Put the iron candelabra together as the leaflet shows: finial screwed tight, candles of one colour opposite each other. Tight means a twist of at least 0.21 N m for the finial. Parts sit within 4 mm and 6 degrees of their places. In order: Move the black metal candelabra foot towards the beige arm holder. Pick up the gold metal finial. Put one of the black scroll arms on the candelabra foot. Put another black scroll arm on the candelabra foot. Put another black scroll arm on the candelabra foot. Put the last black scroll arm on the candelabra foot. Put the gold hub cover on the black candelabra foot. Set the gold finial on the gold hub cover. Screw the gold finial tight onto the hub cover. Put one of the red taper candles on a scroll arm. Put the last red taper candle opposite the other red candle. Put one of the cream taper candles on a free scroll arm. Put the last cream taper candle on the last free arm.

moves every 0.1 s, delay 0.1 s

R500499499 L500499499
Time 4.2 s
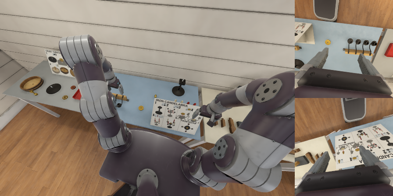C556 R585651307500600500405500530094e567535273 L438649360500600500405500530094e450540315

B503502500
B512506500
B523511500
B534516500
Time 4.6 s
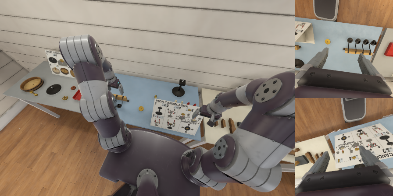C556 R585650308500600500405500530094e567535274 L438648361500600500405500530094e450540316

B544521499
R499501505 B551525499
B556527499
B557527499
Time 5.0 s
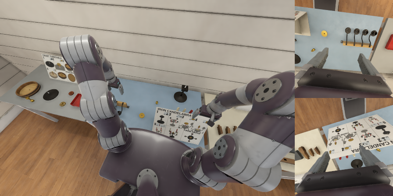C556 R585651307500600500405500530094e567535270 L438649360500600500405500530094e451540312

L500499498 B556527500
B553526500
B548523499
B540519499
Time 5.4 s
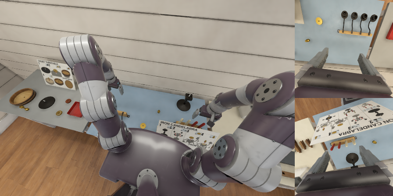C556 R585651307500600499405500530094e567535272 L438649360500600500405500530094e451540314

B530514500
B519509500
hold
hold
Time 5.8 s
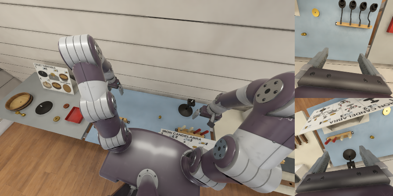C557 R585651305500600499405500530094e567535270 L438649359500600499405500530094e451539312

hold
hold
hold
hold
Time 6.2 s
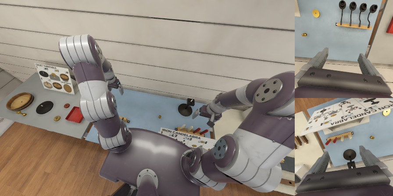C556 R585651307500600500405500530094e567535274 L438648360500600500405500530094e450540316

hold
hold
hold
hold
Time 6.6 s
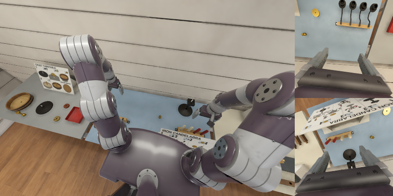C556 R585651307500600499405500530094e567535272 L438649360500600500405500530094e451540315

R501500504
R503502511
R505504521500499500500
R507506530
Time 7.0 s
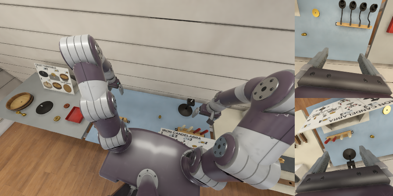C556 R586651309500600499405500530094e568536275 L438649360500600500405500530094e451540315

R508508535500498500500
R509508538501498500500
R510508540
R511509541501499500500
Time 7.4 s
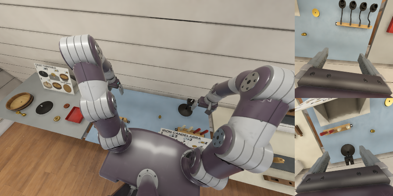C556 R589655326500600499404500528094e571542285 L438649360500600500405500530094e450540315

R511511541501498500500
R510513539
R509515538501498499500
R509518537
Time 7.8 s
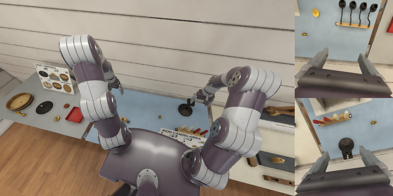C556 R594660343499600499403500526094e574552297 L438649360500600500405500530094e450540315

R509522535502499500500
R508526532502498500500
R507526529
R506524524
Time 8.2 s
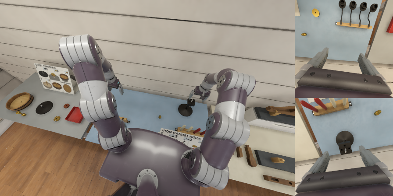C556 R597671358500600499403500523094e577566308 L438649360500600500405500530094e450540315

R504518517501499500500
R502512511
hold
R500501500
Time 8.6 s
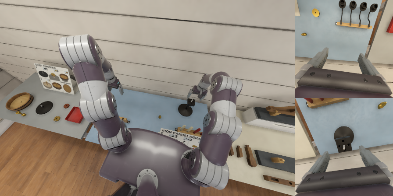C556 R598678365499600499403500522094e578578313 L438649360500600500405500530094e450539314

R500499499
hold
hold
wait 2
R500498498
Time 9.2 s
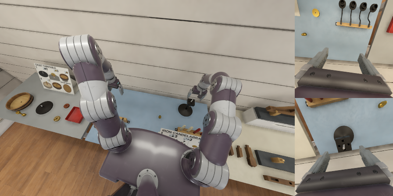C556 R598678365500600500403500522094e579578314 L438649360500600500405500530094e450540315

hold
hold
hold
R501505499500500500496
R501511499500500499493
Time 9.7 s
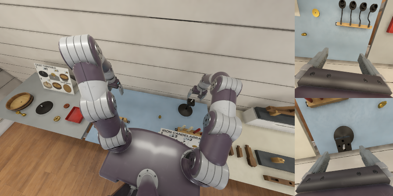C556 R598678365500600500403500522094e579578314 L438649360500600500405500530094e450540315

R502517499
R502522499501500500496
R502524498
R502524499501500500497
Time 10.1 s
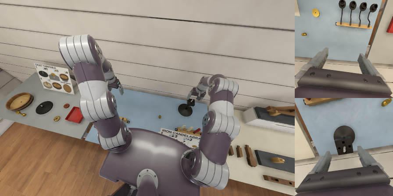C556 R599685365500600500403500522083e579583315 L438649360500600500405500530094e450540315

R501525499
R501525499500499500496
R500520499
R500514499
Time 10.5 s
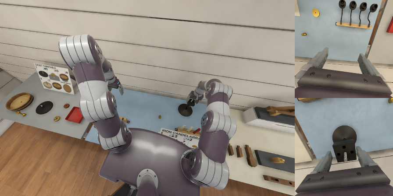C556 R599696365500600500402500522076e580592317 L438649360500600500405500530094e450539315

R500506500
hold
R500499499
R500499498501500500460
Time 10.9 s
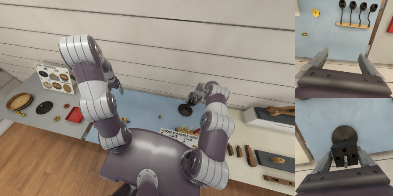C556 R599700366500600500402500521076e581596317 L438649360500600500405500530094e450539314

R500499498500500500460
R502499498500501499460
R503499498500500500490
R503499498500500500490
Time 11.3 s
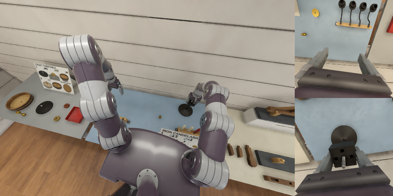C556 R599700365501600500402501521066e581595317 L438649360500600500405500530094e451540314

R503499498500500500490
hold
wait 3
R504497498
R504496498
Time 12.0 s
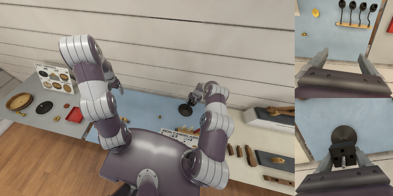C556 R599700366501600500402501521066e581595317 L438649360500600500405500530094e451539314

R504493498
R503489497
R503485498500501500500
R502480499
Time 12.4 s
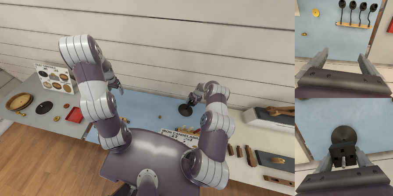C556 R599700365500600500402500521066e580594316 L438649359500600500405500530094e450539314

R501475501
R499474501
R498472500
hold
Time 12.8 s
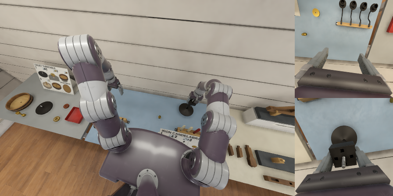C556 R599695364500600500402500522066e579590315 L438648359500600500405500530094e449539313

hold
hold
R499490499
R497488499500499500500
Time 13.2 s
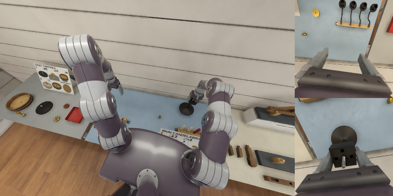C556 R599693364500600500402500522066e579588315 L438649359500600500405500530094e450539313

R493486499501497500500
R490485499501496500500
R487483499500496500500
R485483499499496500500
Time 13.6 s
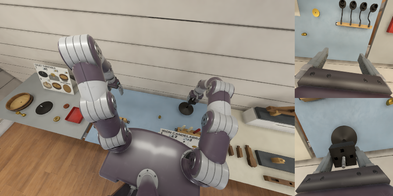C556 R597691365500600501402500518066e578586315 L438649359500600500405500530094e449539313

R482483500500495500500
R479482500501494500500
R475481500501493500500
R472482500500494500500
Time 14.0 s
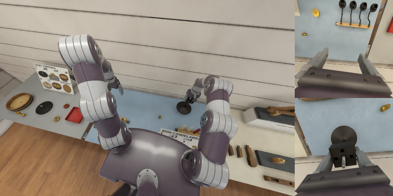C556 R590688365500600500401500511066e574582315 L438649359500600500405500530094e450539313

R471484500499494500500
R471485500500494501500
R471487500500494500500
R470488501500494500500
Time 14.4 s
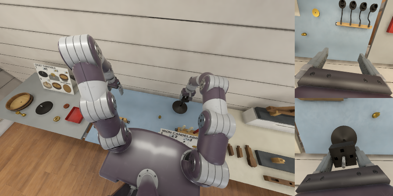C556 R578685366500600500400500501066e567579316 L438649359500600500405500530094e450539313

R470490501500494500500
R470491501500494500500
R471491501500494500500
R471491500500494500500
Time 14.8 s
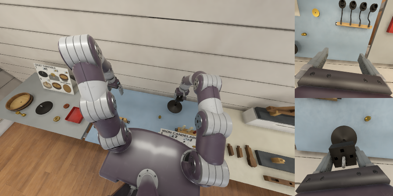C556 R565684367500600500400500492066e559578317 L438649359500600500405500530094e450539313

R470492500501494501500
R471492500501494500500
R471491499500494500500
R471489498500494500500
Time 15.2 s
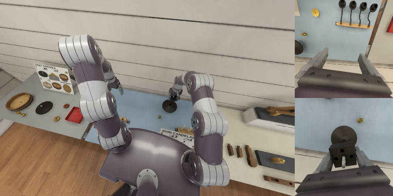C556 R552685368500600500401500483066e552578317 L438649359500600500405500530094e450539313

R471490497501494500500
R471490496500494500500
R471491494500493500500
R471491495500493500500
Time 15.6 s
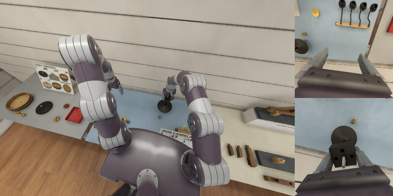C556 R540684368500600500403500474066e545578317 L438649359500600500405500530094e450539313

R473491495501494500500
R473491493500494500500
R473491492500494500500
R472492491500494500500
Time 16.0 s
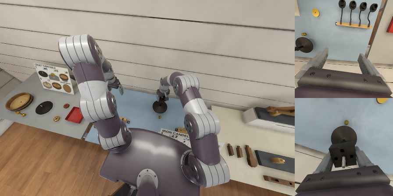C556 R528685366500600500406500465066e537579316 L438649359500600500405500530094e451539313

R472491491501494500500
R472490491501494500500
R473490491500495500500
R473492492500495501500
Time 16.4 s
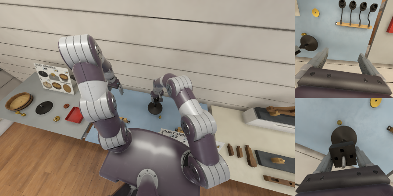C556 R515685363501600500410501456066e530579314 L438649359500600500405500530094e451539313

R473494493501496501500
R475497493501497500500
R480503493
R486507493
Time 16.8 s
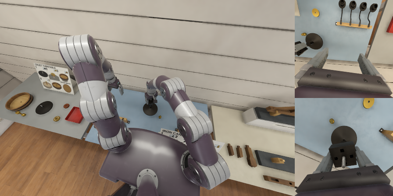C556 R504686361500600501413501451066e524581312 L439649359500600500405500530094e451539313

R492508496
R497507498
R500505498
R501502497
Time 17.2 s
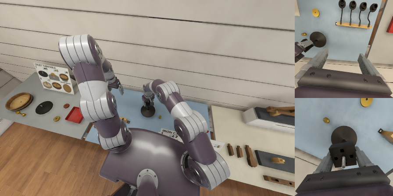C556 R499694360500600500413500451066e521588313 L439649359500600500405500530094e451539313

R501498497
R500494497
R500492498
hold
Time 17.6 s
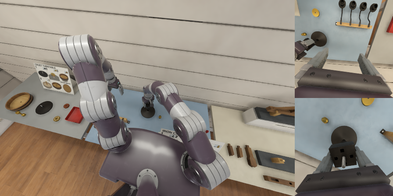C556 R499697359500600500413501451066e520590313 L439649359500600500405500530094e451539313

hold
hold
hold
hold
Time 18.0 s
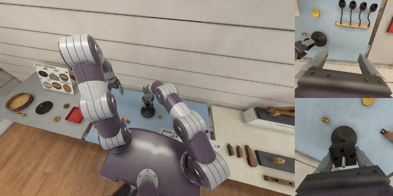C556 R499698359501600500413501451066e520591313 L439649359500600500405500530094e451539313

R501490497
hold
R500490497500499500500
R501490498
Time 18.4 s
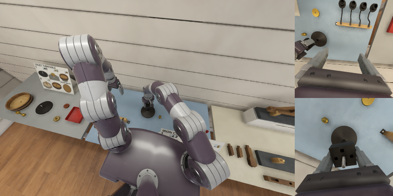C556 R499698359500600500413501451066e520590313 L439649359500600500405500530094e451539313

hold
hold
R500492498
R501494498
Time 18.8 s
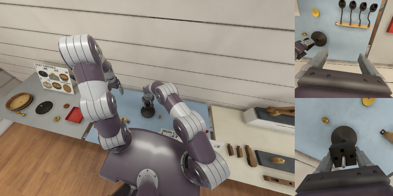C556 R499697359500600500413500450066e520590313 L439649359500600500405500530094e451539313

R501495498
R500495498
R500494498
R500494498
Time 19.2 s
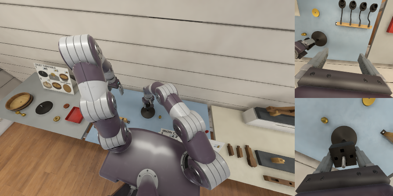C556 R499699359500600500413500450066e520592314 L439649359500600500405500530094e451539313

hold
R501494497
R501495497
R501496497
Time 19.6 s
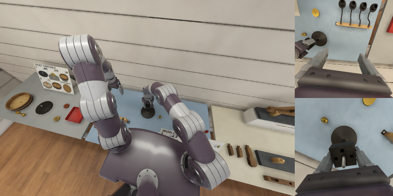C556 R499700359501600500413501450066e520592314 L439649359500600500405500530094e451539314

R501498498
hold
R501499497
R501500496
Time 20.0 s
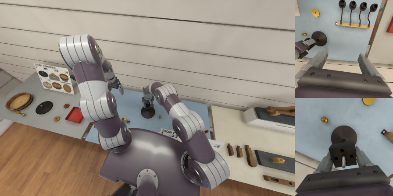C556 R499700360501600500413500450066e520593314 L439649359500600500405500530094e451539314

R501491498
R501491497
hold
hold
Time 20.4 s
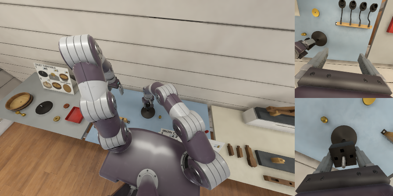C556 R499700359500600500413500450066e520592314 L439649359500600500405500530094e451539313

hold
hold
R501492497
R501493497
R501494497
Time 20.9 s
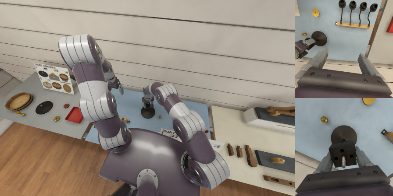C556 R499700359500600501413501450066e520592314 L439649359500600500405500530094e451539313

hold
R501495497
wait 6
R501491498
hold
hold
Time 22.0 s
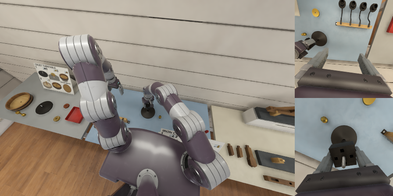C556 R499700359500600500413501450066e520592314 L439649359500600500405500530094e451539313

hold
hold
R501490498
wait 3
R500498498500500500514
hold
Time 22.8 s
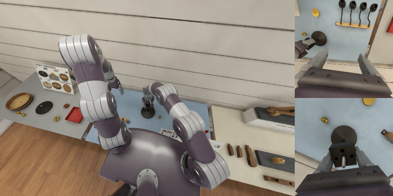C556 R499700359501600500413501450066e520592314 L439649359500600500405500530094e451539313

R502501495
R502502497500500500500
R502502499500500500508
hold
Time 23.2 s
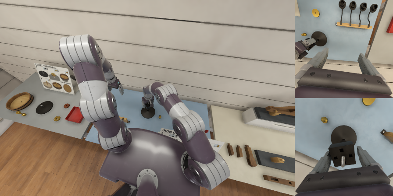C556 R499699360500600501413501450080e520593315 L439649360500600500405500530094e451540315

hold
hold
hold
R500499498
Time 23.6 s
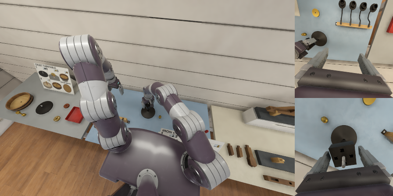C556 R499700360500600501413501450088e520593315 L439649360500600500405500530094e451540315

hold
hold
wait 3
R501496498
R500488497
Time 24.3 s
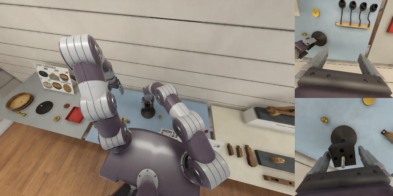C556 R499700360501600500413501450088e520593315 L439649360500600500405500530094e451540315

R500478497
R501469499
R503463499500499500500
R508462496500496500500
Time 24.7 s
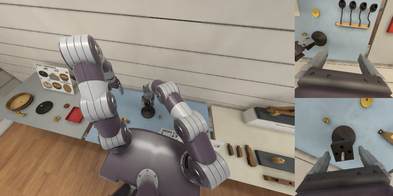C556 R499693359500600501413501450088e520586313 L439649360500600500405500530094e451540315

R514466491499493500496
R524478485499491500500
R533490480499490500493
R537497477499490500500
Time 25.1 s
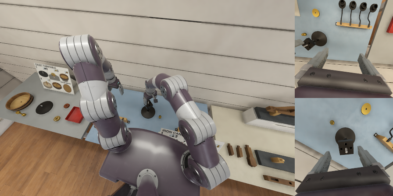C556 R505679357500600501418500442084e525573310 L439649360500600500405500530094e451540315

R537500477500490499493
R536506478500489499500
R534512480499489500493
R529521484499489500500
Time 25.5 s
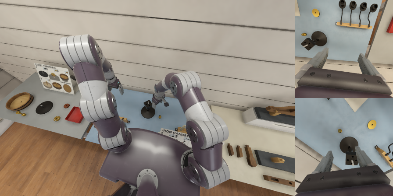C556 R520679348500600501428501430070e533566307 L438649360500600500405500530094e451540315

R523529488500489499493
R514536492500489499500
R507538495500490500492
R502540497500491500500
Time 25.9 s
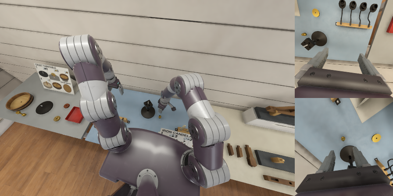C556 R530691343500600500441500419056e537572311 L438649360500600500405500530094e451540315

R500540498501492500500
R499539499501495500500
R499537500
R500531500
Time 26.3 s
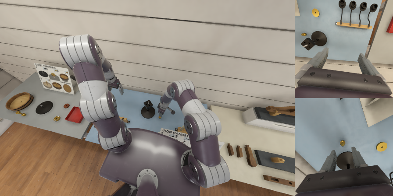C556 R530709342500600499451499413048e536587316 L438649360500600500405500530094e451540315

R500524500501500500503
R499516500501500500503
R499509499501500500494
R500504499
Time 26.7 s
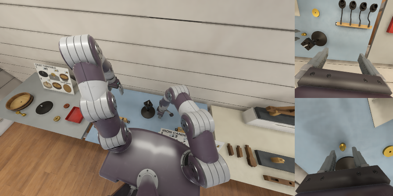C556 R530720343500600499451500413051e535598318 L438649360500600500405500530094e451540315

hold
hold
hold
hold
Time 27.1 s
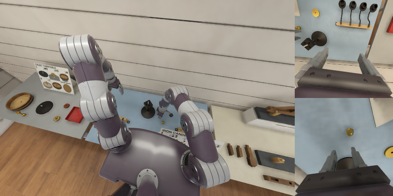C556 R530721343500600500451500413046e535599318 L438649360500600500405500530094e451540315

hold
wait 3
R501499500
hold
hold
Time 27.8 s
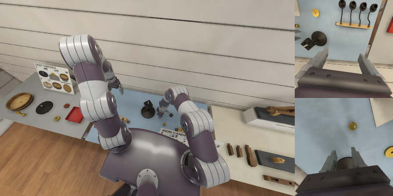C556 R530721343500600500451500413046e535599318 L438649360500600500405500530094e451540315

hold
R502498495
R504496491
R508494486
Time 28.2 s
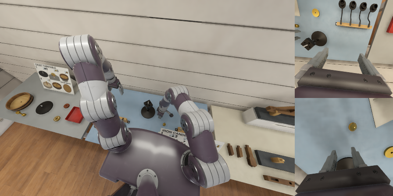C556 R530721342500600500451500413046e536598318 L438649360500600500405500530094e451540315

R511492482
R512494479
R512496478
R512499477499500500500
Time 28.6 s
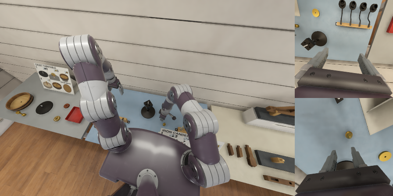C556 R534719334500600500451500413046e538594317 L438649360500600500405500530094e451540315

R512503477
R510510482
R507515487
R503515493
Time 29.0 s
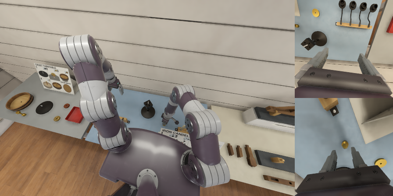C556 R539721327500600500451500413046e540594316 L438649360500600500405500530094e451540315

R501512498
R500506499
R500501499
hold
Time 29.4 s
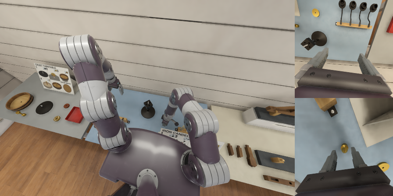C556 R539726326500600499451500413046e541599317 L438649360500600500405500530094e451540315

hold
R500503499500500500503
R500507499500500500497
R501511499
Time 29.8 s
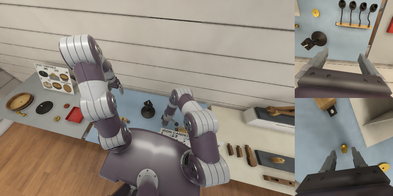C556 R539727326500600499451499413048e540600317 L438649360500600500405500530094e451540315

R501513499501500500494
R500514499
R499513499
R499511498
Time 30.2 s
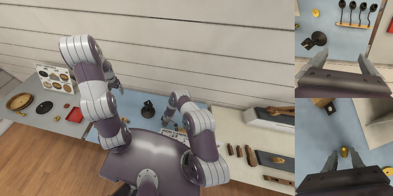C556 R539733326500600500451500413041e540605317 L438649360500600500405500530094e451540315

R500509498
R500506498
R500501500501500500503
R500499499500500500503
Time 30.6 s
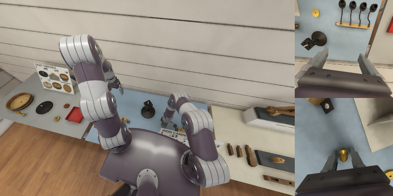C556 R538737325500600500451500413042e540610317 L438649360500600500405500530094e451540315

R501499499500500500496
hold
hold
hold
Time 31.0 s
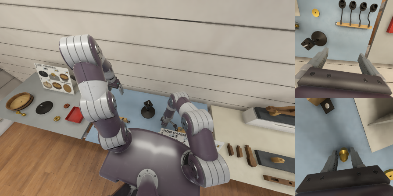C556 R539736325500600500451500413040e540610317 L438649360500600500405500530094e451540315

R501499499500500500492
R501499499500500500460
R501500499
hold
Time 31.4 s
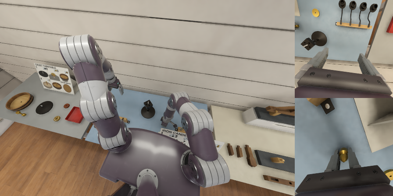C556 R539736325500600500451500413027e540610317 L438649360500600500405500530094e451540315

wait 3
R501497499 L501500498500499500500
R501493500 L501500498500498500500
R501488500e502490493 L501500497500496500500
R501482500 L501501496500493500500
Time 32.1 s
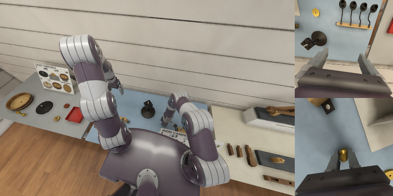C556 R539735325500600500451500413027e540609317 L438649360500600500404500529094e451540315

R502476500e503479492 L501502495500491500500e500500501
R502472500 L501503494500489500500
R502469500 L501503493501486500500
R502468500 L501504493501484500500
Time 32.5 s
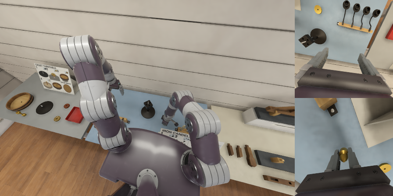C556 R539726326500600500451500413027e541600314 L439651358500600499401500516094e450540315

R502467500 L501506492500483500500
R502466500 L501507491500482500500
R501466500 L501507490500481500500
R501467500 L501507489500481500500
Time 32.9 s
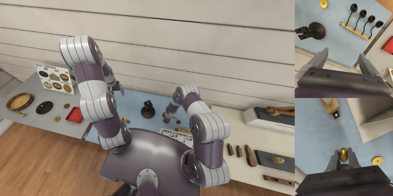C556 R540712326500600500451500413027e542587311 L439654356500600500400500491094e450541315

R502467501 L501508488500481500500
R502466501 L501508488500481500500
R502466501500501500500 L501508488500481500500
R502466501500504500500 L501508488500482500500
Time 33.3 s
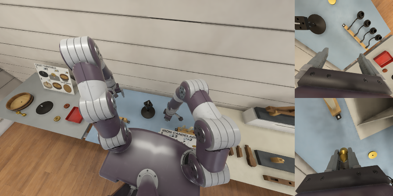C556 R540698327500600500451500413027e543574307 L439658351501600500407500462094e449541316

R504467501500506500500 L501508489500482501500
R507468500500508500500 L501508489500481501500
R511469500499509500500 L501508489500481500500
R514469500499509500500 L501508488501481500500
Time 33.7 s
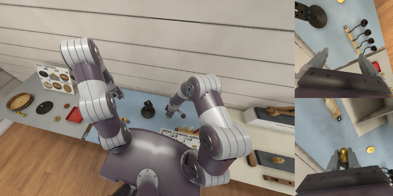C556 R542684328500600501444501417027e545562301 L439662347500600500422500438094e449542316

R518471499500509500500 L501508489501481500500
R522474499500509500500 L501508489500482500460
R524478498500509500500 L501508490500482500460
R524481498500509500500 L502509490500481500460
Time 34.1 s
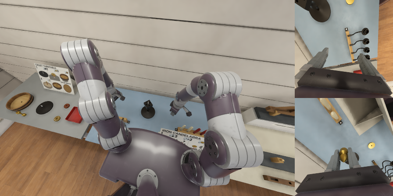C556 R549672328500600500434500425027e551553294 L439666343500600500442500418086e447544317

R521485498500509500500 L501509490500481500477
R517489498499509499500 L500509490500482500500
R512493499500507499500 L500509490500482500500
R507495500500505500500 L500510491500481500500
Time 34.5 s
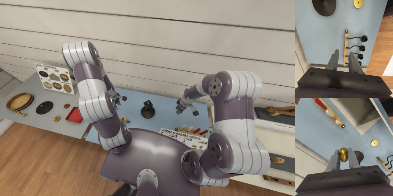C556 R558666327500600500424500435027e555549291 L439670339500600500467500406032e446546319

R503497499500503500500 L501510492500481500500
L501510492500481500500
L501511492501481501500
L501511493501481501500
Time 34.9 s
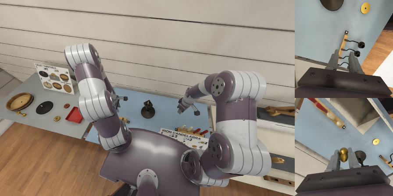C556 R559665328500600500421500439027e556548290 L439675336501600500495500400032e444549321

L501511493500482500500
R501499499 L501511493500482500500
Re500500501 L501512494500481500500e499512499
L501512495500481500500
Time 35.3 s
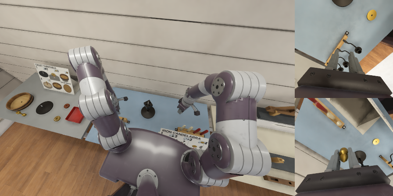C556 R560665328500600500421500439027e556548290 L440680333500600500523500403032e443554324

L501512495500481500500
L500512495501481500500
L500512496501481500500
L501511496500482500500
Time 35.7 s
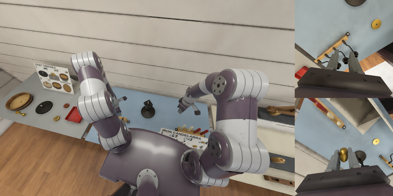C556 R560663328500600500421500439027e556547290 L440685332500600500550500414032e443558323

L501512497500482500500
L501512497500481500500
L500512497500481500500
L500511497501481500500
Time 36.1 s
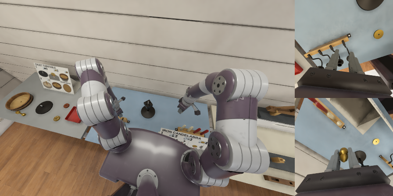C556 R560663328500600500421500439027e556547290 L440691331500600500572499431032e443564322

L500511498501481501500
L500511498500482501500
L500512498500483500500
L500510499500485500500
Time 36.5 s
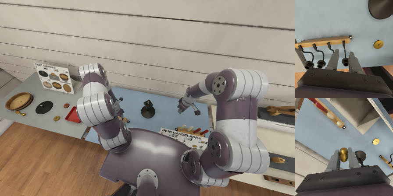C556 R560663328500600500421500439027e556547290 L440696331500600500589500454032e443570323

L500508498500488500500
L500507498501490500500
L500506498501492500500
L501505497500494500500
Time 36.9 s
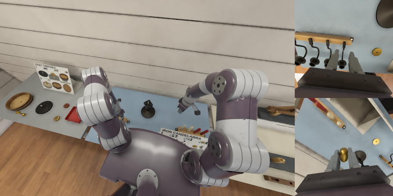C556 R560663328500600500421500439027e556547290 L440701330500600500596500472032e443574321

L501504498500497500500
L500503499
L500502499500499500500
hold
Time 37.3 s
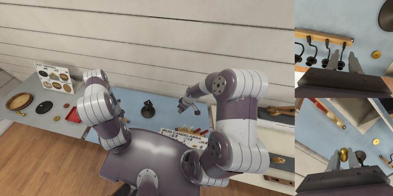C556 R560663328500600500421500439027e556547290 L440703330500600500597500478032e443576321

hold
L500499499
hold
hold
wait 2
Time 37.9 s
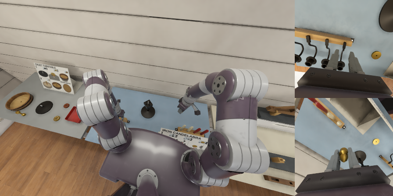C556 R560663328500600500421500439027e556547290 L440703330500600500598500478032e443577322

L501498498
hold
hold
hold
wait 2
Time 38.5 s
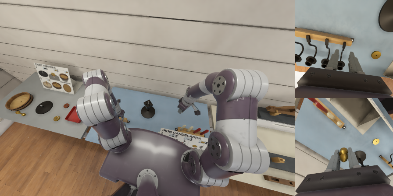C556 R560663328500600500421500439027e556547290 L440703330500600500598500478032e443576321

hold
hold
hold
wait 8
Re500500501 L500502499502500500490e500503497
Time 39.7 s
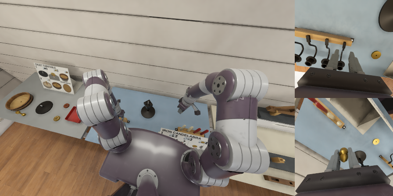C556 R560663328500600500421500439027e556547290 L440703330500600500598500478032e443576321

Re500499502 L500505500504500500500e500506493
Re500499502 L501509501505500499500e499510493
Re500499502 L501513501506500499500e498514494
L500516502507500499500
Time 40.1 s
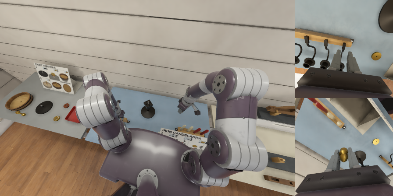C556 R560663328500600500421500439027e556547291 L440705330501600502598499479022e443578319

L499518503508500500500
L499515502
L501512501503500500500
L501509500
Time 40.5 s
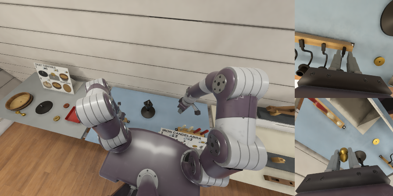C556 R560663328500600500421500439027e556546291 L440712331502599510598500479022e443585317

L500506500
L500503500
hold
L500499499
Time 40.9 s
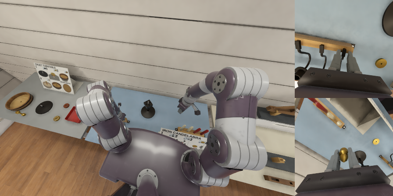C556 R560663328500600500421500439027e556546291 L440715332502599511598500479022e442589317

hold
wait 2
L501501499
L501502499
L500502498
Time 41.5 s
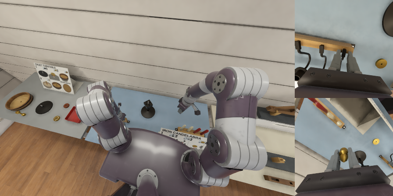C556 R560663328500600500421500439027e556546291 L440716332502599511598500479022e443589317

L500501498
hold
L500500499
hold
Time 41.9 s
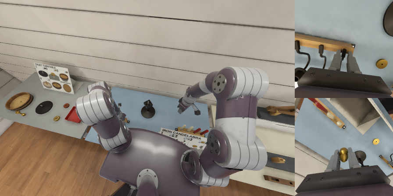C556 R560663328500600500421500439027e556546291 L440716331502599511598500479022e443590317

L501500499
L501500499
L500500499
L500500499
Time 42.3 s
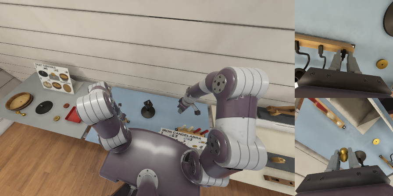C556 R560663328500600500421500439027e556546291 L440717332502599511598500479022e443591317

hold
L501500499
hold
L500500499
L500501499
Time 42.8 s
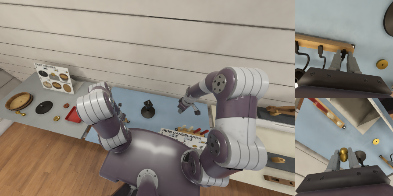C556 R560663328500600500421500439027e556546291 L440717332502599511598500479022e443591317

hold
L501500499
L501500499
L500501499
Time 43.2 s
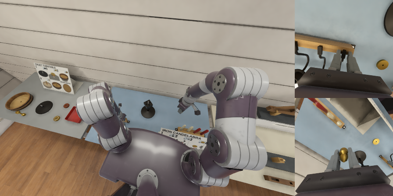C556 R560663328500600500421500439027e556546291 L440718332502599511598500479022e443592317

hold
hold
L500499499
hold
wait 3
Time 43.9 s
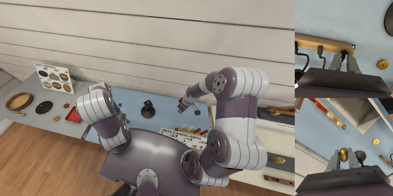C556 R560663328500600500421500439027e556546291 L440718332502599511598500479022e443592317

hold
hold
L501499499500500500478
hold
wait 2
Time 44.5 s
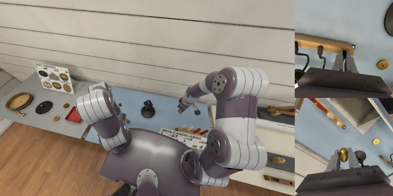C556 R560663328500600500421500439027e556546291 L440718332502599511598500479011e443592317

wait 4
L501498499
L501497499
L501496499
L501494498
L501494498
L501494498
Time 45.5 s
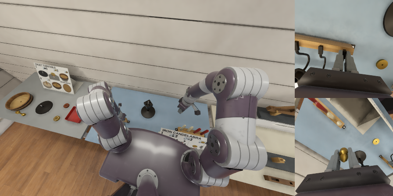C556 R560663328500600500421500439027e557546291 L441717332502599511598500479011e443591317

L501494498
L501493498
L501492498
L501493498
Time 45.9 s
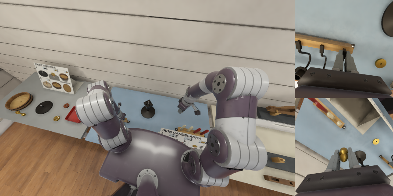C556 R560663328500600500421500439027e557546291 L441714332502599511598500479011e443588316

L501493498
L501493498
L501492498
L500493498
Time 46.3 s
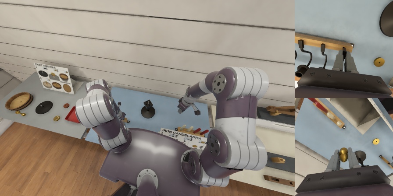C556 R560663328500600500421500439027e556546291 L441712331502599511598500479011e443586316

L500493498
L500493498
L500493498
L500494498
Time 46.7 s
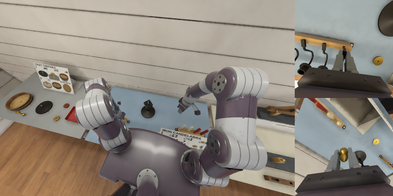C556 R560663328500600500421500439027e556546291 L441709331502599511598500479011e443583316

hold
hold
hold
L500497498
L500494498
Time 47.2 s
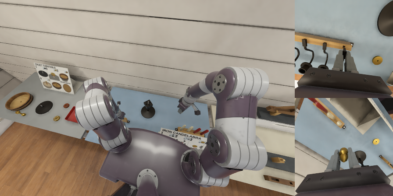C556 R560663328500600500421500439027e556546291 L440708331502599511598500479011e443582316

L500490499
L501487499500502500500
L501483499500505500500
L501479498500508500500
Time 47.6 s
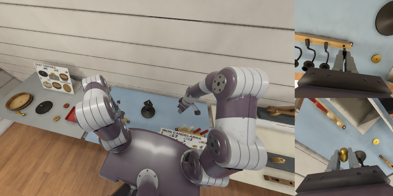C556 R560663328500600500421500439027e556546291 L440704331503599512597500477011e443579315

L501475498499511500500
L502472499499513500500
L504470500499513500500
L506470501500513500500
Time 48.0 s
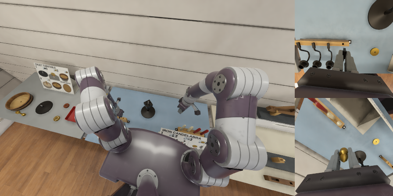C556 R560663328500600500421500439027e556546291 L441693331504599511592501461011e443568316

L510473503500513500500
L515476505499513499500
L519481507499513499500
L523486509500514499500
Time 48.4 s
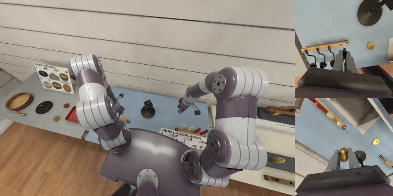C556 R560663328500600500421500439027e556546291 L446681334506599509583500444011e445556318

L525490511500514500500
L526493511500513500500
L527495510500513499500
L528497510500513499500
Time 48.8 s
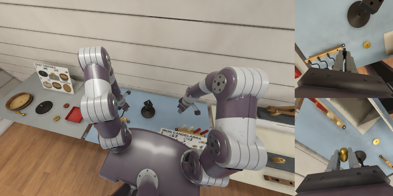C556 R560663328500600500421500439027e556546291 L456678338507599508570501429011e452552322

L528498511500513500500
L528499511500513500500
L528499512500511499500
L528498512500508500500
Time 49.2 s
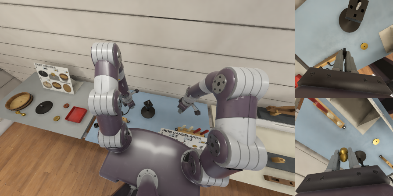C556 R560663328500600500421500439027e556546291 L468677344509599506555500417011e461551328

L523498509
L517498507499501501500
L514499505499500501500
L514499505499500502500
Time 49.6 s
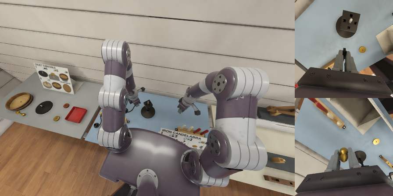C556 R559663327500600500421500439027e556546291 L477677348508600505551500414011e469551331

Re500500501 L514498506498500502500e514502500
L515498507498500502500
L515497505498500503500
L518496508499500504500
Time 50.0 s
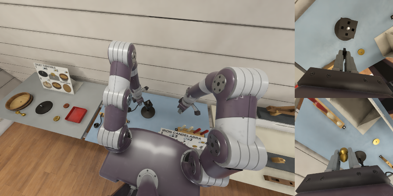C556 R559663327500600500421500439027e556547291 L483677351507600503550499414011e474553332

L521502509499500504500
L520506508498500503500
L515511506498500503500
L508514503499500502500
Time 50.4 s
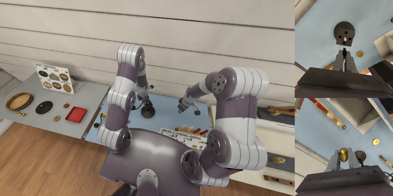C556 R559663327500600500421500439027e556546291 L491679355501600500550499414011e482555332

L502513501
L500509500
L499505499
hold
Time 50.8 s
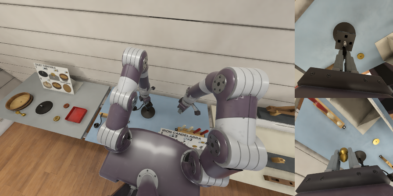C556 R559663327500600500421500439027e556546291 L493685355500600500550500414011e485560335

L500500499
L500499499500500501500
hold
hold
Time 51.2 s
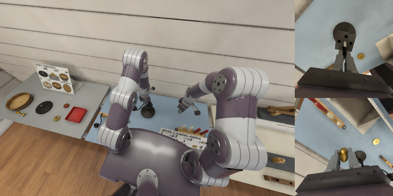C556 R559663327500600500421500439027e556546291 L493685356500600500550500414011e485561336

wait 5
L499501499
L499503500500499500500
L499503500
L499502499
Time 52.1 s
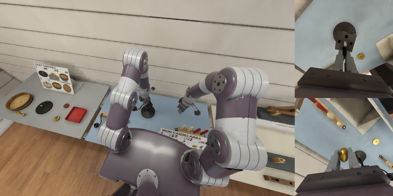C556 R559663327500600500421500439027e556546291 L492686356500600500551500414011e485562336

L499501498
hold
hold
hold
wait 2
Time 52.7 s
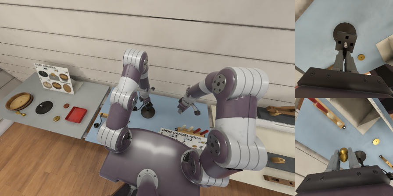C556 R559663327500600500421500439027e556546291 L492687356500600500551500414011e485562337

L500500498
hold
L500500498
L500501498
L500501498
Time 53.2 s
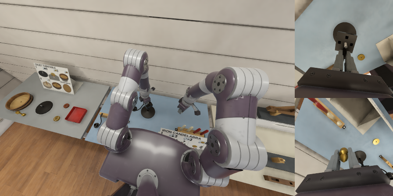C556 R559663327500600500421500439027e556546291 L493687356500600500551500414011e486563337

L500501498
L500502498
L500503499
L500497499
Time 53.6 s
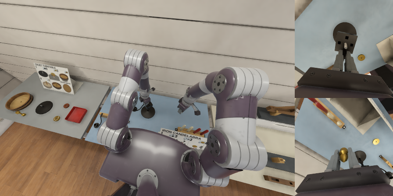C556 R559663327500600500421500439027e556546291 L493688356500600500551500414011e486564337

hold
hold
hold
hold
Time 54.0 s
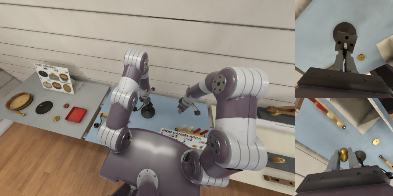C556 R559663327500600500421500439027e556546291 L493688356500600500551500414011e486563337

hold
L500499498
L500500498
L500501498
L500502498
L500502498
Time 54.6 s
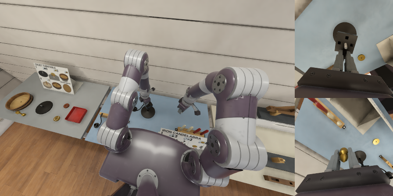C556 R559663327500600500421500439027e556546291 L493688356500600500551500414011e486564337

L500503498
L500504499
L500504499
L500503498
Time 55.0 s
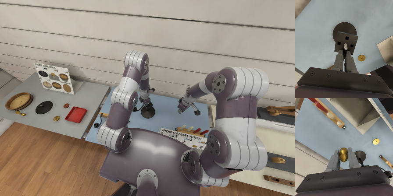C556 R559663327500600500421500439027e556546291 L493690356500600500551500414011e486565338

L500503498
L500504498
hold
L500498499
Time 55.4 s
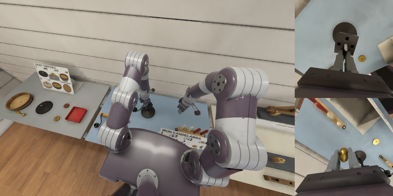C556 R559663327500600500421500439027e556547291 L493691356500600501551500414011e486566339

hold
hold
hold
hold
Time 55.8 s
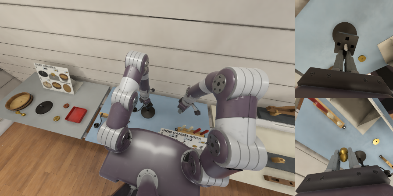C556 R559663327500600500421500439027e556546291 L493691356500600500551500414011e486566339

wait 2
L500498498
L500499498
hold
L500500499
L500501499
L499502499
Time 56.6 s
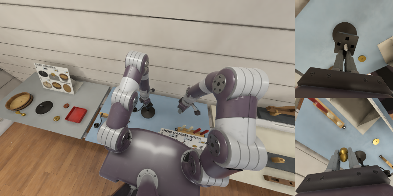C556 R559663327500600500421500439027e556546291 L493691356500600500551500414011e486566339

hold
L500503499
hold
L500503499
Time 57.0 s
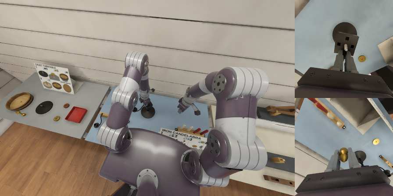C556 R559663328500600500421500439027e556547291 L493692356500600500551500414011e486567340

hold
L500503499
L500504499
hold
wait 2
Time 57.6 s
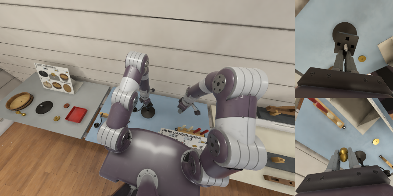C556 R560663328500600500421500439027e556547292 L493692357500600500551500414011e487567340

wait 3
L500502499500500501515
L500499498500500501511
hold
hold
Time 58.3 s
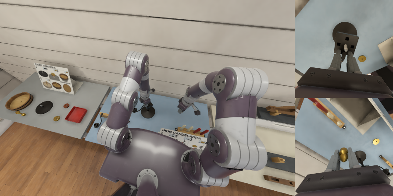C556 R559663328500600500421500439027e556547291 L493692356500600500551500414022e486567339

hold
hold
hold
L500496500
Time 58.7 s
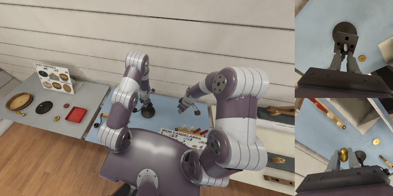C556 R559663327500600500421500439027e556546291 L493692356499600500551500414022e487567339

L500492500
L500485499
L499479498
L496472497500499500500
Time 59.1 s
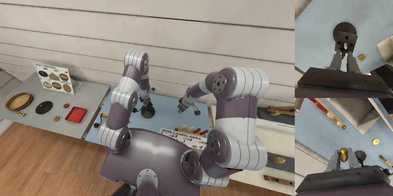C556 R559663327500600500421500439027e556546291 L493687356500600500551500414022e486564337

L491469496500497500500
L479476492500493500500
L466487489499489500500
L459496487499488500500
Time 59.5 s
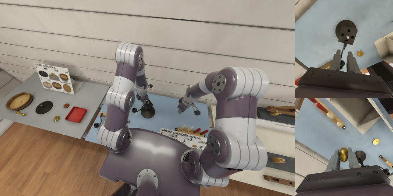C556 R559663327500600500421500439027e556546291 L486677354500600500557501418022e481554332

L457500487500487500500
L456502487500487500500
L456502488500487500500
L456503487500488501500
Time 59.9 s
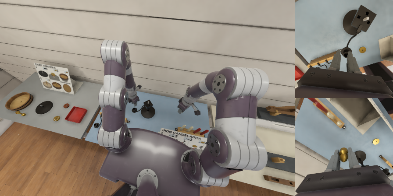C556 R559663327500600500421500439027e556546291 L468677348501600500571499430022e468551332

L456504487500488501500
L456504486500487500500
L457504487500487500500
L457504487500487500500
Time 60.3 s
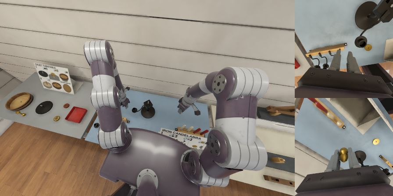C556 R559663327500600500421500439027e556546291 L450678343500600500583500444022e454552332

L458507486500487500500
L460512485500488500500
L463518486500488500500
L470527489500487500500
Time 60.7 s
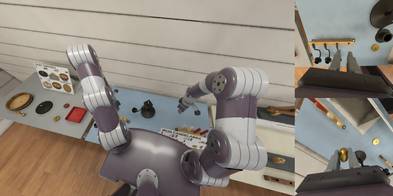C556 R560663328500600500421500439027e556547291 L432682338500600499592500461022e438555330

L477535491501487500500
L486540494501490500500
L494541496501493501500
L498540497500496501500
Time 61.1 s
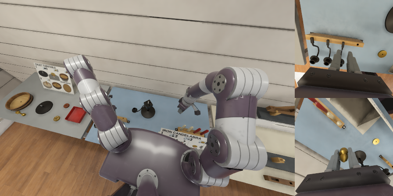C556 R560663328500600500421500439027e557547291 L424695336501600500597499475022e425568333

L499537498
L500531498
L500523499
L500515499
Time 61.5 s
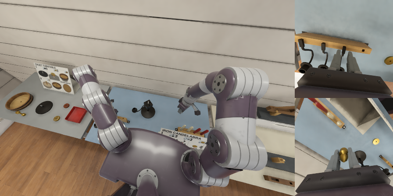C556 R560663327500600500421500439027e557546291 L423711335501600499598499478022e421584338

L500508499
L501503499
hold
hold
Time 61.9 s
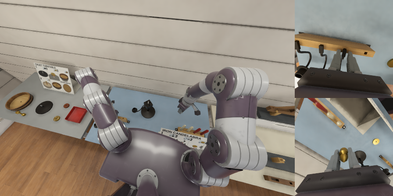C556 R560663327500600500421500439027e557547291 L423716335501600499598499478022e420589339

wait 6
L501500498
L501501498
L500502498
L500502498
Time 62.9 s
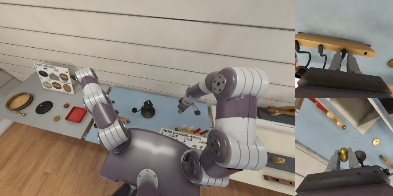C556 R560663328500600500421500439027e557547291 L423717335500600499598499478022e420590339

hold
L501501499
hold
L501500499
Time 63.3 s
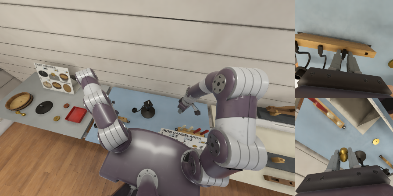C556 R560663328500600500421500439027e557546291 L423718335500600499598499478022e420591339

L501500499
hold
L500500499
L500499499
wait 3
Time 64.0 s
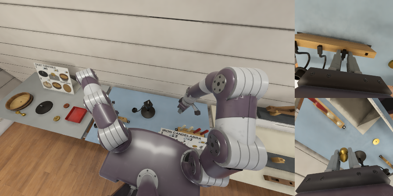C556 R560663328500600500421500439027e557547291 L423718335500600499598499478022e420591339

hold
hold
hold
L501498499500500500478
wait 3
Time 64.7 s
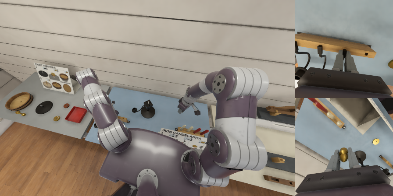C556 R560663328500600500421500439027e557547291 L423718335501600499598499478011e420591339

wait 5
L501497498
L501496498
L501495499
L501494499
L501493498
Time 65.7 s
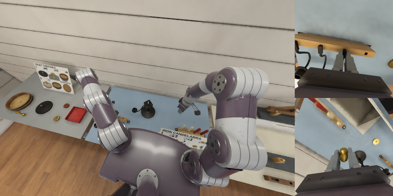C556 R560663327500600500421500439027e557546291 L423717335500600500598499478011e420590339

L500492498
L500492498500500500500
L501493499
L501493499
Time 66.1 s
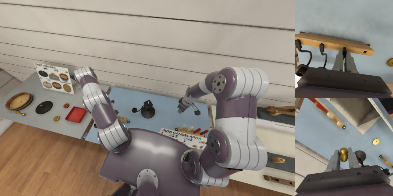C556 R560663327500600500421500439027e557547291 L423715335500600500598499478011e420587339

L501493499
L500492498
L500492498
L501493498
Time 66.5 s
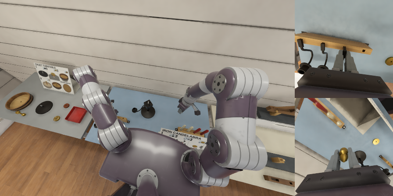C556 R560663327500600500421500439027e557547291 L423712335500600500598500478011e421585338

L501493498
L500493498
L500493499
L500494499
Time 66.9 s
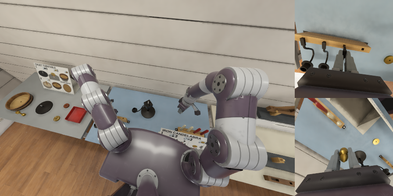C556 R560663328500600500421500439027e557547291 L423709334501600500598499478011e421582337

L501496499
hold
L501498499
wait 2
L500497499
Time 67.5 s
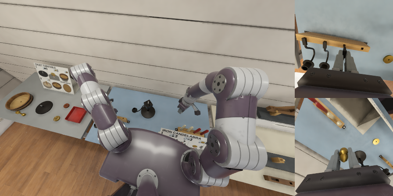C556 R560663328500600500421500439027e557547291 L423708335501600500598499478011e421581337

L500496499
L501493499
L501490498
L501487499
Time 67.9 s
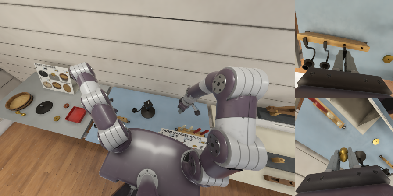C556 R560663327500600500421500439027e557547291 L423707335501600500598499478011e422580337

L502484499
L502480499499501500500
L502477499500503500500
L502475499500506500500
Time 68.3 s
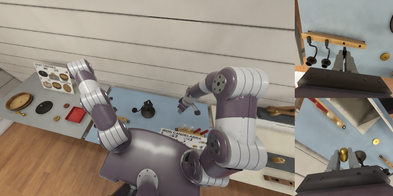C556 R560663327500600500421500439027e557547291 L424700335500600500598500478011e423573335

L501473499500510500500
L501471499499515500500
L502470499499518500500
L504470500499519500500
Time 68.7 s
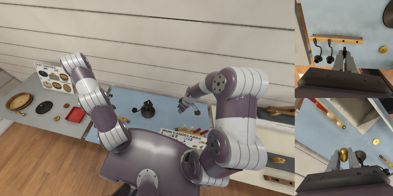C556 R560663328500600500421500439027e557547291 L424689335500600500593500464011e427562330

L506470501500519500500
L509471502500519500500
L513473504499519500500
L517477506499519500500
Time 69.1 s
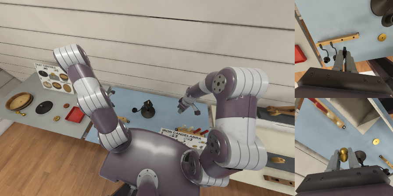C556 R560663328500600500421500439027e557547291 L426677336500600500579500439011e433551324

L520481509500520499500
L524487511500520499500
L526492511500519500500
L527495511500519500500
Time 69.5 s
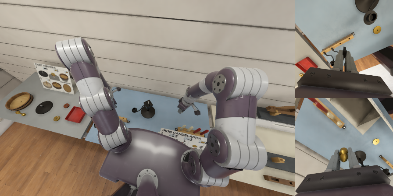C556 R560663328500600500421500439027e556547291 L434669340500600499558500418011e442545321

L528497512500519499500
L529498511500519499500
L529499511500519500500
L528499511500519500500
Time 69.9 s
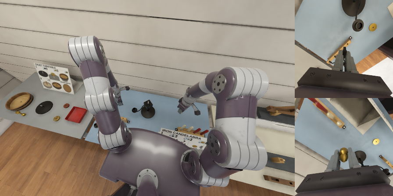C556 R560663328500600500421500439027e556546291 L446668345500600499532499405011e451544323

L528499510500519500500
L528499511500519500500
L528499512500519500500
L528499511500519499500
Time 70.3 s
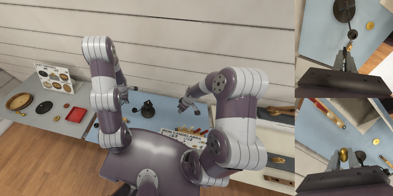C556 R560663327500600500421500439027e556546291 L458668350499600499504499400011e459545326

L528498510500520499500
L528498511501520500500
L528499512501519501500
L528499512501519501500
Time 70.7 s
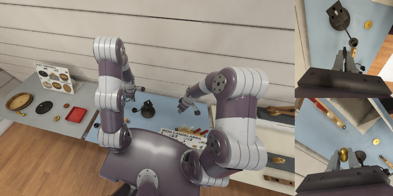C556 R559663327500600500421500439027e556546291 L470667355499600499474499403011e467546327

L528499511501519501500
L527500511501519501500
L527501511501519500500
L526504511501519500500
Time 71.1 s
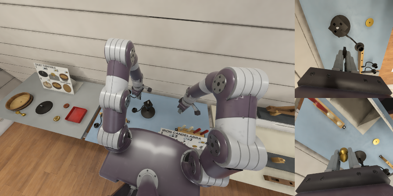C556 R559663327500600500421500439027e556546291 L481667361497600500448499415011e475548328

L525508511501519501500
L521514509501519501500
L515519506502518500500
L509520504502516500500
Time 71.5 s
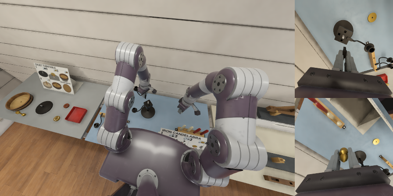C556 R559663327500600500421500439027e556546291 L492671365497600502426499433011e482554331

L504519502502512500500
L502518500501507500500
L501516499501504500500
L500512499
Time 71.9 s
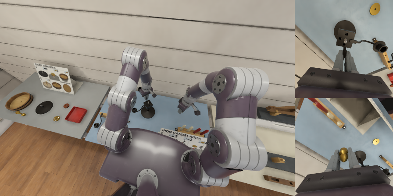C556 R559663327500600500421500439027e556546291 L495680367497600503415500448011e485560335

L499509498
L500506499
L500503499
hold
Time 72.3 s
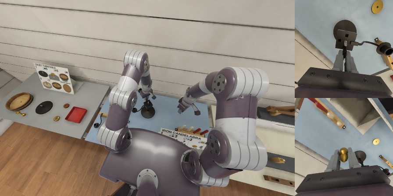C556 R559663327500600500421500439027e556546291 L495685367498600504414500449011e486564337

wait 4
L500499499
L500500500
L500501500
L500501500
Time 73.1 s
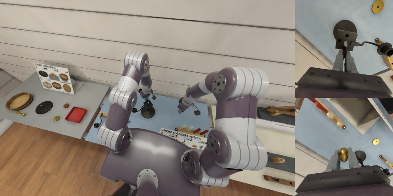C556 R559663327500600500421500439027e556546291 L495686367498600504414500449011e486565337

L499501499
L499502499
L499503499
L499504500501500501500
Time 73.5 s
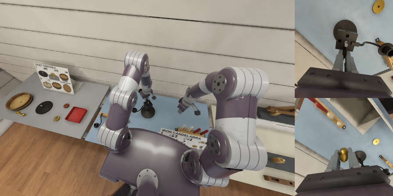C556 R559663327500600500421500439027e556546291 L495687367498600504414500449011e486566338

L500503500
L500503500
L499503499
L499503499
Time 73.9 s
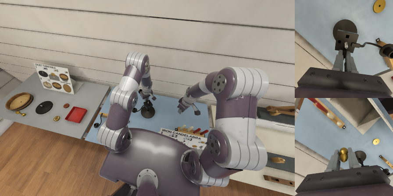C556 R559663327500600500421500439027e556546291 L495689367497600504414499449011e487567339

L499503500
L500502500
L500502500
hold
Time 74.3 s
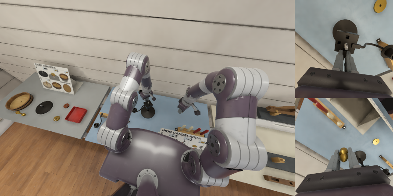C556 R559663327500600500421500439027e556546291 L495691367497600504414500449011e487569340

L499501500
hold
L499500500
L499500500
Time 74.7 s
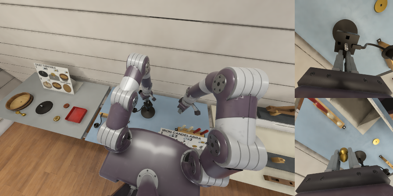C556 R559663327500600500421500439027e556546291 L495691367497600504414500449011e487569340

L499500500
L499500500
hold
L499501500
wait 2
L499499500
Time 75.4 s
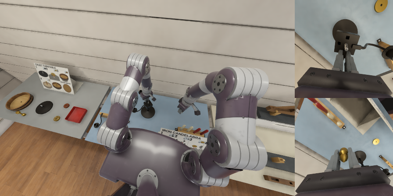C556 R559663328500600500421500439027e556547291 L495692367497600504414500449011e487570340

hold
hold
hold
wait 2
L499499500500500500515
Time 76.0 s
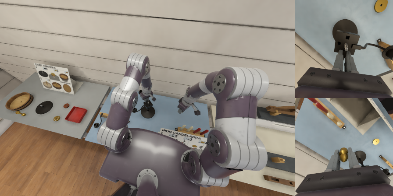C556 R559663327500600500421500439027e556546291 L495692367497600504414500449011e487570340

L499499500501500500511
hold
L500499498500500500500
hold
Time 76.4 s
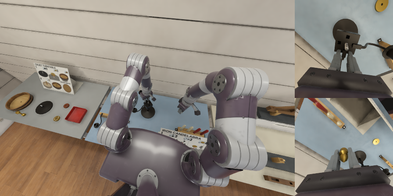C556 R559663327500600500421500439027e556546291 L495692367497600505414500449022e487569340

L500498499
hold
hold
hold
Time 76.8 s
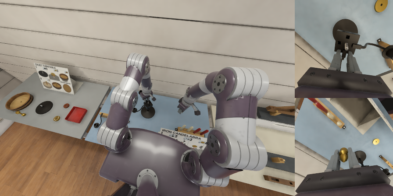C556 R559663327500600500421500439027e556546291 L495691367497600504414500449022e487569340

hold
L500498499
L500496499
L500493499
L500491498
L500487498
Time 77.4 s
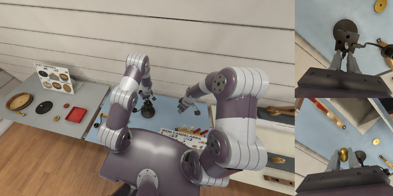C556 R559663327500600500421500439027e556546291 L495690367497600504414500449022e487568339

L500484499
L499481499
L498479498499499499500
L492478496498496499500
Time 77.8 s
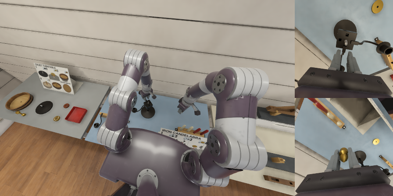C556 R559663327500600500421500439027e556546291 L495683367497600504414500449022e486563337

L484480494498493499500
L477487492498488499500
L473494490499484499500
L471498489499482499500
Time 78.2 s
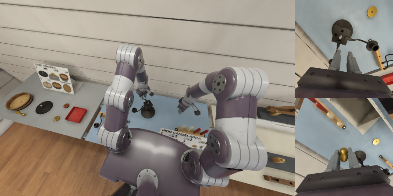C556 R559663327500600500421500439027e556546291 L487676365499600502422500438022e480556334

L471500488499481499500
L471501489499481500500
L471501489499481500500
L471501490500481500500
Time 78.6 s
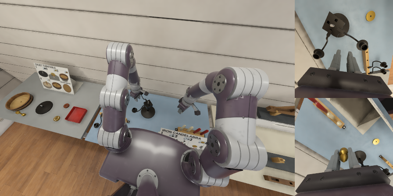C556 R559663327500600500421500439027e556546291 L475676360500600500442500418022e472554334

L471502489500481501500
L470502490500480501500
L470501490500480500500
L470500490500481500500
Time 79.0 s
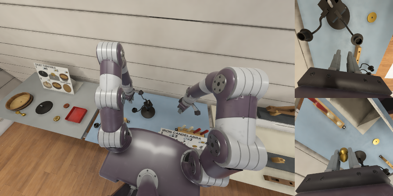C556 R559663327500600500421500439027e556546291 L462677356500600500469500405022e463554334

L470501490500481501500
L470501490500481501500
L470500490500481500500
L470501491500481500500
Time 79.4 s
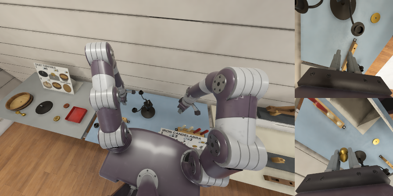C556 R560663327500600500421500439027e556546291 L449678352501600500497500400022e453554333

L471502491500481501500
L471502490500481501500
L471501489500481501500
L471500489500481501500
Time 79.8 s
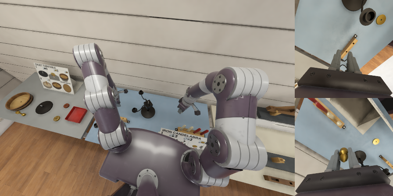C556 R560663327500600500421500439027e556547291 L438679349501600500522500402022e444554331

L470500488500480500500
L470501489500480500500
L471502490500481501500
L471505490500481501500
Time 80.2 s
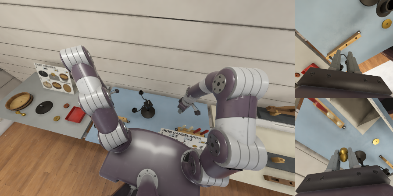C556 R560663328500600500421500439027e556546291 L424680344501600501553500415022e434555328

L472508490500481501500
L475513491499481501500
L478517492500481500500
L482522494500481500500
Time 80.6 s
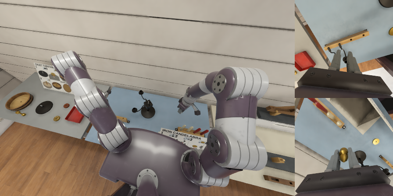C556 R560663328500600500421500439027e557547291 L412685341500600500575500433022e425559325

L486525495500481501500
L491528496500481501500
L495529497500481501500
L498529498500482501500
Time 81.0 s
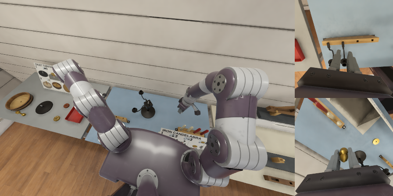C556 R560663328500600500421500439027e557547291 L407694339501600500589499454022e417569327

L501527498501484501500
L501524498501489501500
L501522498501494500500
L501518499500497500500
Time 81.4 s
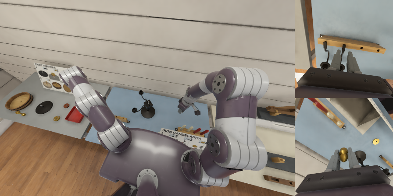C556 R560663328500600500421500439027e557547291 L406708339500600500597500477022e414580330

L500514499
L500511499
L501509499
L501505499
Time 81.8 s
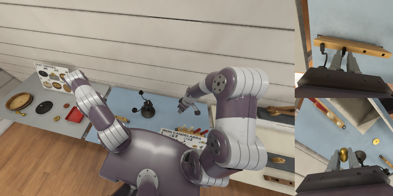C556 R560663328500600500421500439027e557547291 L406714339500600500598500479022e412587331

L501503500
hold
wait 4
L500499499
L500501499
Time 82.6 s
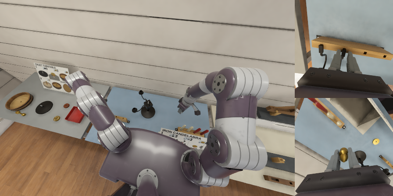C556 R560663328500600500421500439027e557547291 L406716339500600500598500479022e412589332

L500502498
L500502498
L500501499
L501501499
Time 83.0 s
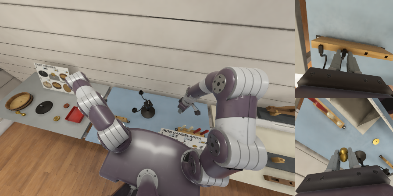C556 R560663328500600500421500439027e557547291 L406717339500600500598500479022e412590332

hold
L500500499
L500500499
hold
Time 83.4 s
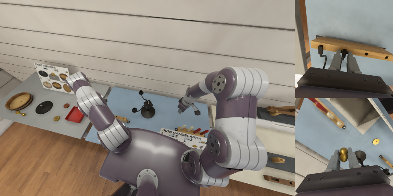C556 R560663328500600500421500439027e557547291 L406718339500600500598500479022e412591332

L501500499
hold
L500500499
L500500499
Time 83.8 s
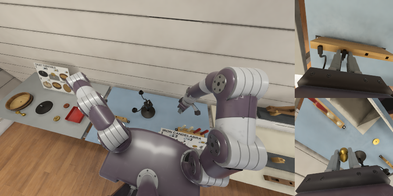C556 R560663328500600500421500439027e557547291 L406718339500600500598500479022e412591332

hold
L501501499
hold
L500499499
hold
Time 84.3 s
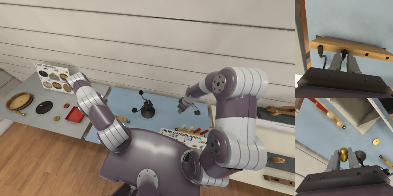C556 R560663328500600500421500439027e556547291 L406718339500600500598500479022e412592333

hold
hold
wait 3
L501498498500500500478
hold
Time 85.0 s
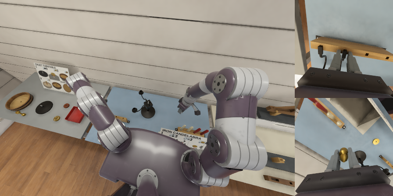C556 R560663328500600500421500439027e557547291 L406718339500600500598500479022e412591332

hold
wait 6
L501498499
L501496498
L501494498
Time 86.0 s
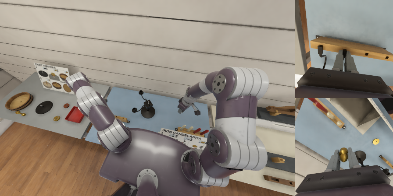C556 R560663327500600500421500439027e557547291 L406718339500600500598500479011e412591332

L501492498
L501491498
L501492498
L501493499
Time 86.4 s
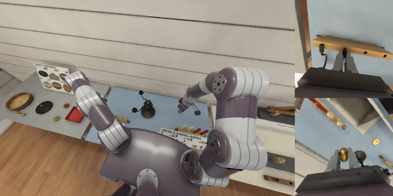C556 R560663327500600500421500439027e557546291 L406715339500600500598500479011e412589332

L500493499
L501492498
L501492498
L501492498
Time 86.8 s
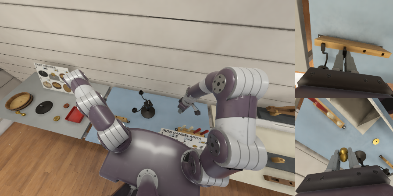C556 R560663327500600500421500439027e557547291 L406713338500600500598500479011e412586331

L501493498
L501493498
L501493499
L501493499
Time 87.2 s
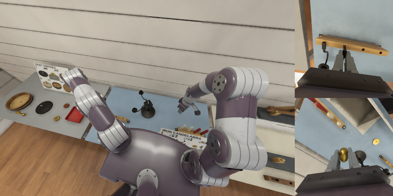C556 R560663328500600500421500439027e557547291 L406710338500600500598500479011e413584331

L500493499
L500494499
hold
L501498498
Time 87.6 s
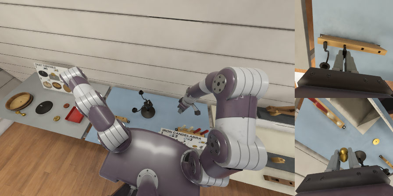C556 R560663328500600500421500439027e557547291 L406708339500600500598500479011e413582330

hold
hold
L501497499
L501496499
L501494499
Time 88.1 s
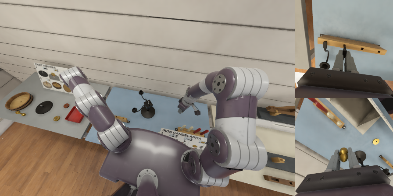C556 R560663328500600500421500439027e557547291 L406708339500600500598500479011e413581330

L501491498
L501488499
L501486499
L501483499
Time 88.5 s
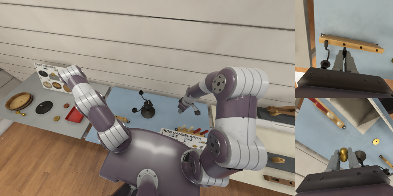C556 R560663328500600500421500439027e557547291 L406704339500600500598500479011e414578330

L501480499
L501477499500503500500
L501474499499508500500
L501472500499514500500
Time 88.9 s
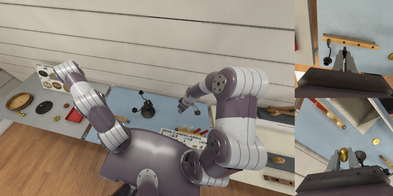C556 R560663328500600500421500439027e557547291 L406695339500600500597500475011e416571327

L501470500500519500500
L502468500500524500500
L503468500499527499500
L507469501499528499500
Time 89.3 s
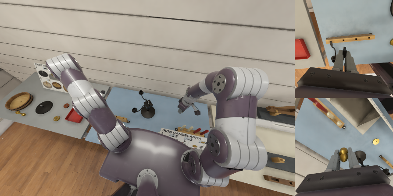C556 R560663328500600500421500439027e557547291 L407683339499600500585500447011e420560323

L511470502500528500500
L517474503500528500500
L522478504499528499500
L525483505499528500500
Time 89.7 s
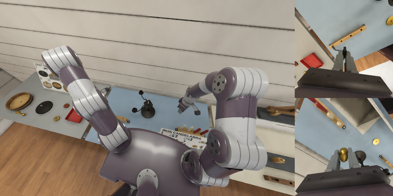C556 R560663328500600500421500439027e557547291 L412671341500600500555500417011e428550319

L528488505500528500500
L530493506500528499500
L530497506500528499500
L530499506500528500500
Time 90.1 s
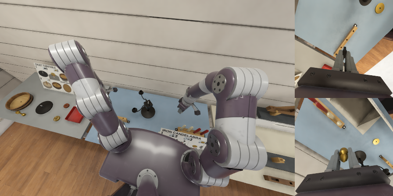C556 R560663328500600500421500439027e556547291 L424667344500600500516500401011e436546319

L530499505500528500500
L530499506500528500500
L530499507500528499500
L531498507500527499500
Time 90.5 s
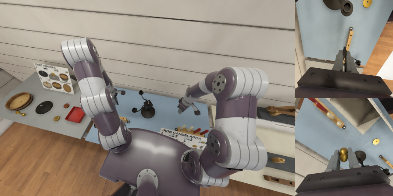C556 R560663328500600500421500439027e556547291 L437667347499600500474499404011e445545322

L532498507500527500500
L532499506500528500500
L531500506501528499500
L530500506501528499500
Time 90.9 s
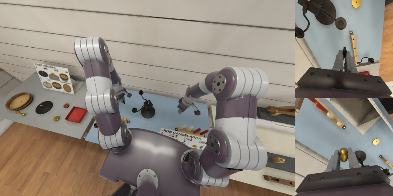C556 R560663327500600500421500439027e556546291 L450667350500600499437499423011e453545324

L531500507500528500500
L531499507500528500500
L531499506501528500500
L531499506501528499500
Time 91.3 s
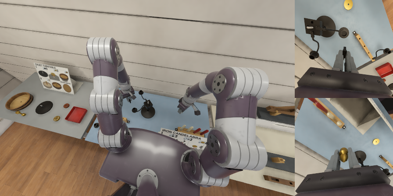C556 R559663327500600500421500439027e556546291 L463667353500600499410499456011e462546325

L530498505501528499500
L530498506501528500500
L531499508501528500500
L532500508502528499500
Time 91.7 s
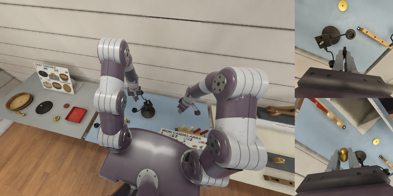C556 R559663327500600500421500439027e556546291 L476667356499600500400499497011e470546326

L531500507502527499500
L531500507502527499500
L532500507501528499500
L532500508501528499500
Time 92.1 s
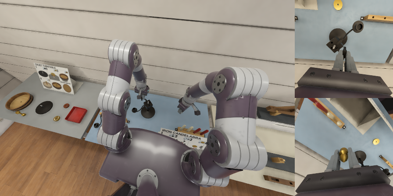C556 R559663327500600500421500439027e556546291 L489667360501600502407500538011e477548326

L530501508502528499500
L528506507502527498500
L525511506501526498500
L518517504501522498500
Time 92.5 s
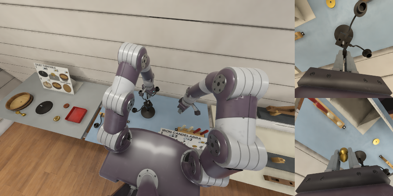C556 R559663327500600500421500439027e556546291 L501669363502600502431500572011e484552327

L511521503502517498500
L506521501501510499500
L503519500501505499500
L501516499
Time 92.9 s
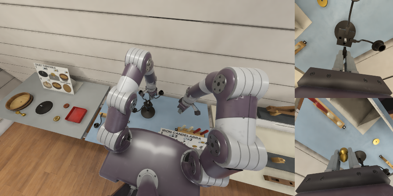C556 R559663327500600500421500439027e556546291 L506678364504600501448501586011e489559331

L500513500
L499511499
L499508499
L500505499
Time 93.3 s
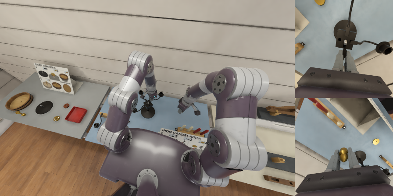C556 R559663327500600500421500439027e556546291 L506684364504600502449501586011e490564334

hold
L500500499
hold
hold
hold
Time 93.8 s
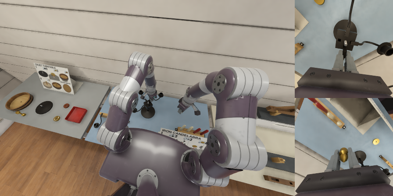C556 R559663327500600500421500439027e556546291 L506685364505600502449500586011e490565335

hold
L500499499
L500501498
L499502497
L500502497
L500502498
L500502499
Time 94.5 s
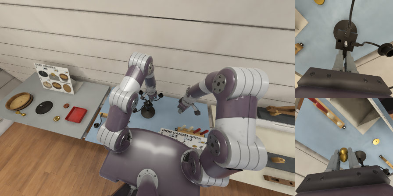C556 R559663327500600500421500439027e556546291 L506686364505600502449500586011e491566335

L500502499
L500503499
L500503498
L500503498
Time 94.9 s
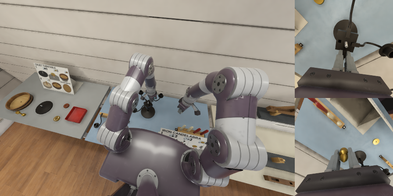C556 R559663327500600500421500439027e556546291 L506688364504600502449500586011e491567336

L500503498
L500503499
L500503499
L500502499
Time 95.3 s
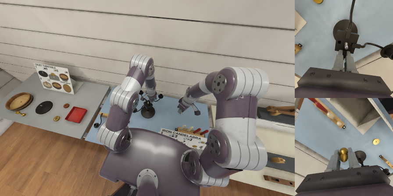C556 R559663327500600500421500439027e556546291 L506690364504600502449500586011e491569336

L500501499
L500501499
hold
L500500499
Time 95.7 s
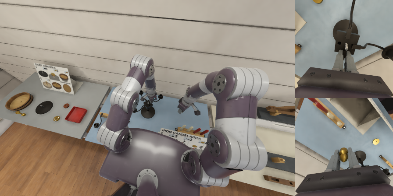C556 R559663327500600500421500439027e556546291 L506691364504600502449500586011e492570337

hold
L500500499
hold
L500500499
L500501499
hold
L500502499
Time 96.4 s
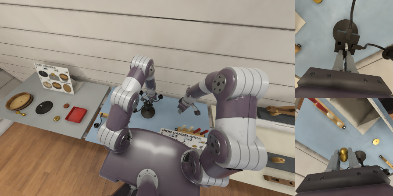C556 R559663327500600500421500439027e556546291 L506692364505600502449500586011e492570337

hold
L500499499
hold
hold
hold
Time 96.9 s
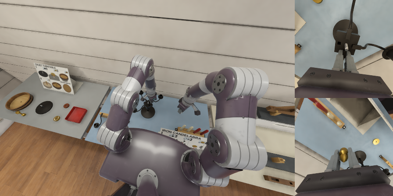C556 R559663327500600500421500439027e556546291 L506692364504600502449500586011e492570337

hold
hold
L500499499501500500514
L500499499501500500511
hold
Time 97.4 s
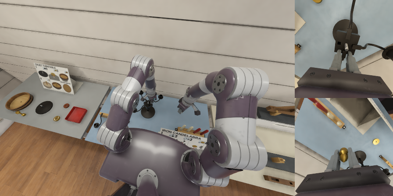C556 R559663327500600500421500439027e556546291 L506692364504600503449500586025e492570337

hold
hold
L499498499
hold
hold
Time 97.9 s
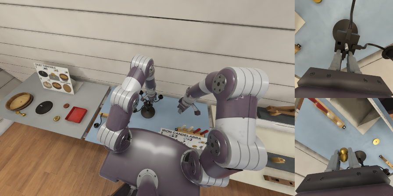C556 R559663327500600500421500439027e556546291 L506691364504600503449500586022e492570337

hold
hold
hold
L499499499
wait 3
L500498500
L500496500
L499492499
L499489499
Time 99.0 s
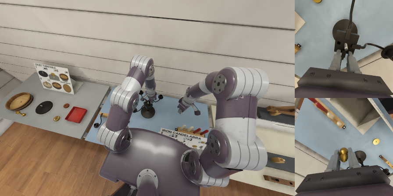C556 R559663327500600500421500439027e556546291 L506691364505600503449500586022e491569337

L500486499
L500483499
L499479499499500501500
L497476499499499501500
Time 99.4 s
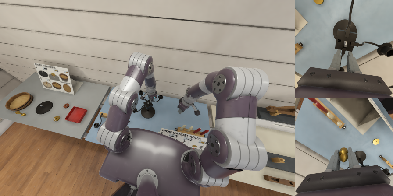C556 R559663327500600500421500439027e556546291 L506685364505600503449500586022e490565335

L491476497499496501500
L483478496499491501500
L474486494498484502500
L468496493498477502500
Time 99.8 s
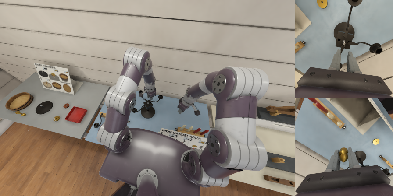C556 R559663327500600500421500439027e556546291 L502675363503600502444500583022e486557331

L465500493499472501500
L464501492499470501500
L464500492499469501500
L464500492499469501500
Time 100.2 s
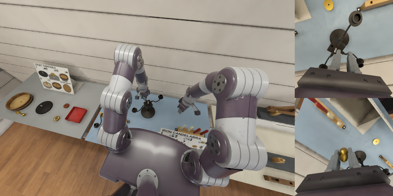C556 R559663327500600500421500439027e556546291 L488675361501600501416501555022e479554331

L463500492499469501500
L463501492499469501500
L464501493500469501500
L464502493500469501500
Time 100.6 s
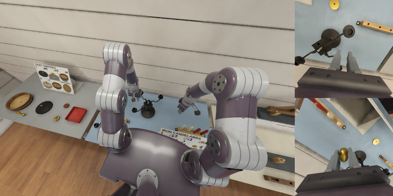C556 R559663327500600500421500439027e556546291 L472675358501600499401501512022e469553331

L464502492500469501500
L464502492500469501500
L463501492500469501500
L463500492500469500500
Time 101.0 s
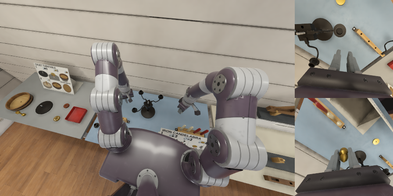C556 R559663327500600500421500439027e556546291 L457676355500600500406500466022e458553331

L463500492500470500500
L464501493500469501500
L465501493500469501500
L465501493500469501500
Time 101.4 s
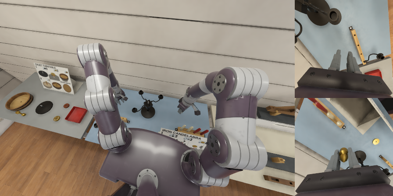C556 R560663327500600500421500439027e556547291 L441677352501600500431501428022e447553330

L464501493500469501500
L464501493500469501500
L464500493500469501500
L463499493500469501500
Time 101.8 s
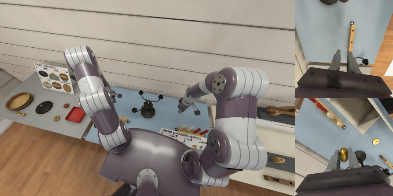C556 R560663328500600500421500439027e556546291 L426677350501600500471500404022e436555327

L464500493500469501500
L464500492500469501500
L464502493500469501500
L465505493500469501500
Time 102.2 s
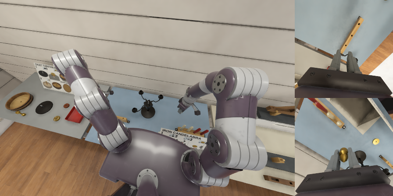C556 R560663328500600500421500439027e557547291 L410678347501600500517500401022e427556323

L466510493500469501500
L468516492500469501500
L474523493500469501500
L481528494500469501500
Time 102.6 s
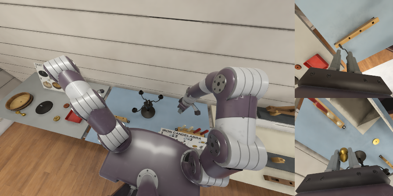C556 R560663328500600500421500439027e557547291 L396682344501600500559500419022e417562321

L488532495500470501500
L493533497500470501500
L496533499500472501500
L498532500500477501500
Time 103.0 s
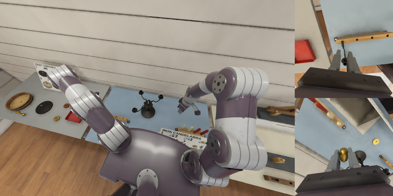C556 R560663328500600500421500439027e557547291 L390696342501600499589499454022e410574323

L500529500501484501500
L502526500501491501500
L501521500
L500517500
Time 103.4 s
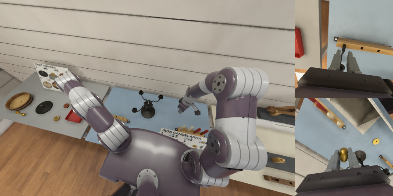C556 R560663328500600500421500439027e557547291 L389709343500600499598499478022e407586325

L500512499
L501509498
L501506498
L500504499
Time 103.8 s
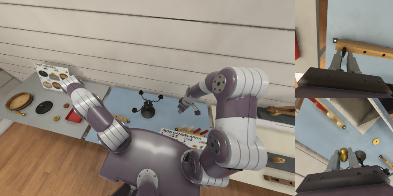C556 R560663328500600500421500439027e557547291 L389715343500600499598500478022e407592326

hold
L500499499500499500500
hold
hold
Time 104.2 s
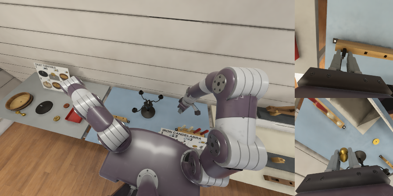C556 R560663328500600500421500439027e557547291 L389716343500600499598500479022e406593326

hold
hold
hold
L502498499
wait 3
L500500499
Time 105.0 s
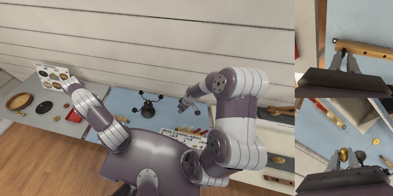C556 R560663328500600500421500439027e557547291 L389716343500600499598500479022e406593327

L500501499
L501502499
L501502498
L501501498
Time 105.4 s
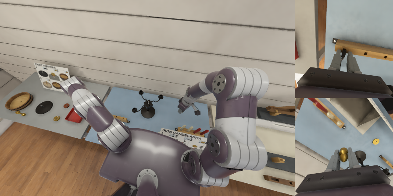C556 R560663328500600500421500439027e557547291 L389717343500600499598500479022e406593327

L501501499
hold
L500500499
hold
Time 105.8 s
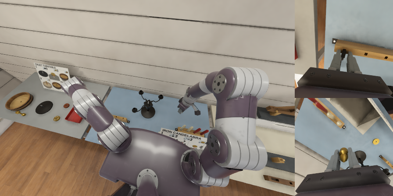C556 R560663328500600500421500439027e557547291 L389718343500600499598500479022e406594327

L500500498
hold
L501501499
hold
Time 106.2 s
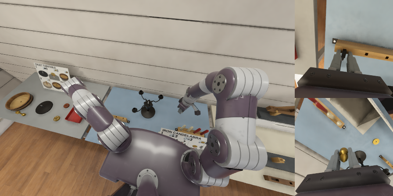C556 R560663328500600500421500439027e557547291 L389718343500600499598500479022e406595327

L501499499
hold
hold
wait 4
L500498499500500500478
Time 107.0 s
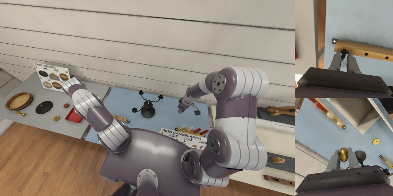C556 R560663328500600500421500439027e557547291 L389718343500600499598500479022e406595327

hold
hold
hold
hold
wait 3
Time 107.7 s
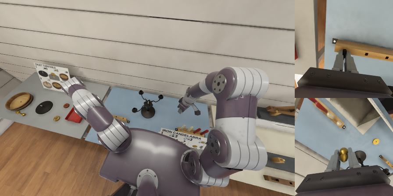C556 R560663328500600500421500439027e557547291 L389718343500600499598500479011e406595327

L501498498
L501497498
L501495498
L501493498
L501493498
L501494498
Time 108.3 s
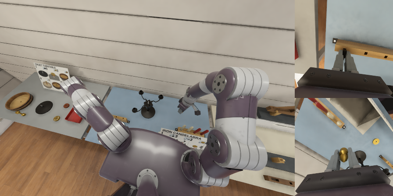C556 R560663327500600500421500439027e557547291 L389717342500600500598500479011e406593326

L500493498
L501492498
L501492498
L501493498
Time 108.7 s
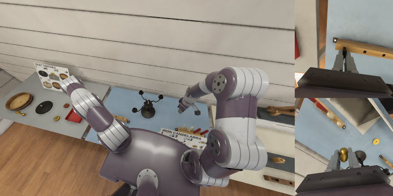C556 R560663327500600500421500439027e557547291 L389714342500600500598500479011e407591326

L501493499
L501493499
L500492499
L500493499
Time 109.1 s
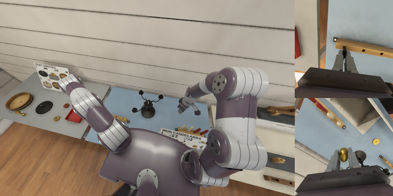C556 R560663328500600500421500439027e557547291 L389712342500600500598500479011e407589326

L500492499
L501492499
L501492498
L501494498
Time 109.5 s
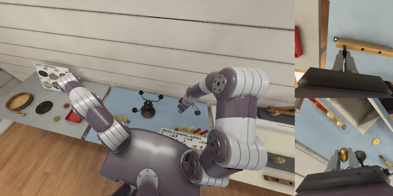C556 R560663328500600500421500439027e557547291 L389709342500600500598500479011e407587325

L500496499
hold
hold
L501497498
L501495498
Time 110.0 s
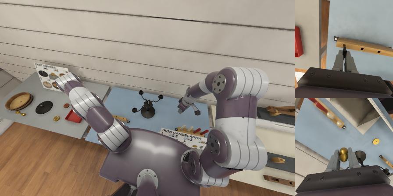C556 R560663328500600500421500439027e557547291 L389708342500600500598500479011e407585325

L501493499
L501490499
L501487499
L501484499500502500500
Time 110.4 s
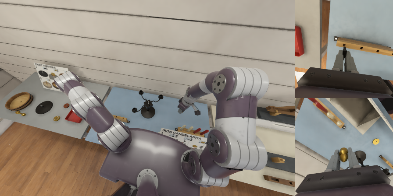C556 R560663328500600500421500439027e557547291 L389706342500600500598500479011e408583325

L501481499500506500500
L502478499500511500500
L503476499499518500500
L503473499499526500500
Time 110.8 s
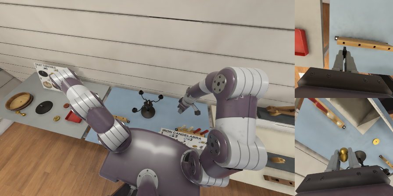C556 R560663328500600500421500439027e557547291 L390698342500600500595500470011e410577323

L503469500500532500500
L504467500500536500500
L506467499499537499500
L507467500499537499500
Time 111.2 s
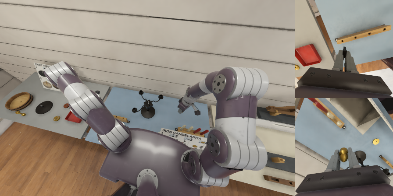C556 R560663328500600500421500439027e557547291 L391686343499600500573501431011e414566320

L510468500499537500500
L515470500499537500500
L522475500499537500500
L527480501499537500500
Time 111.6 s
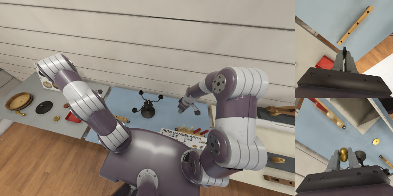C556 R560663328500600500421500439027e557547291 L395673343499600500525500403011e421556317

L530487501500537499500
L532492501500537499500
L533496501500537500500
L533497502500537500500
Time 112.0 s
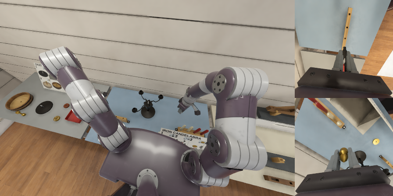C556 R560663328500600500421500439027e557547291 L407667344500600500469500405011e429549316

L534498502500538500500
L535499501500538500500
L535499501500537500500
L535499501500537500500
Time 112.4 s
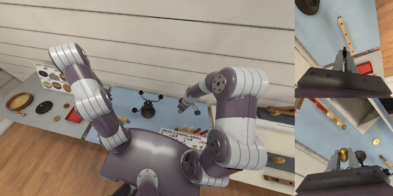C556 R560663328500600500421500439027e557547291 L422667346499600500423499436011e437547318

L534499501500537499500
L534498501500537499500
L534498502500537500500
L534499503501537500500
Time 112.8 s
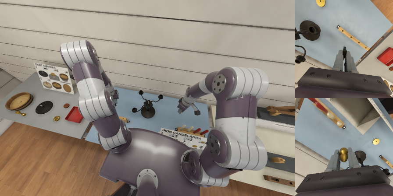C556 R560663328500600500421500439027e556547291 L436667347500600500401500487011e446545319

L534499503501537499500
L534499502500537499500
L533499501500537499500
L533499500501537499500
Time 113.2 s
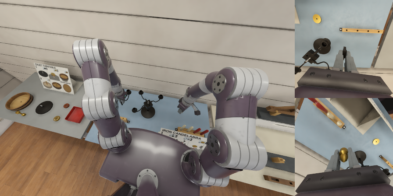C556 R560663328500600500421500439027e556546291 L450666348499600500409500542011e455545321

L533500500501537499500
L534500501501537499500
L535500502501537499500
L535499503500537498500
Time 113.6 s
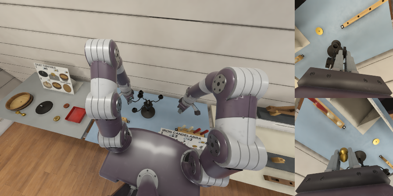C556 R560663327500600500421500439027e556546291 L464667349500600500446500584011e463545321

L535499502500537498500
L535499502501537498500
L534500502501537498500
L534500501500537498500
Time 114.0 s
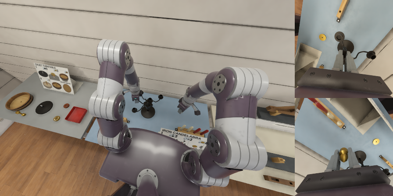C556 R559663327500600500421500439027e556546291 L479667350501600500499500600011e472546321

L535499502500537498500
L534500502499537498500
L532505501499536498500
L530510500499534498500
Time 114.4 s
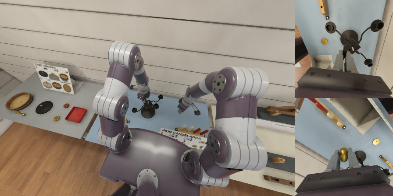C556 R559663327500600500421500439027e556546291 L493667351502600498552501585011e480548322

L523517500499528498500
L515521501499521498500
L508522501500513498500
L504520500500507499500
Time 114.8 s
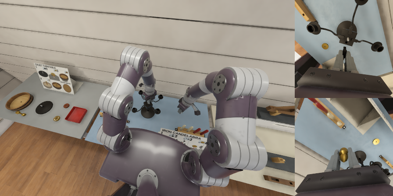C556 R559663327500600500421500439027e556546291 L502674352502600495583501556011e487555325

Re500500499 L501517498e507512512
L500514498
L500512499
L500509499
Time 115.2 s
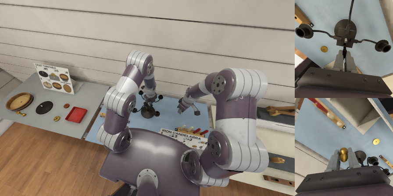C556 R559664327500600500421500439027e556547291 L504682352502600495586501550011e490561330

L500505499
L499503498
L499500498500500499500
hold
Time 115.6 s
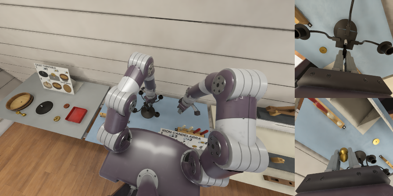C556 R559664327500600500421500439027e556547290 L504686352502600495586501551011e491564331

hold
L500499499
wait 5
L499499499
hold
hold
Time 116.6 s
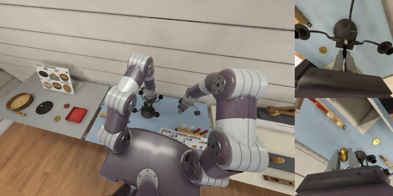C556 R559664327500600500421500439027e556547291 L504686352503600495586500550011e490564331

hold
L499500500
L498502502
hold
L499499500
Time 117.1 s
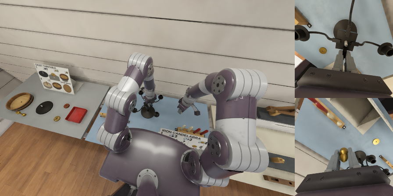C556 R559664327500600500421500439027e556547291 L503687353503600495586500551011e490564332

hold
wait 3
L500499499
L500500499
L500501499
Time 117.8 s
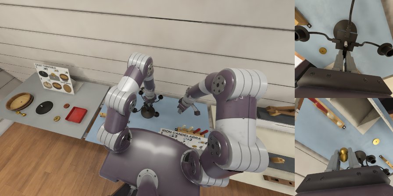C556 R559664327500600500421500439027e556547291 L503687353503600495586500551011e490564332

L499501499
L499502498
L499503498
L499504499
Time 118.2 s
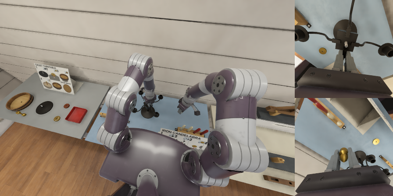C556 R559664327500600500421500439027e556547291 L503688353503600495586500550011e490565333

L499504499
L500503499
L500503499
L499503499
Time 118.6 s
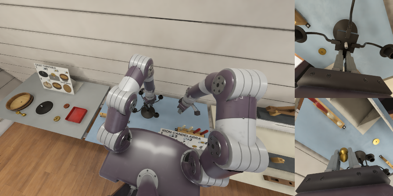C556 R559664327500600500421500439027e556547290 L503690353503600495586500551011e491567333

L499503499
L500503499
L500502499
L499501499
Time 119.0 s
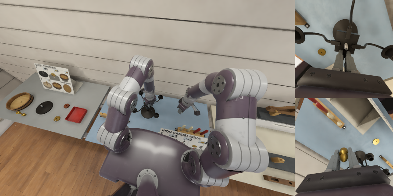C556 R559664327500600500421500439027e556547291 L503692353503600495586500551011e491568334

L499500499
L500500499
hold
L499500500
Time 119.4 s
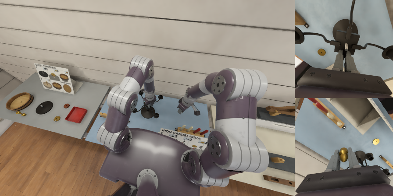C556 R559664327500600500421500439027e556547291 L503692353503600495586500551011e491569334

L499500500
hold
L499501500
hold
L499499500
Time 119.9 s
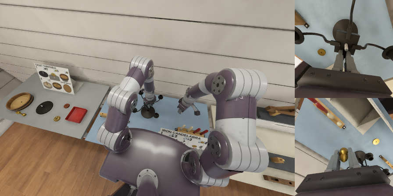C556 R559664328500600500421500439027e556547291 L503693353503600495586500551011e491569335

hold
hold
hold
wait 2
L499499499500500500515
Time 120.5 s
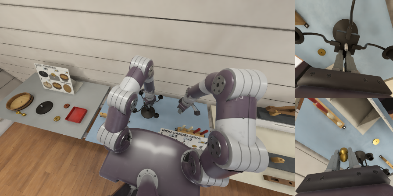C556 R559664328500600500421500439027e556547291 L503692353503600495586500550011e491569335

L499500499501500500511
hold
L500499499
L501498499
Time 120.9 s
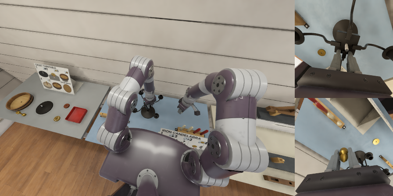C556 R559664327500600500421500439027e556547291 L503692353503600496586500551022e491569334

hold
L500498499
hold
hold
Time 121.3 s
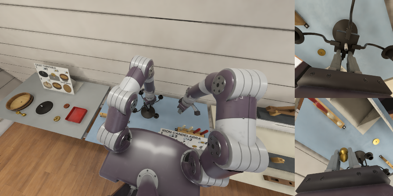C556 R559664327500600500421500439027e556547291 L503692353503600496586500550022e491569334

hold
L500496499
L500492498
L500486498
L499480498500500501500
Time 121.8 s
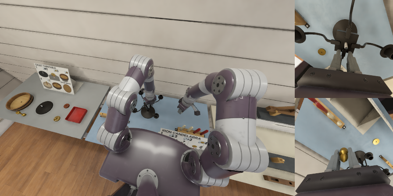C556 R559664327500600500421500439027e556547290 L503690352503600496586500550022e491567333

L499472497501497501500
L498468495502494501500
L494472484502490502500
L490480472502486502540
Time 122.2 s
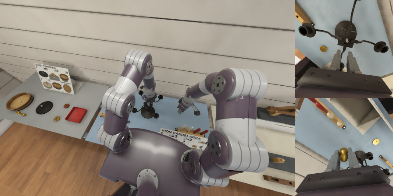C556 R559664327500600500421500439027e556547291 L503678351502600498583500556022e489558328

L487489463501483501540
L486496459500483501540
L484499458500484501514
L484499459500484501500
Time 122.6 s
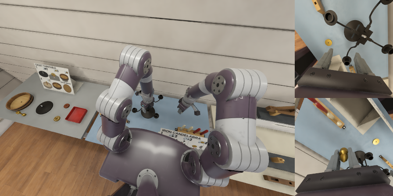C556 R559664328500600500421500439027e556547291 L497674336500600500567500574072e488550320

L485501459499484500500
Re500500501 L485504458499484500500e499501486
L485512461499484500500
L486520466500484500500
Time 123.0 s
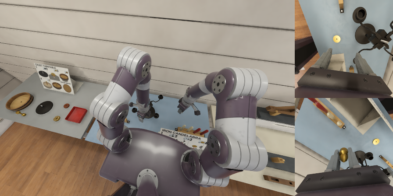C556 R559663328500600500421500439027e556547291 L491675318500600500548500588072e487548314

L491529475500486500500
L496537484499489500500
L499541492499494500500
L500542496
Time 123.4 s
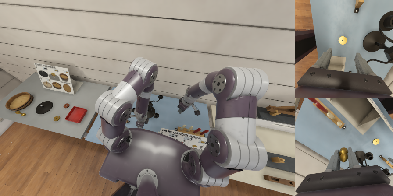C556 R559663328500600500421500439027e556547291 L488689309500600500530501595072e494560318

L500542497
L500542497
L500541497
L499540498
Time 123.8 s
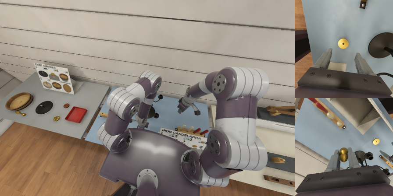C556 R559663328500600500421500439027e556546291 L488708308500600499529501596072e500582325

L500537499
L501533500
L501527499
L500522498
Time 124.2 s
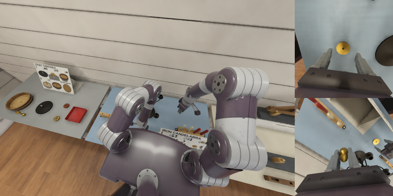C556 R559663328500600500421500439027e556546291 L488724308500600499530501595072e503599327

L500514498
L499508498
L499503499
hold
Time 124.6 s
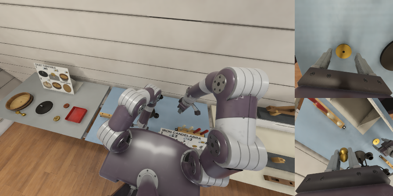C556 R559663328500600500421500439027e556546291 L488730308500600499530501595072e503607327

hold
hold
L500500499
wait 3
L500500499
L501503499
L502505498
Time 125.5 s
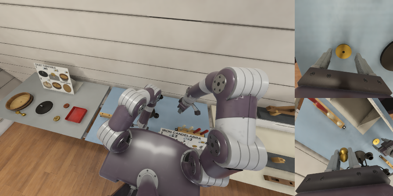C556 R559663328500600500421500439027e556546291 L488730308500600500530500595072e503607327

L501505498
L501504498
L500505499
L500505499
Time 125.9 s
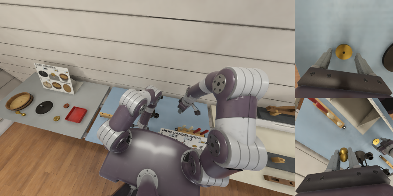C556 R559663328500600500421500439027e556546291 L489732307500600500530500595072e504610326

L499505500
L499505500
L500504499
L500503499
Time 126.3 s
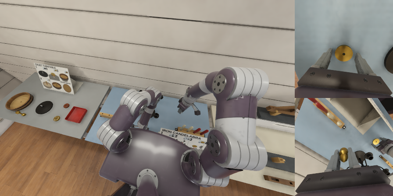C556 R559663328500600500421500439027e556546291 L489735307500600500530500595072e504612326

L500502499
hold
L500500499
L499501499
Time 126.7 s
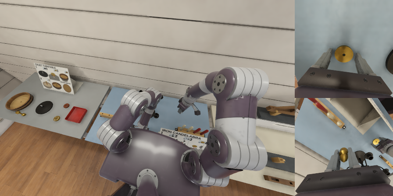C556 R559663328500600500421500439027e556546291 L489736307500600500530500595072e504613326

hold
hold
L500500499
L500501500
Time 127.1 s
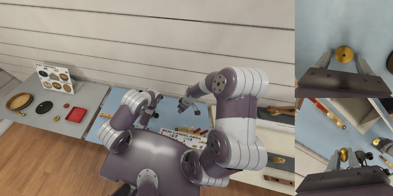C556 R559663328500600500421500439027e556546291 L489736307500600500530500595072e504614326

L500501500
hold
L500501499
L500499499
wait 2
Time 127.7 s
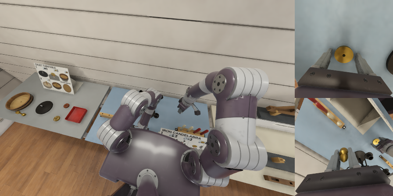C556 R559663328500600500421500439027e556546291 L489737307500600500530500595072e504614326

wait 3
L499499500
L499499500500500500460
L499499499500500500460
L500499499500500500460
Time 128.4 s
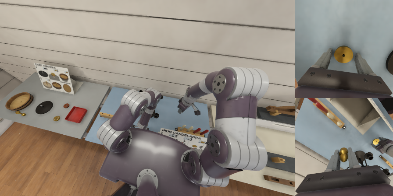C556 R559663328500600500421500439027e556546291 L489737308500600500530500595070e504614326

L500499499500500500490
L500499499501500500490
L499499499501500500490
hold
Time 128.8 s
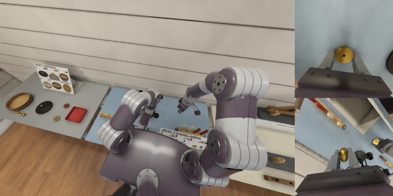C556 R559663328500600500421500439027e556546291 L489737307500600500530500595055e504614326

hold
hold
L500497500
L500494500
L500489500
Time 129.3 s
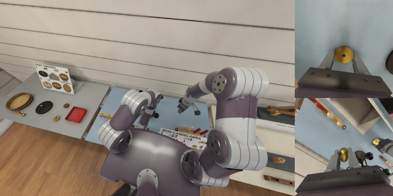C556 R559663328500600500421500439027e556546291 L489736308500600500530500595055e504614326

L499483499
L499477500
L499472500
L500467500
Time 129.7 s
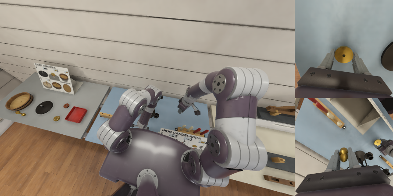C556 R559663328500600500421500439027e556546291 L489730308500600500530500595055e504607326

L500463501
L500462501
L499463501
L498463500
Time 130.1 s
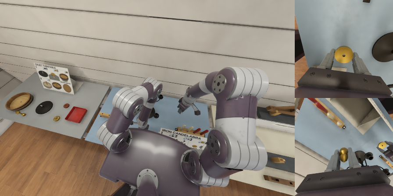C556 R559663328500600500421500439027e556547291 L489714309500600501530499595055e503591325

L498462501499499500500
L498461500
L499461501
L500462502500499500500
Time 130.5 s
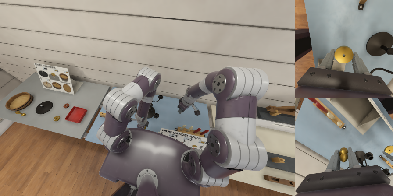C556 R559663328500600500421500439027e556547291 L488698309500600500529500596055e498573322

L501463505
L502465511
L503467518500499501500
L505474525
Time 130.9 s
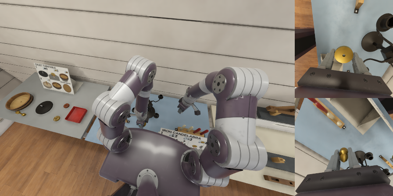C556 R559663328500600500421500439027e556547291 L489682312500600500528500596055e491555316

L507483531500499500500
L507491535
L507496537
L508499537501499500500
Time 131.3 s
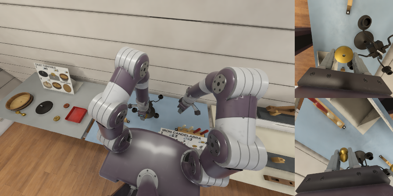C556 R560663328500600500421500439027e556547291 L491674325500600499526501596055e485548315

L508499538
L508499538501499500500
L508499537
L509499536
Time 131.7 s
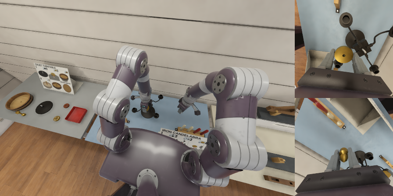C556 R559663327500600500421500439027e556546291 L494675341500600499525501597055e485551321

L508499535
L507503530
L506509524
L503513514
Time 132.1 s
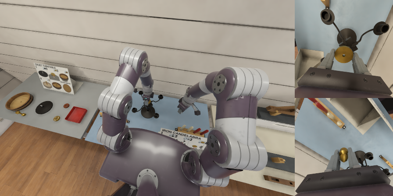C556 R559663327500600500421500439027e556546291 L498675356500600499525501597055e485556327

L501513506
L500509500
L500505498
L500502498
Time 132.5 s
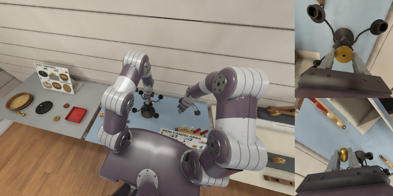C556 R559663327500600500421500439027e556546290 L499681360500600500525500597055e486561331

hold
hold
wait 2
L499499498
L500500497
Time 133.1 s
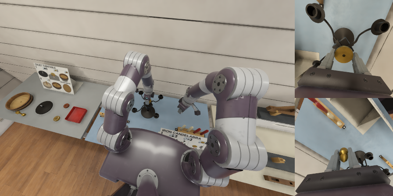C556 R559663327500600500421500439027e556546291 L499682360500600500525500597055e487562331

L500501497
L500501498
L500501499
hold
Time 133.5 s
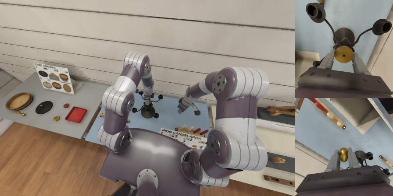C556 R559663327500600500421500439027e556546291 L499683360500600500525500597055e487563331

L500500499
L500500499
L500500499
L500500499
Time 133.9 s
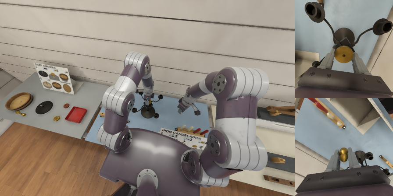C556 R559663327500600500421500439027e556546291 L499683360500600500525500597055e487563332

L500501499
L499501498
L499501498
L500501499
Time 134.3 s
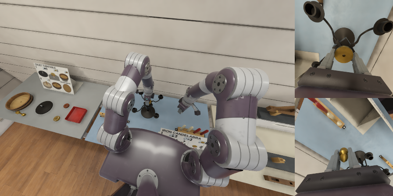C556 R559663327500600500421500439027e556546291 L499684360500600500525500597055e487564332

L500502499
L499502499
L499503499
L500503499
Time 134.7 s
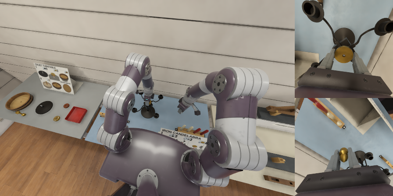C556 R559663327500600500421500439027e556546291 L499686360500600500525500597055e487565333

L500504499
L500504499
L499503499
L499501499
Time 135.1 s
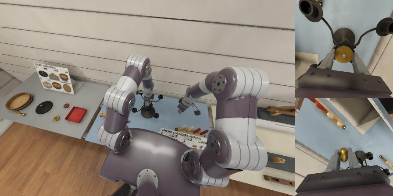C556 R559663327500600500421500439027e556546291 L499688360500600500525500597055e488567334

L500500499
L500500499
hold
L500500499
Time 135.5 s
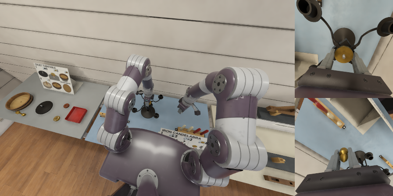C556 R559663327500600500421500439027e556546291 L499689360500600500525500597055e488567334

hold
L500500499
hold
L499500498
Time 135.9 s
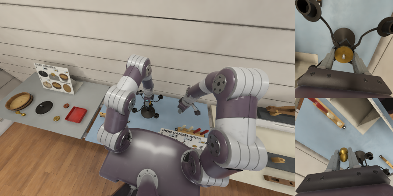C556 R559663327500600500421500439027e556546291 L499689360500600500525500597055e488568334

hold
L499500498
hold
L500501499
hold
L500499499
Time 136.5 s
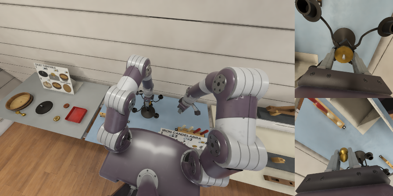C556 R559663327500600500421500439027e556546291 L499690360500600500525500597055e488568334

hold
hold
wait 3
L500499499500500500514
L500499499500499500513
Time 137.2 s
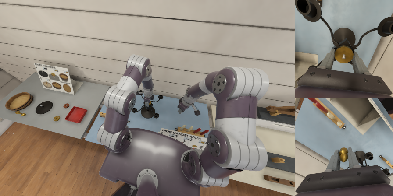C556 R559663327500600500421500439027e556546291 L499689360500600500525500597055e488568334

hold
L499499499500500500500
hold
L500498499
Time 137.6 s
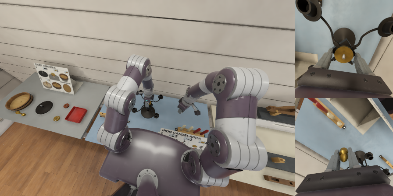C556 R559663327500600500421500439027e556546291 L499689360500600500524500597068e488568334

hold
hold
L500498499
L500495499
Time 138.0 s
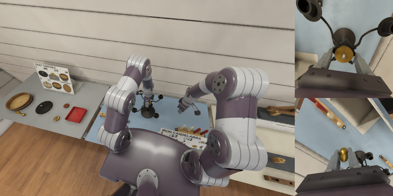C556 R559663327500600500421500439027e556546291 L499689360500600500524500597068e488568334

L500491499
L500482499
L500474498
L496467498
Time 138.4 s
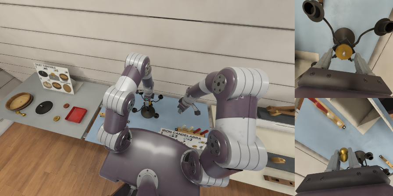C556 R559663327500600500421500439027e556546291 L499684360500600500524500597068e487565332

L489465499
L478471499
L469479498
L463487499
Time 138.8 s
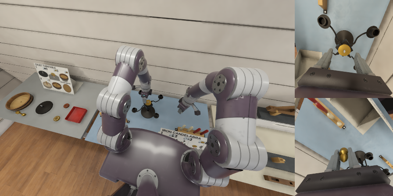C556 R559663327500600500421500439027e556546291 L493671360500600500525500597068e482554327

L460492499
L459494498
L459494498
L459494498
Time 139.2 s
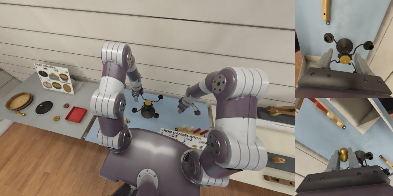C556 R559663327500600500421500439027e556546291 L478668359501600500525500597068e472550325

L459493499
L459494499
L459494499
L458494499
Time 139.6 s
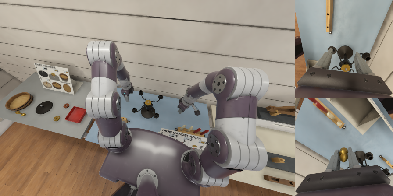C556 R559663327500600500421500439027e556546291 L459665359501600500524500597068e461548324

L459494500
L464495500
L470495500
L479496500
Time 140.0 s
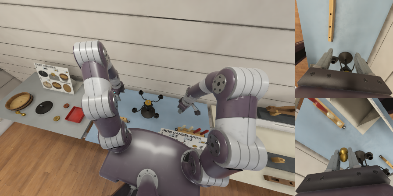C556 R560663328500600500421500439027e556546291 L445663360501600500524500597068e452547322

L488498499
L495499499
hold
hold
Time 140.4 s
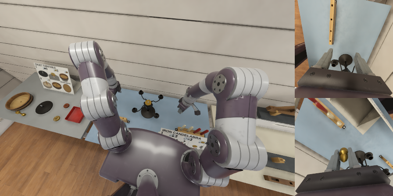C556 R560663328500600500421500439027e556546291 L438662360500600500524500597068e449547322

hold
hold
hold
L501499499
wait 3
R499499499500498500500
R498499500500495500500
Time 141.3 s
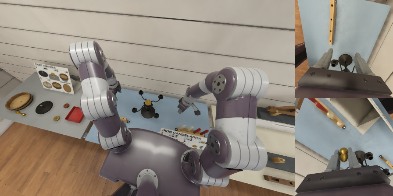C556 R560663328500600500421500439027e556546291 L438662360500600500524500597068e449547322

R496499501500490500500
R494499503500485500500
R492498504500482500500
R489498505500481500500
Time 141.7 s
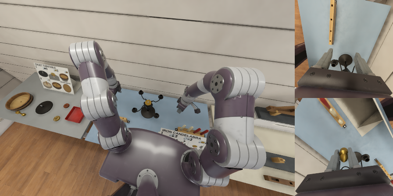C556 R557663329500600500433500426027e555547292 L438662360500600500524500597068e449547322

R485499506501481500500
R483499508501481501500
R482499508500481501500
R482499509500481500500
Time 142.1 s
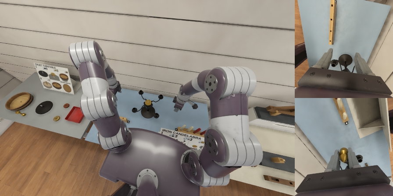C556 R551663332500600500457500410027e552548293 L438662360500600500524500597068e449547322

R482499509501481500500
R482499509500481500500
R482499508500481501500
R481498508501481501500
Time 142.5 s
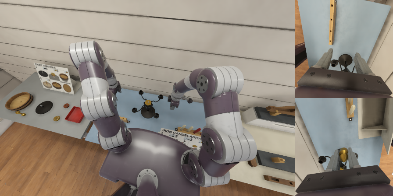C556 R543663337501600500485500401027e547549295 L438662360500600500524500597068e449547322

R481499508501481500500
R480499509500481500500
R481499509500481500500
R482498509500481501500
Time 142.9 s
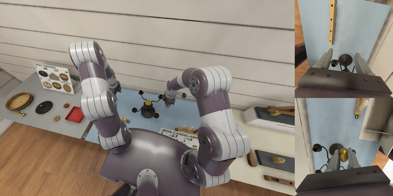C556 R534663341501600500514500401027e543552297 L438662360500600500524500597068e449547322

R482498509500481501500
R482498509501481500500
R482499508501481500500
R481499508500481501500
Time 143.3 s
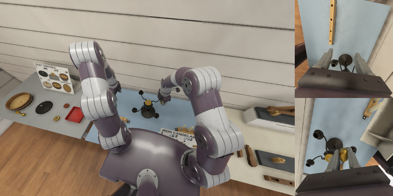C556 R526663345501600500541500409027e538554299 L438662360500600500524500597068e449547322

R482498509500481501500
R482499510501481500500
R482500510501481500500
R482501509500481500500
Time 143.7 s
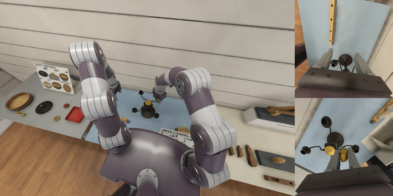C556 R518663350501600500566500424027e534557302 L438662360500600500524500597068e449547322

R482502509500481501500
R482503509501481501500
R482505509501481501500
R483507507500481500500
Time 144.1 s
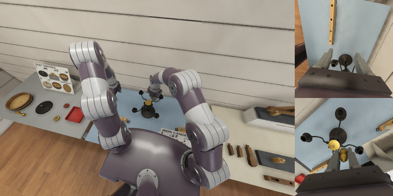C556 R509665354500600500584500446027e529562304 L438662360500600500524500597068e449547322

R484509506500482500500
R486509506501484500500
R489508506501488501500
R490507505501492501500
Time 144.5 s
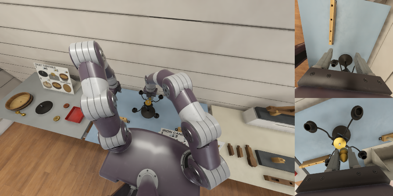C556 R503669357501600500595499469027e525568307 L439662360500600500524500597068e449547321

R492506503501496500500
R494504502
R497503501
R498501500500500501500
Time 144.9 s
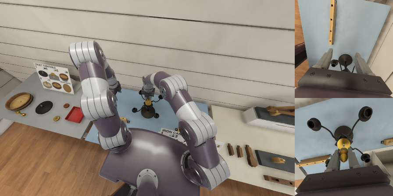C556 R499672359501600501597500475027e523572309 L439662360500600500524500597068e449547321

hold
hold
hold
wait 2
R502502499
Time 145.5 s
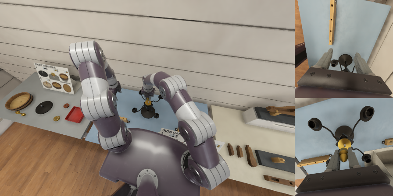C556 R499672360500600500597500475027e522573309 L439662360500600500524500597068e449547322

R503505499
R503508499
R503510499
R503511499
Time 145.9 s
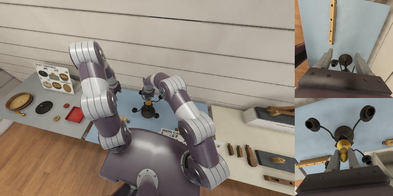C556 R500676360500600500597500475027e523575310 L439662360500600500524500597068e449547322

R502510498
R501508498
R500505499
R500502499
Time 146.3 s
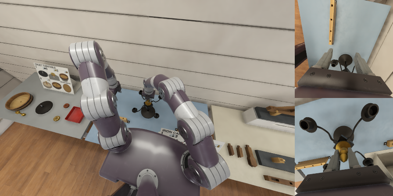C556 R500680360500600500597500475027e522578311 L439662360500600500524500597068e449547321

hold
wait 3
R501499498
R501500498
R500501498
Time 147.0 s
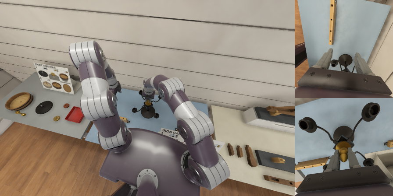C556 R500681360500600500597500475027e522578311 L439662360500600500524500597068e449547321

R500502498
R500501498
hold
R501500498
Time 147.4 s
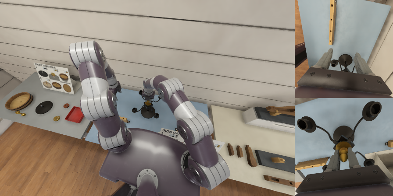C556 R500682359500600500597500475027e522579311 L439662360500600500524500597068e449547321

hold
R501500499
R500500499
hold
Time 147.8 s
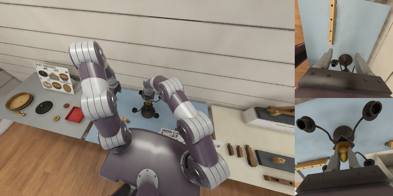C556 R500683359500600500597500475027e522579311 L439662360500600500524500597068e449547322

hold
R501500499
hold
R501500499
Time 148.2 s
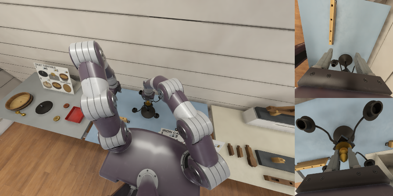C556 R500683359500600500597500475027e522580311 L439662360500600500524500597068e449547322

hold
R500500499
R500500499
hold
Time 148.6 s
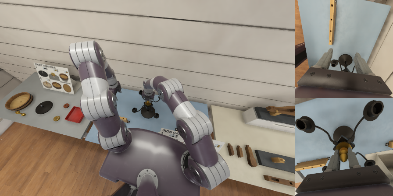C556 R500684360500600500597500475027e522580312 L439662360500600500524500597068e449547321

R501500498
hold
hold
R501500499
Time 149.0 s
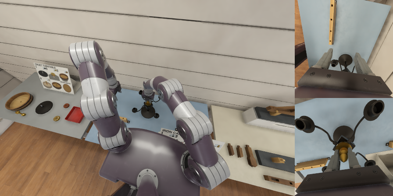C556 R500684359500600500597500475027e522581312 L439662360500600500524500597068e449547322

R501500498
R501500498
hold
hold
R501499499
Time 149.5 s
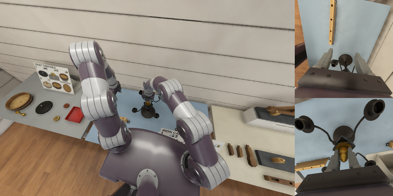C556 R500685359500600500597500475027e522581312 L439662360500600500524500597068e449547321

R501500499
hold
R500500498
R501498498
hold
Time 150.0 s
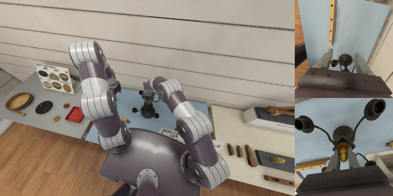C556 R500685359500600500597500475027e522581312 L439662360500600500524500597068e449547321

hold
hold
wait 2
R501499499500500500506
hold
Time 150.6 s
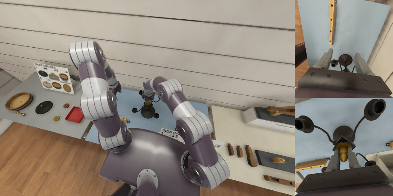C556 R500685359500600500597500475027e522581312 L439662360500600500524500597068e449547321

hold
R501498498
hold
hold
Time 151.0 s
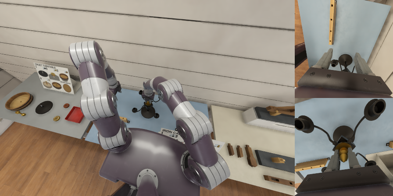C556 R500685359500600500597500475027e522581312 L439662360500600500524500597068e449547321

hold
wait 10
R501498498500503500500
R501498498500509500500
R501498498500513500500
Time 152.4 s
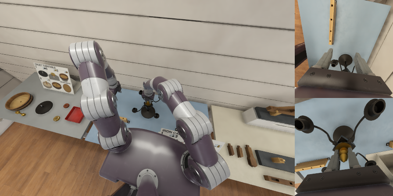C556 R500685359500600500596500473027e522581312 L439662360500600500524500597068e449547321

R501498498500515500500
R501498498500516500500
R501498498500516500500
R501498498500515500500
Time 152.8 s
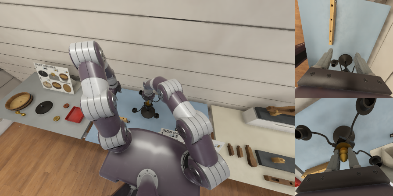C556 R500685359500600500588500453027e522581312 L439662360500600500524500597068e449547321

R501498498500515500500
R501498498500516500500
R501498498500516500500
R501498498500515500500
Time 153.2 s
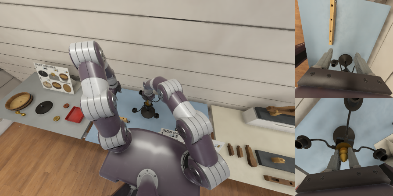C556 R500685359500600500575500434027e522581312 L439662360500600500524500597068e449547321

R501498498500515500500
R501498498500516500500
R501498498500516500500
R501498498500515500500
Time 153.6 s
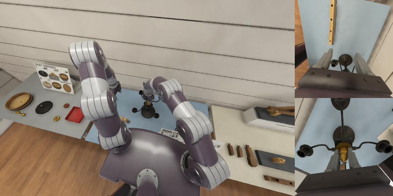C556 R500685359500600500558500418027e522581312 L439662360500600500524500597068e449547321

R501498498500515500500
R501498498500515500500
R501498498500516500500
R501498498500513500500
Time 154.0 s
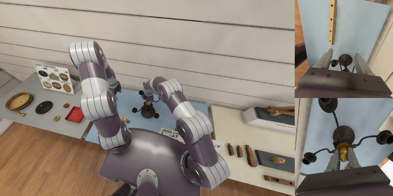C556 R500685359500600500538500407027e522581312 L439662360500600500524500597068e449547321

hold
hold
R502498498500502500500
R502498498500515500500
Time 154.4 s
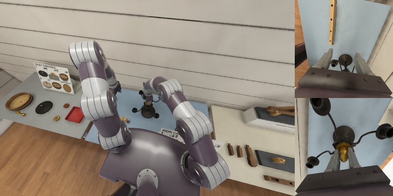C556 R500685359500600500527500404027e522581312 L439662360500600500524500597068e449547321

R501498498500530500500
R501498498500538500500
R501498498500540500500
R501498498500540500500
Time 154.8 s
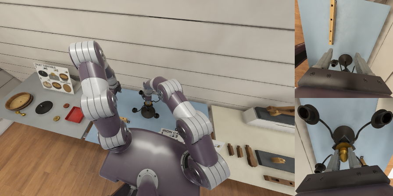C556 R500685359500600500490500400027e522581311 L439662360500600500524500597068e449547321

R502498498500540500500
R502498498500540500500
R502498498500540500500
R501498498500539500500
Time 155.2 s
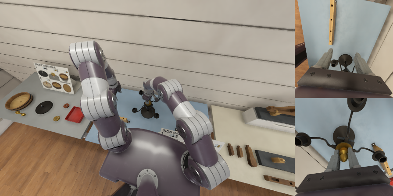C556 R500685360500600500436500423027e522582311 L439662360500600500524500597068e450547321

R501498498500540500500
R501498498500540500500
R501498498500540500500
R501498498500540500500
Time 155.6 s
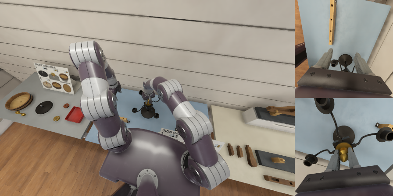C556 R500685360500600500404500473027e522582312 L439662360500600500524500597068e449547321

R501498498500539500500
R501498498500539500500
R501498498500540500500
R501498498500540500500
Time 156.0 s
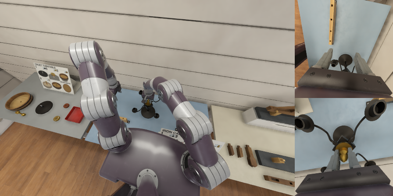C556 R500685360500600500405500531027e522582312 L439662360500600500524500597068e449547321

R501498498500540500500
R501498498500540500500
R501498498500540500500
R501498498500539500500
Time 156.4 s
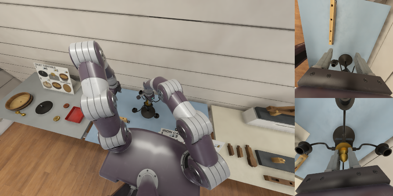C556 R500685360500600500439500579027e522582312 L439662360500600500524500597068e449547321

R501498498500539500500
R501498498500540500500
R501498498500540500500
R501498498500540500500
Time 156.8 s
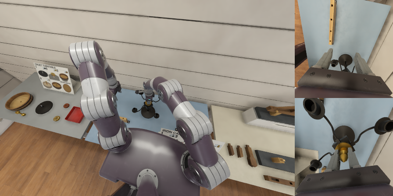C556 R500685359500600500486500599027e522582312 L439662360500600500524500597068e449547321

R501498498500540500500
R501498498500538500500
R501498498500524500500
R501498498500509500500
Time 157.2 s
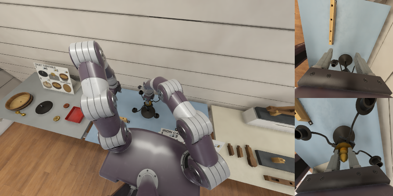C556 R500685359500600500550500587027e522582312 L439662360500600500524500597068e449547321

hold
hold
R501499498500500500515
hold
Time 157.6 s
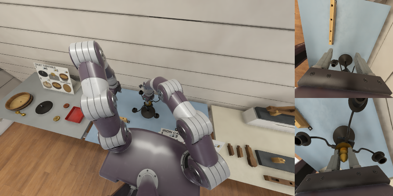C556 R500685359500600500557500582027e522582312 L439662360500600500524500597068e449547321

hold
hold
hold
hold
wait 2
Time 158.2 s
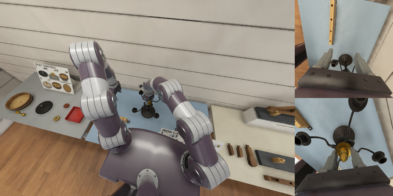C556 R500685359500600500557500582042e522582312 L439662360500600500524500597068e449547322

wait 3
R500499499500494500500
R500499499500482500500
R500499499500473500500
R501499499500469500500
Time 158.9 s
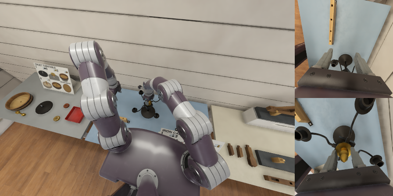C556 R500685359500600500542500591042e522582312 L439662360500600500524500597068e449547322

R501499499500469500500
R501499499500469500500
R501499499500469501500
R501498499500469501500
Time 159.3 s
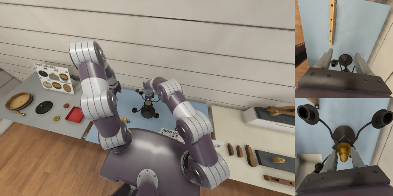C556 R500685360500600500496500600042e521582312 L439662360500600500524500597068e449547322

R501498499500469500500
R500499498500469500500
R500499498500469500500
R501499498500469500500
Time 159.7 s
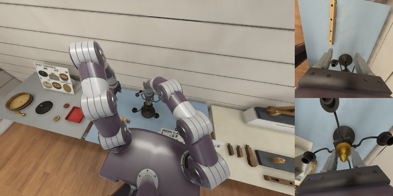C556 R500685360500600500451500587042e522582312 L439662360500600500524500597068e449547322

R501499499500469500500
R501499499500470500500
R500499499500470500500
R500499498500469500500
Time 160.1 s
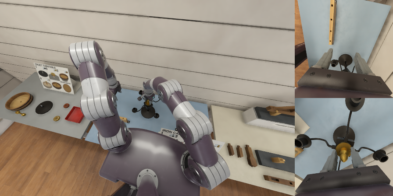C556 R500685360500600500418500557042e522582312 L439662360500600500524500597068e449547322

R501499498500469500500
R501499499500469500500
R501499499500469500500
R501499498500469500500
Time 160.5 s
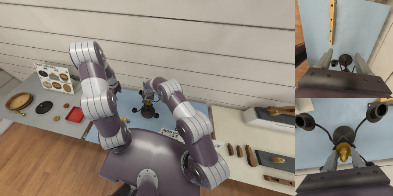C556 R500685360500600500401500514042e522582312 L439662360500600500524500597068e449547322

R501499498500469500500
R501499499500469500500
R501499499500469500500
R501499499500469500500
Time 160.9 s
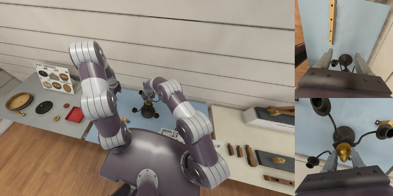C556 R500685360501600500405500467042e522582312 L439662360500600500524500597068e449547322

R500499499500469500500
R500499498500470500500
R501499498500470500500
R501499499500475500500
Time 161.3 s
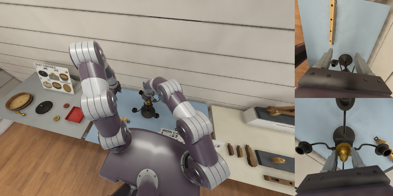C556 R500685360501600500430500429042e521582312 L439662360500600500524500597068e449547322

R501499499500487500500
hold
hold
hold
hold
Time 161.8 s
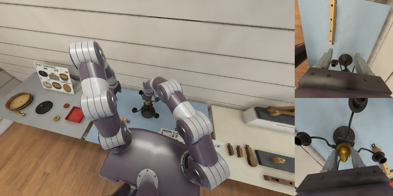C556 R500685360501600500443500418042e522582312 L439662360500600500524500597068e449547322

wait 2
R500499499501500500496
hold
R501499498500500500496
hold
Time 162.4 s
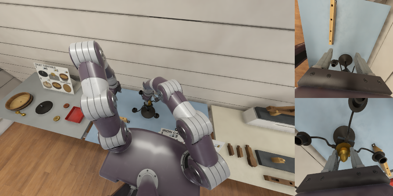C556 R500685360501600500443501418038e521582312 L439662360500600500524500597068e449547322

R501500499500500500496
hold
R501499499500500501496
hold
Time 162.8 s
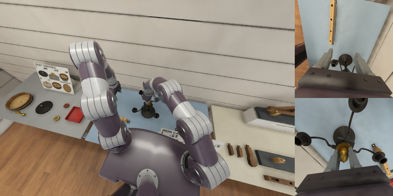C556 R500685360501600500443501418030e521582312 L439662360500600500524500597068e449547322

R501498499500500500496
hold
hold
hold
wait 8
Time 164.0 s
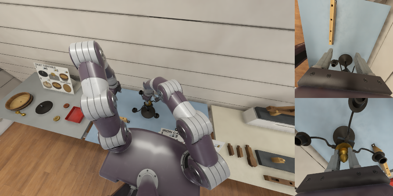C556 R500685360500600500443500418027e522582312 L439662360500600500524500597068e449547322

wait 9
R501498498501507500500
R501498498501521500500
R501498498500532500500
R501499498500536500500
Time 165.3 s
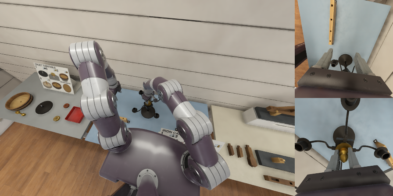C556 R500685360500600500428500431027e522582311 L439662360500600500524501597068e449547321

R501499498500537500500
R501499499500537500500
R501499499500537500500
R501499499500537500500
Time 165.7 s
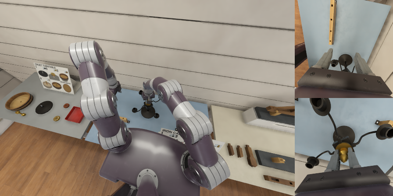C556 R500685360500600500402500479027e522582312 L439662360500600500524500597068e449547322

R501499499500536500500
R501498499500529500500
R501498499500516500500
hold
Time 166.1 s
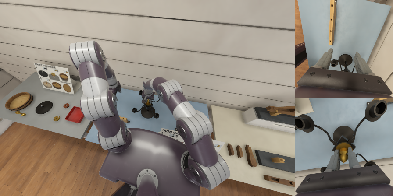C556 R500685360500600499403500525027e522582312 L439662360500600500524500597068e449547322

hold
R501498499501499500515
hold
R501499498500500500500
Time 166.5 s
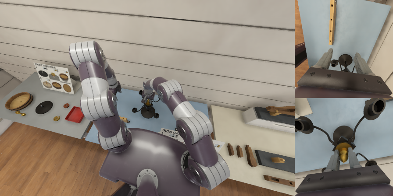C556 R500685360500600500404500527042e522582312 L439662360500600500524500597068e449547322

hold
R500499499
hold
hold
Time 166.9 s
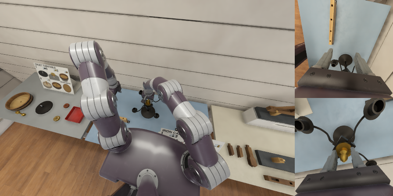C556 R500685360500600500404500527042e522582312 L439662360500600500524500597068e449547322

hold
R501499498
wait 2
R501499498500500500496
hold
R501499499500500500496
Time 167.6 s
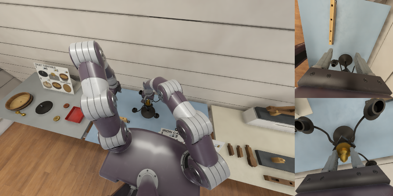C556 R500685360500600500404500527038e522582312 L439662360500600500524500597068e449547322

hold
R500499499500500500496
hold
R501499498500500500496
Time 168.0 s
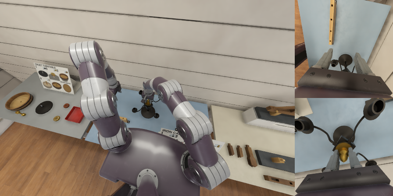C556 R500685360500600499404500527031e521582312 L439662360500600500524500597068e449547322

hold
R501499498500500500496
hold
R501499498501500500496
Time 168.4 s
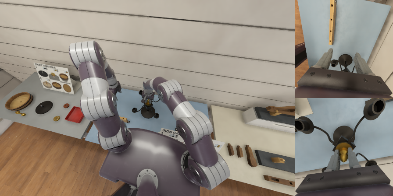C556 R500685360500600499404501527027e522582312 L439662360500600500524500597068e449547321

hold
R501499498500500500500
hold
R500499499
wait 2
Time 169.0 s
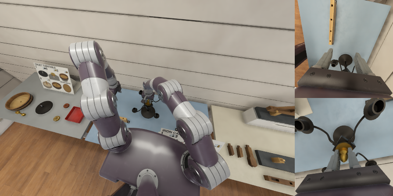C556 R500685360500600500404500527027e522582312 L439662360500600500524500597068e449547321

hold
hold
hold
hold
R501499499
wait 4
R501499499500503500500
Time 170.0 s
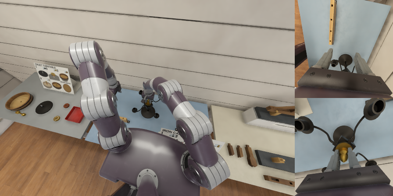C556 R500685360500600500404500527027e522582312 L439662360500600500524500597068e449547322

R501499499500509500500
R501499499500514500500
R501499498500515500500
R501499498500515500500
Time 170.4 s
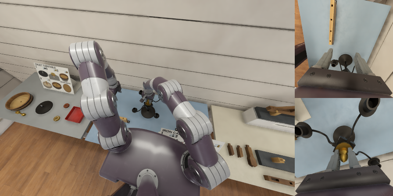C556 R500685360500600500409500541027e522582312 L439662360500600500524500597068e449547322

R501499498500516500500
R501499498500516500500
R501499498500515500500
R501499498500515500500
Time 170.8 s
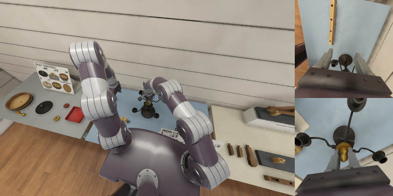C556 R500685360500600500420500561027e522582312 L439662360500600500524500597068e449547321

R501499498500516500500
R501499498500516500500
R501499498500515500500
R501499499500515500500
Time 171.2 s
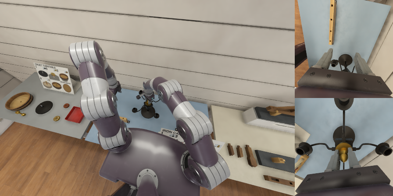C556 R500685360500600500437500577027e522582312 L439662360500600500524500597068e449547321

R501499499500515500500
R501499499501515500500
R501499499501516500500
R501499499500516500500
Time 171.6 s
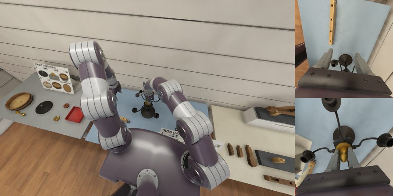C556 R500685360500600500456500590027e522582312 L439662360500600500524500597068e449547322

R500499499500515500500
R501499499500512500500
R501499499500506500500
hold
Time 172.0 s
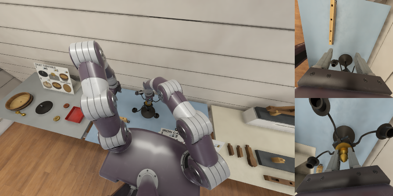C556 R500685360500600500474500597027e522582312 L439662360500600500524500597068e449547322

hold
R501499498500502500500
R501499498500515500500
R501499498500530500500
R501499498500537500500
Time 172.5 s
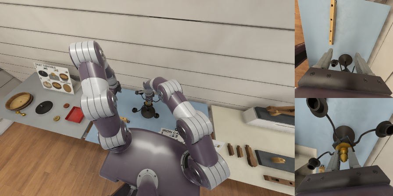C556 R500685360500600500484500599027e522582312 L439662360500600500524500597068e449547322

R501499499501538500500
R501499499501539500500
R501499499500537500500
R501499499500524500500
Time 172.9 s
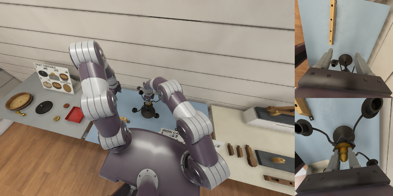C556 R500685360500600500539500592027e522582312 L439662360500600500524500597068e449547322

hold
R501499499500502500500
hold
hold
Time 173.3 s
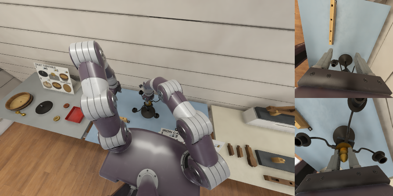C556 R500685360500600500558500581027e522582312 L439662360500600500524500597068e449547322

R501499499500500500515
hold
hold
hold
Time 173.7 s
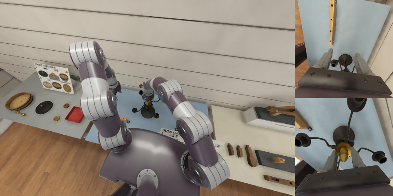C556 R500685360500600500558500581042e522583312 L439662360500600500524500597068e449547322

hold
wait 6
R500499498500494500500
R500499498500482500500
R501499498500473500500
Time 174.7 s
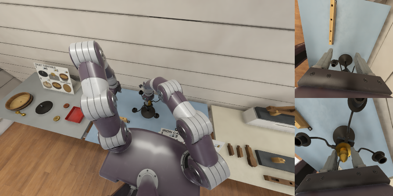C556 R500685360500600500556500583042e522583312 L439662360500600500524500597068e449547322

R501499499500469500500
R501499499500469500500
R500499499500469500500
R501499499500469500500
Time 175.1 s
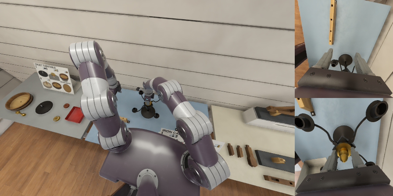C556 R500685360501600500516500599042e521583312 L439662360500600500524500597068e449547322

R501499499500469501500
R501499498500469501500
R501499498500469500500
R501499499500469500500
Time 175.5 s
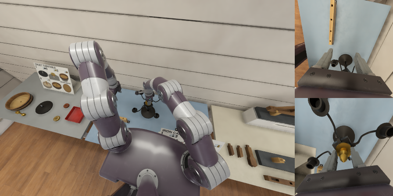C556 R500685360500600500469500595042e522582312 L439662360500600500524500597068e449547322

R501499499500469500500
R501499499500470500500
R500499499500470500500
R500499499500469500500
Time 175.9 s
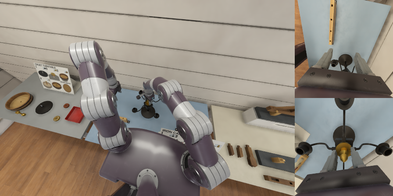C556 R500685360500600500430500571042e522582312 L439662360500600500524500597068e449547322

R501499498500469500500
R501499498500469500500
R501499498500469500500
R501499498500469500500
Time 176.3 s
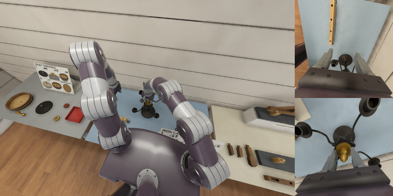C556 R500685360500600500405500532042e522582312 L439662360500600500524500597068e449547322

R501499499500469500500
R500499499500469500500
R500499499500469500500
R501499499500469500500
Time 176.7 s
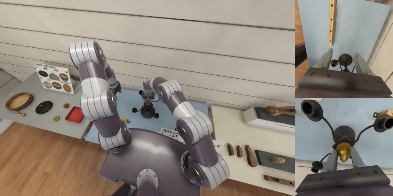C556 R500685360501600500401500486042e522582312 L439662360500600500524500597068e449547322

R501499499500470500500
R501499499500470500500
R501499498500469500500
R501499498500469500500
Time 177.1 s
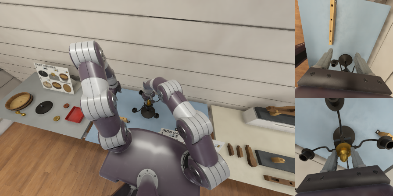C556 R500685360501600500417500444042e522582312 L439662360500600500524500597068e449547322

R500499499500475500500
R500499499500487500500
hold
hold
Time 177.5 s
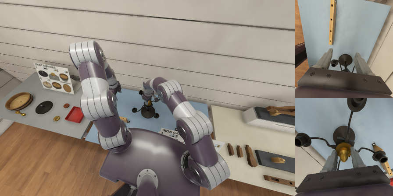C556 R500685360501600500442500419042e522583312 L439662360500600500524500597068e449547322

hold
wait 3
R501499499500500500496
hold
R501499498501500500496
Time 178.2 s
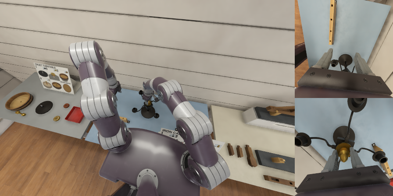C556 R500685360501600500442500419038e522583312 L439662360500600500524500597068e449547322

hold
R500499499500500500496
hold
R501499499500500500496
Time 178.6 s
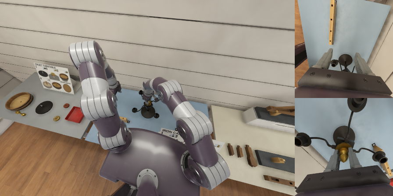C556 R500685360501600500442501419030e521582312 L439662360500600500524500597068e449547322

hold
R501499498500500500496
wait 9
R501499499
hold
hold
hold
hold
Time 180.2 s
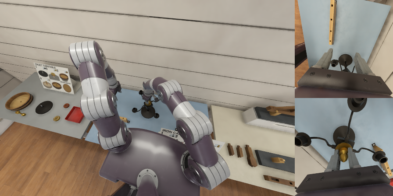C556 R500685360501600500442500419027e522583312 L439662360500600500524500597068e449547322

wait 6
R501499499500508500500
R501499499500523500500
R501499499501535500500
R501499499501539500500
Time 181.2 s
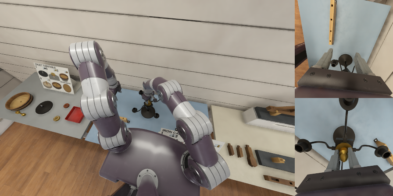C556 R500685360501600500425500434027e522583312 L439662360500600500524500597068e449547322

R501499499500540500500
R501499498500540500500
R501499498501540500500
R501499498501540500500
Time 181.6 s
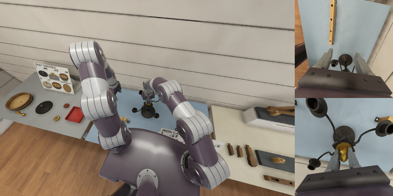C556 R500685360501600500401501487027e522583312 L439662360500600500524500597068e449547322

R501499498500540500500
R501499498500540500500
R501499498500540500500
R501499498500540500500
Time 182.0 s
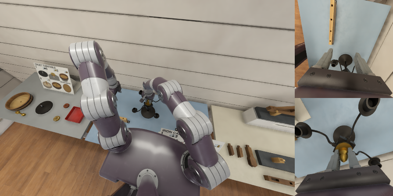C556 R500685360501600500411501546027e521583311 L439662360500600500524500597068e449547321

R501499498500540500500
R501499498500540500500
R501499498500540500500
R501499498501540500500
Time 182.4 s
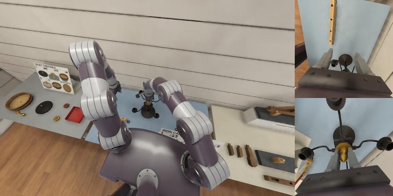C556 R500686360500600499452501588027e522583312 L439662360500600500524500597068e449547321

R501499498501540500500
R501499499500540500500
R501499499500540500500
R500499499500540500500
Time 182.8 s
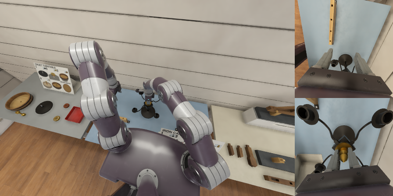C556 R500686360500600500510500599027e522583312 L439662360500600500524500597068e449547322

R500499499500540500500
R500499499501532500500
R500499499501516500500
hold
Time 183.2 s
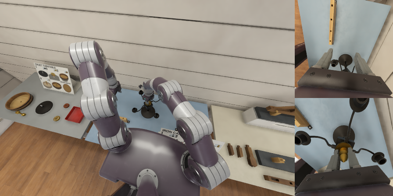C556 R500686360500600500557500582027e522583312 L439662360500600500524500597068e449547322

R501499499500501500500
hold
hold
R501499499500500500515
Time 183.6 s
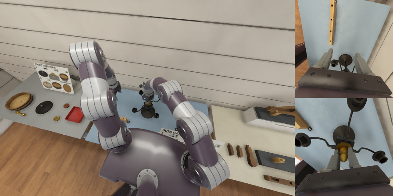C556 R500686360500600500559500581027e522583312 L439662360500600500524500597068e449547322

hold
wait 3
R500499498
hold
hold
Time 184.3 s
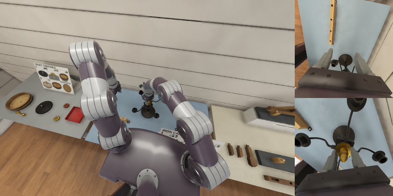C556 R500686360500600500559500581042e522583312 L439662360500600500524500597068e449547322

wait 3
R501499499500494500500
R501499499500482500500
R501499498500473500500
R501499498500469500500
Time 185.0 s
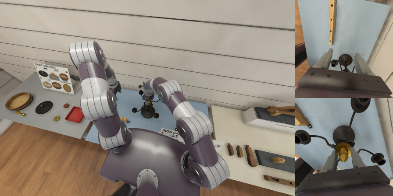C556 R500686360501600499549500587042e522583312 L439662360500600500524500597068e449547322

R500499499500469500500
R500499499500469500500
R501499499500469501500
R501499499500469501500
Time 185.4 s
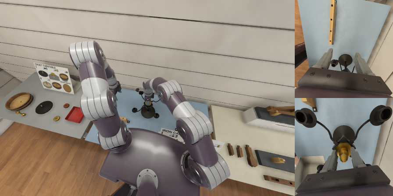C556 R500686360501600500504500600042e521583312 L439662360500600500524500597068e449547322

R501499499500469500500
R501499498500469500500
R501499498500469500500
R501499498500469500500
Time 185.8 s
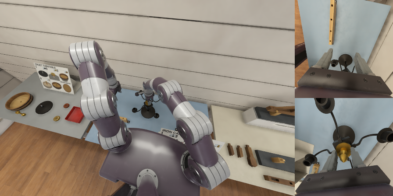C556 R500686360500600500459500591042e522583312 L439662360500600500524500597068e449547322

R500499499500469500500
R500499499500469500500
R501499499500469500500
R501499498500469500500
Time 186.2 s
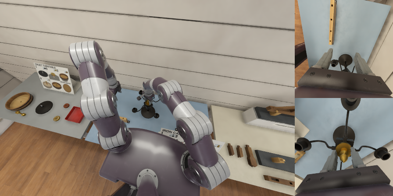C556 R500686360501600500422501563042e521583312 L439662360500600500524500597068e449547322

R501499498500470500500
R500499499500470500500
R500499499500469500500
R501499499500469500500
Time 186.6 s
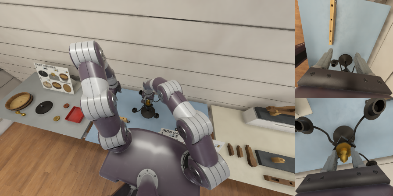C556 R500686360501600500402501522042e521583311 L439662360500600500524500597068e449547322

R501499498500469500500
R501499498500469500500
R501499499500469500500
R501499499500469500500
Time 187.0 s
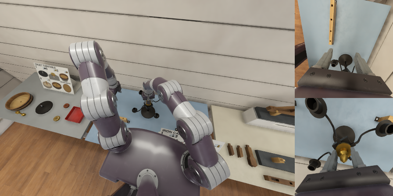C556 R500686360501600500403501475042e522583311 L439662360500600500524500597068e449547322

R501499499500469500500
R500499499500469500500
R500499499500470500500
R501499499500475500500
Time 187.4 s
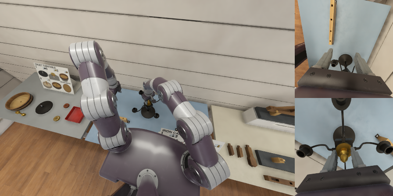C556 R500686360500600500425500434042e522583312 L439662360500600500524500597068e449547322

R501499498500487500500
hold
hold
hold
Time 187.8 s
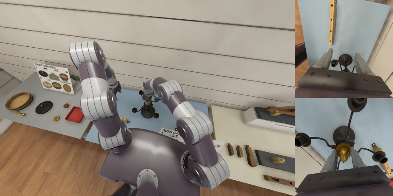C556 R500686360500600500442500419042e522583312 L439662360500600500524500597068e449547322

hold
R501499499
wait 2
R501499499500500500496
hold
R500499498501500500496
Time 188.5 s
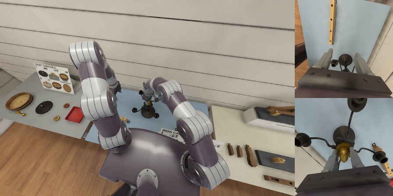C556 R500686360501600500441500419038e522583312 L439662360500600500524500597068e449547322

R500499498
R501499499500500500496
hold
R501499499500500500496
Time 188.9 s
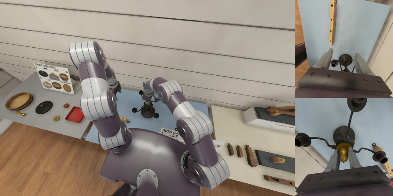C556 R500686360501600500441501419030e522583312 L439662360500600500524500597068e449547322

hold
R501499499500500500496
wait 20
R501499498500507500500
R501499498501523500500
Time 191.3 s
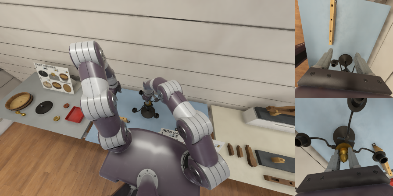C556 R500686360501600500441500419027e522583312 L439662360500600500524500597068e449547322

R501499498501535500500
R501499498500540500500
R501499498500540500500
R501499498500540500500
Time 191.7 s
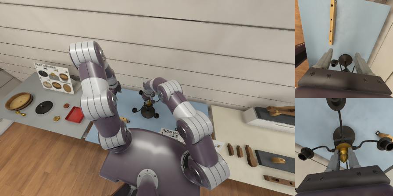C556 R500686360501600500412501453027e522583311 L439662360500600500524500597068e449547321

R501499498500540500500
R501499499500540500500
R501499499500540500500
R501499499501540500500
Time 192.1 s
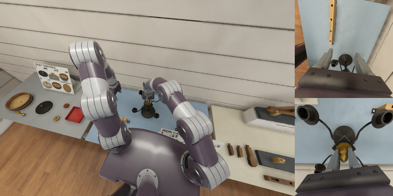C556 R500686360501600500401501510027e522583311 L439662360500600500524500597068e449547321

R501499499501540500500
R501499498500540500500
R501499498500540500500
R501499498500540500500
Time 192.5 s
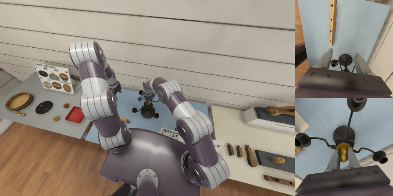C556 R500686360501600500424501565027e522583312 L439662360500600500524500597068e449547322

R501499498500540500500
R501499498500540500500
R501499498500540500500
R501499498500540500500
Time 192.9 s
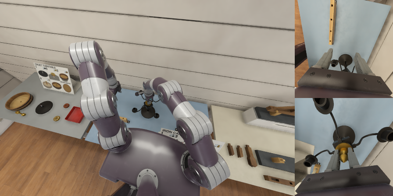C556 R500686360500600499474501596027e522583312 L439662360500600500524500597068e449547321

R501499498501540500500
R501499499501540500500
R500499499500539500500
R500499499500532500500
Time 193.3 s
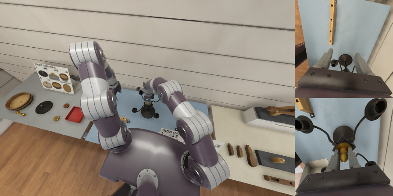C556 R500686360500600500532500595027e522583311 L439662360500600500524500597068e449547321

R500499499500517500500
hold
hold
R500499499500500500515
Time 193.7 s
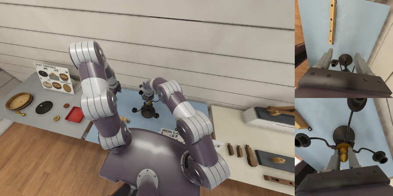C556 R500686360500600500559500581027e521583312 L439662360500600500524500597068e449547322

hold
hold
hold
hold
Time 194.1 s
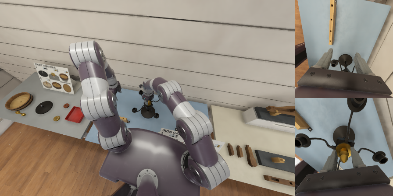C556 R499686360500600499559500581042e521583312 L439662360500600500524500597068e449547322

hold
hold
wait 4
R501499498500494500500
R501499498500482500500
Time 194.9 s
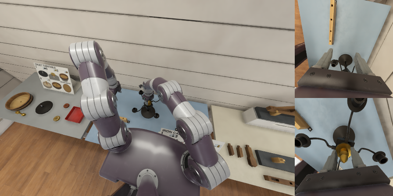C556 R500686360500600499558500582042e522583312 L439662360500600500524500597068e449547322

R501499498500473500500
R501499499500469500500
R501499499500469500500
R501499499500469500500
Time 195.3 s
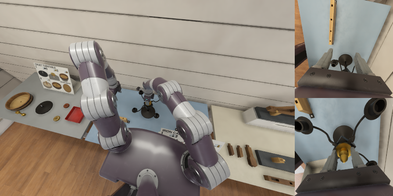C556 R500686360501600499522500598042e521583312 L439662360500600500524500597068e449547322

R501499499500469500500
R501499499500469500500
R501499498500469501500
R501499498500469501500
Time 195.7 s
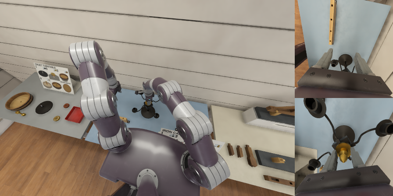C556 R500686360501600500475500597042e521583312 L439662360500600500524500597068e449547322

R501499499500469500500
R501499499500469500500
R501499499500470500500
R501499499500470500500
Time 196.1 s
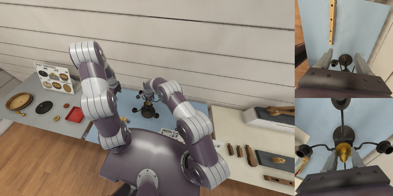C556 R500686360500600500434500575042e522583312 L439662360500600500524500597068e449547322

R500499499500469500500
R500499498500469500500
R501499498500469500500
R501499499500469500500
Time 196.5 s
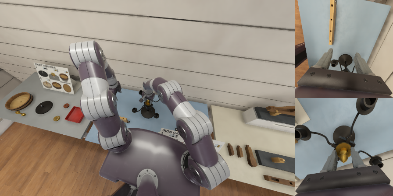C556 R500686360501600500408501538042e522583312 L439662360500600500524500597068e449547322

R501499499500469500500
R501499498500469500500
R501499498500469500500
R500498499500469500500
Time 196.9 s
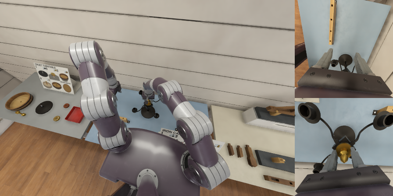C556 R500686360501600500400501492042e522583311 L439662360500600500524500597068e449547322

R500498499500469500500
R500499499500470500500
R501499499500470500500
R501499499500469500500
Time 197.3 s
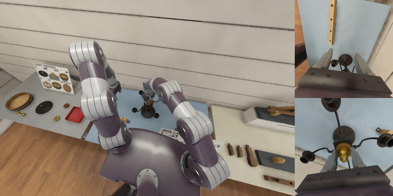C556 R500686360500600500414500449042e522583311 L439662360500600500524500597068e449547322

R501499498500469500500
R500499498500475500500
R500499499500487500500
hold
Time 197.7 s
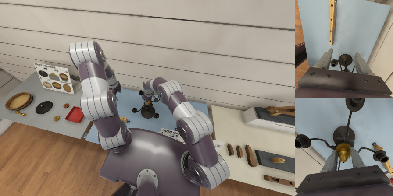C556 R500686360500600500441500420042e522583311 L439662360500600500524500597068e449547322

hold
hold
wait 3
R501499498501500500496
hold
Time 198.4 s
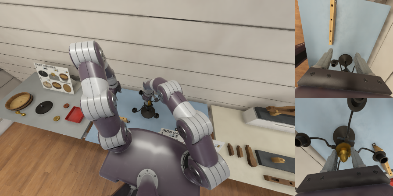C556 R500686360500600500441500419042e522583312 L439662360500600500524500597068e449547322

R501499499500500500496
hold
R501499499500500500496
hold
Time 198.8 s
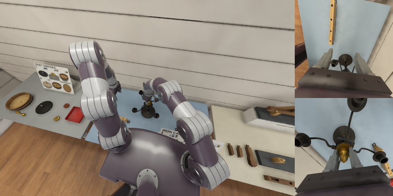C556 R500686360501600500441501419030e522583311 L439662360500600500524500597068e449547322

R500499499500500500496
hold
R500499499500500501496
hold
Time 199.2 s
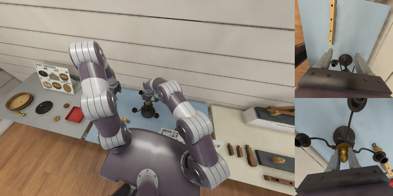C556 R500686360501600500441500419027e521583312 L439662360500600500524500597068e449547322

hold
hold
hold
hold
R501499499
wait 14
R501499499501507500500
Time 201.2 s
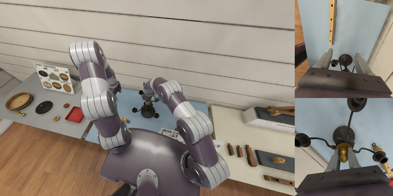C556 R500686360500600500441500419027e522583312 L439662360500600500524500597068e449547322

R501499499501523500500
R501499498500536500500
R501499498500540500500
R501499498500539500500
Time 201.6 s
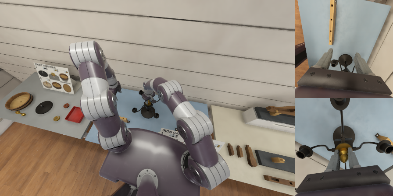C556 R500686360500600500415500447027e522583311 L439662360500600500524500597068e449547322

R501499498500539500500
R501499499500540500500
R501499499500540500500
R501499499500540500500
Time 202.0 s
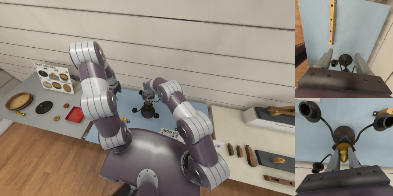C556 R500686360500600500400500503027e522583311 L439662360500600500524500597068e449547322

R501499499500540500500
R501499499500540499500
R501499499500540499500
R501499498500540500500
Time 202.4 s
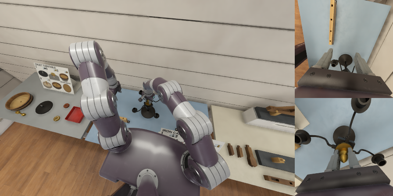C556 R500686360501600500419501559027e522583312 L439662360500600500524500597068e449547322

R501499498501540500500
R501499498501540500500
R501499498500540500500
R501499498500540500500
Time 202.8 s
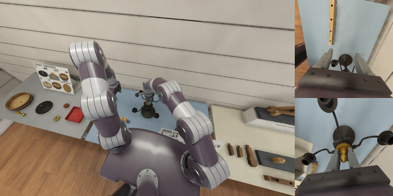C556 R500686360501600500459500591027e522583311 L439662360500600500524500597068e449547321

R501499498500540500500
R501499498500540500500
R501499499500540500500
R501499499500540500500
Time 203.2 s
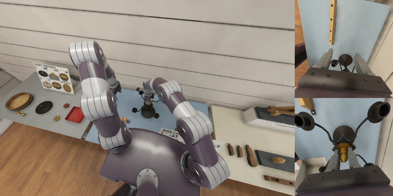C556 R500686359500600499525500597027e522583311 L439662360500600500524500597068e449547321

R501499499500532500500
R501499499501517500500
hold
hold
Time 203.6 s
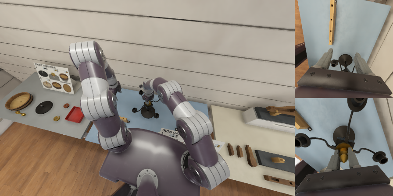C556 R500686360500600500559500581027e522584312 L439662360500600500524500597068e449547322

R501499499500500500515
hold
hold
hold
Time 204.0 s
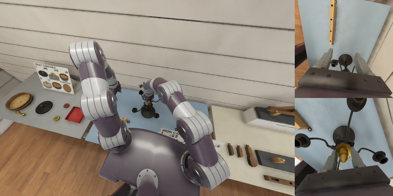C556 R500686360500600500559500581042e522584312 L439662360500600500524500597068e449547322

hold
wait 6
R500499498500494500500
R500499498500482500500
R501499498500473500500
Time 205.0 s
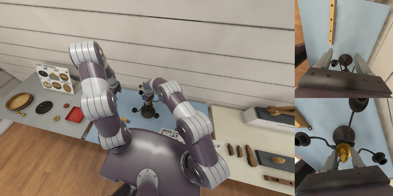C556 R500686360500600500553500585042e522584312 L439662360500600500524500597068e449547322

R501499499500469500500
R501499499500469500500
R501499499500469500500
R501499499500469501500
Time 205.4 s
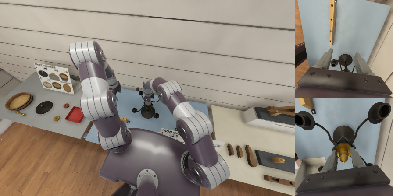C556 R500686360501600500511500599042e521584312 L439662360500600500524500597068e449547322

R501499498500469501500
R501499498500469500500
R501499499500469500500
R500499499500469500500
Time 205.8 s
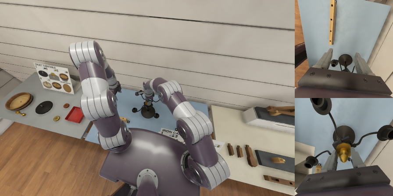C556 R500686360500600500464500593042e522583312 L439662360500600500524500597068e449547322

R501499499500470500500
R501499498500469500500
R501499498500469500500
R500499498500469500500
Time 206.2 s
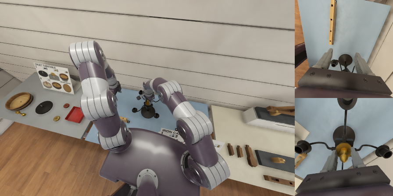C556 R500686360500600500426500568042e522583312 L439662360500600500524500597068e449547322

R500499499500469500500
R501499499500469500500
R501499499500469500500
R501499499500469500500
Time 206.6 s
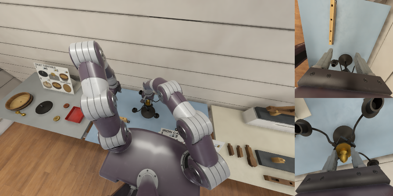C556 R500686360501600500404501527042e522583312 L439662360500600500524500597068e449547322

R501499499500470500500
R501499498500470500500
R501499498500469500500
R501499499500469500500
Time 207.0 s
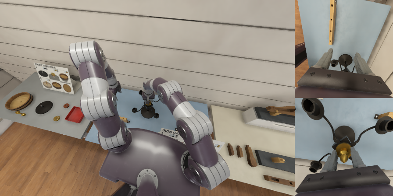C556 R500686360501600500402501482042e522583311 L439662360500600500524500597068e449547322

R501499499500469500500
R500499499500469500500
R500499499500469500500
R500499499500469500500
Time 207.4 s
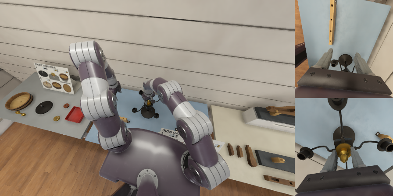C556 R500686360501600500421500439042e522583312 L439662360500600500524500597068e449547322

R501499498500475500500
R501499498500487500500
hold
hold
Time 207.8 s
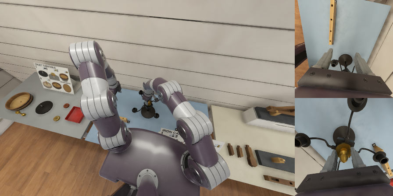C556 R500686360501600500442500419042e522583312 L439662360500600500524500597068e449547322

hold
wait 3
R501499499500500500496
hold
R501499498500500500496
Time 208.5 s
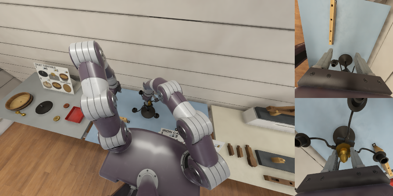C556 R500686360501600500441500419038e522583312 L439662360500600500524500597068e449547322

hold
R500499499501500500496
hold
R501498499500500500496
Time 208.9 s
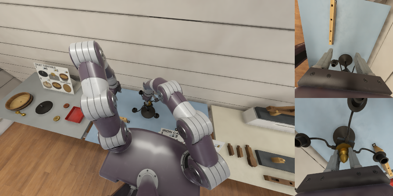C556 R500686360501600500441501419030e522583311 L439662360500600500524500597068e449547322

hold
R501498499500500500496
hold
hold
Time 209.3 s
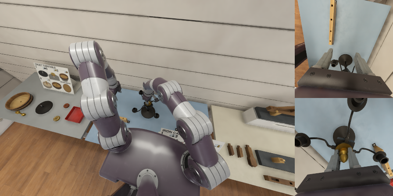C556 R500686360501600500441500419027e522583312 L439662360500600500524500597068e449547322

hold
hold
hold
hold
hold
hold
hold
R501498498
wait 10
R501498499500508500500
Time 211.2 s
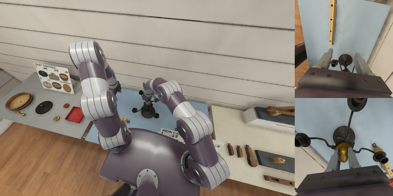C556 R500686360501600500441500419027e522583311 L439662360500600500524500597068e449547321

R501499499500523500500
R501499499501535500500
R501499499501540500500
R501499499500540500500
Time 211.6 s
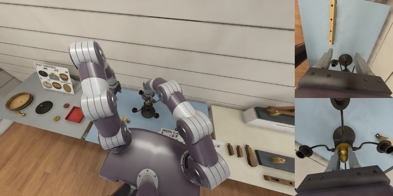C556 R500686360501600500420501440027e522583312 L439662360500600500524500597068e449547322

R501499499500540500500
R501499499501540500500
R501499499501540500500
R501499499500540500500
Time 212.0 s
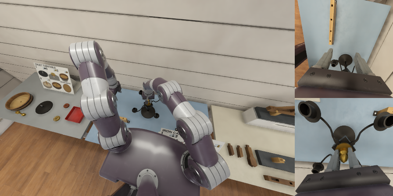C556 R500686360501600500400501503027e522584312 L439662360500600500524500597068e449547322

R501499498500540500500
R501499498500540500500
R501499498501540500500
R501499498501540500500
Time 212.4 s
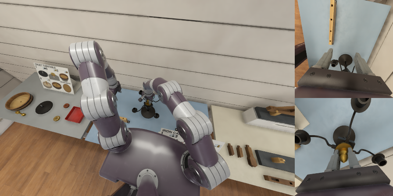C556 R500686360501600500419501559027e522584312 L439662360500600500524500597068e449547322

R501499498500540500500
R501499498500540500500
R501499498500540500500
R501499498500540500500
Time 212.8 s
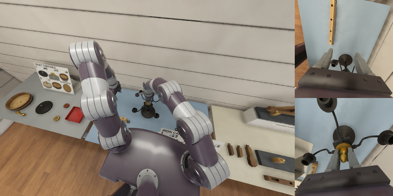C556 R500686360501600500467501594027e522584311 L439662360500600500524500597068e449547321

R501499498500540500500
R501499499500540500500
R501499499501540500500
R501499499501539500500
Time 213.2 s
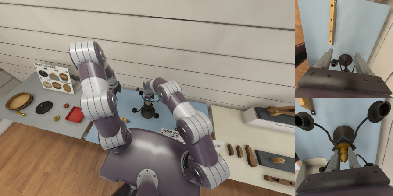C556 R500686360500600499526500597027e522584312 L439662360500600500524500597068e449547322

R501498499500532500500
R501498499500517500500
hold
hold
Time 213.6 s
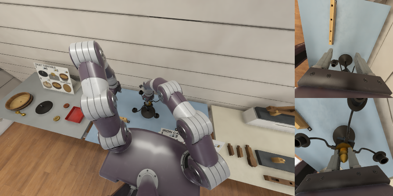C556 R500686360500600499559500581027e522584312 L439662360500600500524500597068e449547322

R501499498500500500515
hold
hold
hold
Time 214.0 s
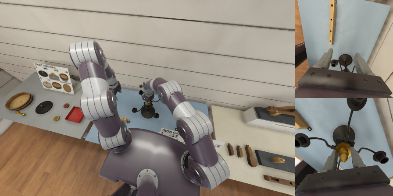C556 R500686359500600499559500581042e522584312 L439662360500600500524500597068e449547322

R500499499
hold
hold
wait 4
R501499499500494500500
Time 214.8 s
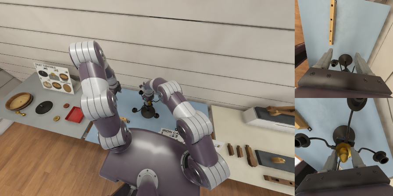C556 R500686360500600499559500581042e522584312 L439662360500600500524500597068e449547322

R501499499500482500500
R501499499500473500500
R500499498500469500500
R500499498500469500500
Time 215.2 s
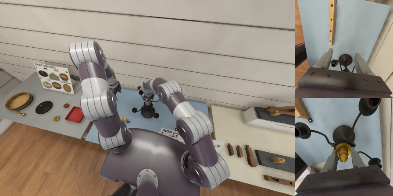C556 R500686360501600499534500594042e522584312 L439662360500600500524500597068e449547322

R501499499500469500500
R501499499500469501500
R501499499500469501500
R501499498500469500500
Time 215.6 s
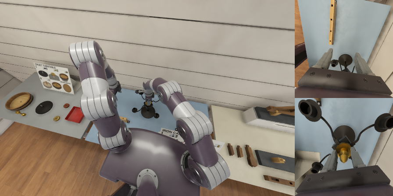C556 R500686360500600500487501599042e522584312 L439662360500600500524500597068e449547322

R501499498500469500500
R500499499500469500500
R500499499500469500500
R501499499500469500500
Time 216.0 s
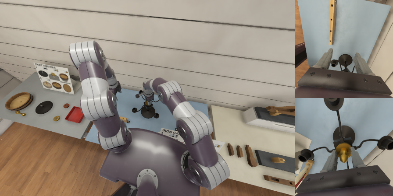C556 R500686360501600500444501583042e521584312 L439662360500600500524500597068e449547322

R501499498500469500500
R501499498500470500500
R501499499500470500500
R501499499500469500500
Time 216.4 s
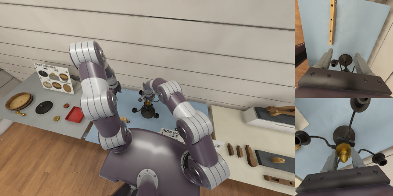C556 R500686360501600500413501549042e521583311 L439662360500600500524500597068e449547322

R501499499500469500500
R501499499500469500500
R501499499500469500500
R500499498500469500500
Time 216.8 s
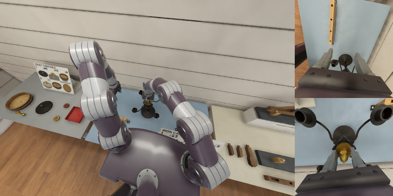C556 R500686360501600500400501505042e522583311 L439662360500600500524500597068e449547322

R500499498500469500500
R501499499500469500500
R501499499500469500500
R501499499500469500500
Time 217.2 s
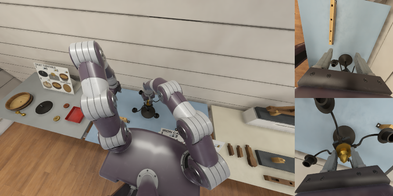C556 R500686360501600500409501459042e522583311 L439662360500600500524500597068e449547322

R501499499500469500500
R501499499500470500500
R500499498500476500500
R500499498500487500500
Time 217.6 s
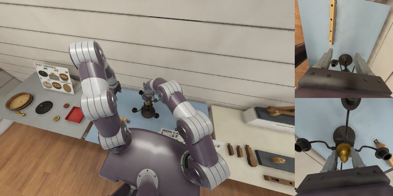C556 R500686360500600500436500424042e522583312 L439662360500600500524500597068e449547322

hold
hold
hold
hold
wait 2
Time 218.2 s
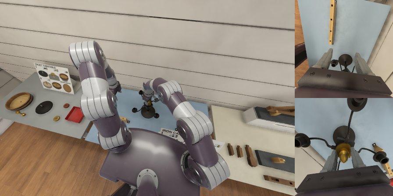C556 R500686360500600500441500419042e522583311 L439662360500600500524500597068e449547322

R501499499500500500496
hold
R500499498501500500496
R500499498
R501498499500500500496
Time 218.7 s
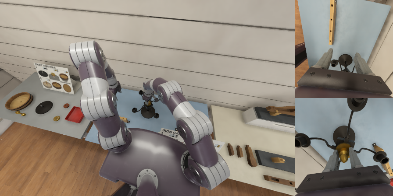C556 R500687360500600501441501419034e522583311 L439662360500600500524500597068e449547322

R501499499
R501499499500500500496
hold
R501499499500500500496
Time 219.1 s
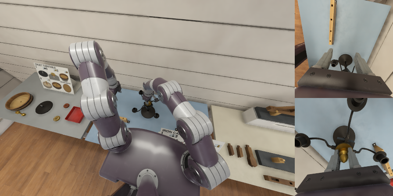C556 R500686360501600500441501419027e522583311 L439662360500600500524500597068e449547322

hold
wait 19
R501499498500507500500
R501499498501523500500
R501499498501535500500
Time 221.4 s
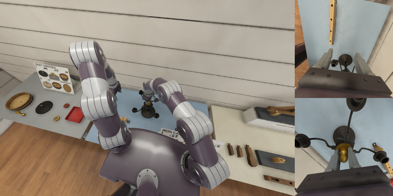C556 R500686360501600500438501422027e522583312 L439662360500600500524500597068e449547322

R501499498500540500500
R501499498500540500500
R501499498500540500500
R501499498500540500500
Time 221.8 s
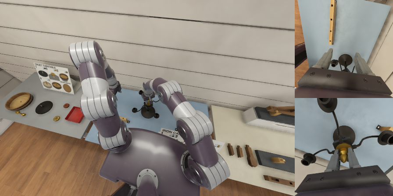C556 R500686360501600500406501467027e522583311 L439662360500600500524500597068e449547321

R501499498500540500500
R501499498501540500500
R501499499501540500500
R501499499500540500500
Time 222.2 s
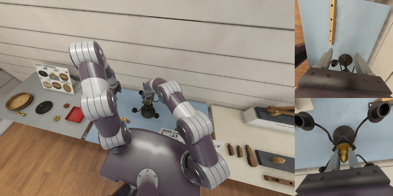C556 R500686360501600500403501526027e521583311 L439662360500600500524500597068e449547321

R501499498500540500500
R501499498500540500500
R501499498500540500500
R500499499500540500500
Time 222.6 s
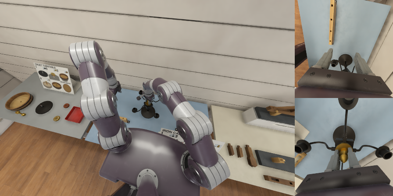C556 R500686360501600500435501576027e521584311 L439662360500600500524500597068e449547321

R500499499500540500500
R500499499501540500500
R501499499501539500500
R501499498500539500500
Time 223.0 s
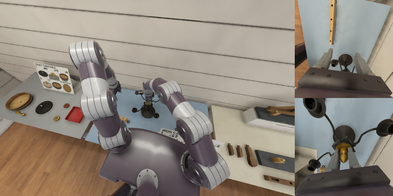C556 R500687360501600499489501599027e521584312 L439662360500600500524500597068e449547322

R501499498500540500500
R501499498500541500500
R501499499500533500500
R501499499501517500500
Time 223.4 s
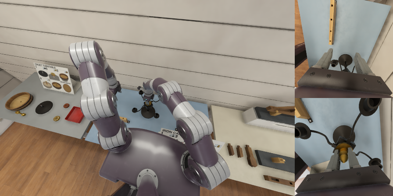C556 R500687359501600499546501589027e522584312 L439662360500600500524500597068e449547321

hold
R501499499500501500500
hold
hold
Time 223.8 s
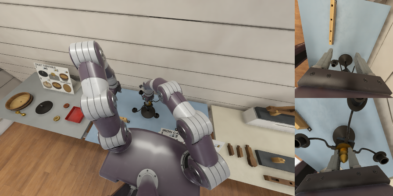C556 R500687360501600499559500581027e522584312 L439662360500600500524500597068e449547322

R501499499500500500515
hold
hold
hold
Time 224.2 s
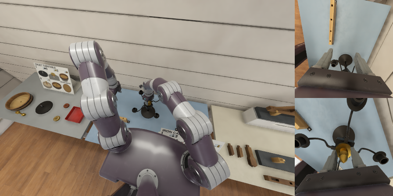C556 R500687360501600499559500581042e522584312 L439662360500600500524500597068e449547322

hold
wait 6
R500499498500494500500
R500499498500482500500
R501499499500473500500
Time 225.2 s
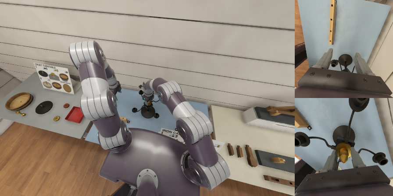C556 R500687360501600499553500585042e522584312 L439662360500600500524500597068e449547322

R501499499500469500500
R501499498500469500500
R501499498500469501500
R501499499500469501500
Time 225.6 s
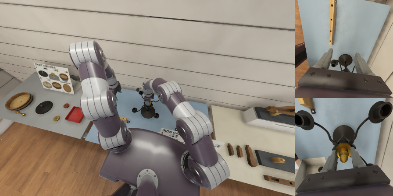C556 R500687359501600500511500599042e521584312 L439662360500600500524500597068e449547322

R501499499500469500500
R500499499500469500500
R500499498500469500500
R501499498500469500500
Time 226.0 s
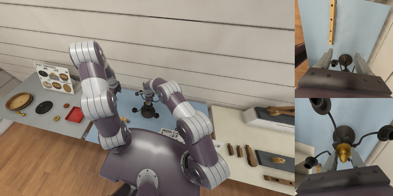C556 R500687360501600500470500595042e521584312 L439662360500600500524500597068e449547322

R501499498500469500500
R501499499500469500500
R501499499500469500500
R501499499500470500500
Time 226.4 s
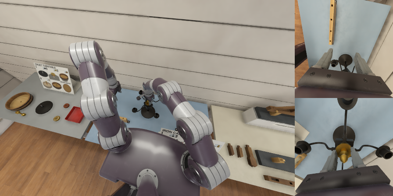C556 R500687360501600500426501568042e521584311 L439662360500600500524500597068e449547322

R501499499500470500500
R501499499500469500500
R501499499500469500500
R500499498500469500500
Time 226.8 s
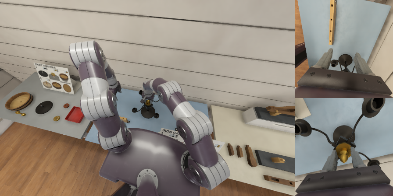C556 R500687360501600500404501528042e522584311 L439662360500600500524500597068e449547322

R500499498500469500500
R500499498500469500500
R501499499500469500500
R501499499500469500500
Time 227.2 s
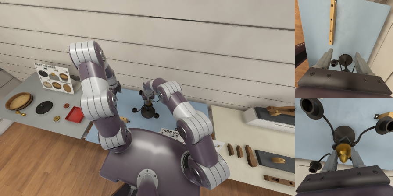C556 R500687360501600500402501481042e521584311 L439662360500600500524500597068e449547322

R501499499500469500500
R501499499500469500500
R501499499500469500500
R501499499500470500500
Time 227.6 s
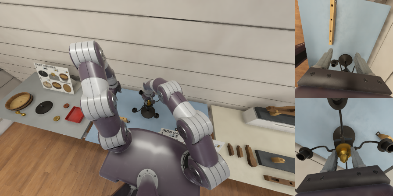C556 R500687360500600500421501439042e522584311 L439662360500600500524500597068e449547322

R500499498500476500500
R500499498500487500500
hold
hold
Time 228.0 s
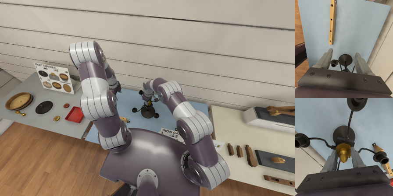C556 R500687360500600500441500419042e522584311 L439662360500600500524500597068e449547322

hold
hold
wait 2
R501499499500500500496
hold
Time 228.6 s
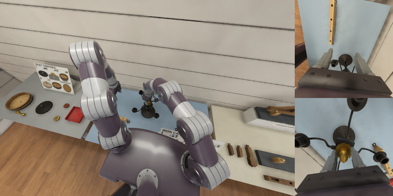C556 R500687360500600500441500419041e522584311 L439662360500600500524500597068e449547322

R501499498500500500496
hold
R500499499500500500496
hold
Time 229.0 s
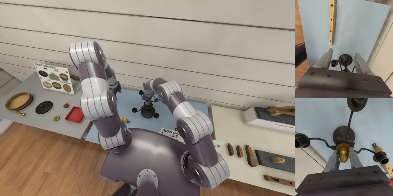C556 R500687360500600500441500419030e522584311 L439662360500600500524500597068e449547322

R501499499501500500496
hold
R501499498500500500496
hold
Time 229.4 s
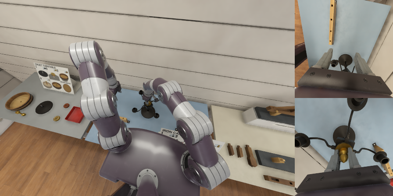C556 R500687360500600501441501419027e522583311 L439662360500600500524500597068e449547322

hold
hold
hold
hold
hold
hold
hold
hold
R501499499
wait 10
R501499499500508500500
R501499499500523500500
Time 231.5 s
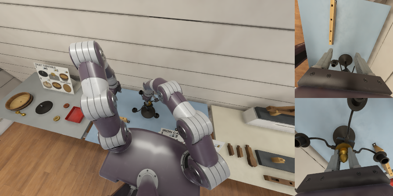C556 R500687360500600500441501419027e522584312 L439662360500600500524500597068e449547322

R501499499501535500500
R501499499501540500500
R501499499500541500500
R501499499500540500500
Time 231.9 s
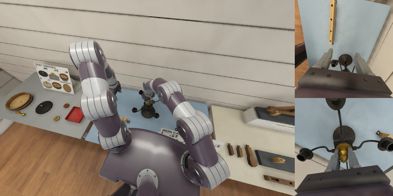C556 R500687360501600500412501453027e522584312 L439662360500600500524500597068e449547322

R501499499501540500500
R501499499501540500500
R501499499501540500500
R501499499500540500500
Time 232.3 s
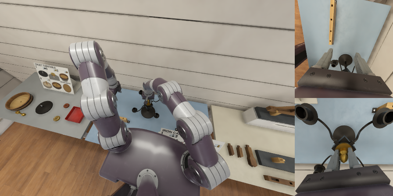C556 R500687360501600500401501510027e522584312 L439662360500600500524500597068e449547322

R501499498500540500500
R501499498500541500500
R501499498501541500500
R501499498501540500500
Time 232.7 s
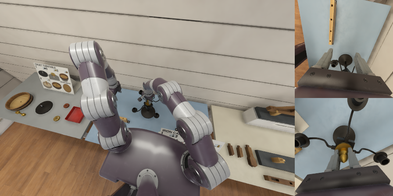C556 R500687360501600500424501565027e522584312 L439662360500600500524500597068e449547322

R501499498500540500500
R501499498500540500500
R501499498500540500500
R501499498500540500500
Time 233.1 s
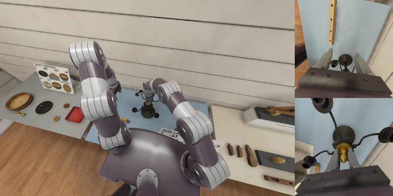C556 R500687360501600500473500596027e522584311 L439662360500600500524500597068e449547321

R501499498500541500500
R500499498500541500500
R501499499500540500500
R500499499500533500500
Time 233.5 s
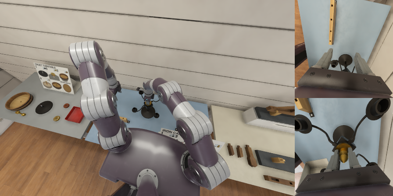C556 R500687359501600499532500595027e522584311 L439662360500600500524500597068e449547321

R500499499501518500500
hold
hold
R501499499500500500515
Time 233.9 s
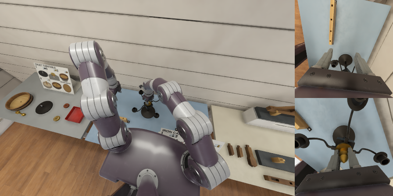C556 R500687360501600500559500581027e522584312 L439662360500600500524500597068e449547322

hold
hold
hold
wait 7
R500499498500494500500
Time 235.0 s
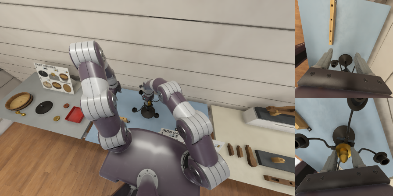C556 R500687360501600499559500581042e522584312 L439662360500600500524500597068e449547322

R500499498500482500500
R501499499500473500500
R501499499500469500500
R501499499500469500500
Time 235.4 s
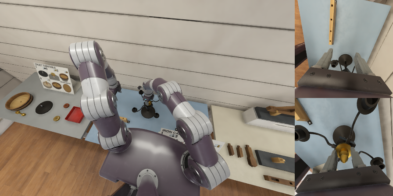C556 R500687360501600499539500592042e521584312 L439662360500600500524500597068e449547322

R500499498500469500500
R500499498500475500500
R501499498500487501500
R501499499
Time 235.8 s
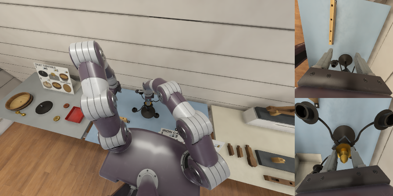C556 R500687360501600500496500600042e521584311 L439662360500600500524500597068e449547322

R501499499500500500500
hold
hold
hold
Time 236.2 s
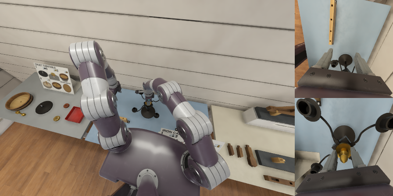C556 R500687360501600500493500600042e521584312 L439662360500600500524500597068e449547322

hold
R501499499500500500460
R501499499500500500460
R501499499500500500460
R501499498500500500490
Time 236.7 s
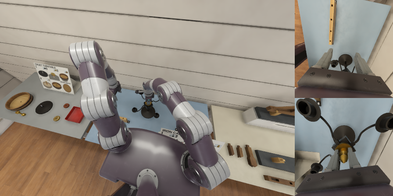C556 R500687360501600499493501600027e521584312 L439662360500600500524500597068e449547322

R501499498500500500490
R501499498500500500490
hold
hold
hold
hold
hold
hold
R501499499
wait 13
R501499499500502500500
R501499499501506500500
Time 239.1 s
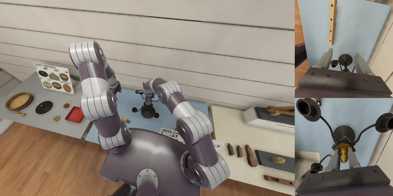C556 R500687360501600500493501600027e522584312 L439662360500600500524500597068e449547322

R500499499501510500500
R500499498500510500500
R500499498500508500500
R501499499500506500500
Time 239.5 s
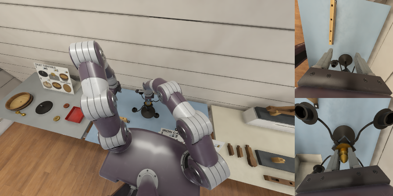C556 R500687360501600500503500600027e521584312 L439662360500600500524500597068e449547322

R501499499500505500500
R501499498500504500500
R501499498500504500500
R501499498500504500500
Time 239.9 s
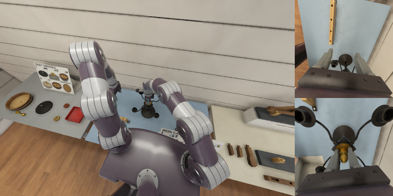C556 R500687360501600500509500600027e521584312 L439662360500600500524500597068e449547322

R501499498500505500500
R501499498500505500500
R501499498500506500500
R501499498500508500500
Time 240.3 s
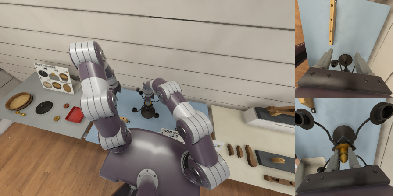C556 R500687360501600500515500599027e521584311 L439662360500600500524500597068e449547321

R501499499500510500500
R500499499500511500500
R500499499500511500500
R500499499500511501500
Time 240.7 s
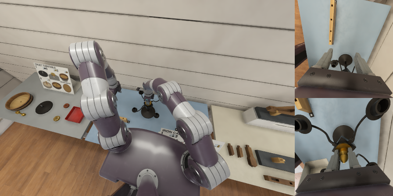C556 R500687360501600500527500596027e521584312 L439662360500600500524500597068e449547322

R501499498500511501500
R501499498500511500500
R501499498500511500500
R500499499500497500500
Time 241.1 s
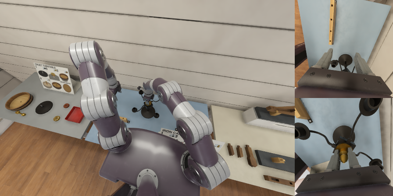C556 R500687360500600500541500591027e522584312 L439662360500600500524500597068e449547321

hold
hold
hold
hold
R501499499500499500516
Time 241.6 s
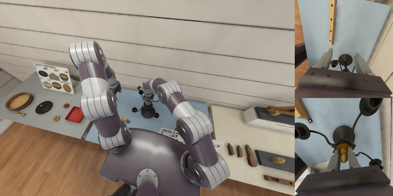C556 R500687360501600500539500592026e521584312 L439662360500600500524500597068e449547322

hold
hold
hold
hold
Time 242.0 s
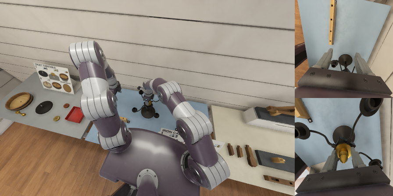C556 R500687360501600499538500592042e522584312 L439662360500600500524500597068e449547322

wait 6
R500499498501500501460
R500499498501500501460
R501499498500500500469
hold
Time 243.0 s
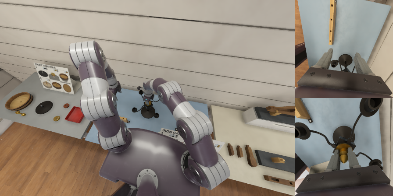C556 R500687360500600500538500592026e522584311 L439662360500600500524500597068e449547322

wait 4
R501499498500501500500
hold
hold
R501499498500502500500
hold
hold
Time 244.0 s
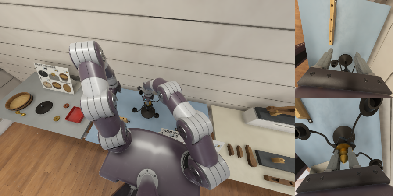C556 R500687360500600500540500592026e522584311 L439662360500600500524500597068e449547321

R501499498500501500500
hold
R501499498500501500500
hold
hold
R501499499500501500500
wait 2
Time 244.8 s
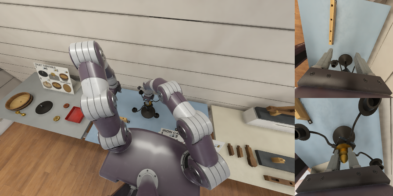C556 R500687360500600500541500591026e522584311 L439662360500600500524500597068e449547321

hold
R501499498500501500500
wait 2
R501499498500501500500
hold
R501499498500502500500
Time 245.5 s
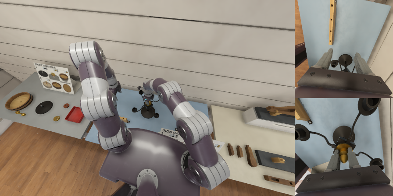C556 R500687360500600500542500591026e522584311 L439662360500600500524500597068e449547321

hold
R501499498500502500500
hold
hold
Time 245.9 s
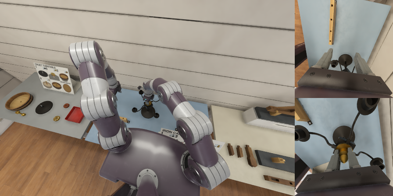C556 R500687360500600500544500590026e522584311 L439662360500600500524500597068e449547321

R501499499500501500500
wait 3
R501499498
hold
R501499498500502500500
hold
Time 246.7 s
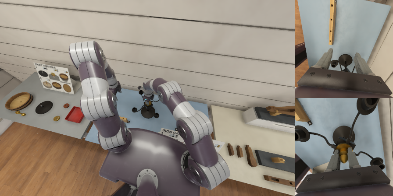C556 R500687360500600500544500590026e522584311 L439662360500600500524500597068e449547321

R501499498500500500500
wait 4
R501499498500500500517
hold
hold
hold
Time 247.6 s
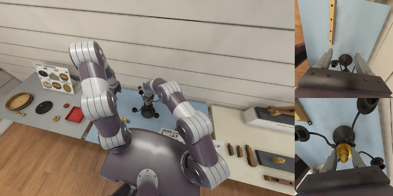C556 R500687359500600500544500590043e522584311 L439662360500600500524500597068e449547321

hold
R500498499
R500496499
hold
hold
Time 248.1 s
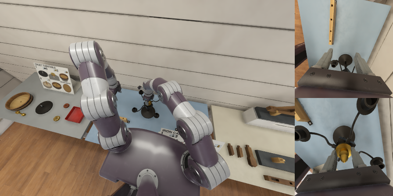C556 R499686360500600500544500590043e522584311 L439662360500600500524500597068e449547322

hold
R501497499
R501496499
R501492499
R501489498
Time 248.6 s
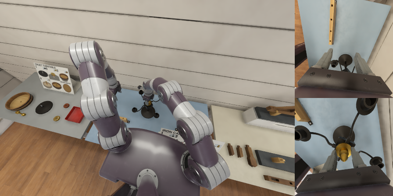C556 R500685360500600500544500590043e522583311 L439662360500600500524500597068e449547322

R501485498
R501482498
R502478497
R503475496500499500500
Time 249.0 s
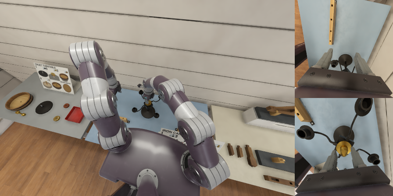C556 R500680360500600500544500590043e522579310 L439662360500600500524500597068e449547322

R503472496500496500500
R505470495500491500500
R512472491500485500500
R520477488500479500500
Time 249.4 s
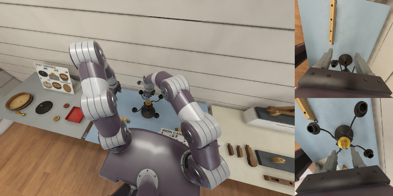C556 R501668358500600501538499592043e524570307 L439662360500600500524501597068e449547322

R528486485499475499500
R533494483499473499500
R535498482499472500500
R535499482500473500500
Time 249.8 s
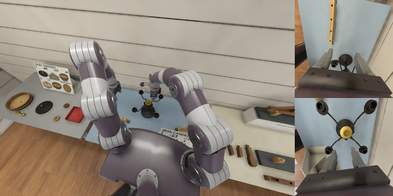C556 R510662354500600501510499600043e531561302 L439662360500600500524500597068e449547322

R534499481500473499500
R533499481500473499500
R533499482499473499500
R533499482499473499500
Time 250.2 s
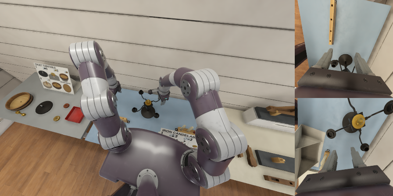C556 R526662346500600501464499593043e538555298 L438662360500600499524501597068e449547322

R534500482500472499500
R535500482500473499500
R535500482499473499500
R534500482499473499500
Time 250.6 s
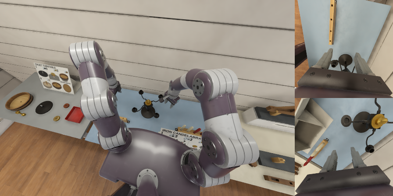C556 R540662339500600501430499572043e546551294 L438662360500600500524500597068e449547322

R534499482500473499500
R534498482501473499500
R535498482502473499500
R536499482502473499500
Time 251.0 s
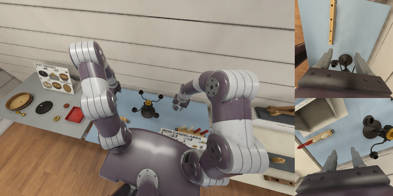C556 R554661332500600502408499538043e553548289 L438662360500600500524500597068e449547322

R536500482502473499500
R535499483502472499500
R534499483502472499500
R533499483502473499500
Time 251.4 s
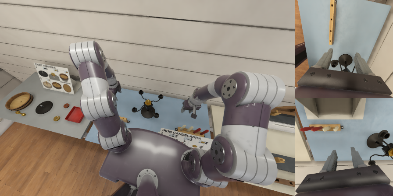C556 R569661325499600505400499498043e561545284 L438662360500600500524500597068e449547322

R532499483502473499500
R532499483502473499500
R533499482502473500500
R533499482502473501500
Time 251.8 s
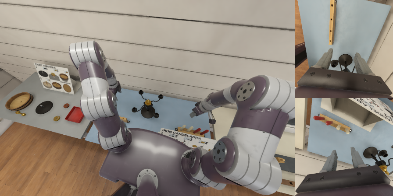C556 R582661318496600508409500459043e569545280 L438662360500600500524500597068e449547322

R533502483502473501500
R532507483501474500500
R529515484501476500500
R525522485501479501500
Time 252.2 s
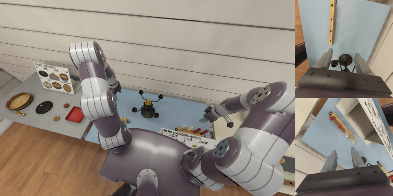C556 R596662311491599508432500427043e577547276 L438662360500600500524500597068e449547322

R518529488501485500500
R512533491500492499500
R506533494500497499500
R501531497
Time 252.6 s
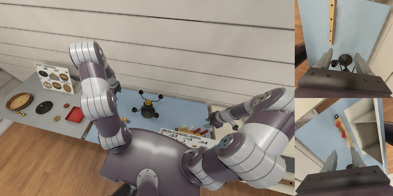C556 R604674307488599507451500413043e587556279 L438662360500600500524500597068e448547322

R499528499
R499525499
R499521498
R499518499
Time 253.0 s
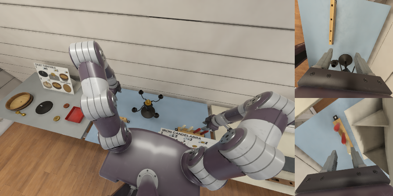C556 R604686306488599507451500413043e591565283 L438662360500600500524500597068e449547322

R499514499
R499511499
R500507499
R500504499
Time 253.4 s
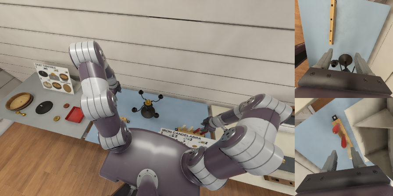C556 R604693306488599507451500413043e593571284 L438662360500600500524500597068e448547322

R500501499
R500500499
hold
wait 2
R500504499
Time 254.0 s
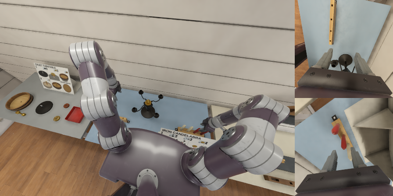C556 R604694306488599507451500413043e593572285 L438662360500600500524500597068e449547322

R499510499
R499516498
R499520498
R499521499
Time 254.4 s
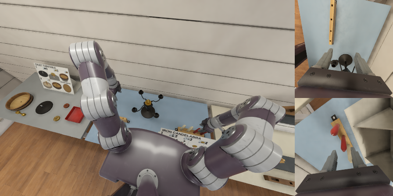C556 R604698306488599507451500413043e594576286 L438662360500600500524500597068e449547322

R499521499
R499522499
R500522499
R500518499
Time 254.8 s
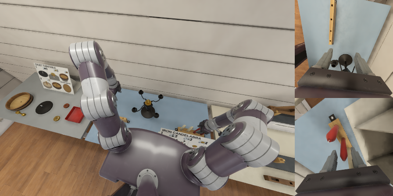C556 R603708306488599507451500413043e596585287 L438662360500600500524500597068e448547322

R499512499
R499506498
hold
hold
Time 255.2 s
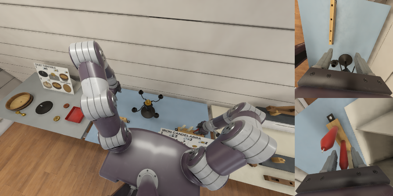C556 R603714306488599507451500413043e596590288 L438662360500600500524500597068e448547322

R500498500500500500494
hold
R500499499500500500494
hold
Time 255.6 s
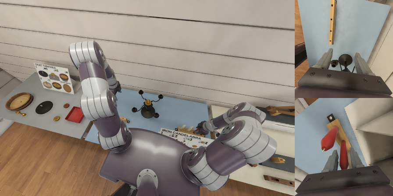C556 R603714306488599507451500413037e596590288 L438662360500600500524500597068e449547322

R499500499500500500494
hold
R500499499501500500494
hold
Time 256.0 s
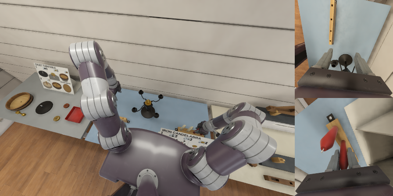C556 R603714306488599507451500413025e596590288 L438662360500600500524500597068e448547322

R500499499500500500494
hold
hold
hold
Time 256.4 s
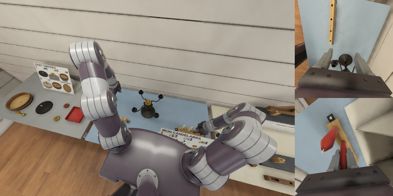C556 R603714306488599507451500413020e596590288 L438662360500600500524500597068e448547322

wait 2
R500498499
R500497499
R500495499
R500494499
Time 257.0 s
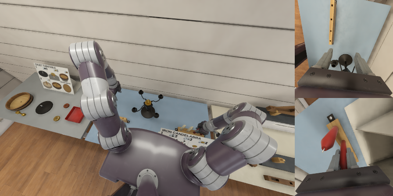C556 R603713306488599507451500413020e596590287 L438662360500600500524500597068e448547322

R500493499
R500494499
R500494500
R500493499
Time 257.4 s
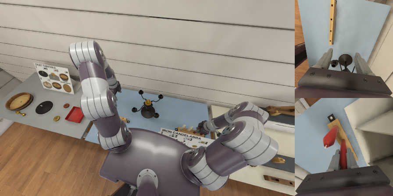C556 R603711306488599507451500413020e596588287 L438662360500600500524500597068e449547322

R499493499
R499494499
R500494499
R499493499
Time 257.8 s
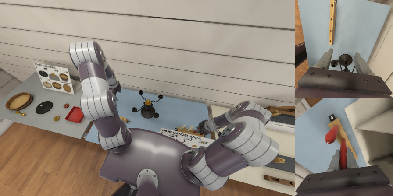C556 R603708306488599507451500413020e596585287 L438662360500600500524500597068e448547322

R499494499
R499494500
R500493500
R500493499
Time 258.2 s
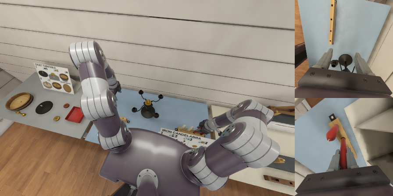C556 R603706306488599507451500413020e595583287 L438662360500600500524500597068e448547322

R500494499
R500494499
R500494499
R500495499
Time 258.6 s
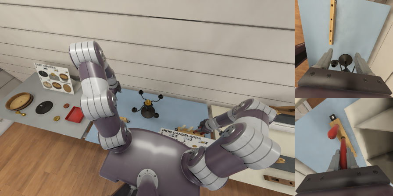C556 R603704306488599507451500413020e595581286 L438662360500600500524500597068e448547322

R499497499
hold
hold
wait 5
R499497499
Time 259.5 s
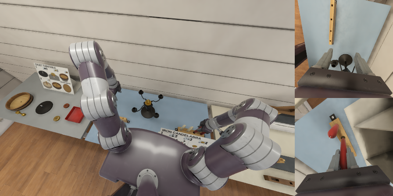C556 R603703306488599507451500413020e594580286 L438662360500600500524500597068e448547322

R499495499
R500491498
R500486498
R500481499
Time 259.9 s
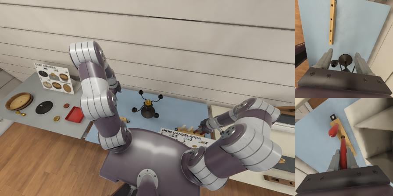C556 R603700306488599507451500413020e594578285 L438662360500600500524500597068e448547322

R501478499
R501473499
R499469499
R499464499
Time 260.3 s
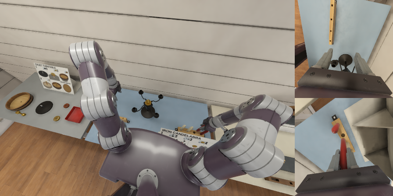C556 R603690306488599507451501413020e592570283 L438662360500600500524500597068e448547322

R499460499
R500456500
R499454501
R494456502
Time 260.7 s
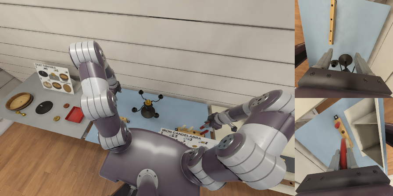C556 R603672306489599507451501413020e586557278 L438662360500600500524501597068e449547322

R487460504
R475470507
R464482509500500501500
R458492509
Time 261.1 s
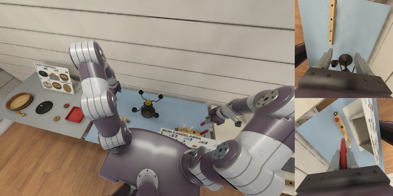C556 R595658308489599507451501413020e576546272 L438662360500600500524500597068e449547322

R457496509
R456498510
R456499510
R456500510500501501500
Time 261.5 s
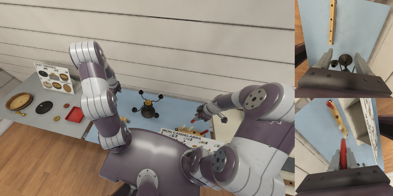C556 R577656313489599507451500413020e567543272 L438662360500600500524500597068e449547322

R455500511
R456500512
R457500512
R457499513
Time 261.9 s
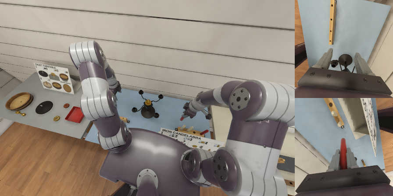C556 R559656318489599506450500413020e559542275 L438662360500600500524500597068e449547322

R456499513
R456500511
R457500510
R457499509
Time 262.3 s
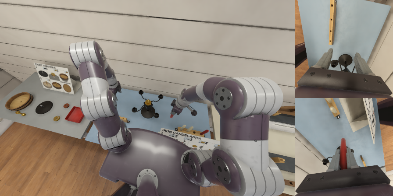C556 R540657323489599507450500413020e551543279 L438662360500600500524500597068e449547322

R456498508
R456498510
R456500511
R455500512
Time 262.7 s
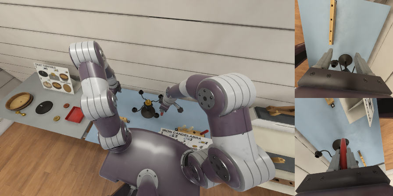C556 R522656328489599506450500413020e542544282 L438662360500600500524500597068e449547322

R456499512
R456499512501501501500
R456499511
R456499511
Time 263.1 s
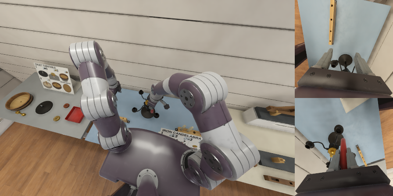C556 R503656333489599507449500414020e532548286 L438662360500600500524500597068e449547322

R457499510
R458500510
R460500510
R464499509
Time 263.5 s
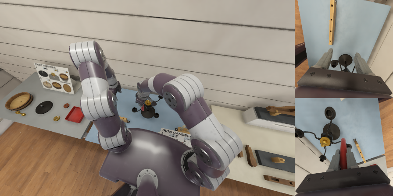C556 R485656338489599507449500414020e523553290 L439662360500600500524500597068e449547322

R468500507
R472503505
R478506504
R486510502
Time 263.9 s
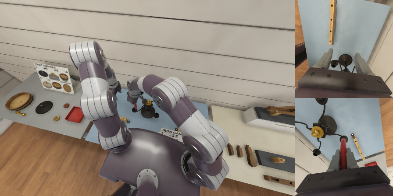C556 R472657341489599507449500414020e515559292 L439662360500600500524500597068e449547322

R493511501
R498508500
R499505499
hold
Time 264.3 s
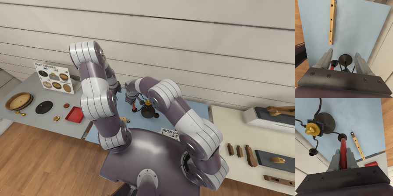C556 R469661342489599507449500414020e512564294 L439662360500600500524500597068e449547322

hold
R501499499
R501499499
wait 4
R502499498
hold
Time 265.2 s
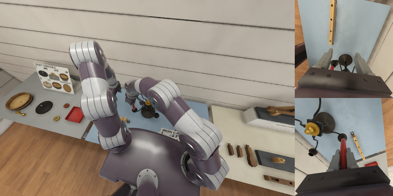C556 R469662342488599507449500414020e512564294 L439662360500600500524500597068e449547322

hold
hold
R501501501
R501504502
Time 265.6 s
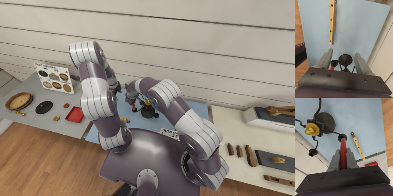C556 R469662342488599507449500414020e512564294 L439662360500600500524500597068e449547322

R501503501
hold
hold
hold
hold
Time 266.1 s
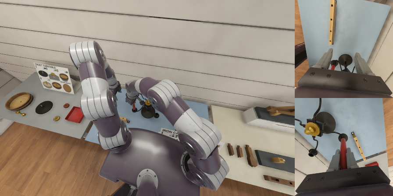C556 R469663343488599507449500414020e512565295 L439662360500600500524500597068e449547322

R501499499
hold
R501500499
hold
R500501499
hold
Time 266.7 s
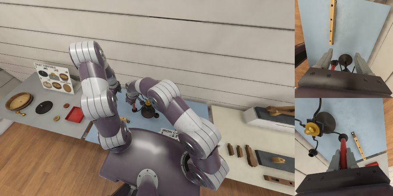C556 R469664343488599507449500414020e512565295 L439662360500600500524500597068e449547322

R501501498
R501501498
R501501499
R501501499
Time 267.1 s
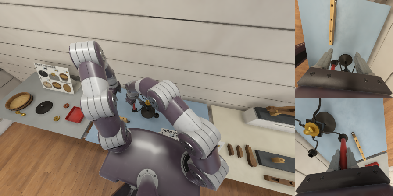C556 R469665343488599507449500414020e512566295 L439662360500600500524500597068e449547322

R501502499
R501502498
R501502498
R501502499
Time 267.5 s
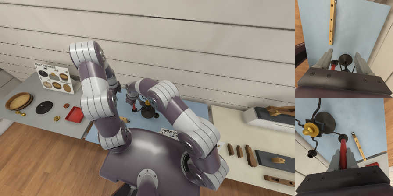C556 R469666343488599507449500414020e511567296 L439662360500600500524500597068e449547322

R501503499
R500503499
R500502499
R501501498
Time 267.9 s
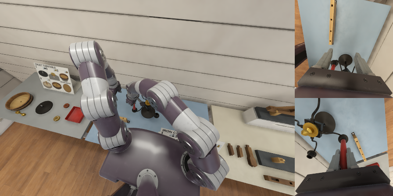C556 R469667343488599507449500414020e511568296 L439662360500600500524500597068e449547322

R501500498
R500500498
R500501499
hold
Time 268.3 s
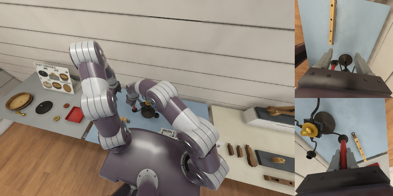C556 R469668343488599507449500414020e511568296 L439662360500600500524500597068e449547322

R501500499
R501501498
R501501498
R501501498
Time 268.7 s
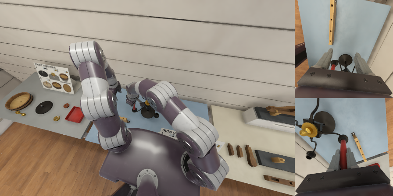C556 R469669343488599507449500414020e511569296 L439662360500600500524500597068e449547322

hold
R501501499
R501502499
R501502499
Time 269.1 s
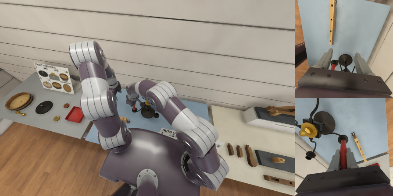C556 R469669343488599507449500414020e510569297 L439662360500600500524500597068e449547322

hold
R501502499
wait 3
R501503498
hold
R501504498
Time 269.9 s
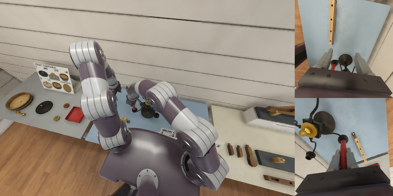C556 R469670344488599507449500414020e510569297 L439662360500600500524500597068e449547322

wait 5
R501502499
R502500498500500501524
R502500498
hold
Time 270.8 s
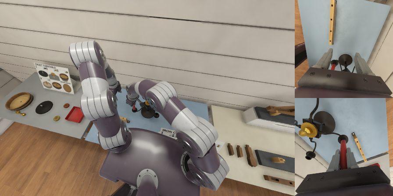C556 R469669344488599507449500414022e511569297 L439662360500600500524500597068e449547322

hold
hold
hold
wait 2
R502498498
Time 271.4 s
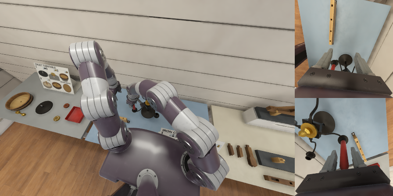C556 R469670343488599507449500414044e511569297 L439662360500600500524500597068e449547322

R504496497
R508493495
R512491492
R516488489
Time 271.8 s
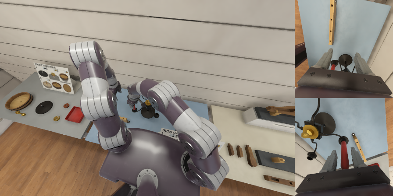C556 R472668342488599508449500414044e512567296 L439662360500600500524500597068e449547322

R519486487
R525486486
R531488486
R539491486
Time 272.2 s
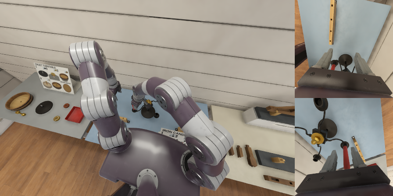C556 R481663337487599508449500414044e517559292 L439662360500600500524500597068e449547322

R545494485499500499500
R547498486
R547500487
R548500487
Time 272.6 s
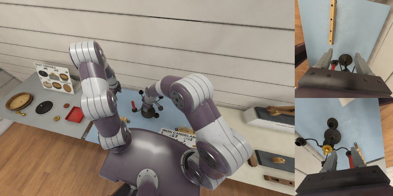C556 R499661332487599507449500414044e527552288 L439662360500600500524500597068e449547322

R549499486
R549499486
R549499487
R549501487
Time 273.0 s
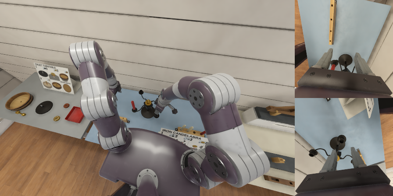C556 R519661327487599507449500414044e538547285 L438662360500600500524500597068e449547322

R549501488
R549500487
R549499485500499499500
R549499486e523495494
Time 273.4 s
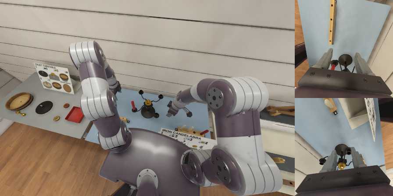C556 R540661322487599507449500414044e549545281 L438662360500600499524501597068e449547322

R550499487
R550500488
R549501488
R549500487
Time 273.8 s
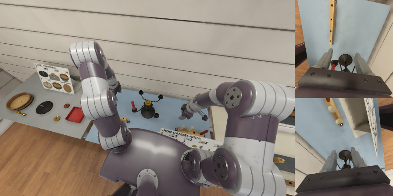C556 R560661317487599507450500413044e559545278 L438663360500600500524500597068e449548323

R549500485
R548499486499500498500
R548498488
R548499488
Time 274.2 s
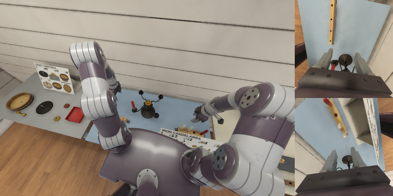C556 R581661312487599507450500413044e568546275 L438663360500600500524500597068e449548323

R549500487500499499500
R549501486
R549502485
R546510486
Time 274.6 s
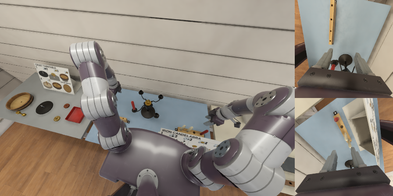C556 R601661307487599507451500413044e579548274 L438663360500600500524500597068e448548322

R541519487
R531531490
R521539493
R510541495
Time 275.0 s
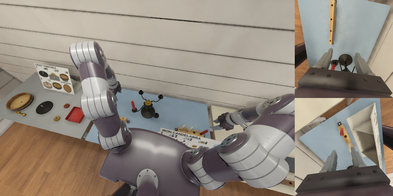C556 R616672303487599507451499413044e591556275 L438663360500600500524500597068e448548323

R502539497
R500534498500500498500
R499530498
R499524498
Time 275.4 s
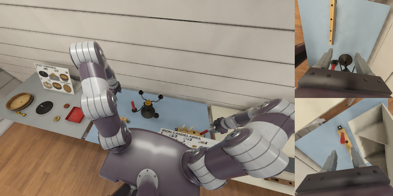C556 R618688302488599506451499413044e598568278 L438663360500600500524500597068e448548322

R500518498
R500511499
R499506499
hold
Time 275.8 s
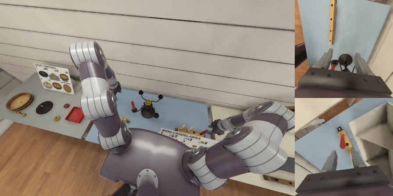C556 R618695302488599506451500413044e600574280 L438663360500600500524500597068e448548322

R499500499
hold
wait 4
R499500500
hold
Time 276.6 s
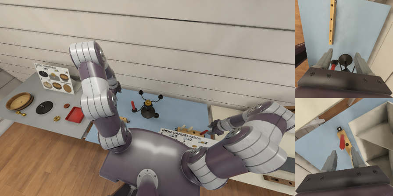C556 R617695302488599507451500413044e601575280 L438663360500600500524500597068e448548322

hold
hold
R500503499
R500509500
R501515501
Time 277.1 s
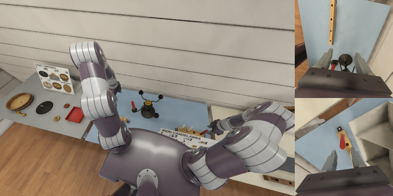C556 R617696302488599507451500413044e601576281 L438663360500600500524500597068e448548322

R502519501
R502522500
R500523500
R499522499
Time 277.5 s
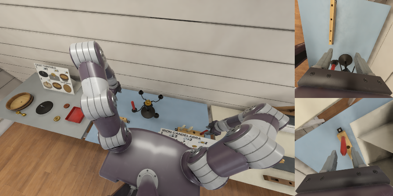C556 R618704302488599506451500413044e603583282 L438663360500600500524500597068e448548322

R499520499
R500516499
R500510499
R500504499
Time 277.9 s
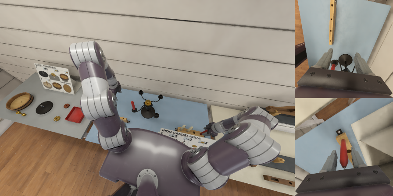C556 R618713302488599506451500413044e605591284 L438663360500600500524500597068e448548322

hold
hold
R499499499500500500494
R499500499
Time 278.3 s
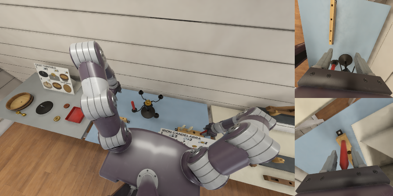C556 R618714302488599507451500413044e605592284 L438663360500600500524500597068e448548322

R499500499500500501494
hold
R500499500500500500494
hold
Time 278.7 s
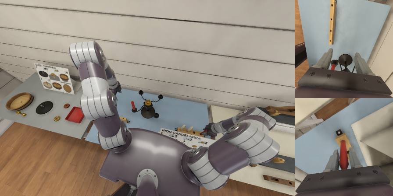C556 R618715302487599506451499413032e605593284 L438663360500600500524500597068e448548322

R499499499500500500494
hold
R500499499501500500494
hold
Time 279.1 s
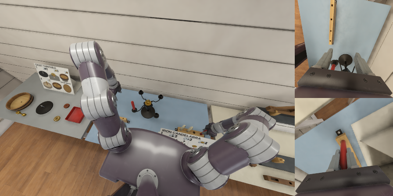C556 R618715302488599506451499413020e605593284 L438663360500600500524500597068e448548322

hold
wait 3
R499498499
R499497499
R499495499
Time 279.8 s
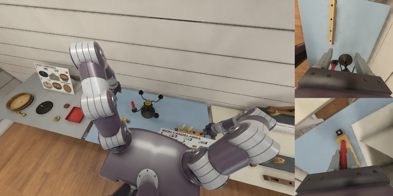C556 R618715302488599507451500413020e605593283 L438663360500600500524500597068e448548322

R499494499
R499494499
R500493499
R500493499
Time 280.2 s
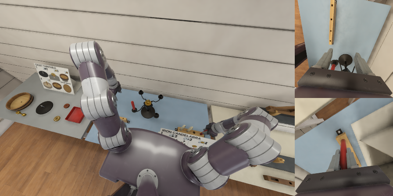C556 R618713302488599507451500413020e605591283 L438663360500600500524500597068e448548322

R499493499
R499493499
R499493500
R500493500
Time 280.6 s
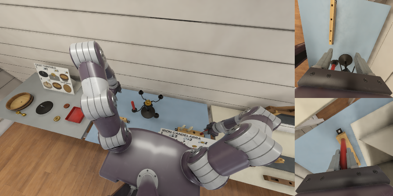C556 R618710302488599507451500413020e604588283 L438663360500600500524500597068e448548322

R500494499
R500494499
R499493499
R500493499
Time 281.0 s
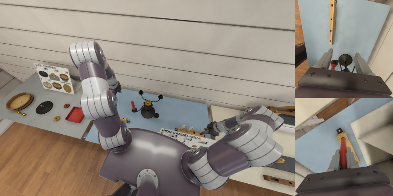C556 R618707302488599507451500413020e604586282 L438663360500600500524500597068e448548322

R500494500
R500494500
R499494500
R499496499
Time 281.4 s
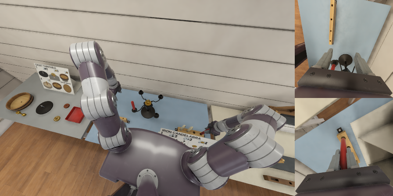C556 R618705303488599507451500413020e603584282 L438663360500600500524500597068e448548322

hold
hold
R500497499
R500494499
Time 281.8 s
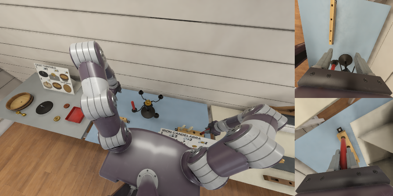C556 R618704303488599507451500413020e603583282 L438663360500600500524500597068e448548322

R500488499
R501483499
R500477500
R501471501
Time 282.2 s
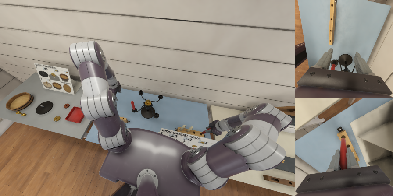C556 R618700302488599507451500413020e602579281 L438663360500600500524500597068e448548322

R500465501
R500461500
R500458500
R500456500
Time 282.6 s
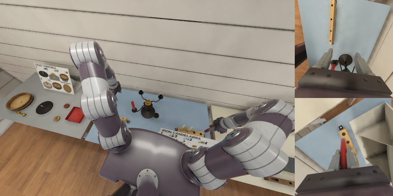C556 R618686303488599507451501413020e598568278 L438663360500600500524500597068e448548322

R497455503
R492456508
R482463515
R473472521
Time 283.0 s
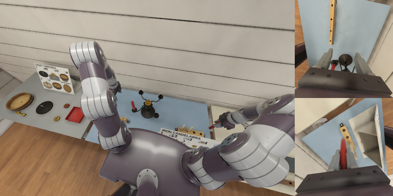C556 R617667305488599507451501413020e590555275 L438663360500600500524500597068e448548323

R467484526500501501500
R465493528500503501500
R463498528500506501500
R463499529501508500500
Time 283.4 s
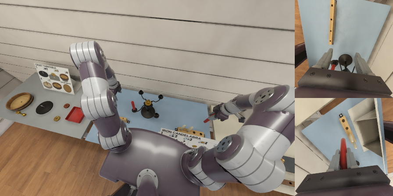C556 R605659316488599506449500414020e581550277 L438663360500600500524500597068e449548323

R463499530501508500500
R464499530501508501500
R464499529501509501500
R464499528501509501500
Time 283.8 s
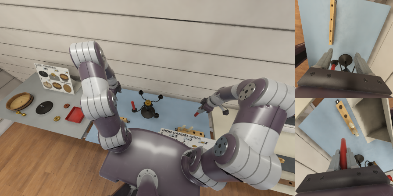C556 R589659328490599508439500421020e573550283 L438663360500600500524500597068e449548322

R464499527501509501500
R464499527501508501500
R464500528500508501500
R464499529500509501500
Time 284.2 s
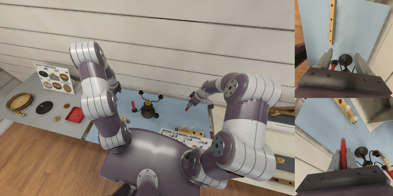C556 R574659340491599509429500429020e566551289 L438663360500600500524500597068e449548322

R464500529501509500500
R463500529501508500500
R463500528501508501500
R464499529501509501500
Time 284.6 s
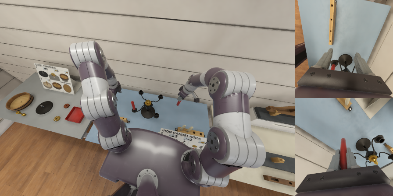C556 R559659353493599510421500439020e558554296 L438663360500600500524500597068e449548322

R465499529501509501500
R464499529501508501500
R465499528501506500500
R467499526501505500500
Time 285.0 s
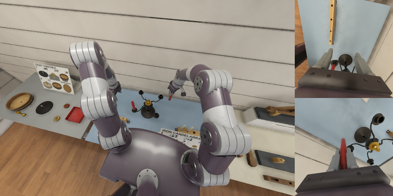C556 R543659365493599511414500449020e550560303 L438663360500600500524500597068e449548322

R472500522
R478501518501501501500
R485506512
R490511507
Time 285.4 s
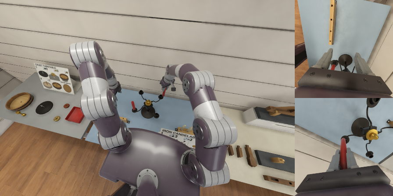C556 R531659375494599512412500453020e543566309 L438663360500600500524500597068e449548322

R495509503
R499506500
hold
hold
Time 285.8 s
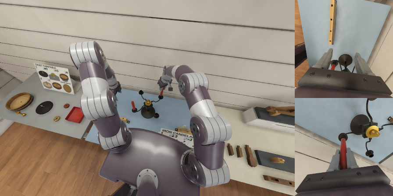C556 R528663378494599512412500453020e541570311 L438663360500600500524500597068e449548322

R500499498
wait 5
R502499498
hold
hold
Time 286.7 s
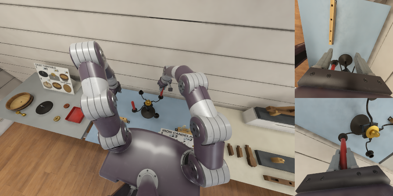C556 R528663378494599512412500453020e542570311 L438663360500600500524500597068e449548322

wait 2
R502500498
R502502498
hold
R501501499
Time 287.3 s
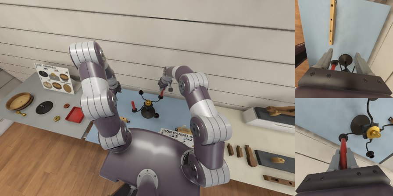C556 R529664377494599512412500453020e542571311 L438663360500600500524500597068e449548322

R501501499
R501501499
R501501499
R501501499
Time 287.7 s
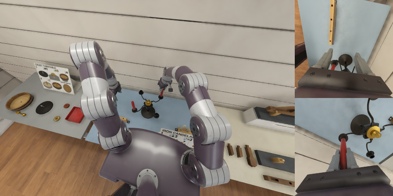C556 R529665378494599512412500453020e542571312 L438663360500600500524500597068e449548322

R501501498
R501501498
R501502499
R500503499
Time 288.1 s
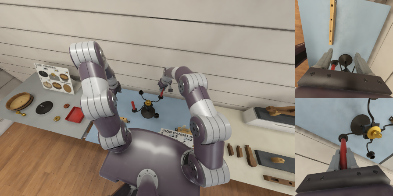C556 R529666378494599512412500453020e542572312 L438663360500600500524500597068e449548322

R501503498
R501502498
R501502498
R500502499
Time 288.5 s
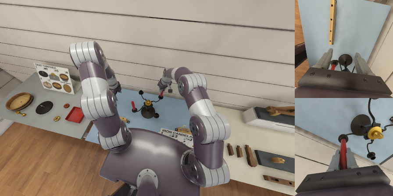C556 R529668378494599512412500453020e542573312 L438663360500600500524500597068e449548322

R501502499
R501501498
R501501498
R501501498
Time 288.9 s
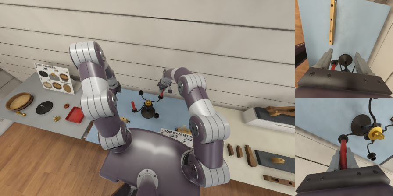C556 R529669378494599512412500453020e542574313 L438663360500600500524500597068e449548322

hold
R501501499
R501501499
R501501499
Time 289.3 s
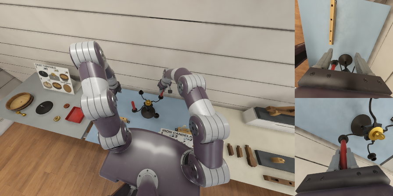C556 R529670378494599512412500453020e542574313 L438663360500600500524500597068e449548322

hold
R501501498
hold
R501502498
hold
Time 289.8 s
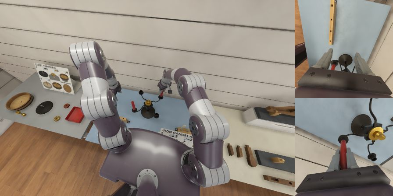C556 R529670378494599512412500453020e542574313 L438663360500600500524500597068e449548322

R501502499
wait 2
R501501498
R501500498500500500524
hold
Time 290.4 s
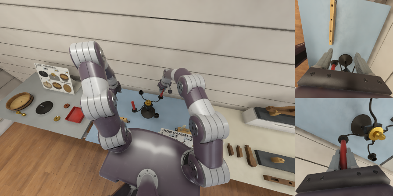C556 R529670378494599512412500453020e542575313 L438663360500600500524500597068e449548322

hold
hold
hold
hold
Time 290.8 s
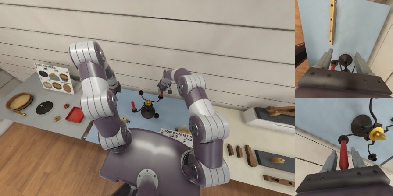C556 R529670377494599512412500453044e542575313 L438663360500600500524500597068e449548322

hold
R500499499
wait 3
R502497496
R504495494
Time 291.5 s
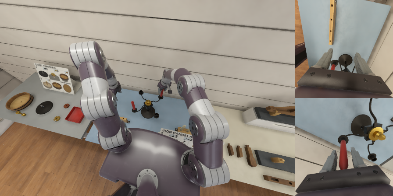C556 R529670378494599512412500453044e541575313 L438663360500600500524500597068e449548322

R506492489
R509489484
R512484479
R515482475
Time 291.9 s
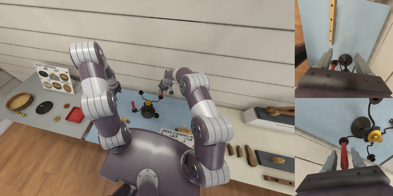C556 R531667374493599512412500453044e543570310 L438663360500600499524501597068e449548322

R521482470
R528485468
R535489468
R539492468
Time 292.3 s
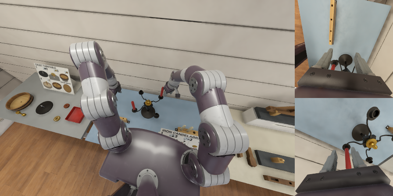C556 R539660362493599513412500453044e548558302 L438663360500600499524501597068e449548322

R542494470
R542495472499502499500
R542495472499505499500
R542495472499507499500
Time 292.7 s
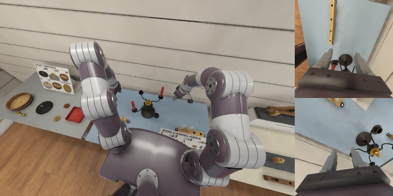C556 R556658350493599513411500454044e556552293 L438663360500600500524500597068e449548322

R542495471498509499500
R543495469497510499500
R543495469497510499500
R543495470497510499540
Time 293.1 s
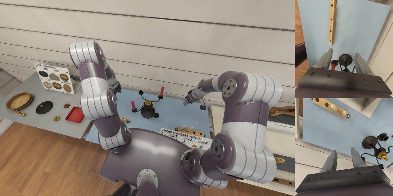C556 R574656338495599512406500465044e564548286 L438663360500600500524500597068e449548322

R543495470498511499540
R543495469498511499540
R542495469497510498520
R541496470497510499500
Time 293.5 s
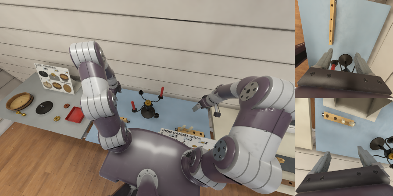C556 R592654326497599510402499480084e571545279 L438663360500600500524500597068e448548322

R541495471497510499500
R542494471497510499500
R543494470497510499500
R543495469498510499500
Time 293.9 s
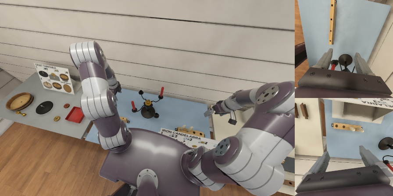C556 R609652314499600507400499494094e578544274 L438663360500600500524500597068e448548322

R543495469498510499500
R542496469497511499500
R541496470497511499500
R539496471498510500500
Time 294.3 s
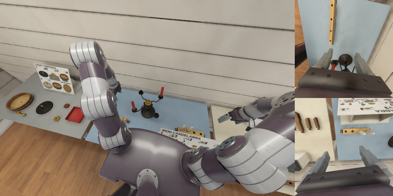C556 R625650303500600505400499508094e586545269 L438663360500600500524500597068e448548323

R536496474498510500500
R531497477498510499500
R525497481498508499500
R519497485498506500500
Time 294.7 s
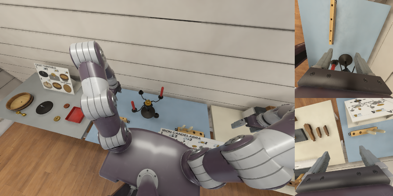C556 R642649291500600502403499524094e593548266 L438663360500600500524500597068e448548323

R513498490
R507498494500501499500
R503498497
hold
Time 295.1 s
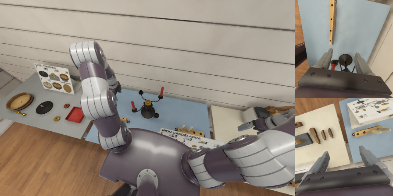C556 R648648287499600500404499530094e597550264 L438663360500600500524500597068e448548323

hold
hold
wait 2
R498500499
hold
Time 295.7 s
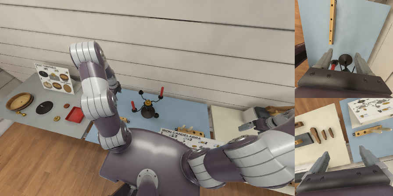C556 R649648287500600501405500530094e597550264 L438663360500600500524500597068e448548323

hold
hold
L500497499
L501495499
L503491498
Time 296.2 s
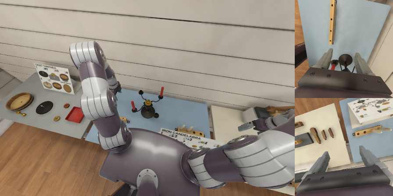C556 R648648287500600501405500530094e597549264 L438662360500600500524500597068e448548322

R499499499 L504487497
L505482496
L507478495
L511473495
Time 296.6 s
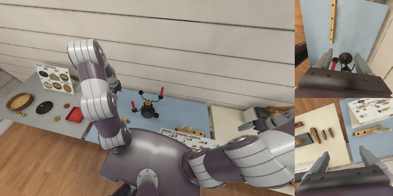C556 R648648287500600501405500530094e597549264 L440657359500600500524500597068e450544319

L516470494
L525472490
L533476487
L540485485
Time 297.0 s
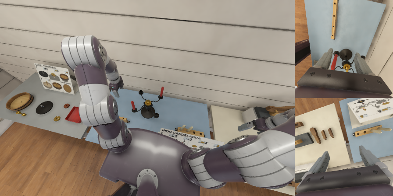C556 R648648287500600501405500530094e597549264 L448646357499600500524500597068e456537310

L544494484
L546499483
L546500483
L545500484
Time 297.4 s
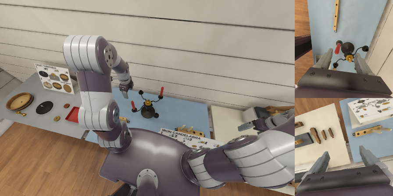C556 R648648287500600501405500530094e597549264 L466642351499600500524500597068e463534303

L544501484499499498500
L545503483
L546504483499499497500
L547505483499498496500
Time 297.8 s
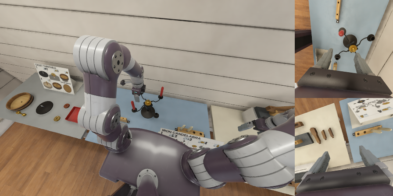C556 R648648287500600501405500530094e597549264 L485642344499600500524500597068e470533300

L547506483499498496500
L546507484499498496500
L545507484499498496500
L544508485500498496500
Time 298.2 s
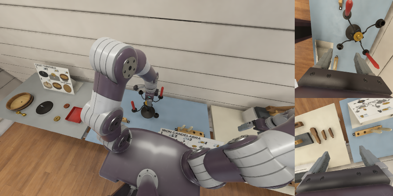C556 R648648287500600501405500530094e596549264 L505645338503600499521500598068e479535300

L544509485500498496476
L545509485499498496500
L547509485499498496500
L547509484499498496500
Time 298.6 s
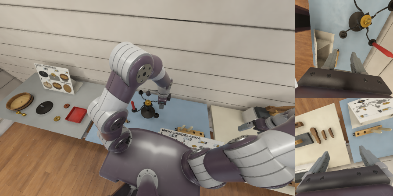C556 R648648287500600501405500530094e596549265 L525649332506600499518500598044e489539301

L547509483499498496500
L546509484
L545509485500498496500
L544508484500498496500
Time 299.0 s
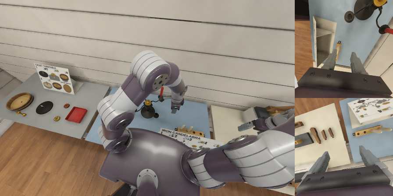C556 R648648287500600501405500530094e596549264 L545653325509600498516500599044e500544300

L544508483499498497500
L544509483499499497500
L545510483
L544512483
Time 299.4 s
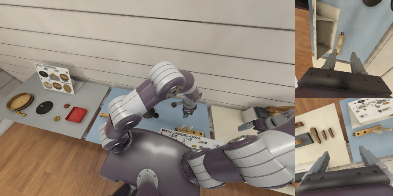C556 R648648287500600501405500530094e596549265 L564657319512599498513500599044e511551298

L541515484
L537524486
L532532487
L522538490500499499500
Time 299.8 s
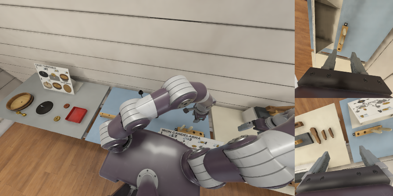C556 R648648287500600501405500530094e596549265 L582664312513599498513500599044e523563296

L514539494
L507539496
L503537497
L501532497
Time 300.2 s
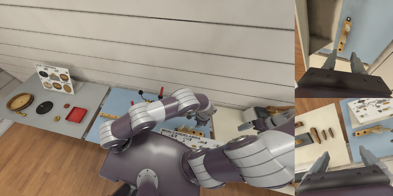C556 R648648287500600501405500530094e595549265 L589680310513599498512500599044e531578295

L500527497
L499521497
L499516498
L499510499
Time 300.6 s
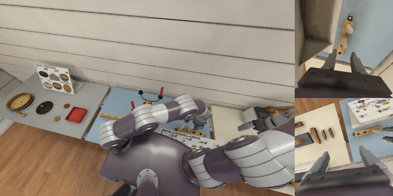C556 R648648287500600501405500530094e596549264 L590692309513599498512500599044e534587295

L498506499
L499502499
hold
hold
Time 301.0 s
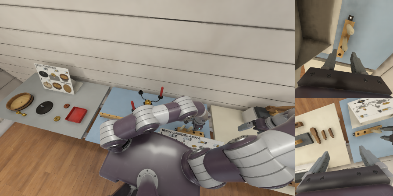C556 R648648287500600501405500530094e596549264 L590696308513599498512500599044e534590295

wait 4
L497499500
L496499500
hold
hold
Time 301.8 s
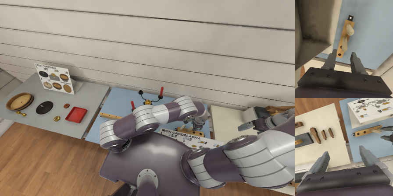C556 R648648287500600501405500530094e596549265 L590696308514599498512500599044e534589296

hold
L499503499
L499508500
L498514500
L498519500
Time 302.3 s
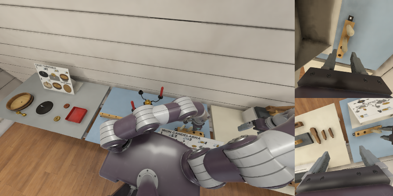C556 R648648287500600501405500530094e596549265 L590697309514599498512500599044e535591296

L498521500
L498521499
L498521499
L498520499
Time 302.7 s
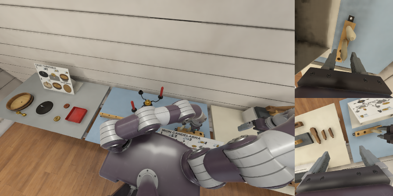C556 R648648287500600501405500530094e596549264 L589707309513599498512500599044e535599296

L498516500
L498511500
L499505500
L499501499500501499500
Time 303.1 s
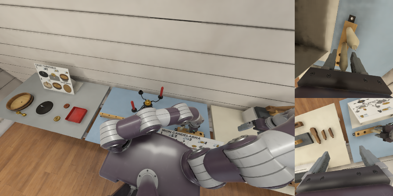C556 R648648287500600501405500530094e596549264 L589714309513599498512500599044e536606296

hold
hold
hold
L499499500500500500494
hold
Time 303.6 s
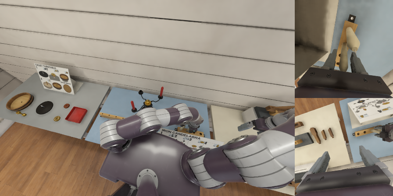C556 R648648287500600501405500530094e596549265 L589715309514599498513500599044e536606297

hold
L499499499501500500494
hold
L498499499500500500494
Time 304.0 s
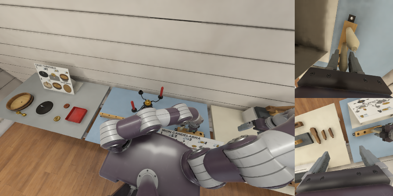C556 R648648287500600501405500530094e596549264 L589715309514599498513500599032e536606296

hold
L499499500500500499494
hold
L499499499500500500494
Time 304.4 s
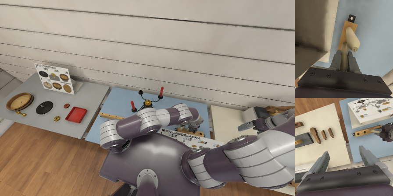C556 R648648287500600501405500530094e596549265 L589715309514599498513500599022e536606296

hold
hold
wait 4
L498498500
L499496500
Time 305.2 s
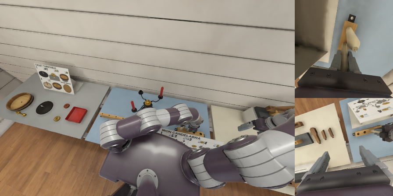C556 R648648287500600501405500530094e596549264 L589715309514599498513500599021e536606296

L499494499
L499493499
L499493499
L499494499
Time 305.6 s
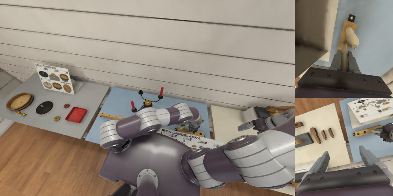C556 R648648287500600501405500530094e596549264 L589713309514599498513500599021e536604296

L499493500
L499493500
L498493500
L498493499
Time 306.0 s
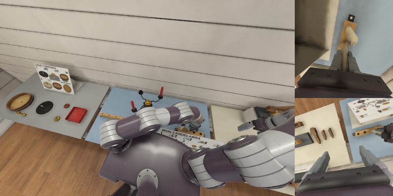C556 R648648287500600501405500530094e596549265 L589710309514599498513500599021e536602296

L499493499
L499493499
L498493500
L498493500
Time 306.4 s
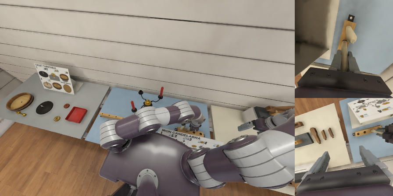C556 R648648287500600501405500530094e596549265 L589708309514599498513500599021e536600296

L499493499
L499493499
L499493499
L499494500
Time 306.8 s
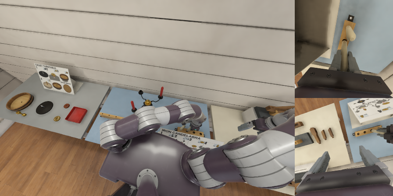C556 R648648287500600501405500530094e596549264 L589705309514599498513500599021e535598296

hold
hold
hold
L498497499
L498494499
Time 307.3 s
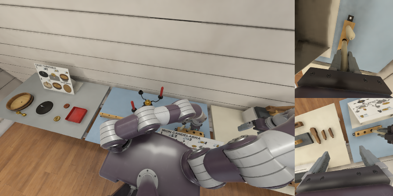C556 R648648287500600501405500530094e596549264 L589704309514599498513500599021e535597296

L498491499
L498488499
L498482499
L498478499
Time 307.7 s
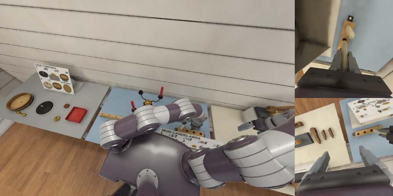C556 R648648287500600501405500530094e596549264 L589701309514599498513500599021e535593296

L498474499
L497471499
L498466500
L498462500
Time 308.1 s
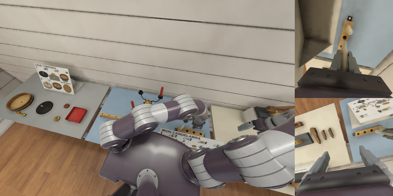C556 R648648287500600501405500530094e596549264 L589690309514599498513500599021e533584295

L498458500
L498457499
L497456500
L495456502
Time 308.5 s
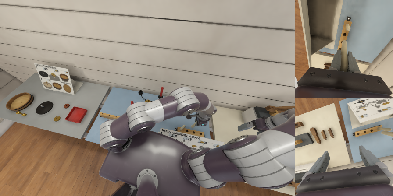C556 R648648287500600501405500530094e596549265 L588674309515599498513500599021e528572294

L489460508
L481466513
L474477519
L468487523500499501500
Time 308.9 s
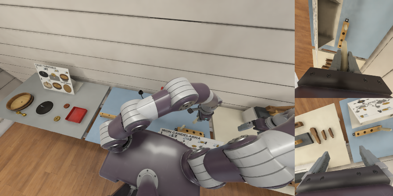C556 R648648287500600501405500530094e596549265 L584657312515599498513500599021e521560295

L465495526500497501500
L465498528500496500500
L465499528500494500500
L466498527500492501500
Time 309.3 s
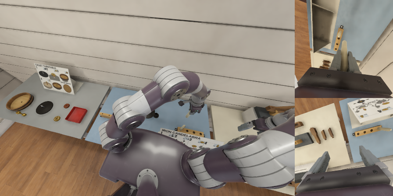C556 R648648287500600501405500530094e596549264 L571654323515599498510500600021e513554300

L465499527501491501500
L464499527501491501500
L464498527500492501500
L464498528500492500500
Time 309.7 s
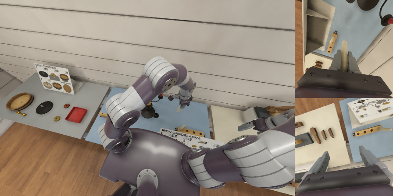C556 R648648287500600501405500530094e596549264 L557653335515599500497500600021e505550305

L463500527501491500500
L463500526501491501500
L464500525500492501500
L465499525500492501500
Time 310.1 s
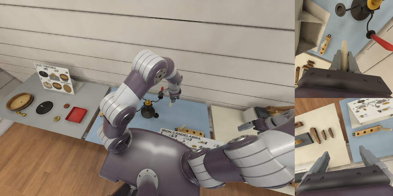C556 R648648287500600501405500530094e596549264 L542653346514599502485500599021e497548310

L465499526500491501500
L465499527501491500500
L464499527501491500500
L463500526500491501500
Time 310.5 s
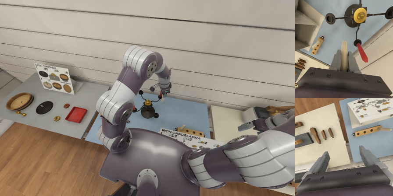C556 R648648287500600501405500530094e596549264 L527653357514599504473500596021e490548315

L464500525500492501500
L465500526501492500500
L465501526501491500500
L464501526500491501500
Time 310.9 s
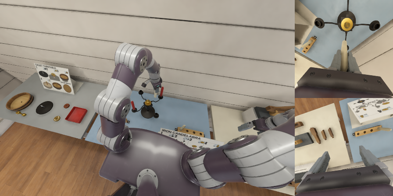C556 R648648287500600501405500530094e596549264 L513653369513599505462500592021e483548320

L463500525500491501500
L463500524501492500500
L464500523501493500500
L466501522501494501500
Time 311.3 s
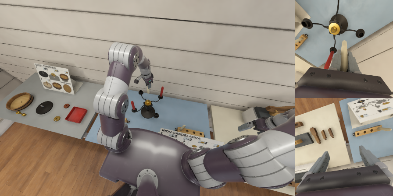C556 R648648287500600501405500530094e596549264 L498654379513599507450501587021e476550325

L469503520
L474506517
L481510512
L487514507
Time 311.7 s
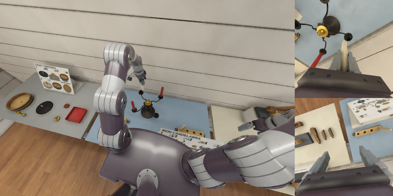C556 R648648287500600501405500530094e597549264 L485655388512599508446500584021e470554330

L493515503
L497513501
L498509499
L499505499
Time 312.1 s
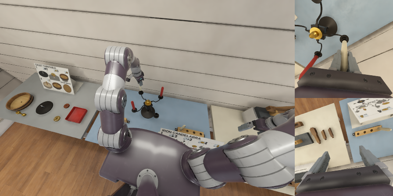C556 R648648287500600501405500530094e597549264 L482661390511599508446500584021e469558334

hold
L499500499
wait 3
L499500499
L500502499
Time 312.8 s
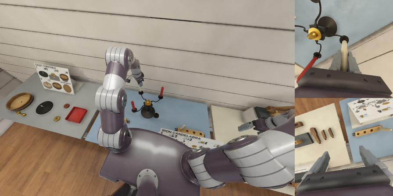C556 R648648287500600501405500530094e597549264 L482663390511599508446499584021e469559335

L501504498
L500504499
L499502499
L499501499
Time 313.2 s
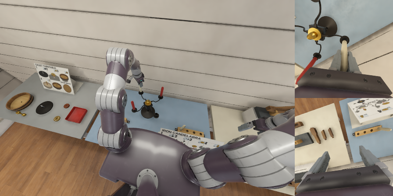C556 R648648287500600501405500530094e597549264 L482665390511599508446499584021e469560335

L500501499
hold
L499500500
L499501500
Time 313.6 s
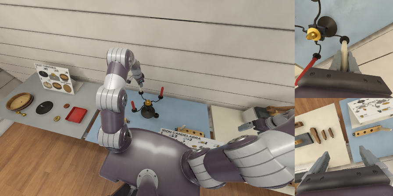C556 R648648287500600501405500530094e597549264 L483665390511599508446499584021e469560335

L499502499
L499502499
L499502499
L499502499
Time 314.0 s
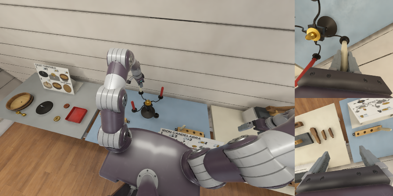C556 R648648287500600501405500530094e597549264 L482666390511599508446499584021e469561336

L499502500
L499502500
L499503499
L499503499
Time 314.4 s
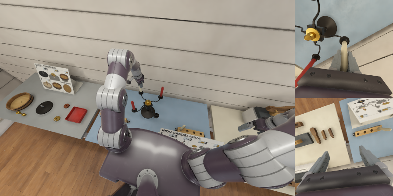C556 R648648287500600501405500530094e597549264 L483668390511599508446500584021e469562336

L499502499
L499501499
hold
L499501499
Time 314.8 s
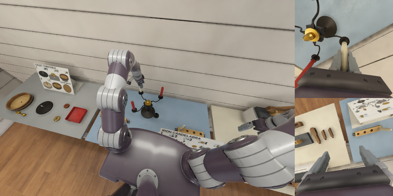C556 R648648287500600501405500530094e597549264 L482669390511599508446499584021e469563337

L499501499
L499501498
L499501498
L499502499
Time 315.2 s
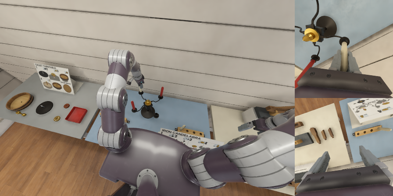C556 R648648287500600501405500530094e597549264 L482670390511599508446499584021e469563337

L499503499
hold
L499504499
L499499499
L499499499
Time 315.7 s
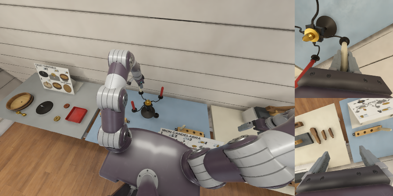C556 R648648287500600501405500530094e597549265 L483670390511599508446499584021e469563338

hold
hold
hold
hold
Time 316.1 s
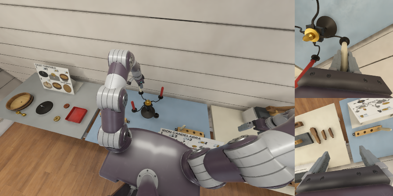C556 R648648287500600501405500530094e597549264 L483669390511599508446500584021e469563337

L499500499500500500523
hold
hold
hold
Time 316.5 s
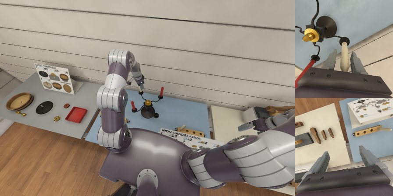C556 R648648287500600501405500530094e597549264 L483670390511599508446499584044e469563337

hold
hold
hold
hold
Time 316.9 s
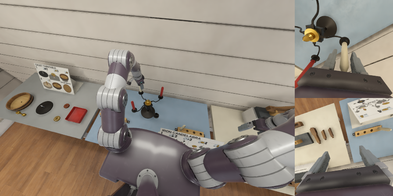C556 R648648287500600501405500530094e597549264 L483670390511599508446499584044e469563337

L499497499
L499495499
L498490499
L498485499
L498480500
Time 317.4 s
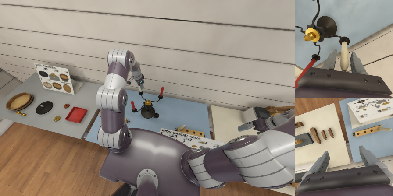C556 R648648287500600501405500530094e597549264 L483668390511599508446499584044e469562336

L499475500
L498470499
L499465498
L504464492
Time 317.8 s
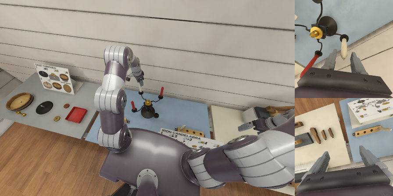C556 R648648287500600501405500530094e597549264 L482657390511599508446499584044e469556332

L512467486
L522481478
L531496472499501500500
L535505469499505499500
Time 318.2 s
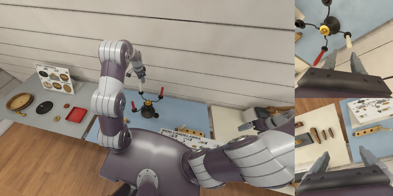C556 R648648287500600501405500530094e597549264 L487645385511599509446499584044e471548324

L536507470499508499500
L536506471499510499500
L536505471500511499500
L535505471500511499500
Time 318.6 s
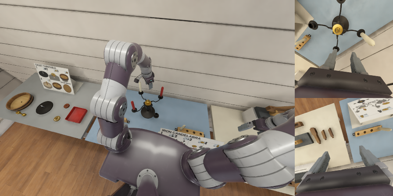C556 R648648287500600501405500530094e596549264 L503647373512599507454500589044e477545319

L534506472499511499500
L534506472499511500500
L533506471500510499500
L533506470500510499500
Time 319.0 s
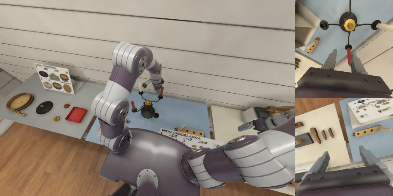C556 R648648287500600501405500530094e596549264 L516650362513599505467500594044e485545315

L533506470499511499500
L534506470499511499500
L535506471500511499500
L535506472500511499500
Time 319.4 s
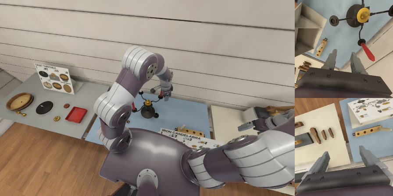C556 R648648287500600501405500530094e596549264 L533653349514599502484500599044e492546310

L535505471499511499500
L535505470499511499500
L534505469499510499500
L533505470500510499500
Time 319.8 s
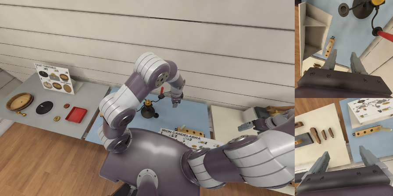C556 R648648287500600501405500530094e596549264 L548655337514599500500500600044e501549306

L533506471500509499500
L533509471
L532514472499503499500
L528522475
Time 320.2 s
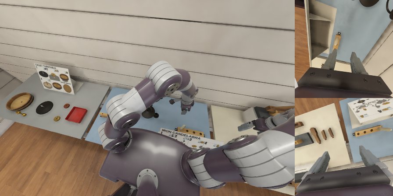C556 R648648287500600501405500530094e596549264 L562658325513599498511500599044e510553301

L524530479
L517537484
L510540488
L504539492
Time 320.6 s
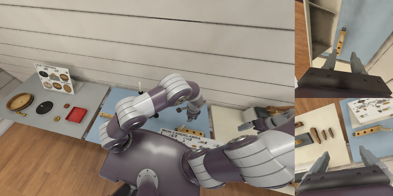C556 R648648287500600501405500530094e596549265 L573670316513599497512501599044e520563299

L501537494
L501532494
L501527494
L500522496
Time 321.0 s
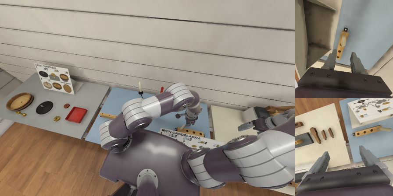C556 R648648287500600501405500530094e596549264 L574686313513599497512501599044e526575299

L499517498
L499511499
L499506499
L499502499
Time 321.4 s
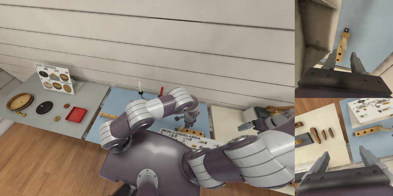C556 R648648287500600501405500530094e596549264 L575694312514599497513501599044e528581299

L499500499
hold
hold
hold
L499504499
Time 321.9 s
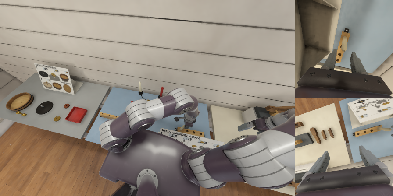C556 R648648287500600501405500530094e596549265 L575695312514599497512501599044e528581299

L499509499
L500515498501500500500
L500519498
L499522498
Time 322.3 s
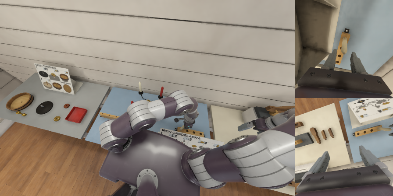C556 R648648287500600501405500530094e596549264 L575700312514599498513500599044e529585299

L498522498
L498522499
L499521499
L499517499
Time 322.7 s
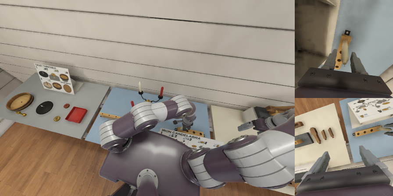C556 R648648287500600501405500530094e596549264 L575710311514599498513500599044e531593300

L499511499
L498505500
hold
hold
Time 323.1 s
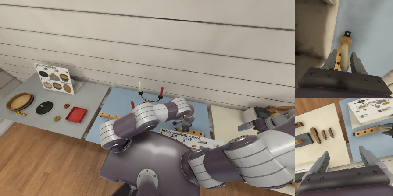C556 R648648287500600501405500530094e596549264 L575715311514599498512500599044e532599300

L499499499501500500500
L499499499501500500494
hold
L498499499500500500494
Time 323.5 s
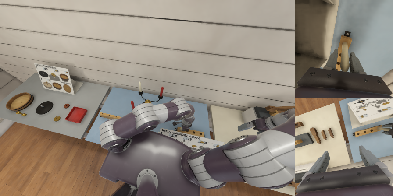C556 R648648287500600501405500530094e596549264 L575715311514599499512499599038e532598300

hold
L499499500500500500494
L499499500
L499499500500500500494
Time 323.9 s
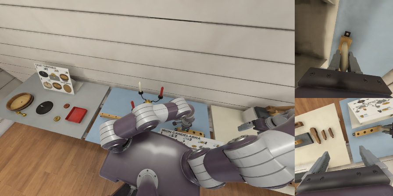C556 R648648287500600501405500530094e596549264 L575715311514599499512499599025e532598300

hold
L499499499500500500494
hold
hold
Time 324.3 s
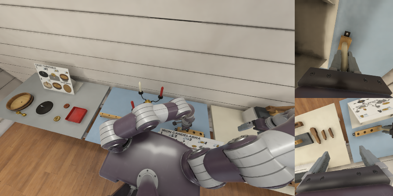C556 R648648287500600501405500530094e596549264 L575715312513599499512499599020e532599300

hold
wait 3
L499497500
L499495500
L499493500
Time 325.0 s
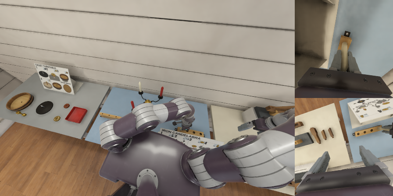C556 R648648287500600501405500530094e596549264 L575714312513599499513499599020e532598300

L498493499
L499493499
L499493499
L499493500
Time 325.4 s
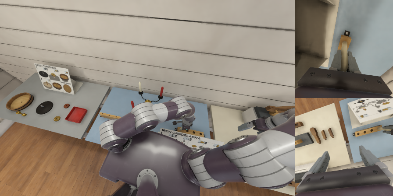C556 R648648287500600501405500530094e596549264 L575712312514599499512499599020e532596300

L499493500
L499492500
L499493500
L498493500
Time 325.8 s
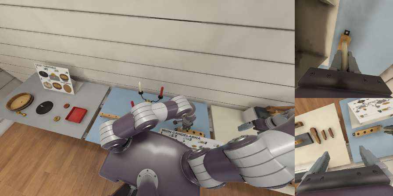C556 R648648287500600501405500530094e596549264 L575709312514599499512499599020e531594300

L499493500
L499493500
L499494499
L499494499
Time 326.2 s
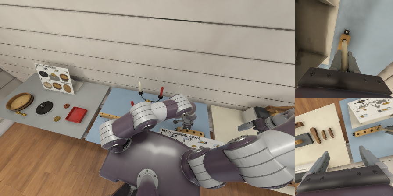C556 R648648287500600501405500530094e596549264 L575707312514599499512499599020e531591300

L499493499
L498494499
L498496499
hold
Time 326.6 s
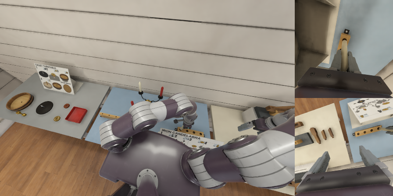C556 R648648287500600501405500530094e596549264 L575704312514599499512499599020e531589299

L499499500
hold
hold
L498496499
L498491499
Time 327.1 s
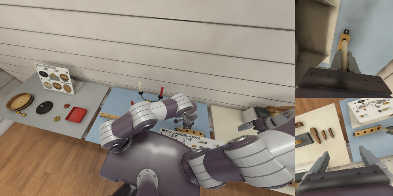C556 R648648287500600501405500530094e596549264 L575704312513599499512500599020e531589299

L498484500
L497477500
L496470500
L497465501
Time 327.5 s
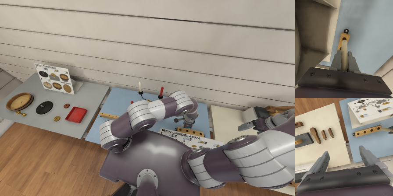C556 R648648287500600501405500530094e596549264 L575698312514599499512499599020e529584299

L496460501
L496457501
L495456501
L495456501
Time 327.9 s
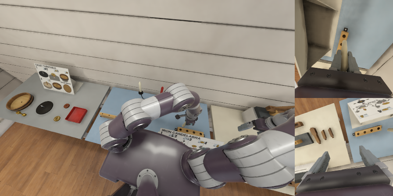C556 R648648287500600501405500530094e596549264 L574682313514599499512499599020e524571298

L490458502500499500500
L484460504
L475467507499498501500
L467475510499498501500
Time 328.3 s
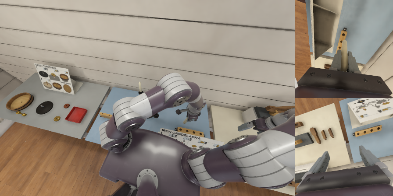C556 R648648287500600501405500530094e596549265 L570664314515599499512499599020e516558296

L461485512500498501500
L458492513500498501500
L458497512
L458499511500498501500
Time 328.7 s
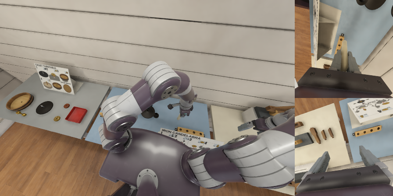C556 R648648287500600501405500530094e596549265 L555657319514599499508500600020e505549298

L458500512
L457501512500498501500
L456501512500498501500
L457500512500498500500
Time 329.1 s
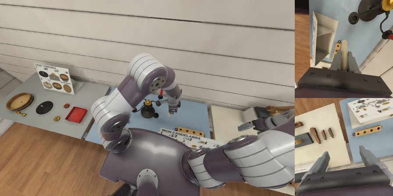C556 R648648287500600501405500530094e596549265 L538657324514599499506500600020e495545300

L459500512
L462502511500499501500
L471508507
L482513504
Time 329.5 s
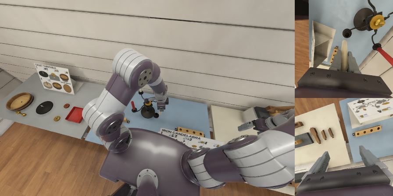C556 R648648287500600501405500530094e597549264 L521657329515599499504501600020e487542302

L490513501
L495509500
L498505499
hold
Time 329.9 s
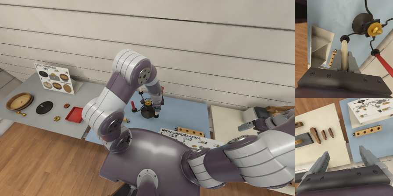C556 R648648287500600501405500530094e596549264 L516663330514599499504501600020e486545305

L498499499
hold
hold
hold
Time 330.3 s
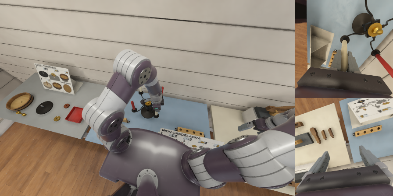C556 R648648287500600501405500530094e596549264 L516663330514599499504501600020e487545305

L499500500
L499502500
L498502500
L498501500
L498501499
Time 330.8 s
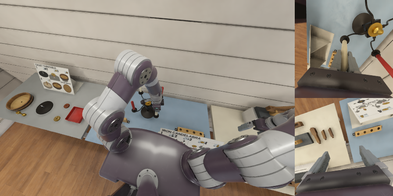C556 R648648287500600501405500530094e596549264 L516664331514599499504501600020e487546306

L499501499
L499501499
L499501500
L498501500
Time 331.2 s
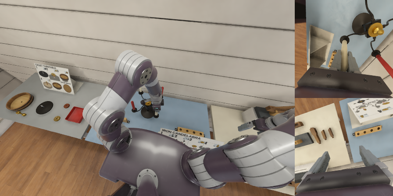C556 R648648287500600501405500530094e596549264 L516665331514599499504501600020e487546306

L498501499
L498501499
L498502499
L498503500
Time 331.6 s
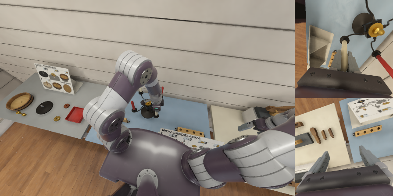C556 R648648287500600501405500530094e596549264 L516665331514599499504501600020e488547306

L499503499
L499503499
L498503500
L498502500
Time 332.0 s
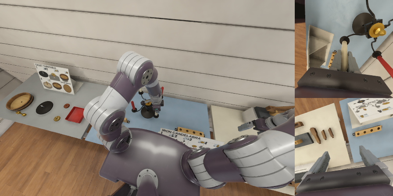C556 R648648287500600501405500530094e596549264 L516667331514599499504501600020e488548307

L498502500
L499502499501500500500
L499502499
hold
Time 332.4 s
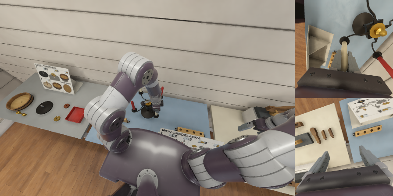C556 R648648287500600501405500530094e596549265 L516668331514599499503500600020e488549308

L498501500
L498501500
L499501500
L499501499
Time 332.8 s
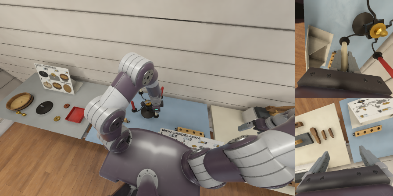C556 R648648287500600501405500530094e596549265 L516669331514599499504500600020e489549308

L498502500
hold
L498501500
hold
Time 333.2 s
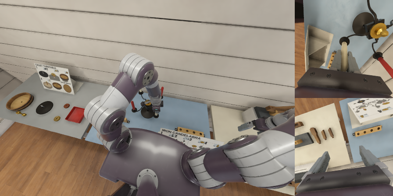C556 R648648287500600501405500530094e596549265 L516670331514599499503500600020e489550308

L498502500
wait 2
L499501500
L499500499500500500524
hold
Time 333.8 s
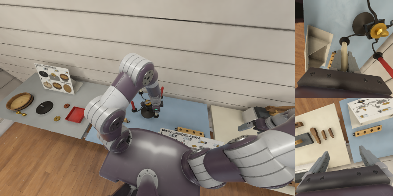C556 R648648287500600501405500530094e596549265 L516670331514599499503500600020e489550309

hold
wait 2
L499499499
hold
hold
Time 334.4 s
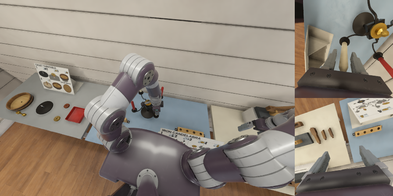C556 R648648287500600501405500530094e596549265 L517670331514599499503500600044e489550308

L499497500
L499493500
Re500501500 L498487499e499489497
L498481498
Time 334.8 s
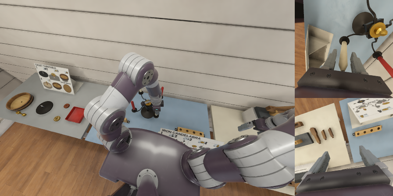C556 R648648287500600501405500530094e596549264 L517668331514599499503500600044e489549308

L498473499
L498466498
L497460499
L494458500
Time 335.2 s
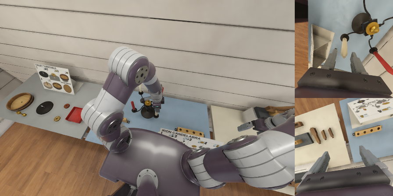C556 R648649287500600501405500530094e596550264 L516656330514599499503500600044e485542303

L482464504
L470473507500499501500
L460484508500496501500
L454494509500492501500
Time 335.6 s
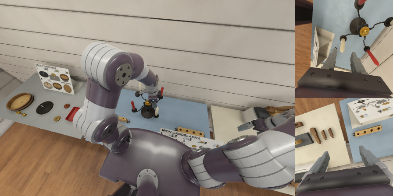C556 R648649287500600501405500530094e596550265 L508642333514599500502500600044e475534294

L453498509499489502500
L453499509499488503540
L452500510500487504540
L451501510500486504540
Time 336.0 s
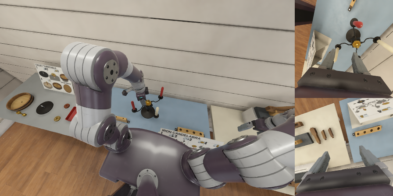C556 R648649287500600501405500530094e597550264 L491641336513599501489501599052e468533292

L451501511500486503511
L452501511500486503500
L453500510499486504500
L454499510499486504500
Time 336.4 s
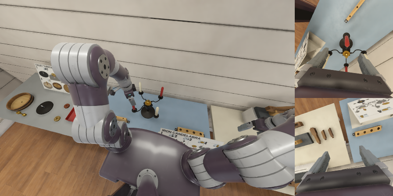C556 R648649287500600501405500530094e597550264 L469642341509600503466501594094e463533293

L454499510499486503500
L454500510500486503500
L454500510500486503500
L454500509499486503500
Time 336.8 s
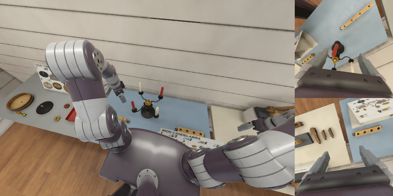C556 R648649287500600501405500530094e597550264 L450641346506600503448500585094e457534297

L454501509498486503500
L454501509498486503500
L457500508499486503500
L461500507499486503500
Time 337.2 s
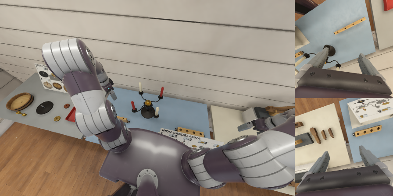C556 R648649287500600501405500530094e597550264 L431642350503600501431501573094e450536302

L469500505499488503500
L476499504499491502500
L483499503500495501500
L489499502
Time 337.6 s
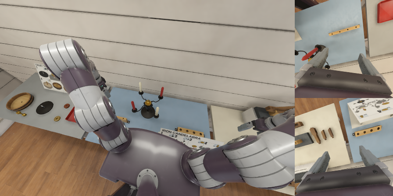C556 R648649287500600501405500530094e597550264 L419641352500600500421501561094e444538306

L495499500500499501500
hold
L500500499
hold
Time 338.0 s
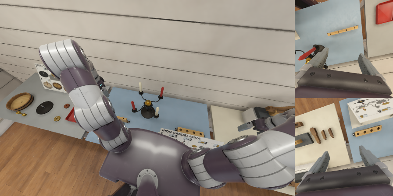C556 R648649287500600501405500530094e597550264 L417641353500600500420500560094e443539307

hold
hold
hold
hold
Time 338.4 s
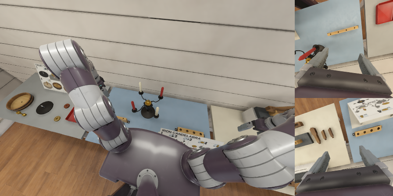C556 R648649287500600501405500530094e597550264 L417642353500600500420500560094e443539307

hold
L500500499
hold
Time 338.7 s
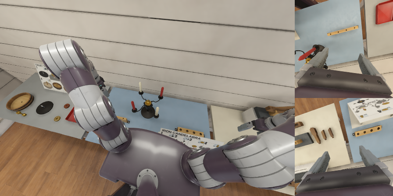C556 R648649287500600501405500530094e597550264 L417642353500600500420500560094e443539307

hold
hold
hold
hold
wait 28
done
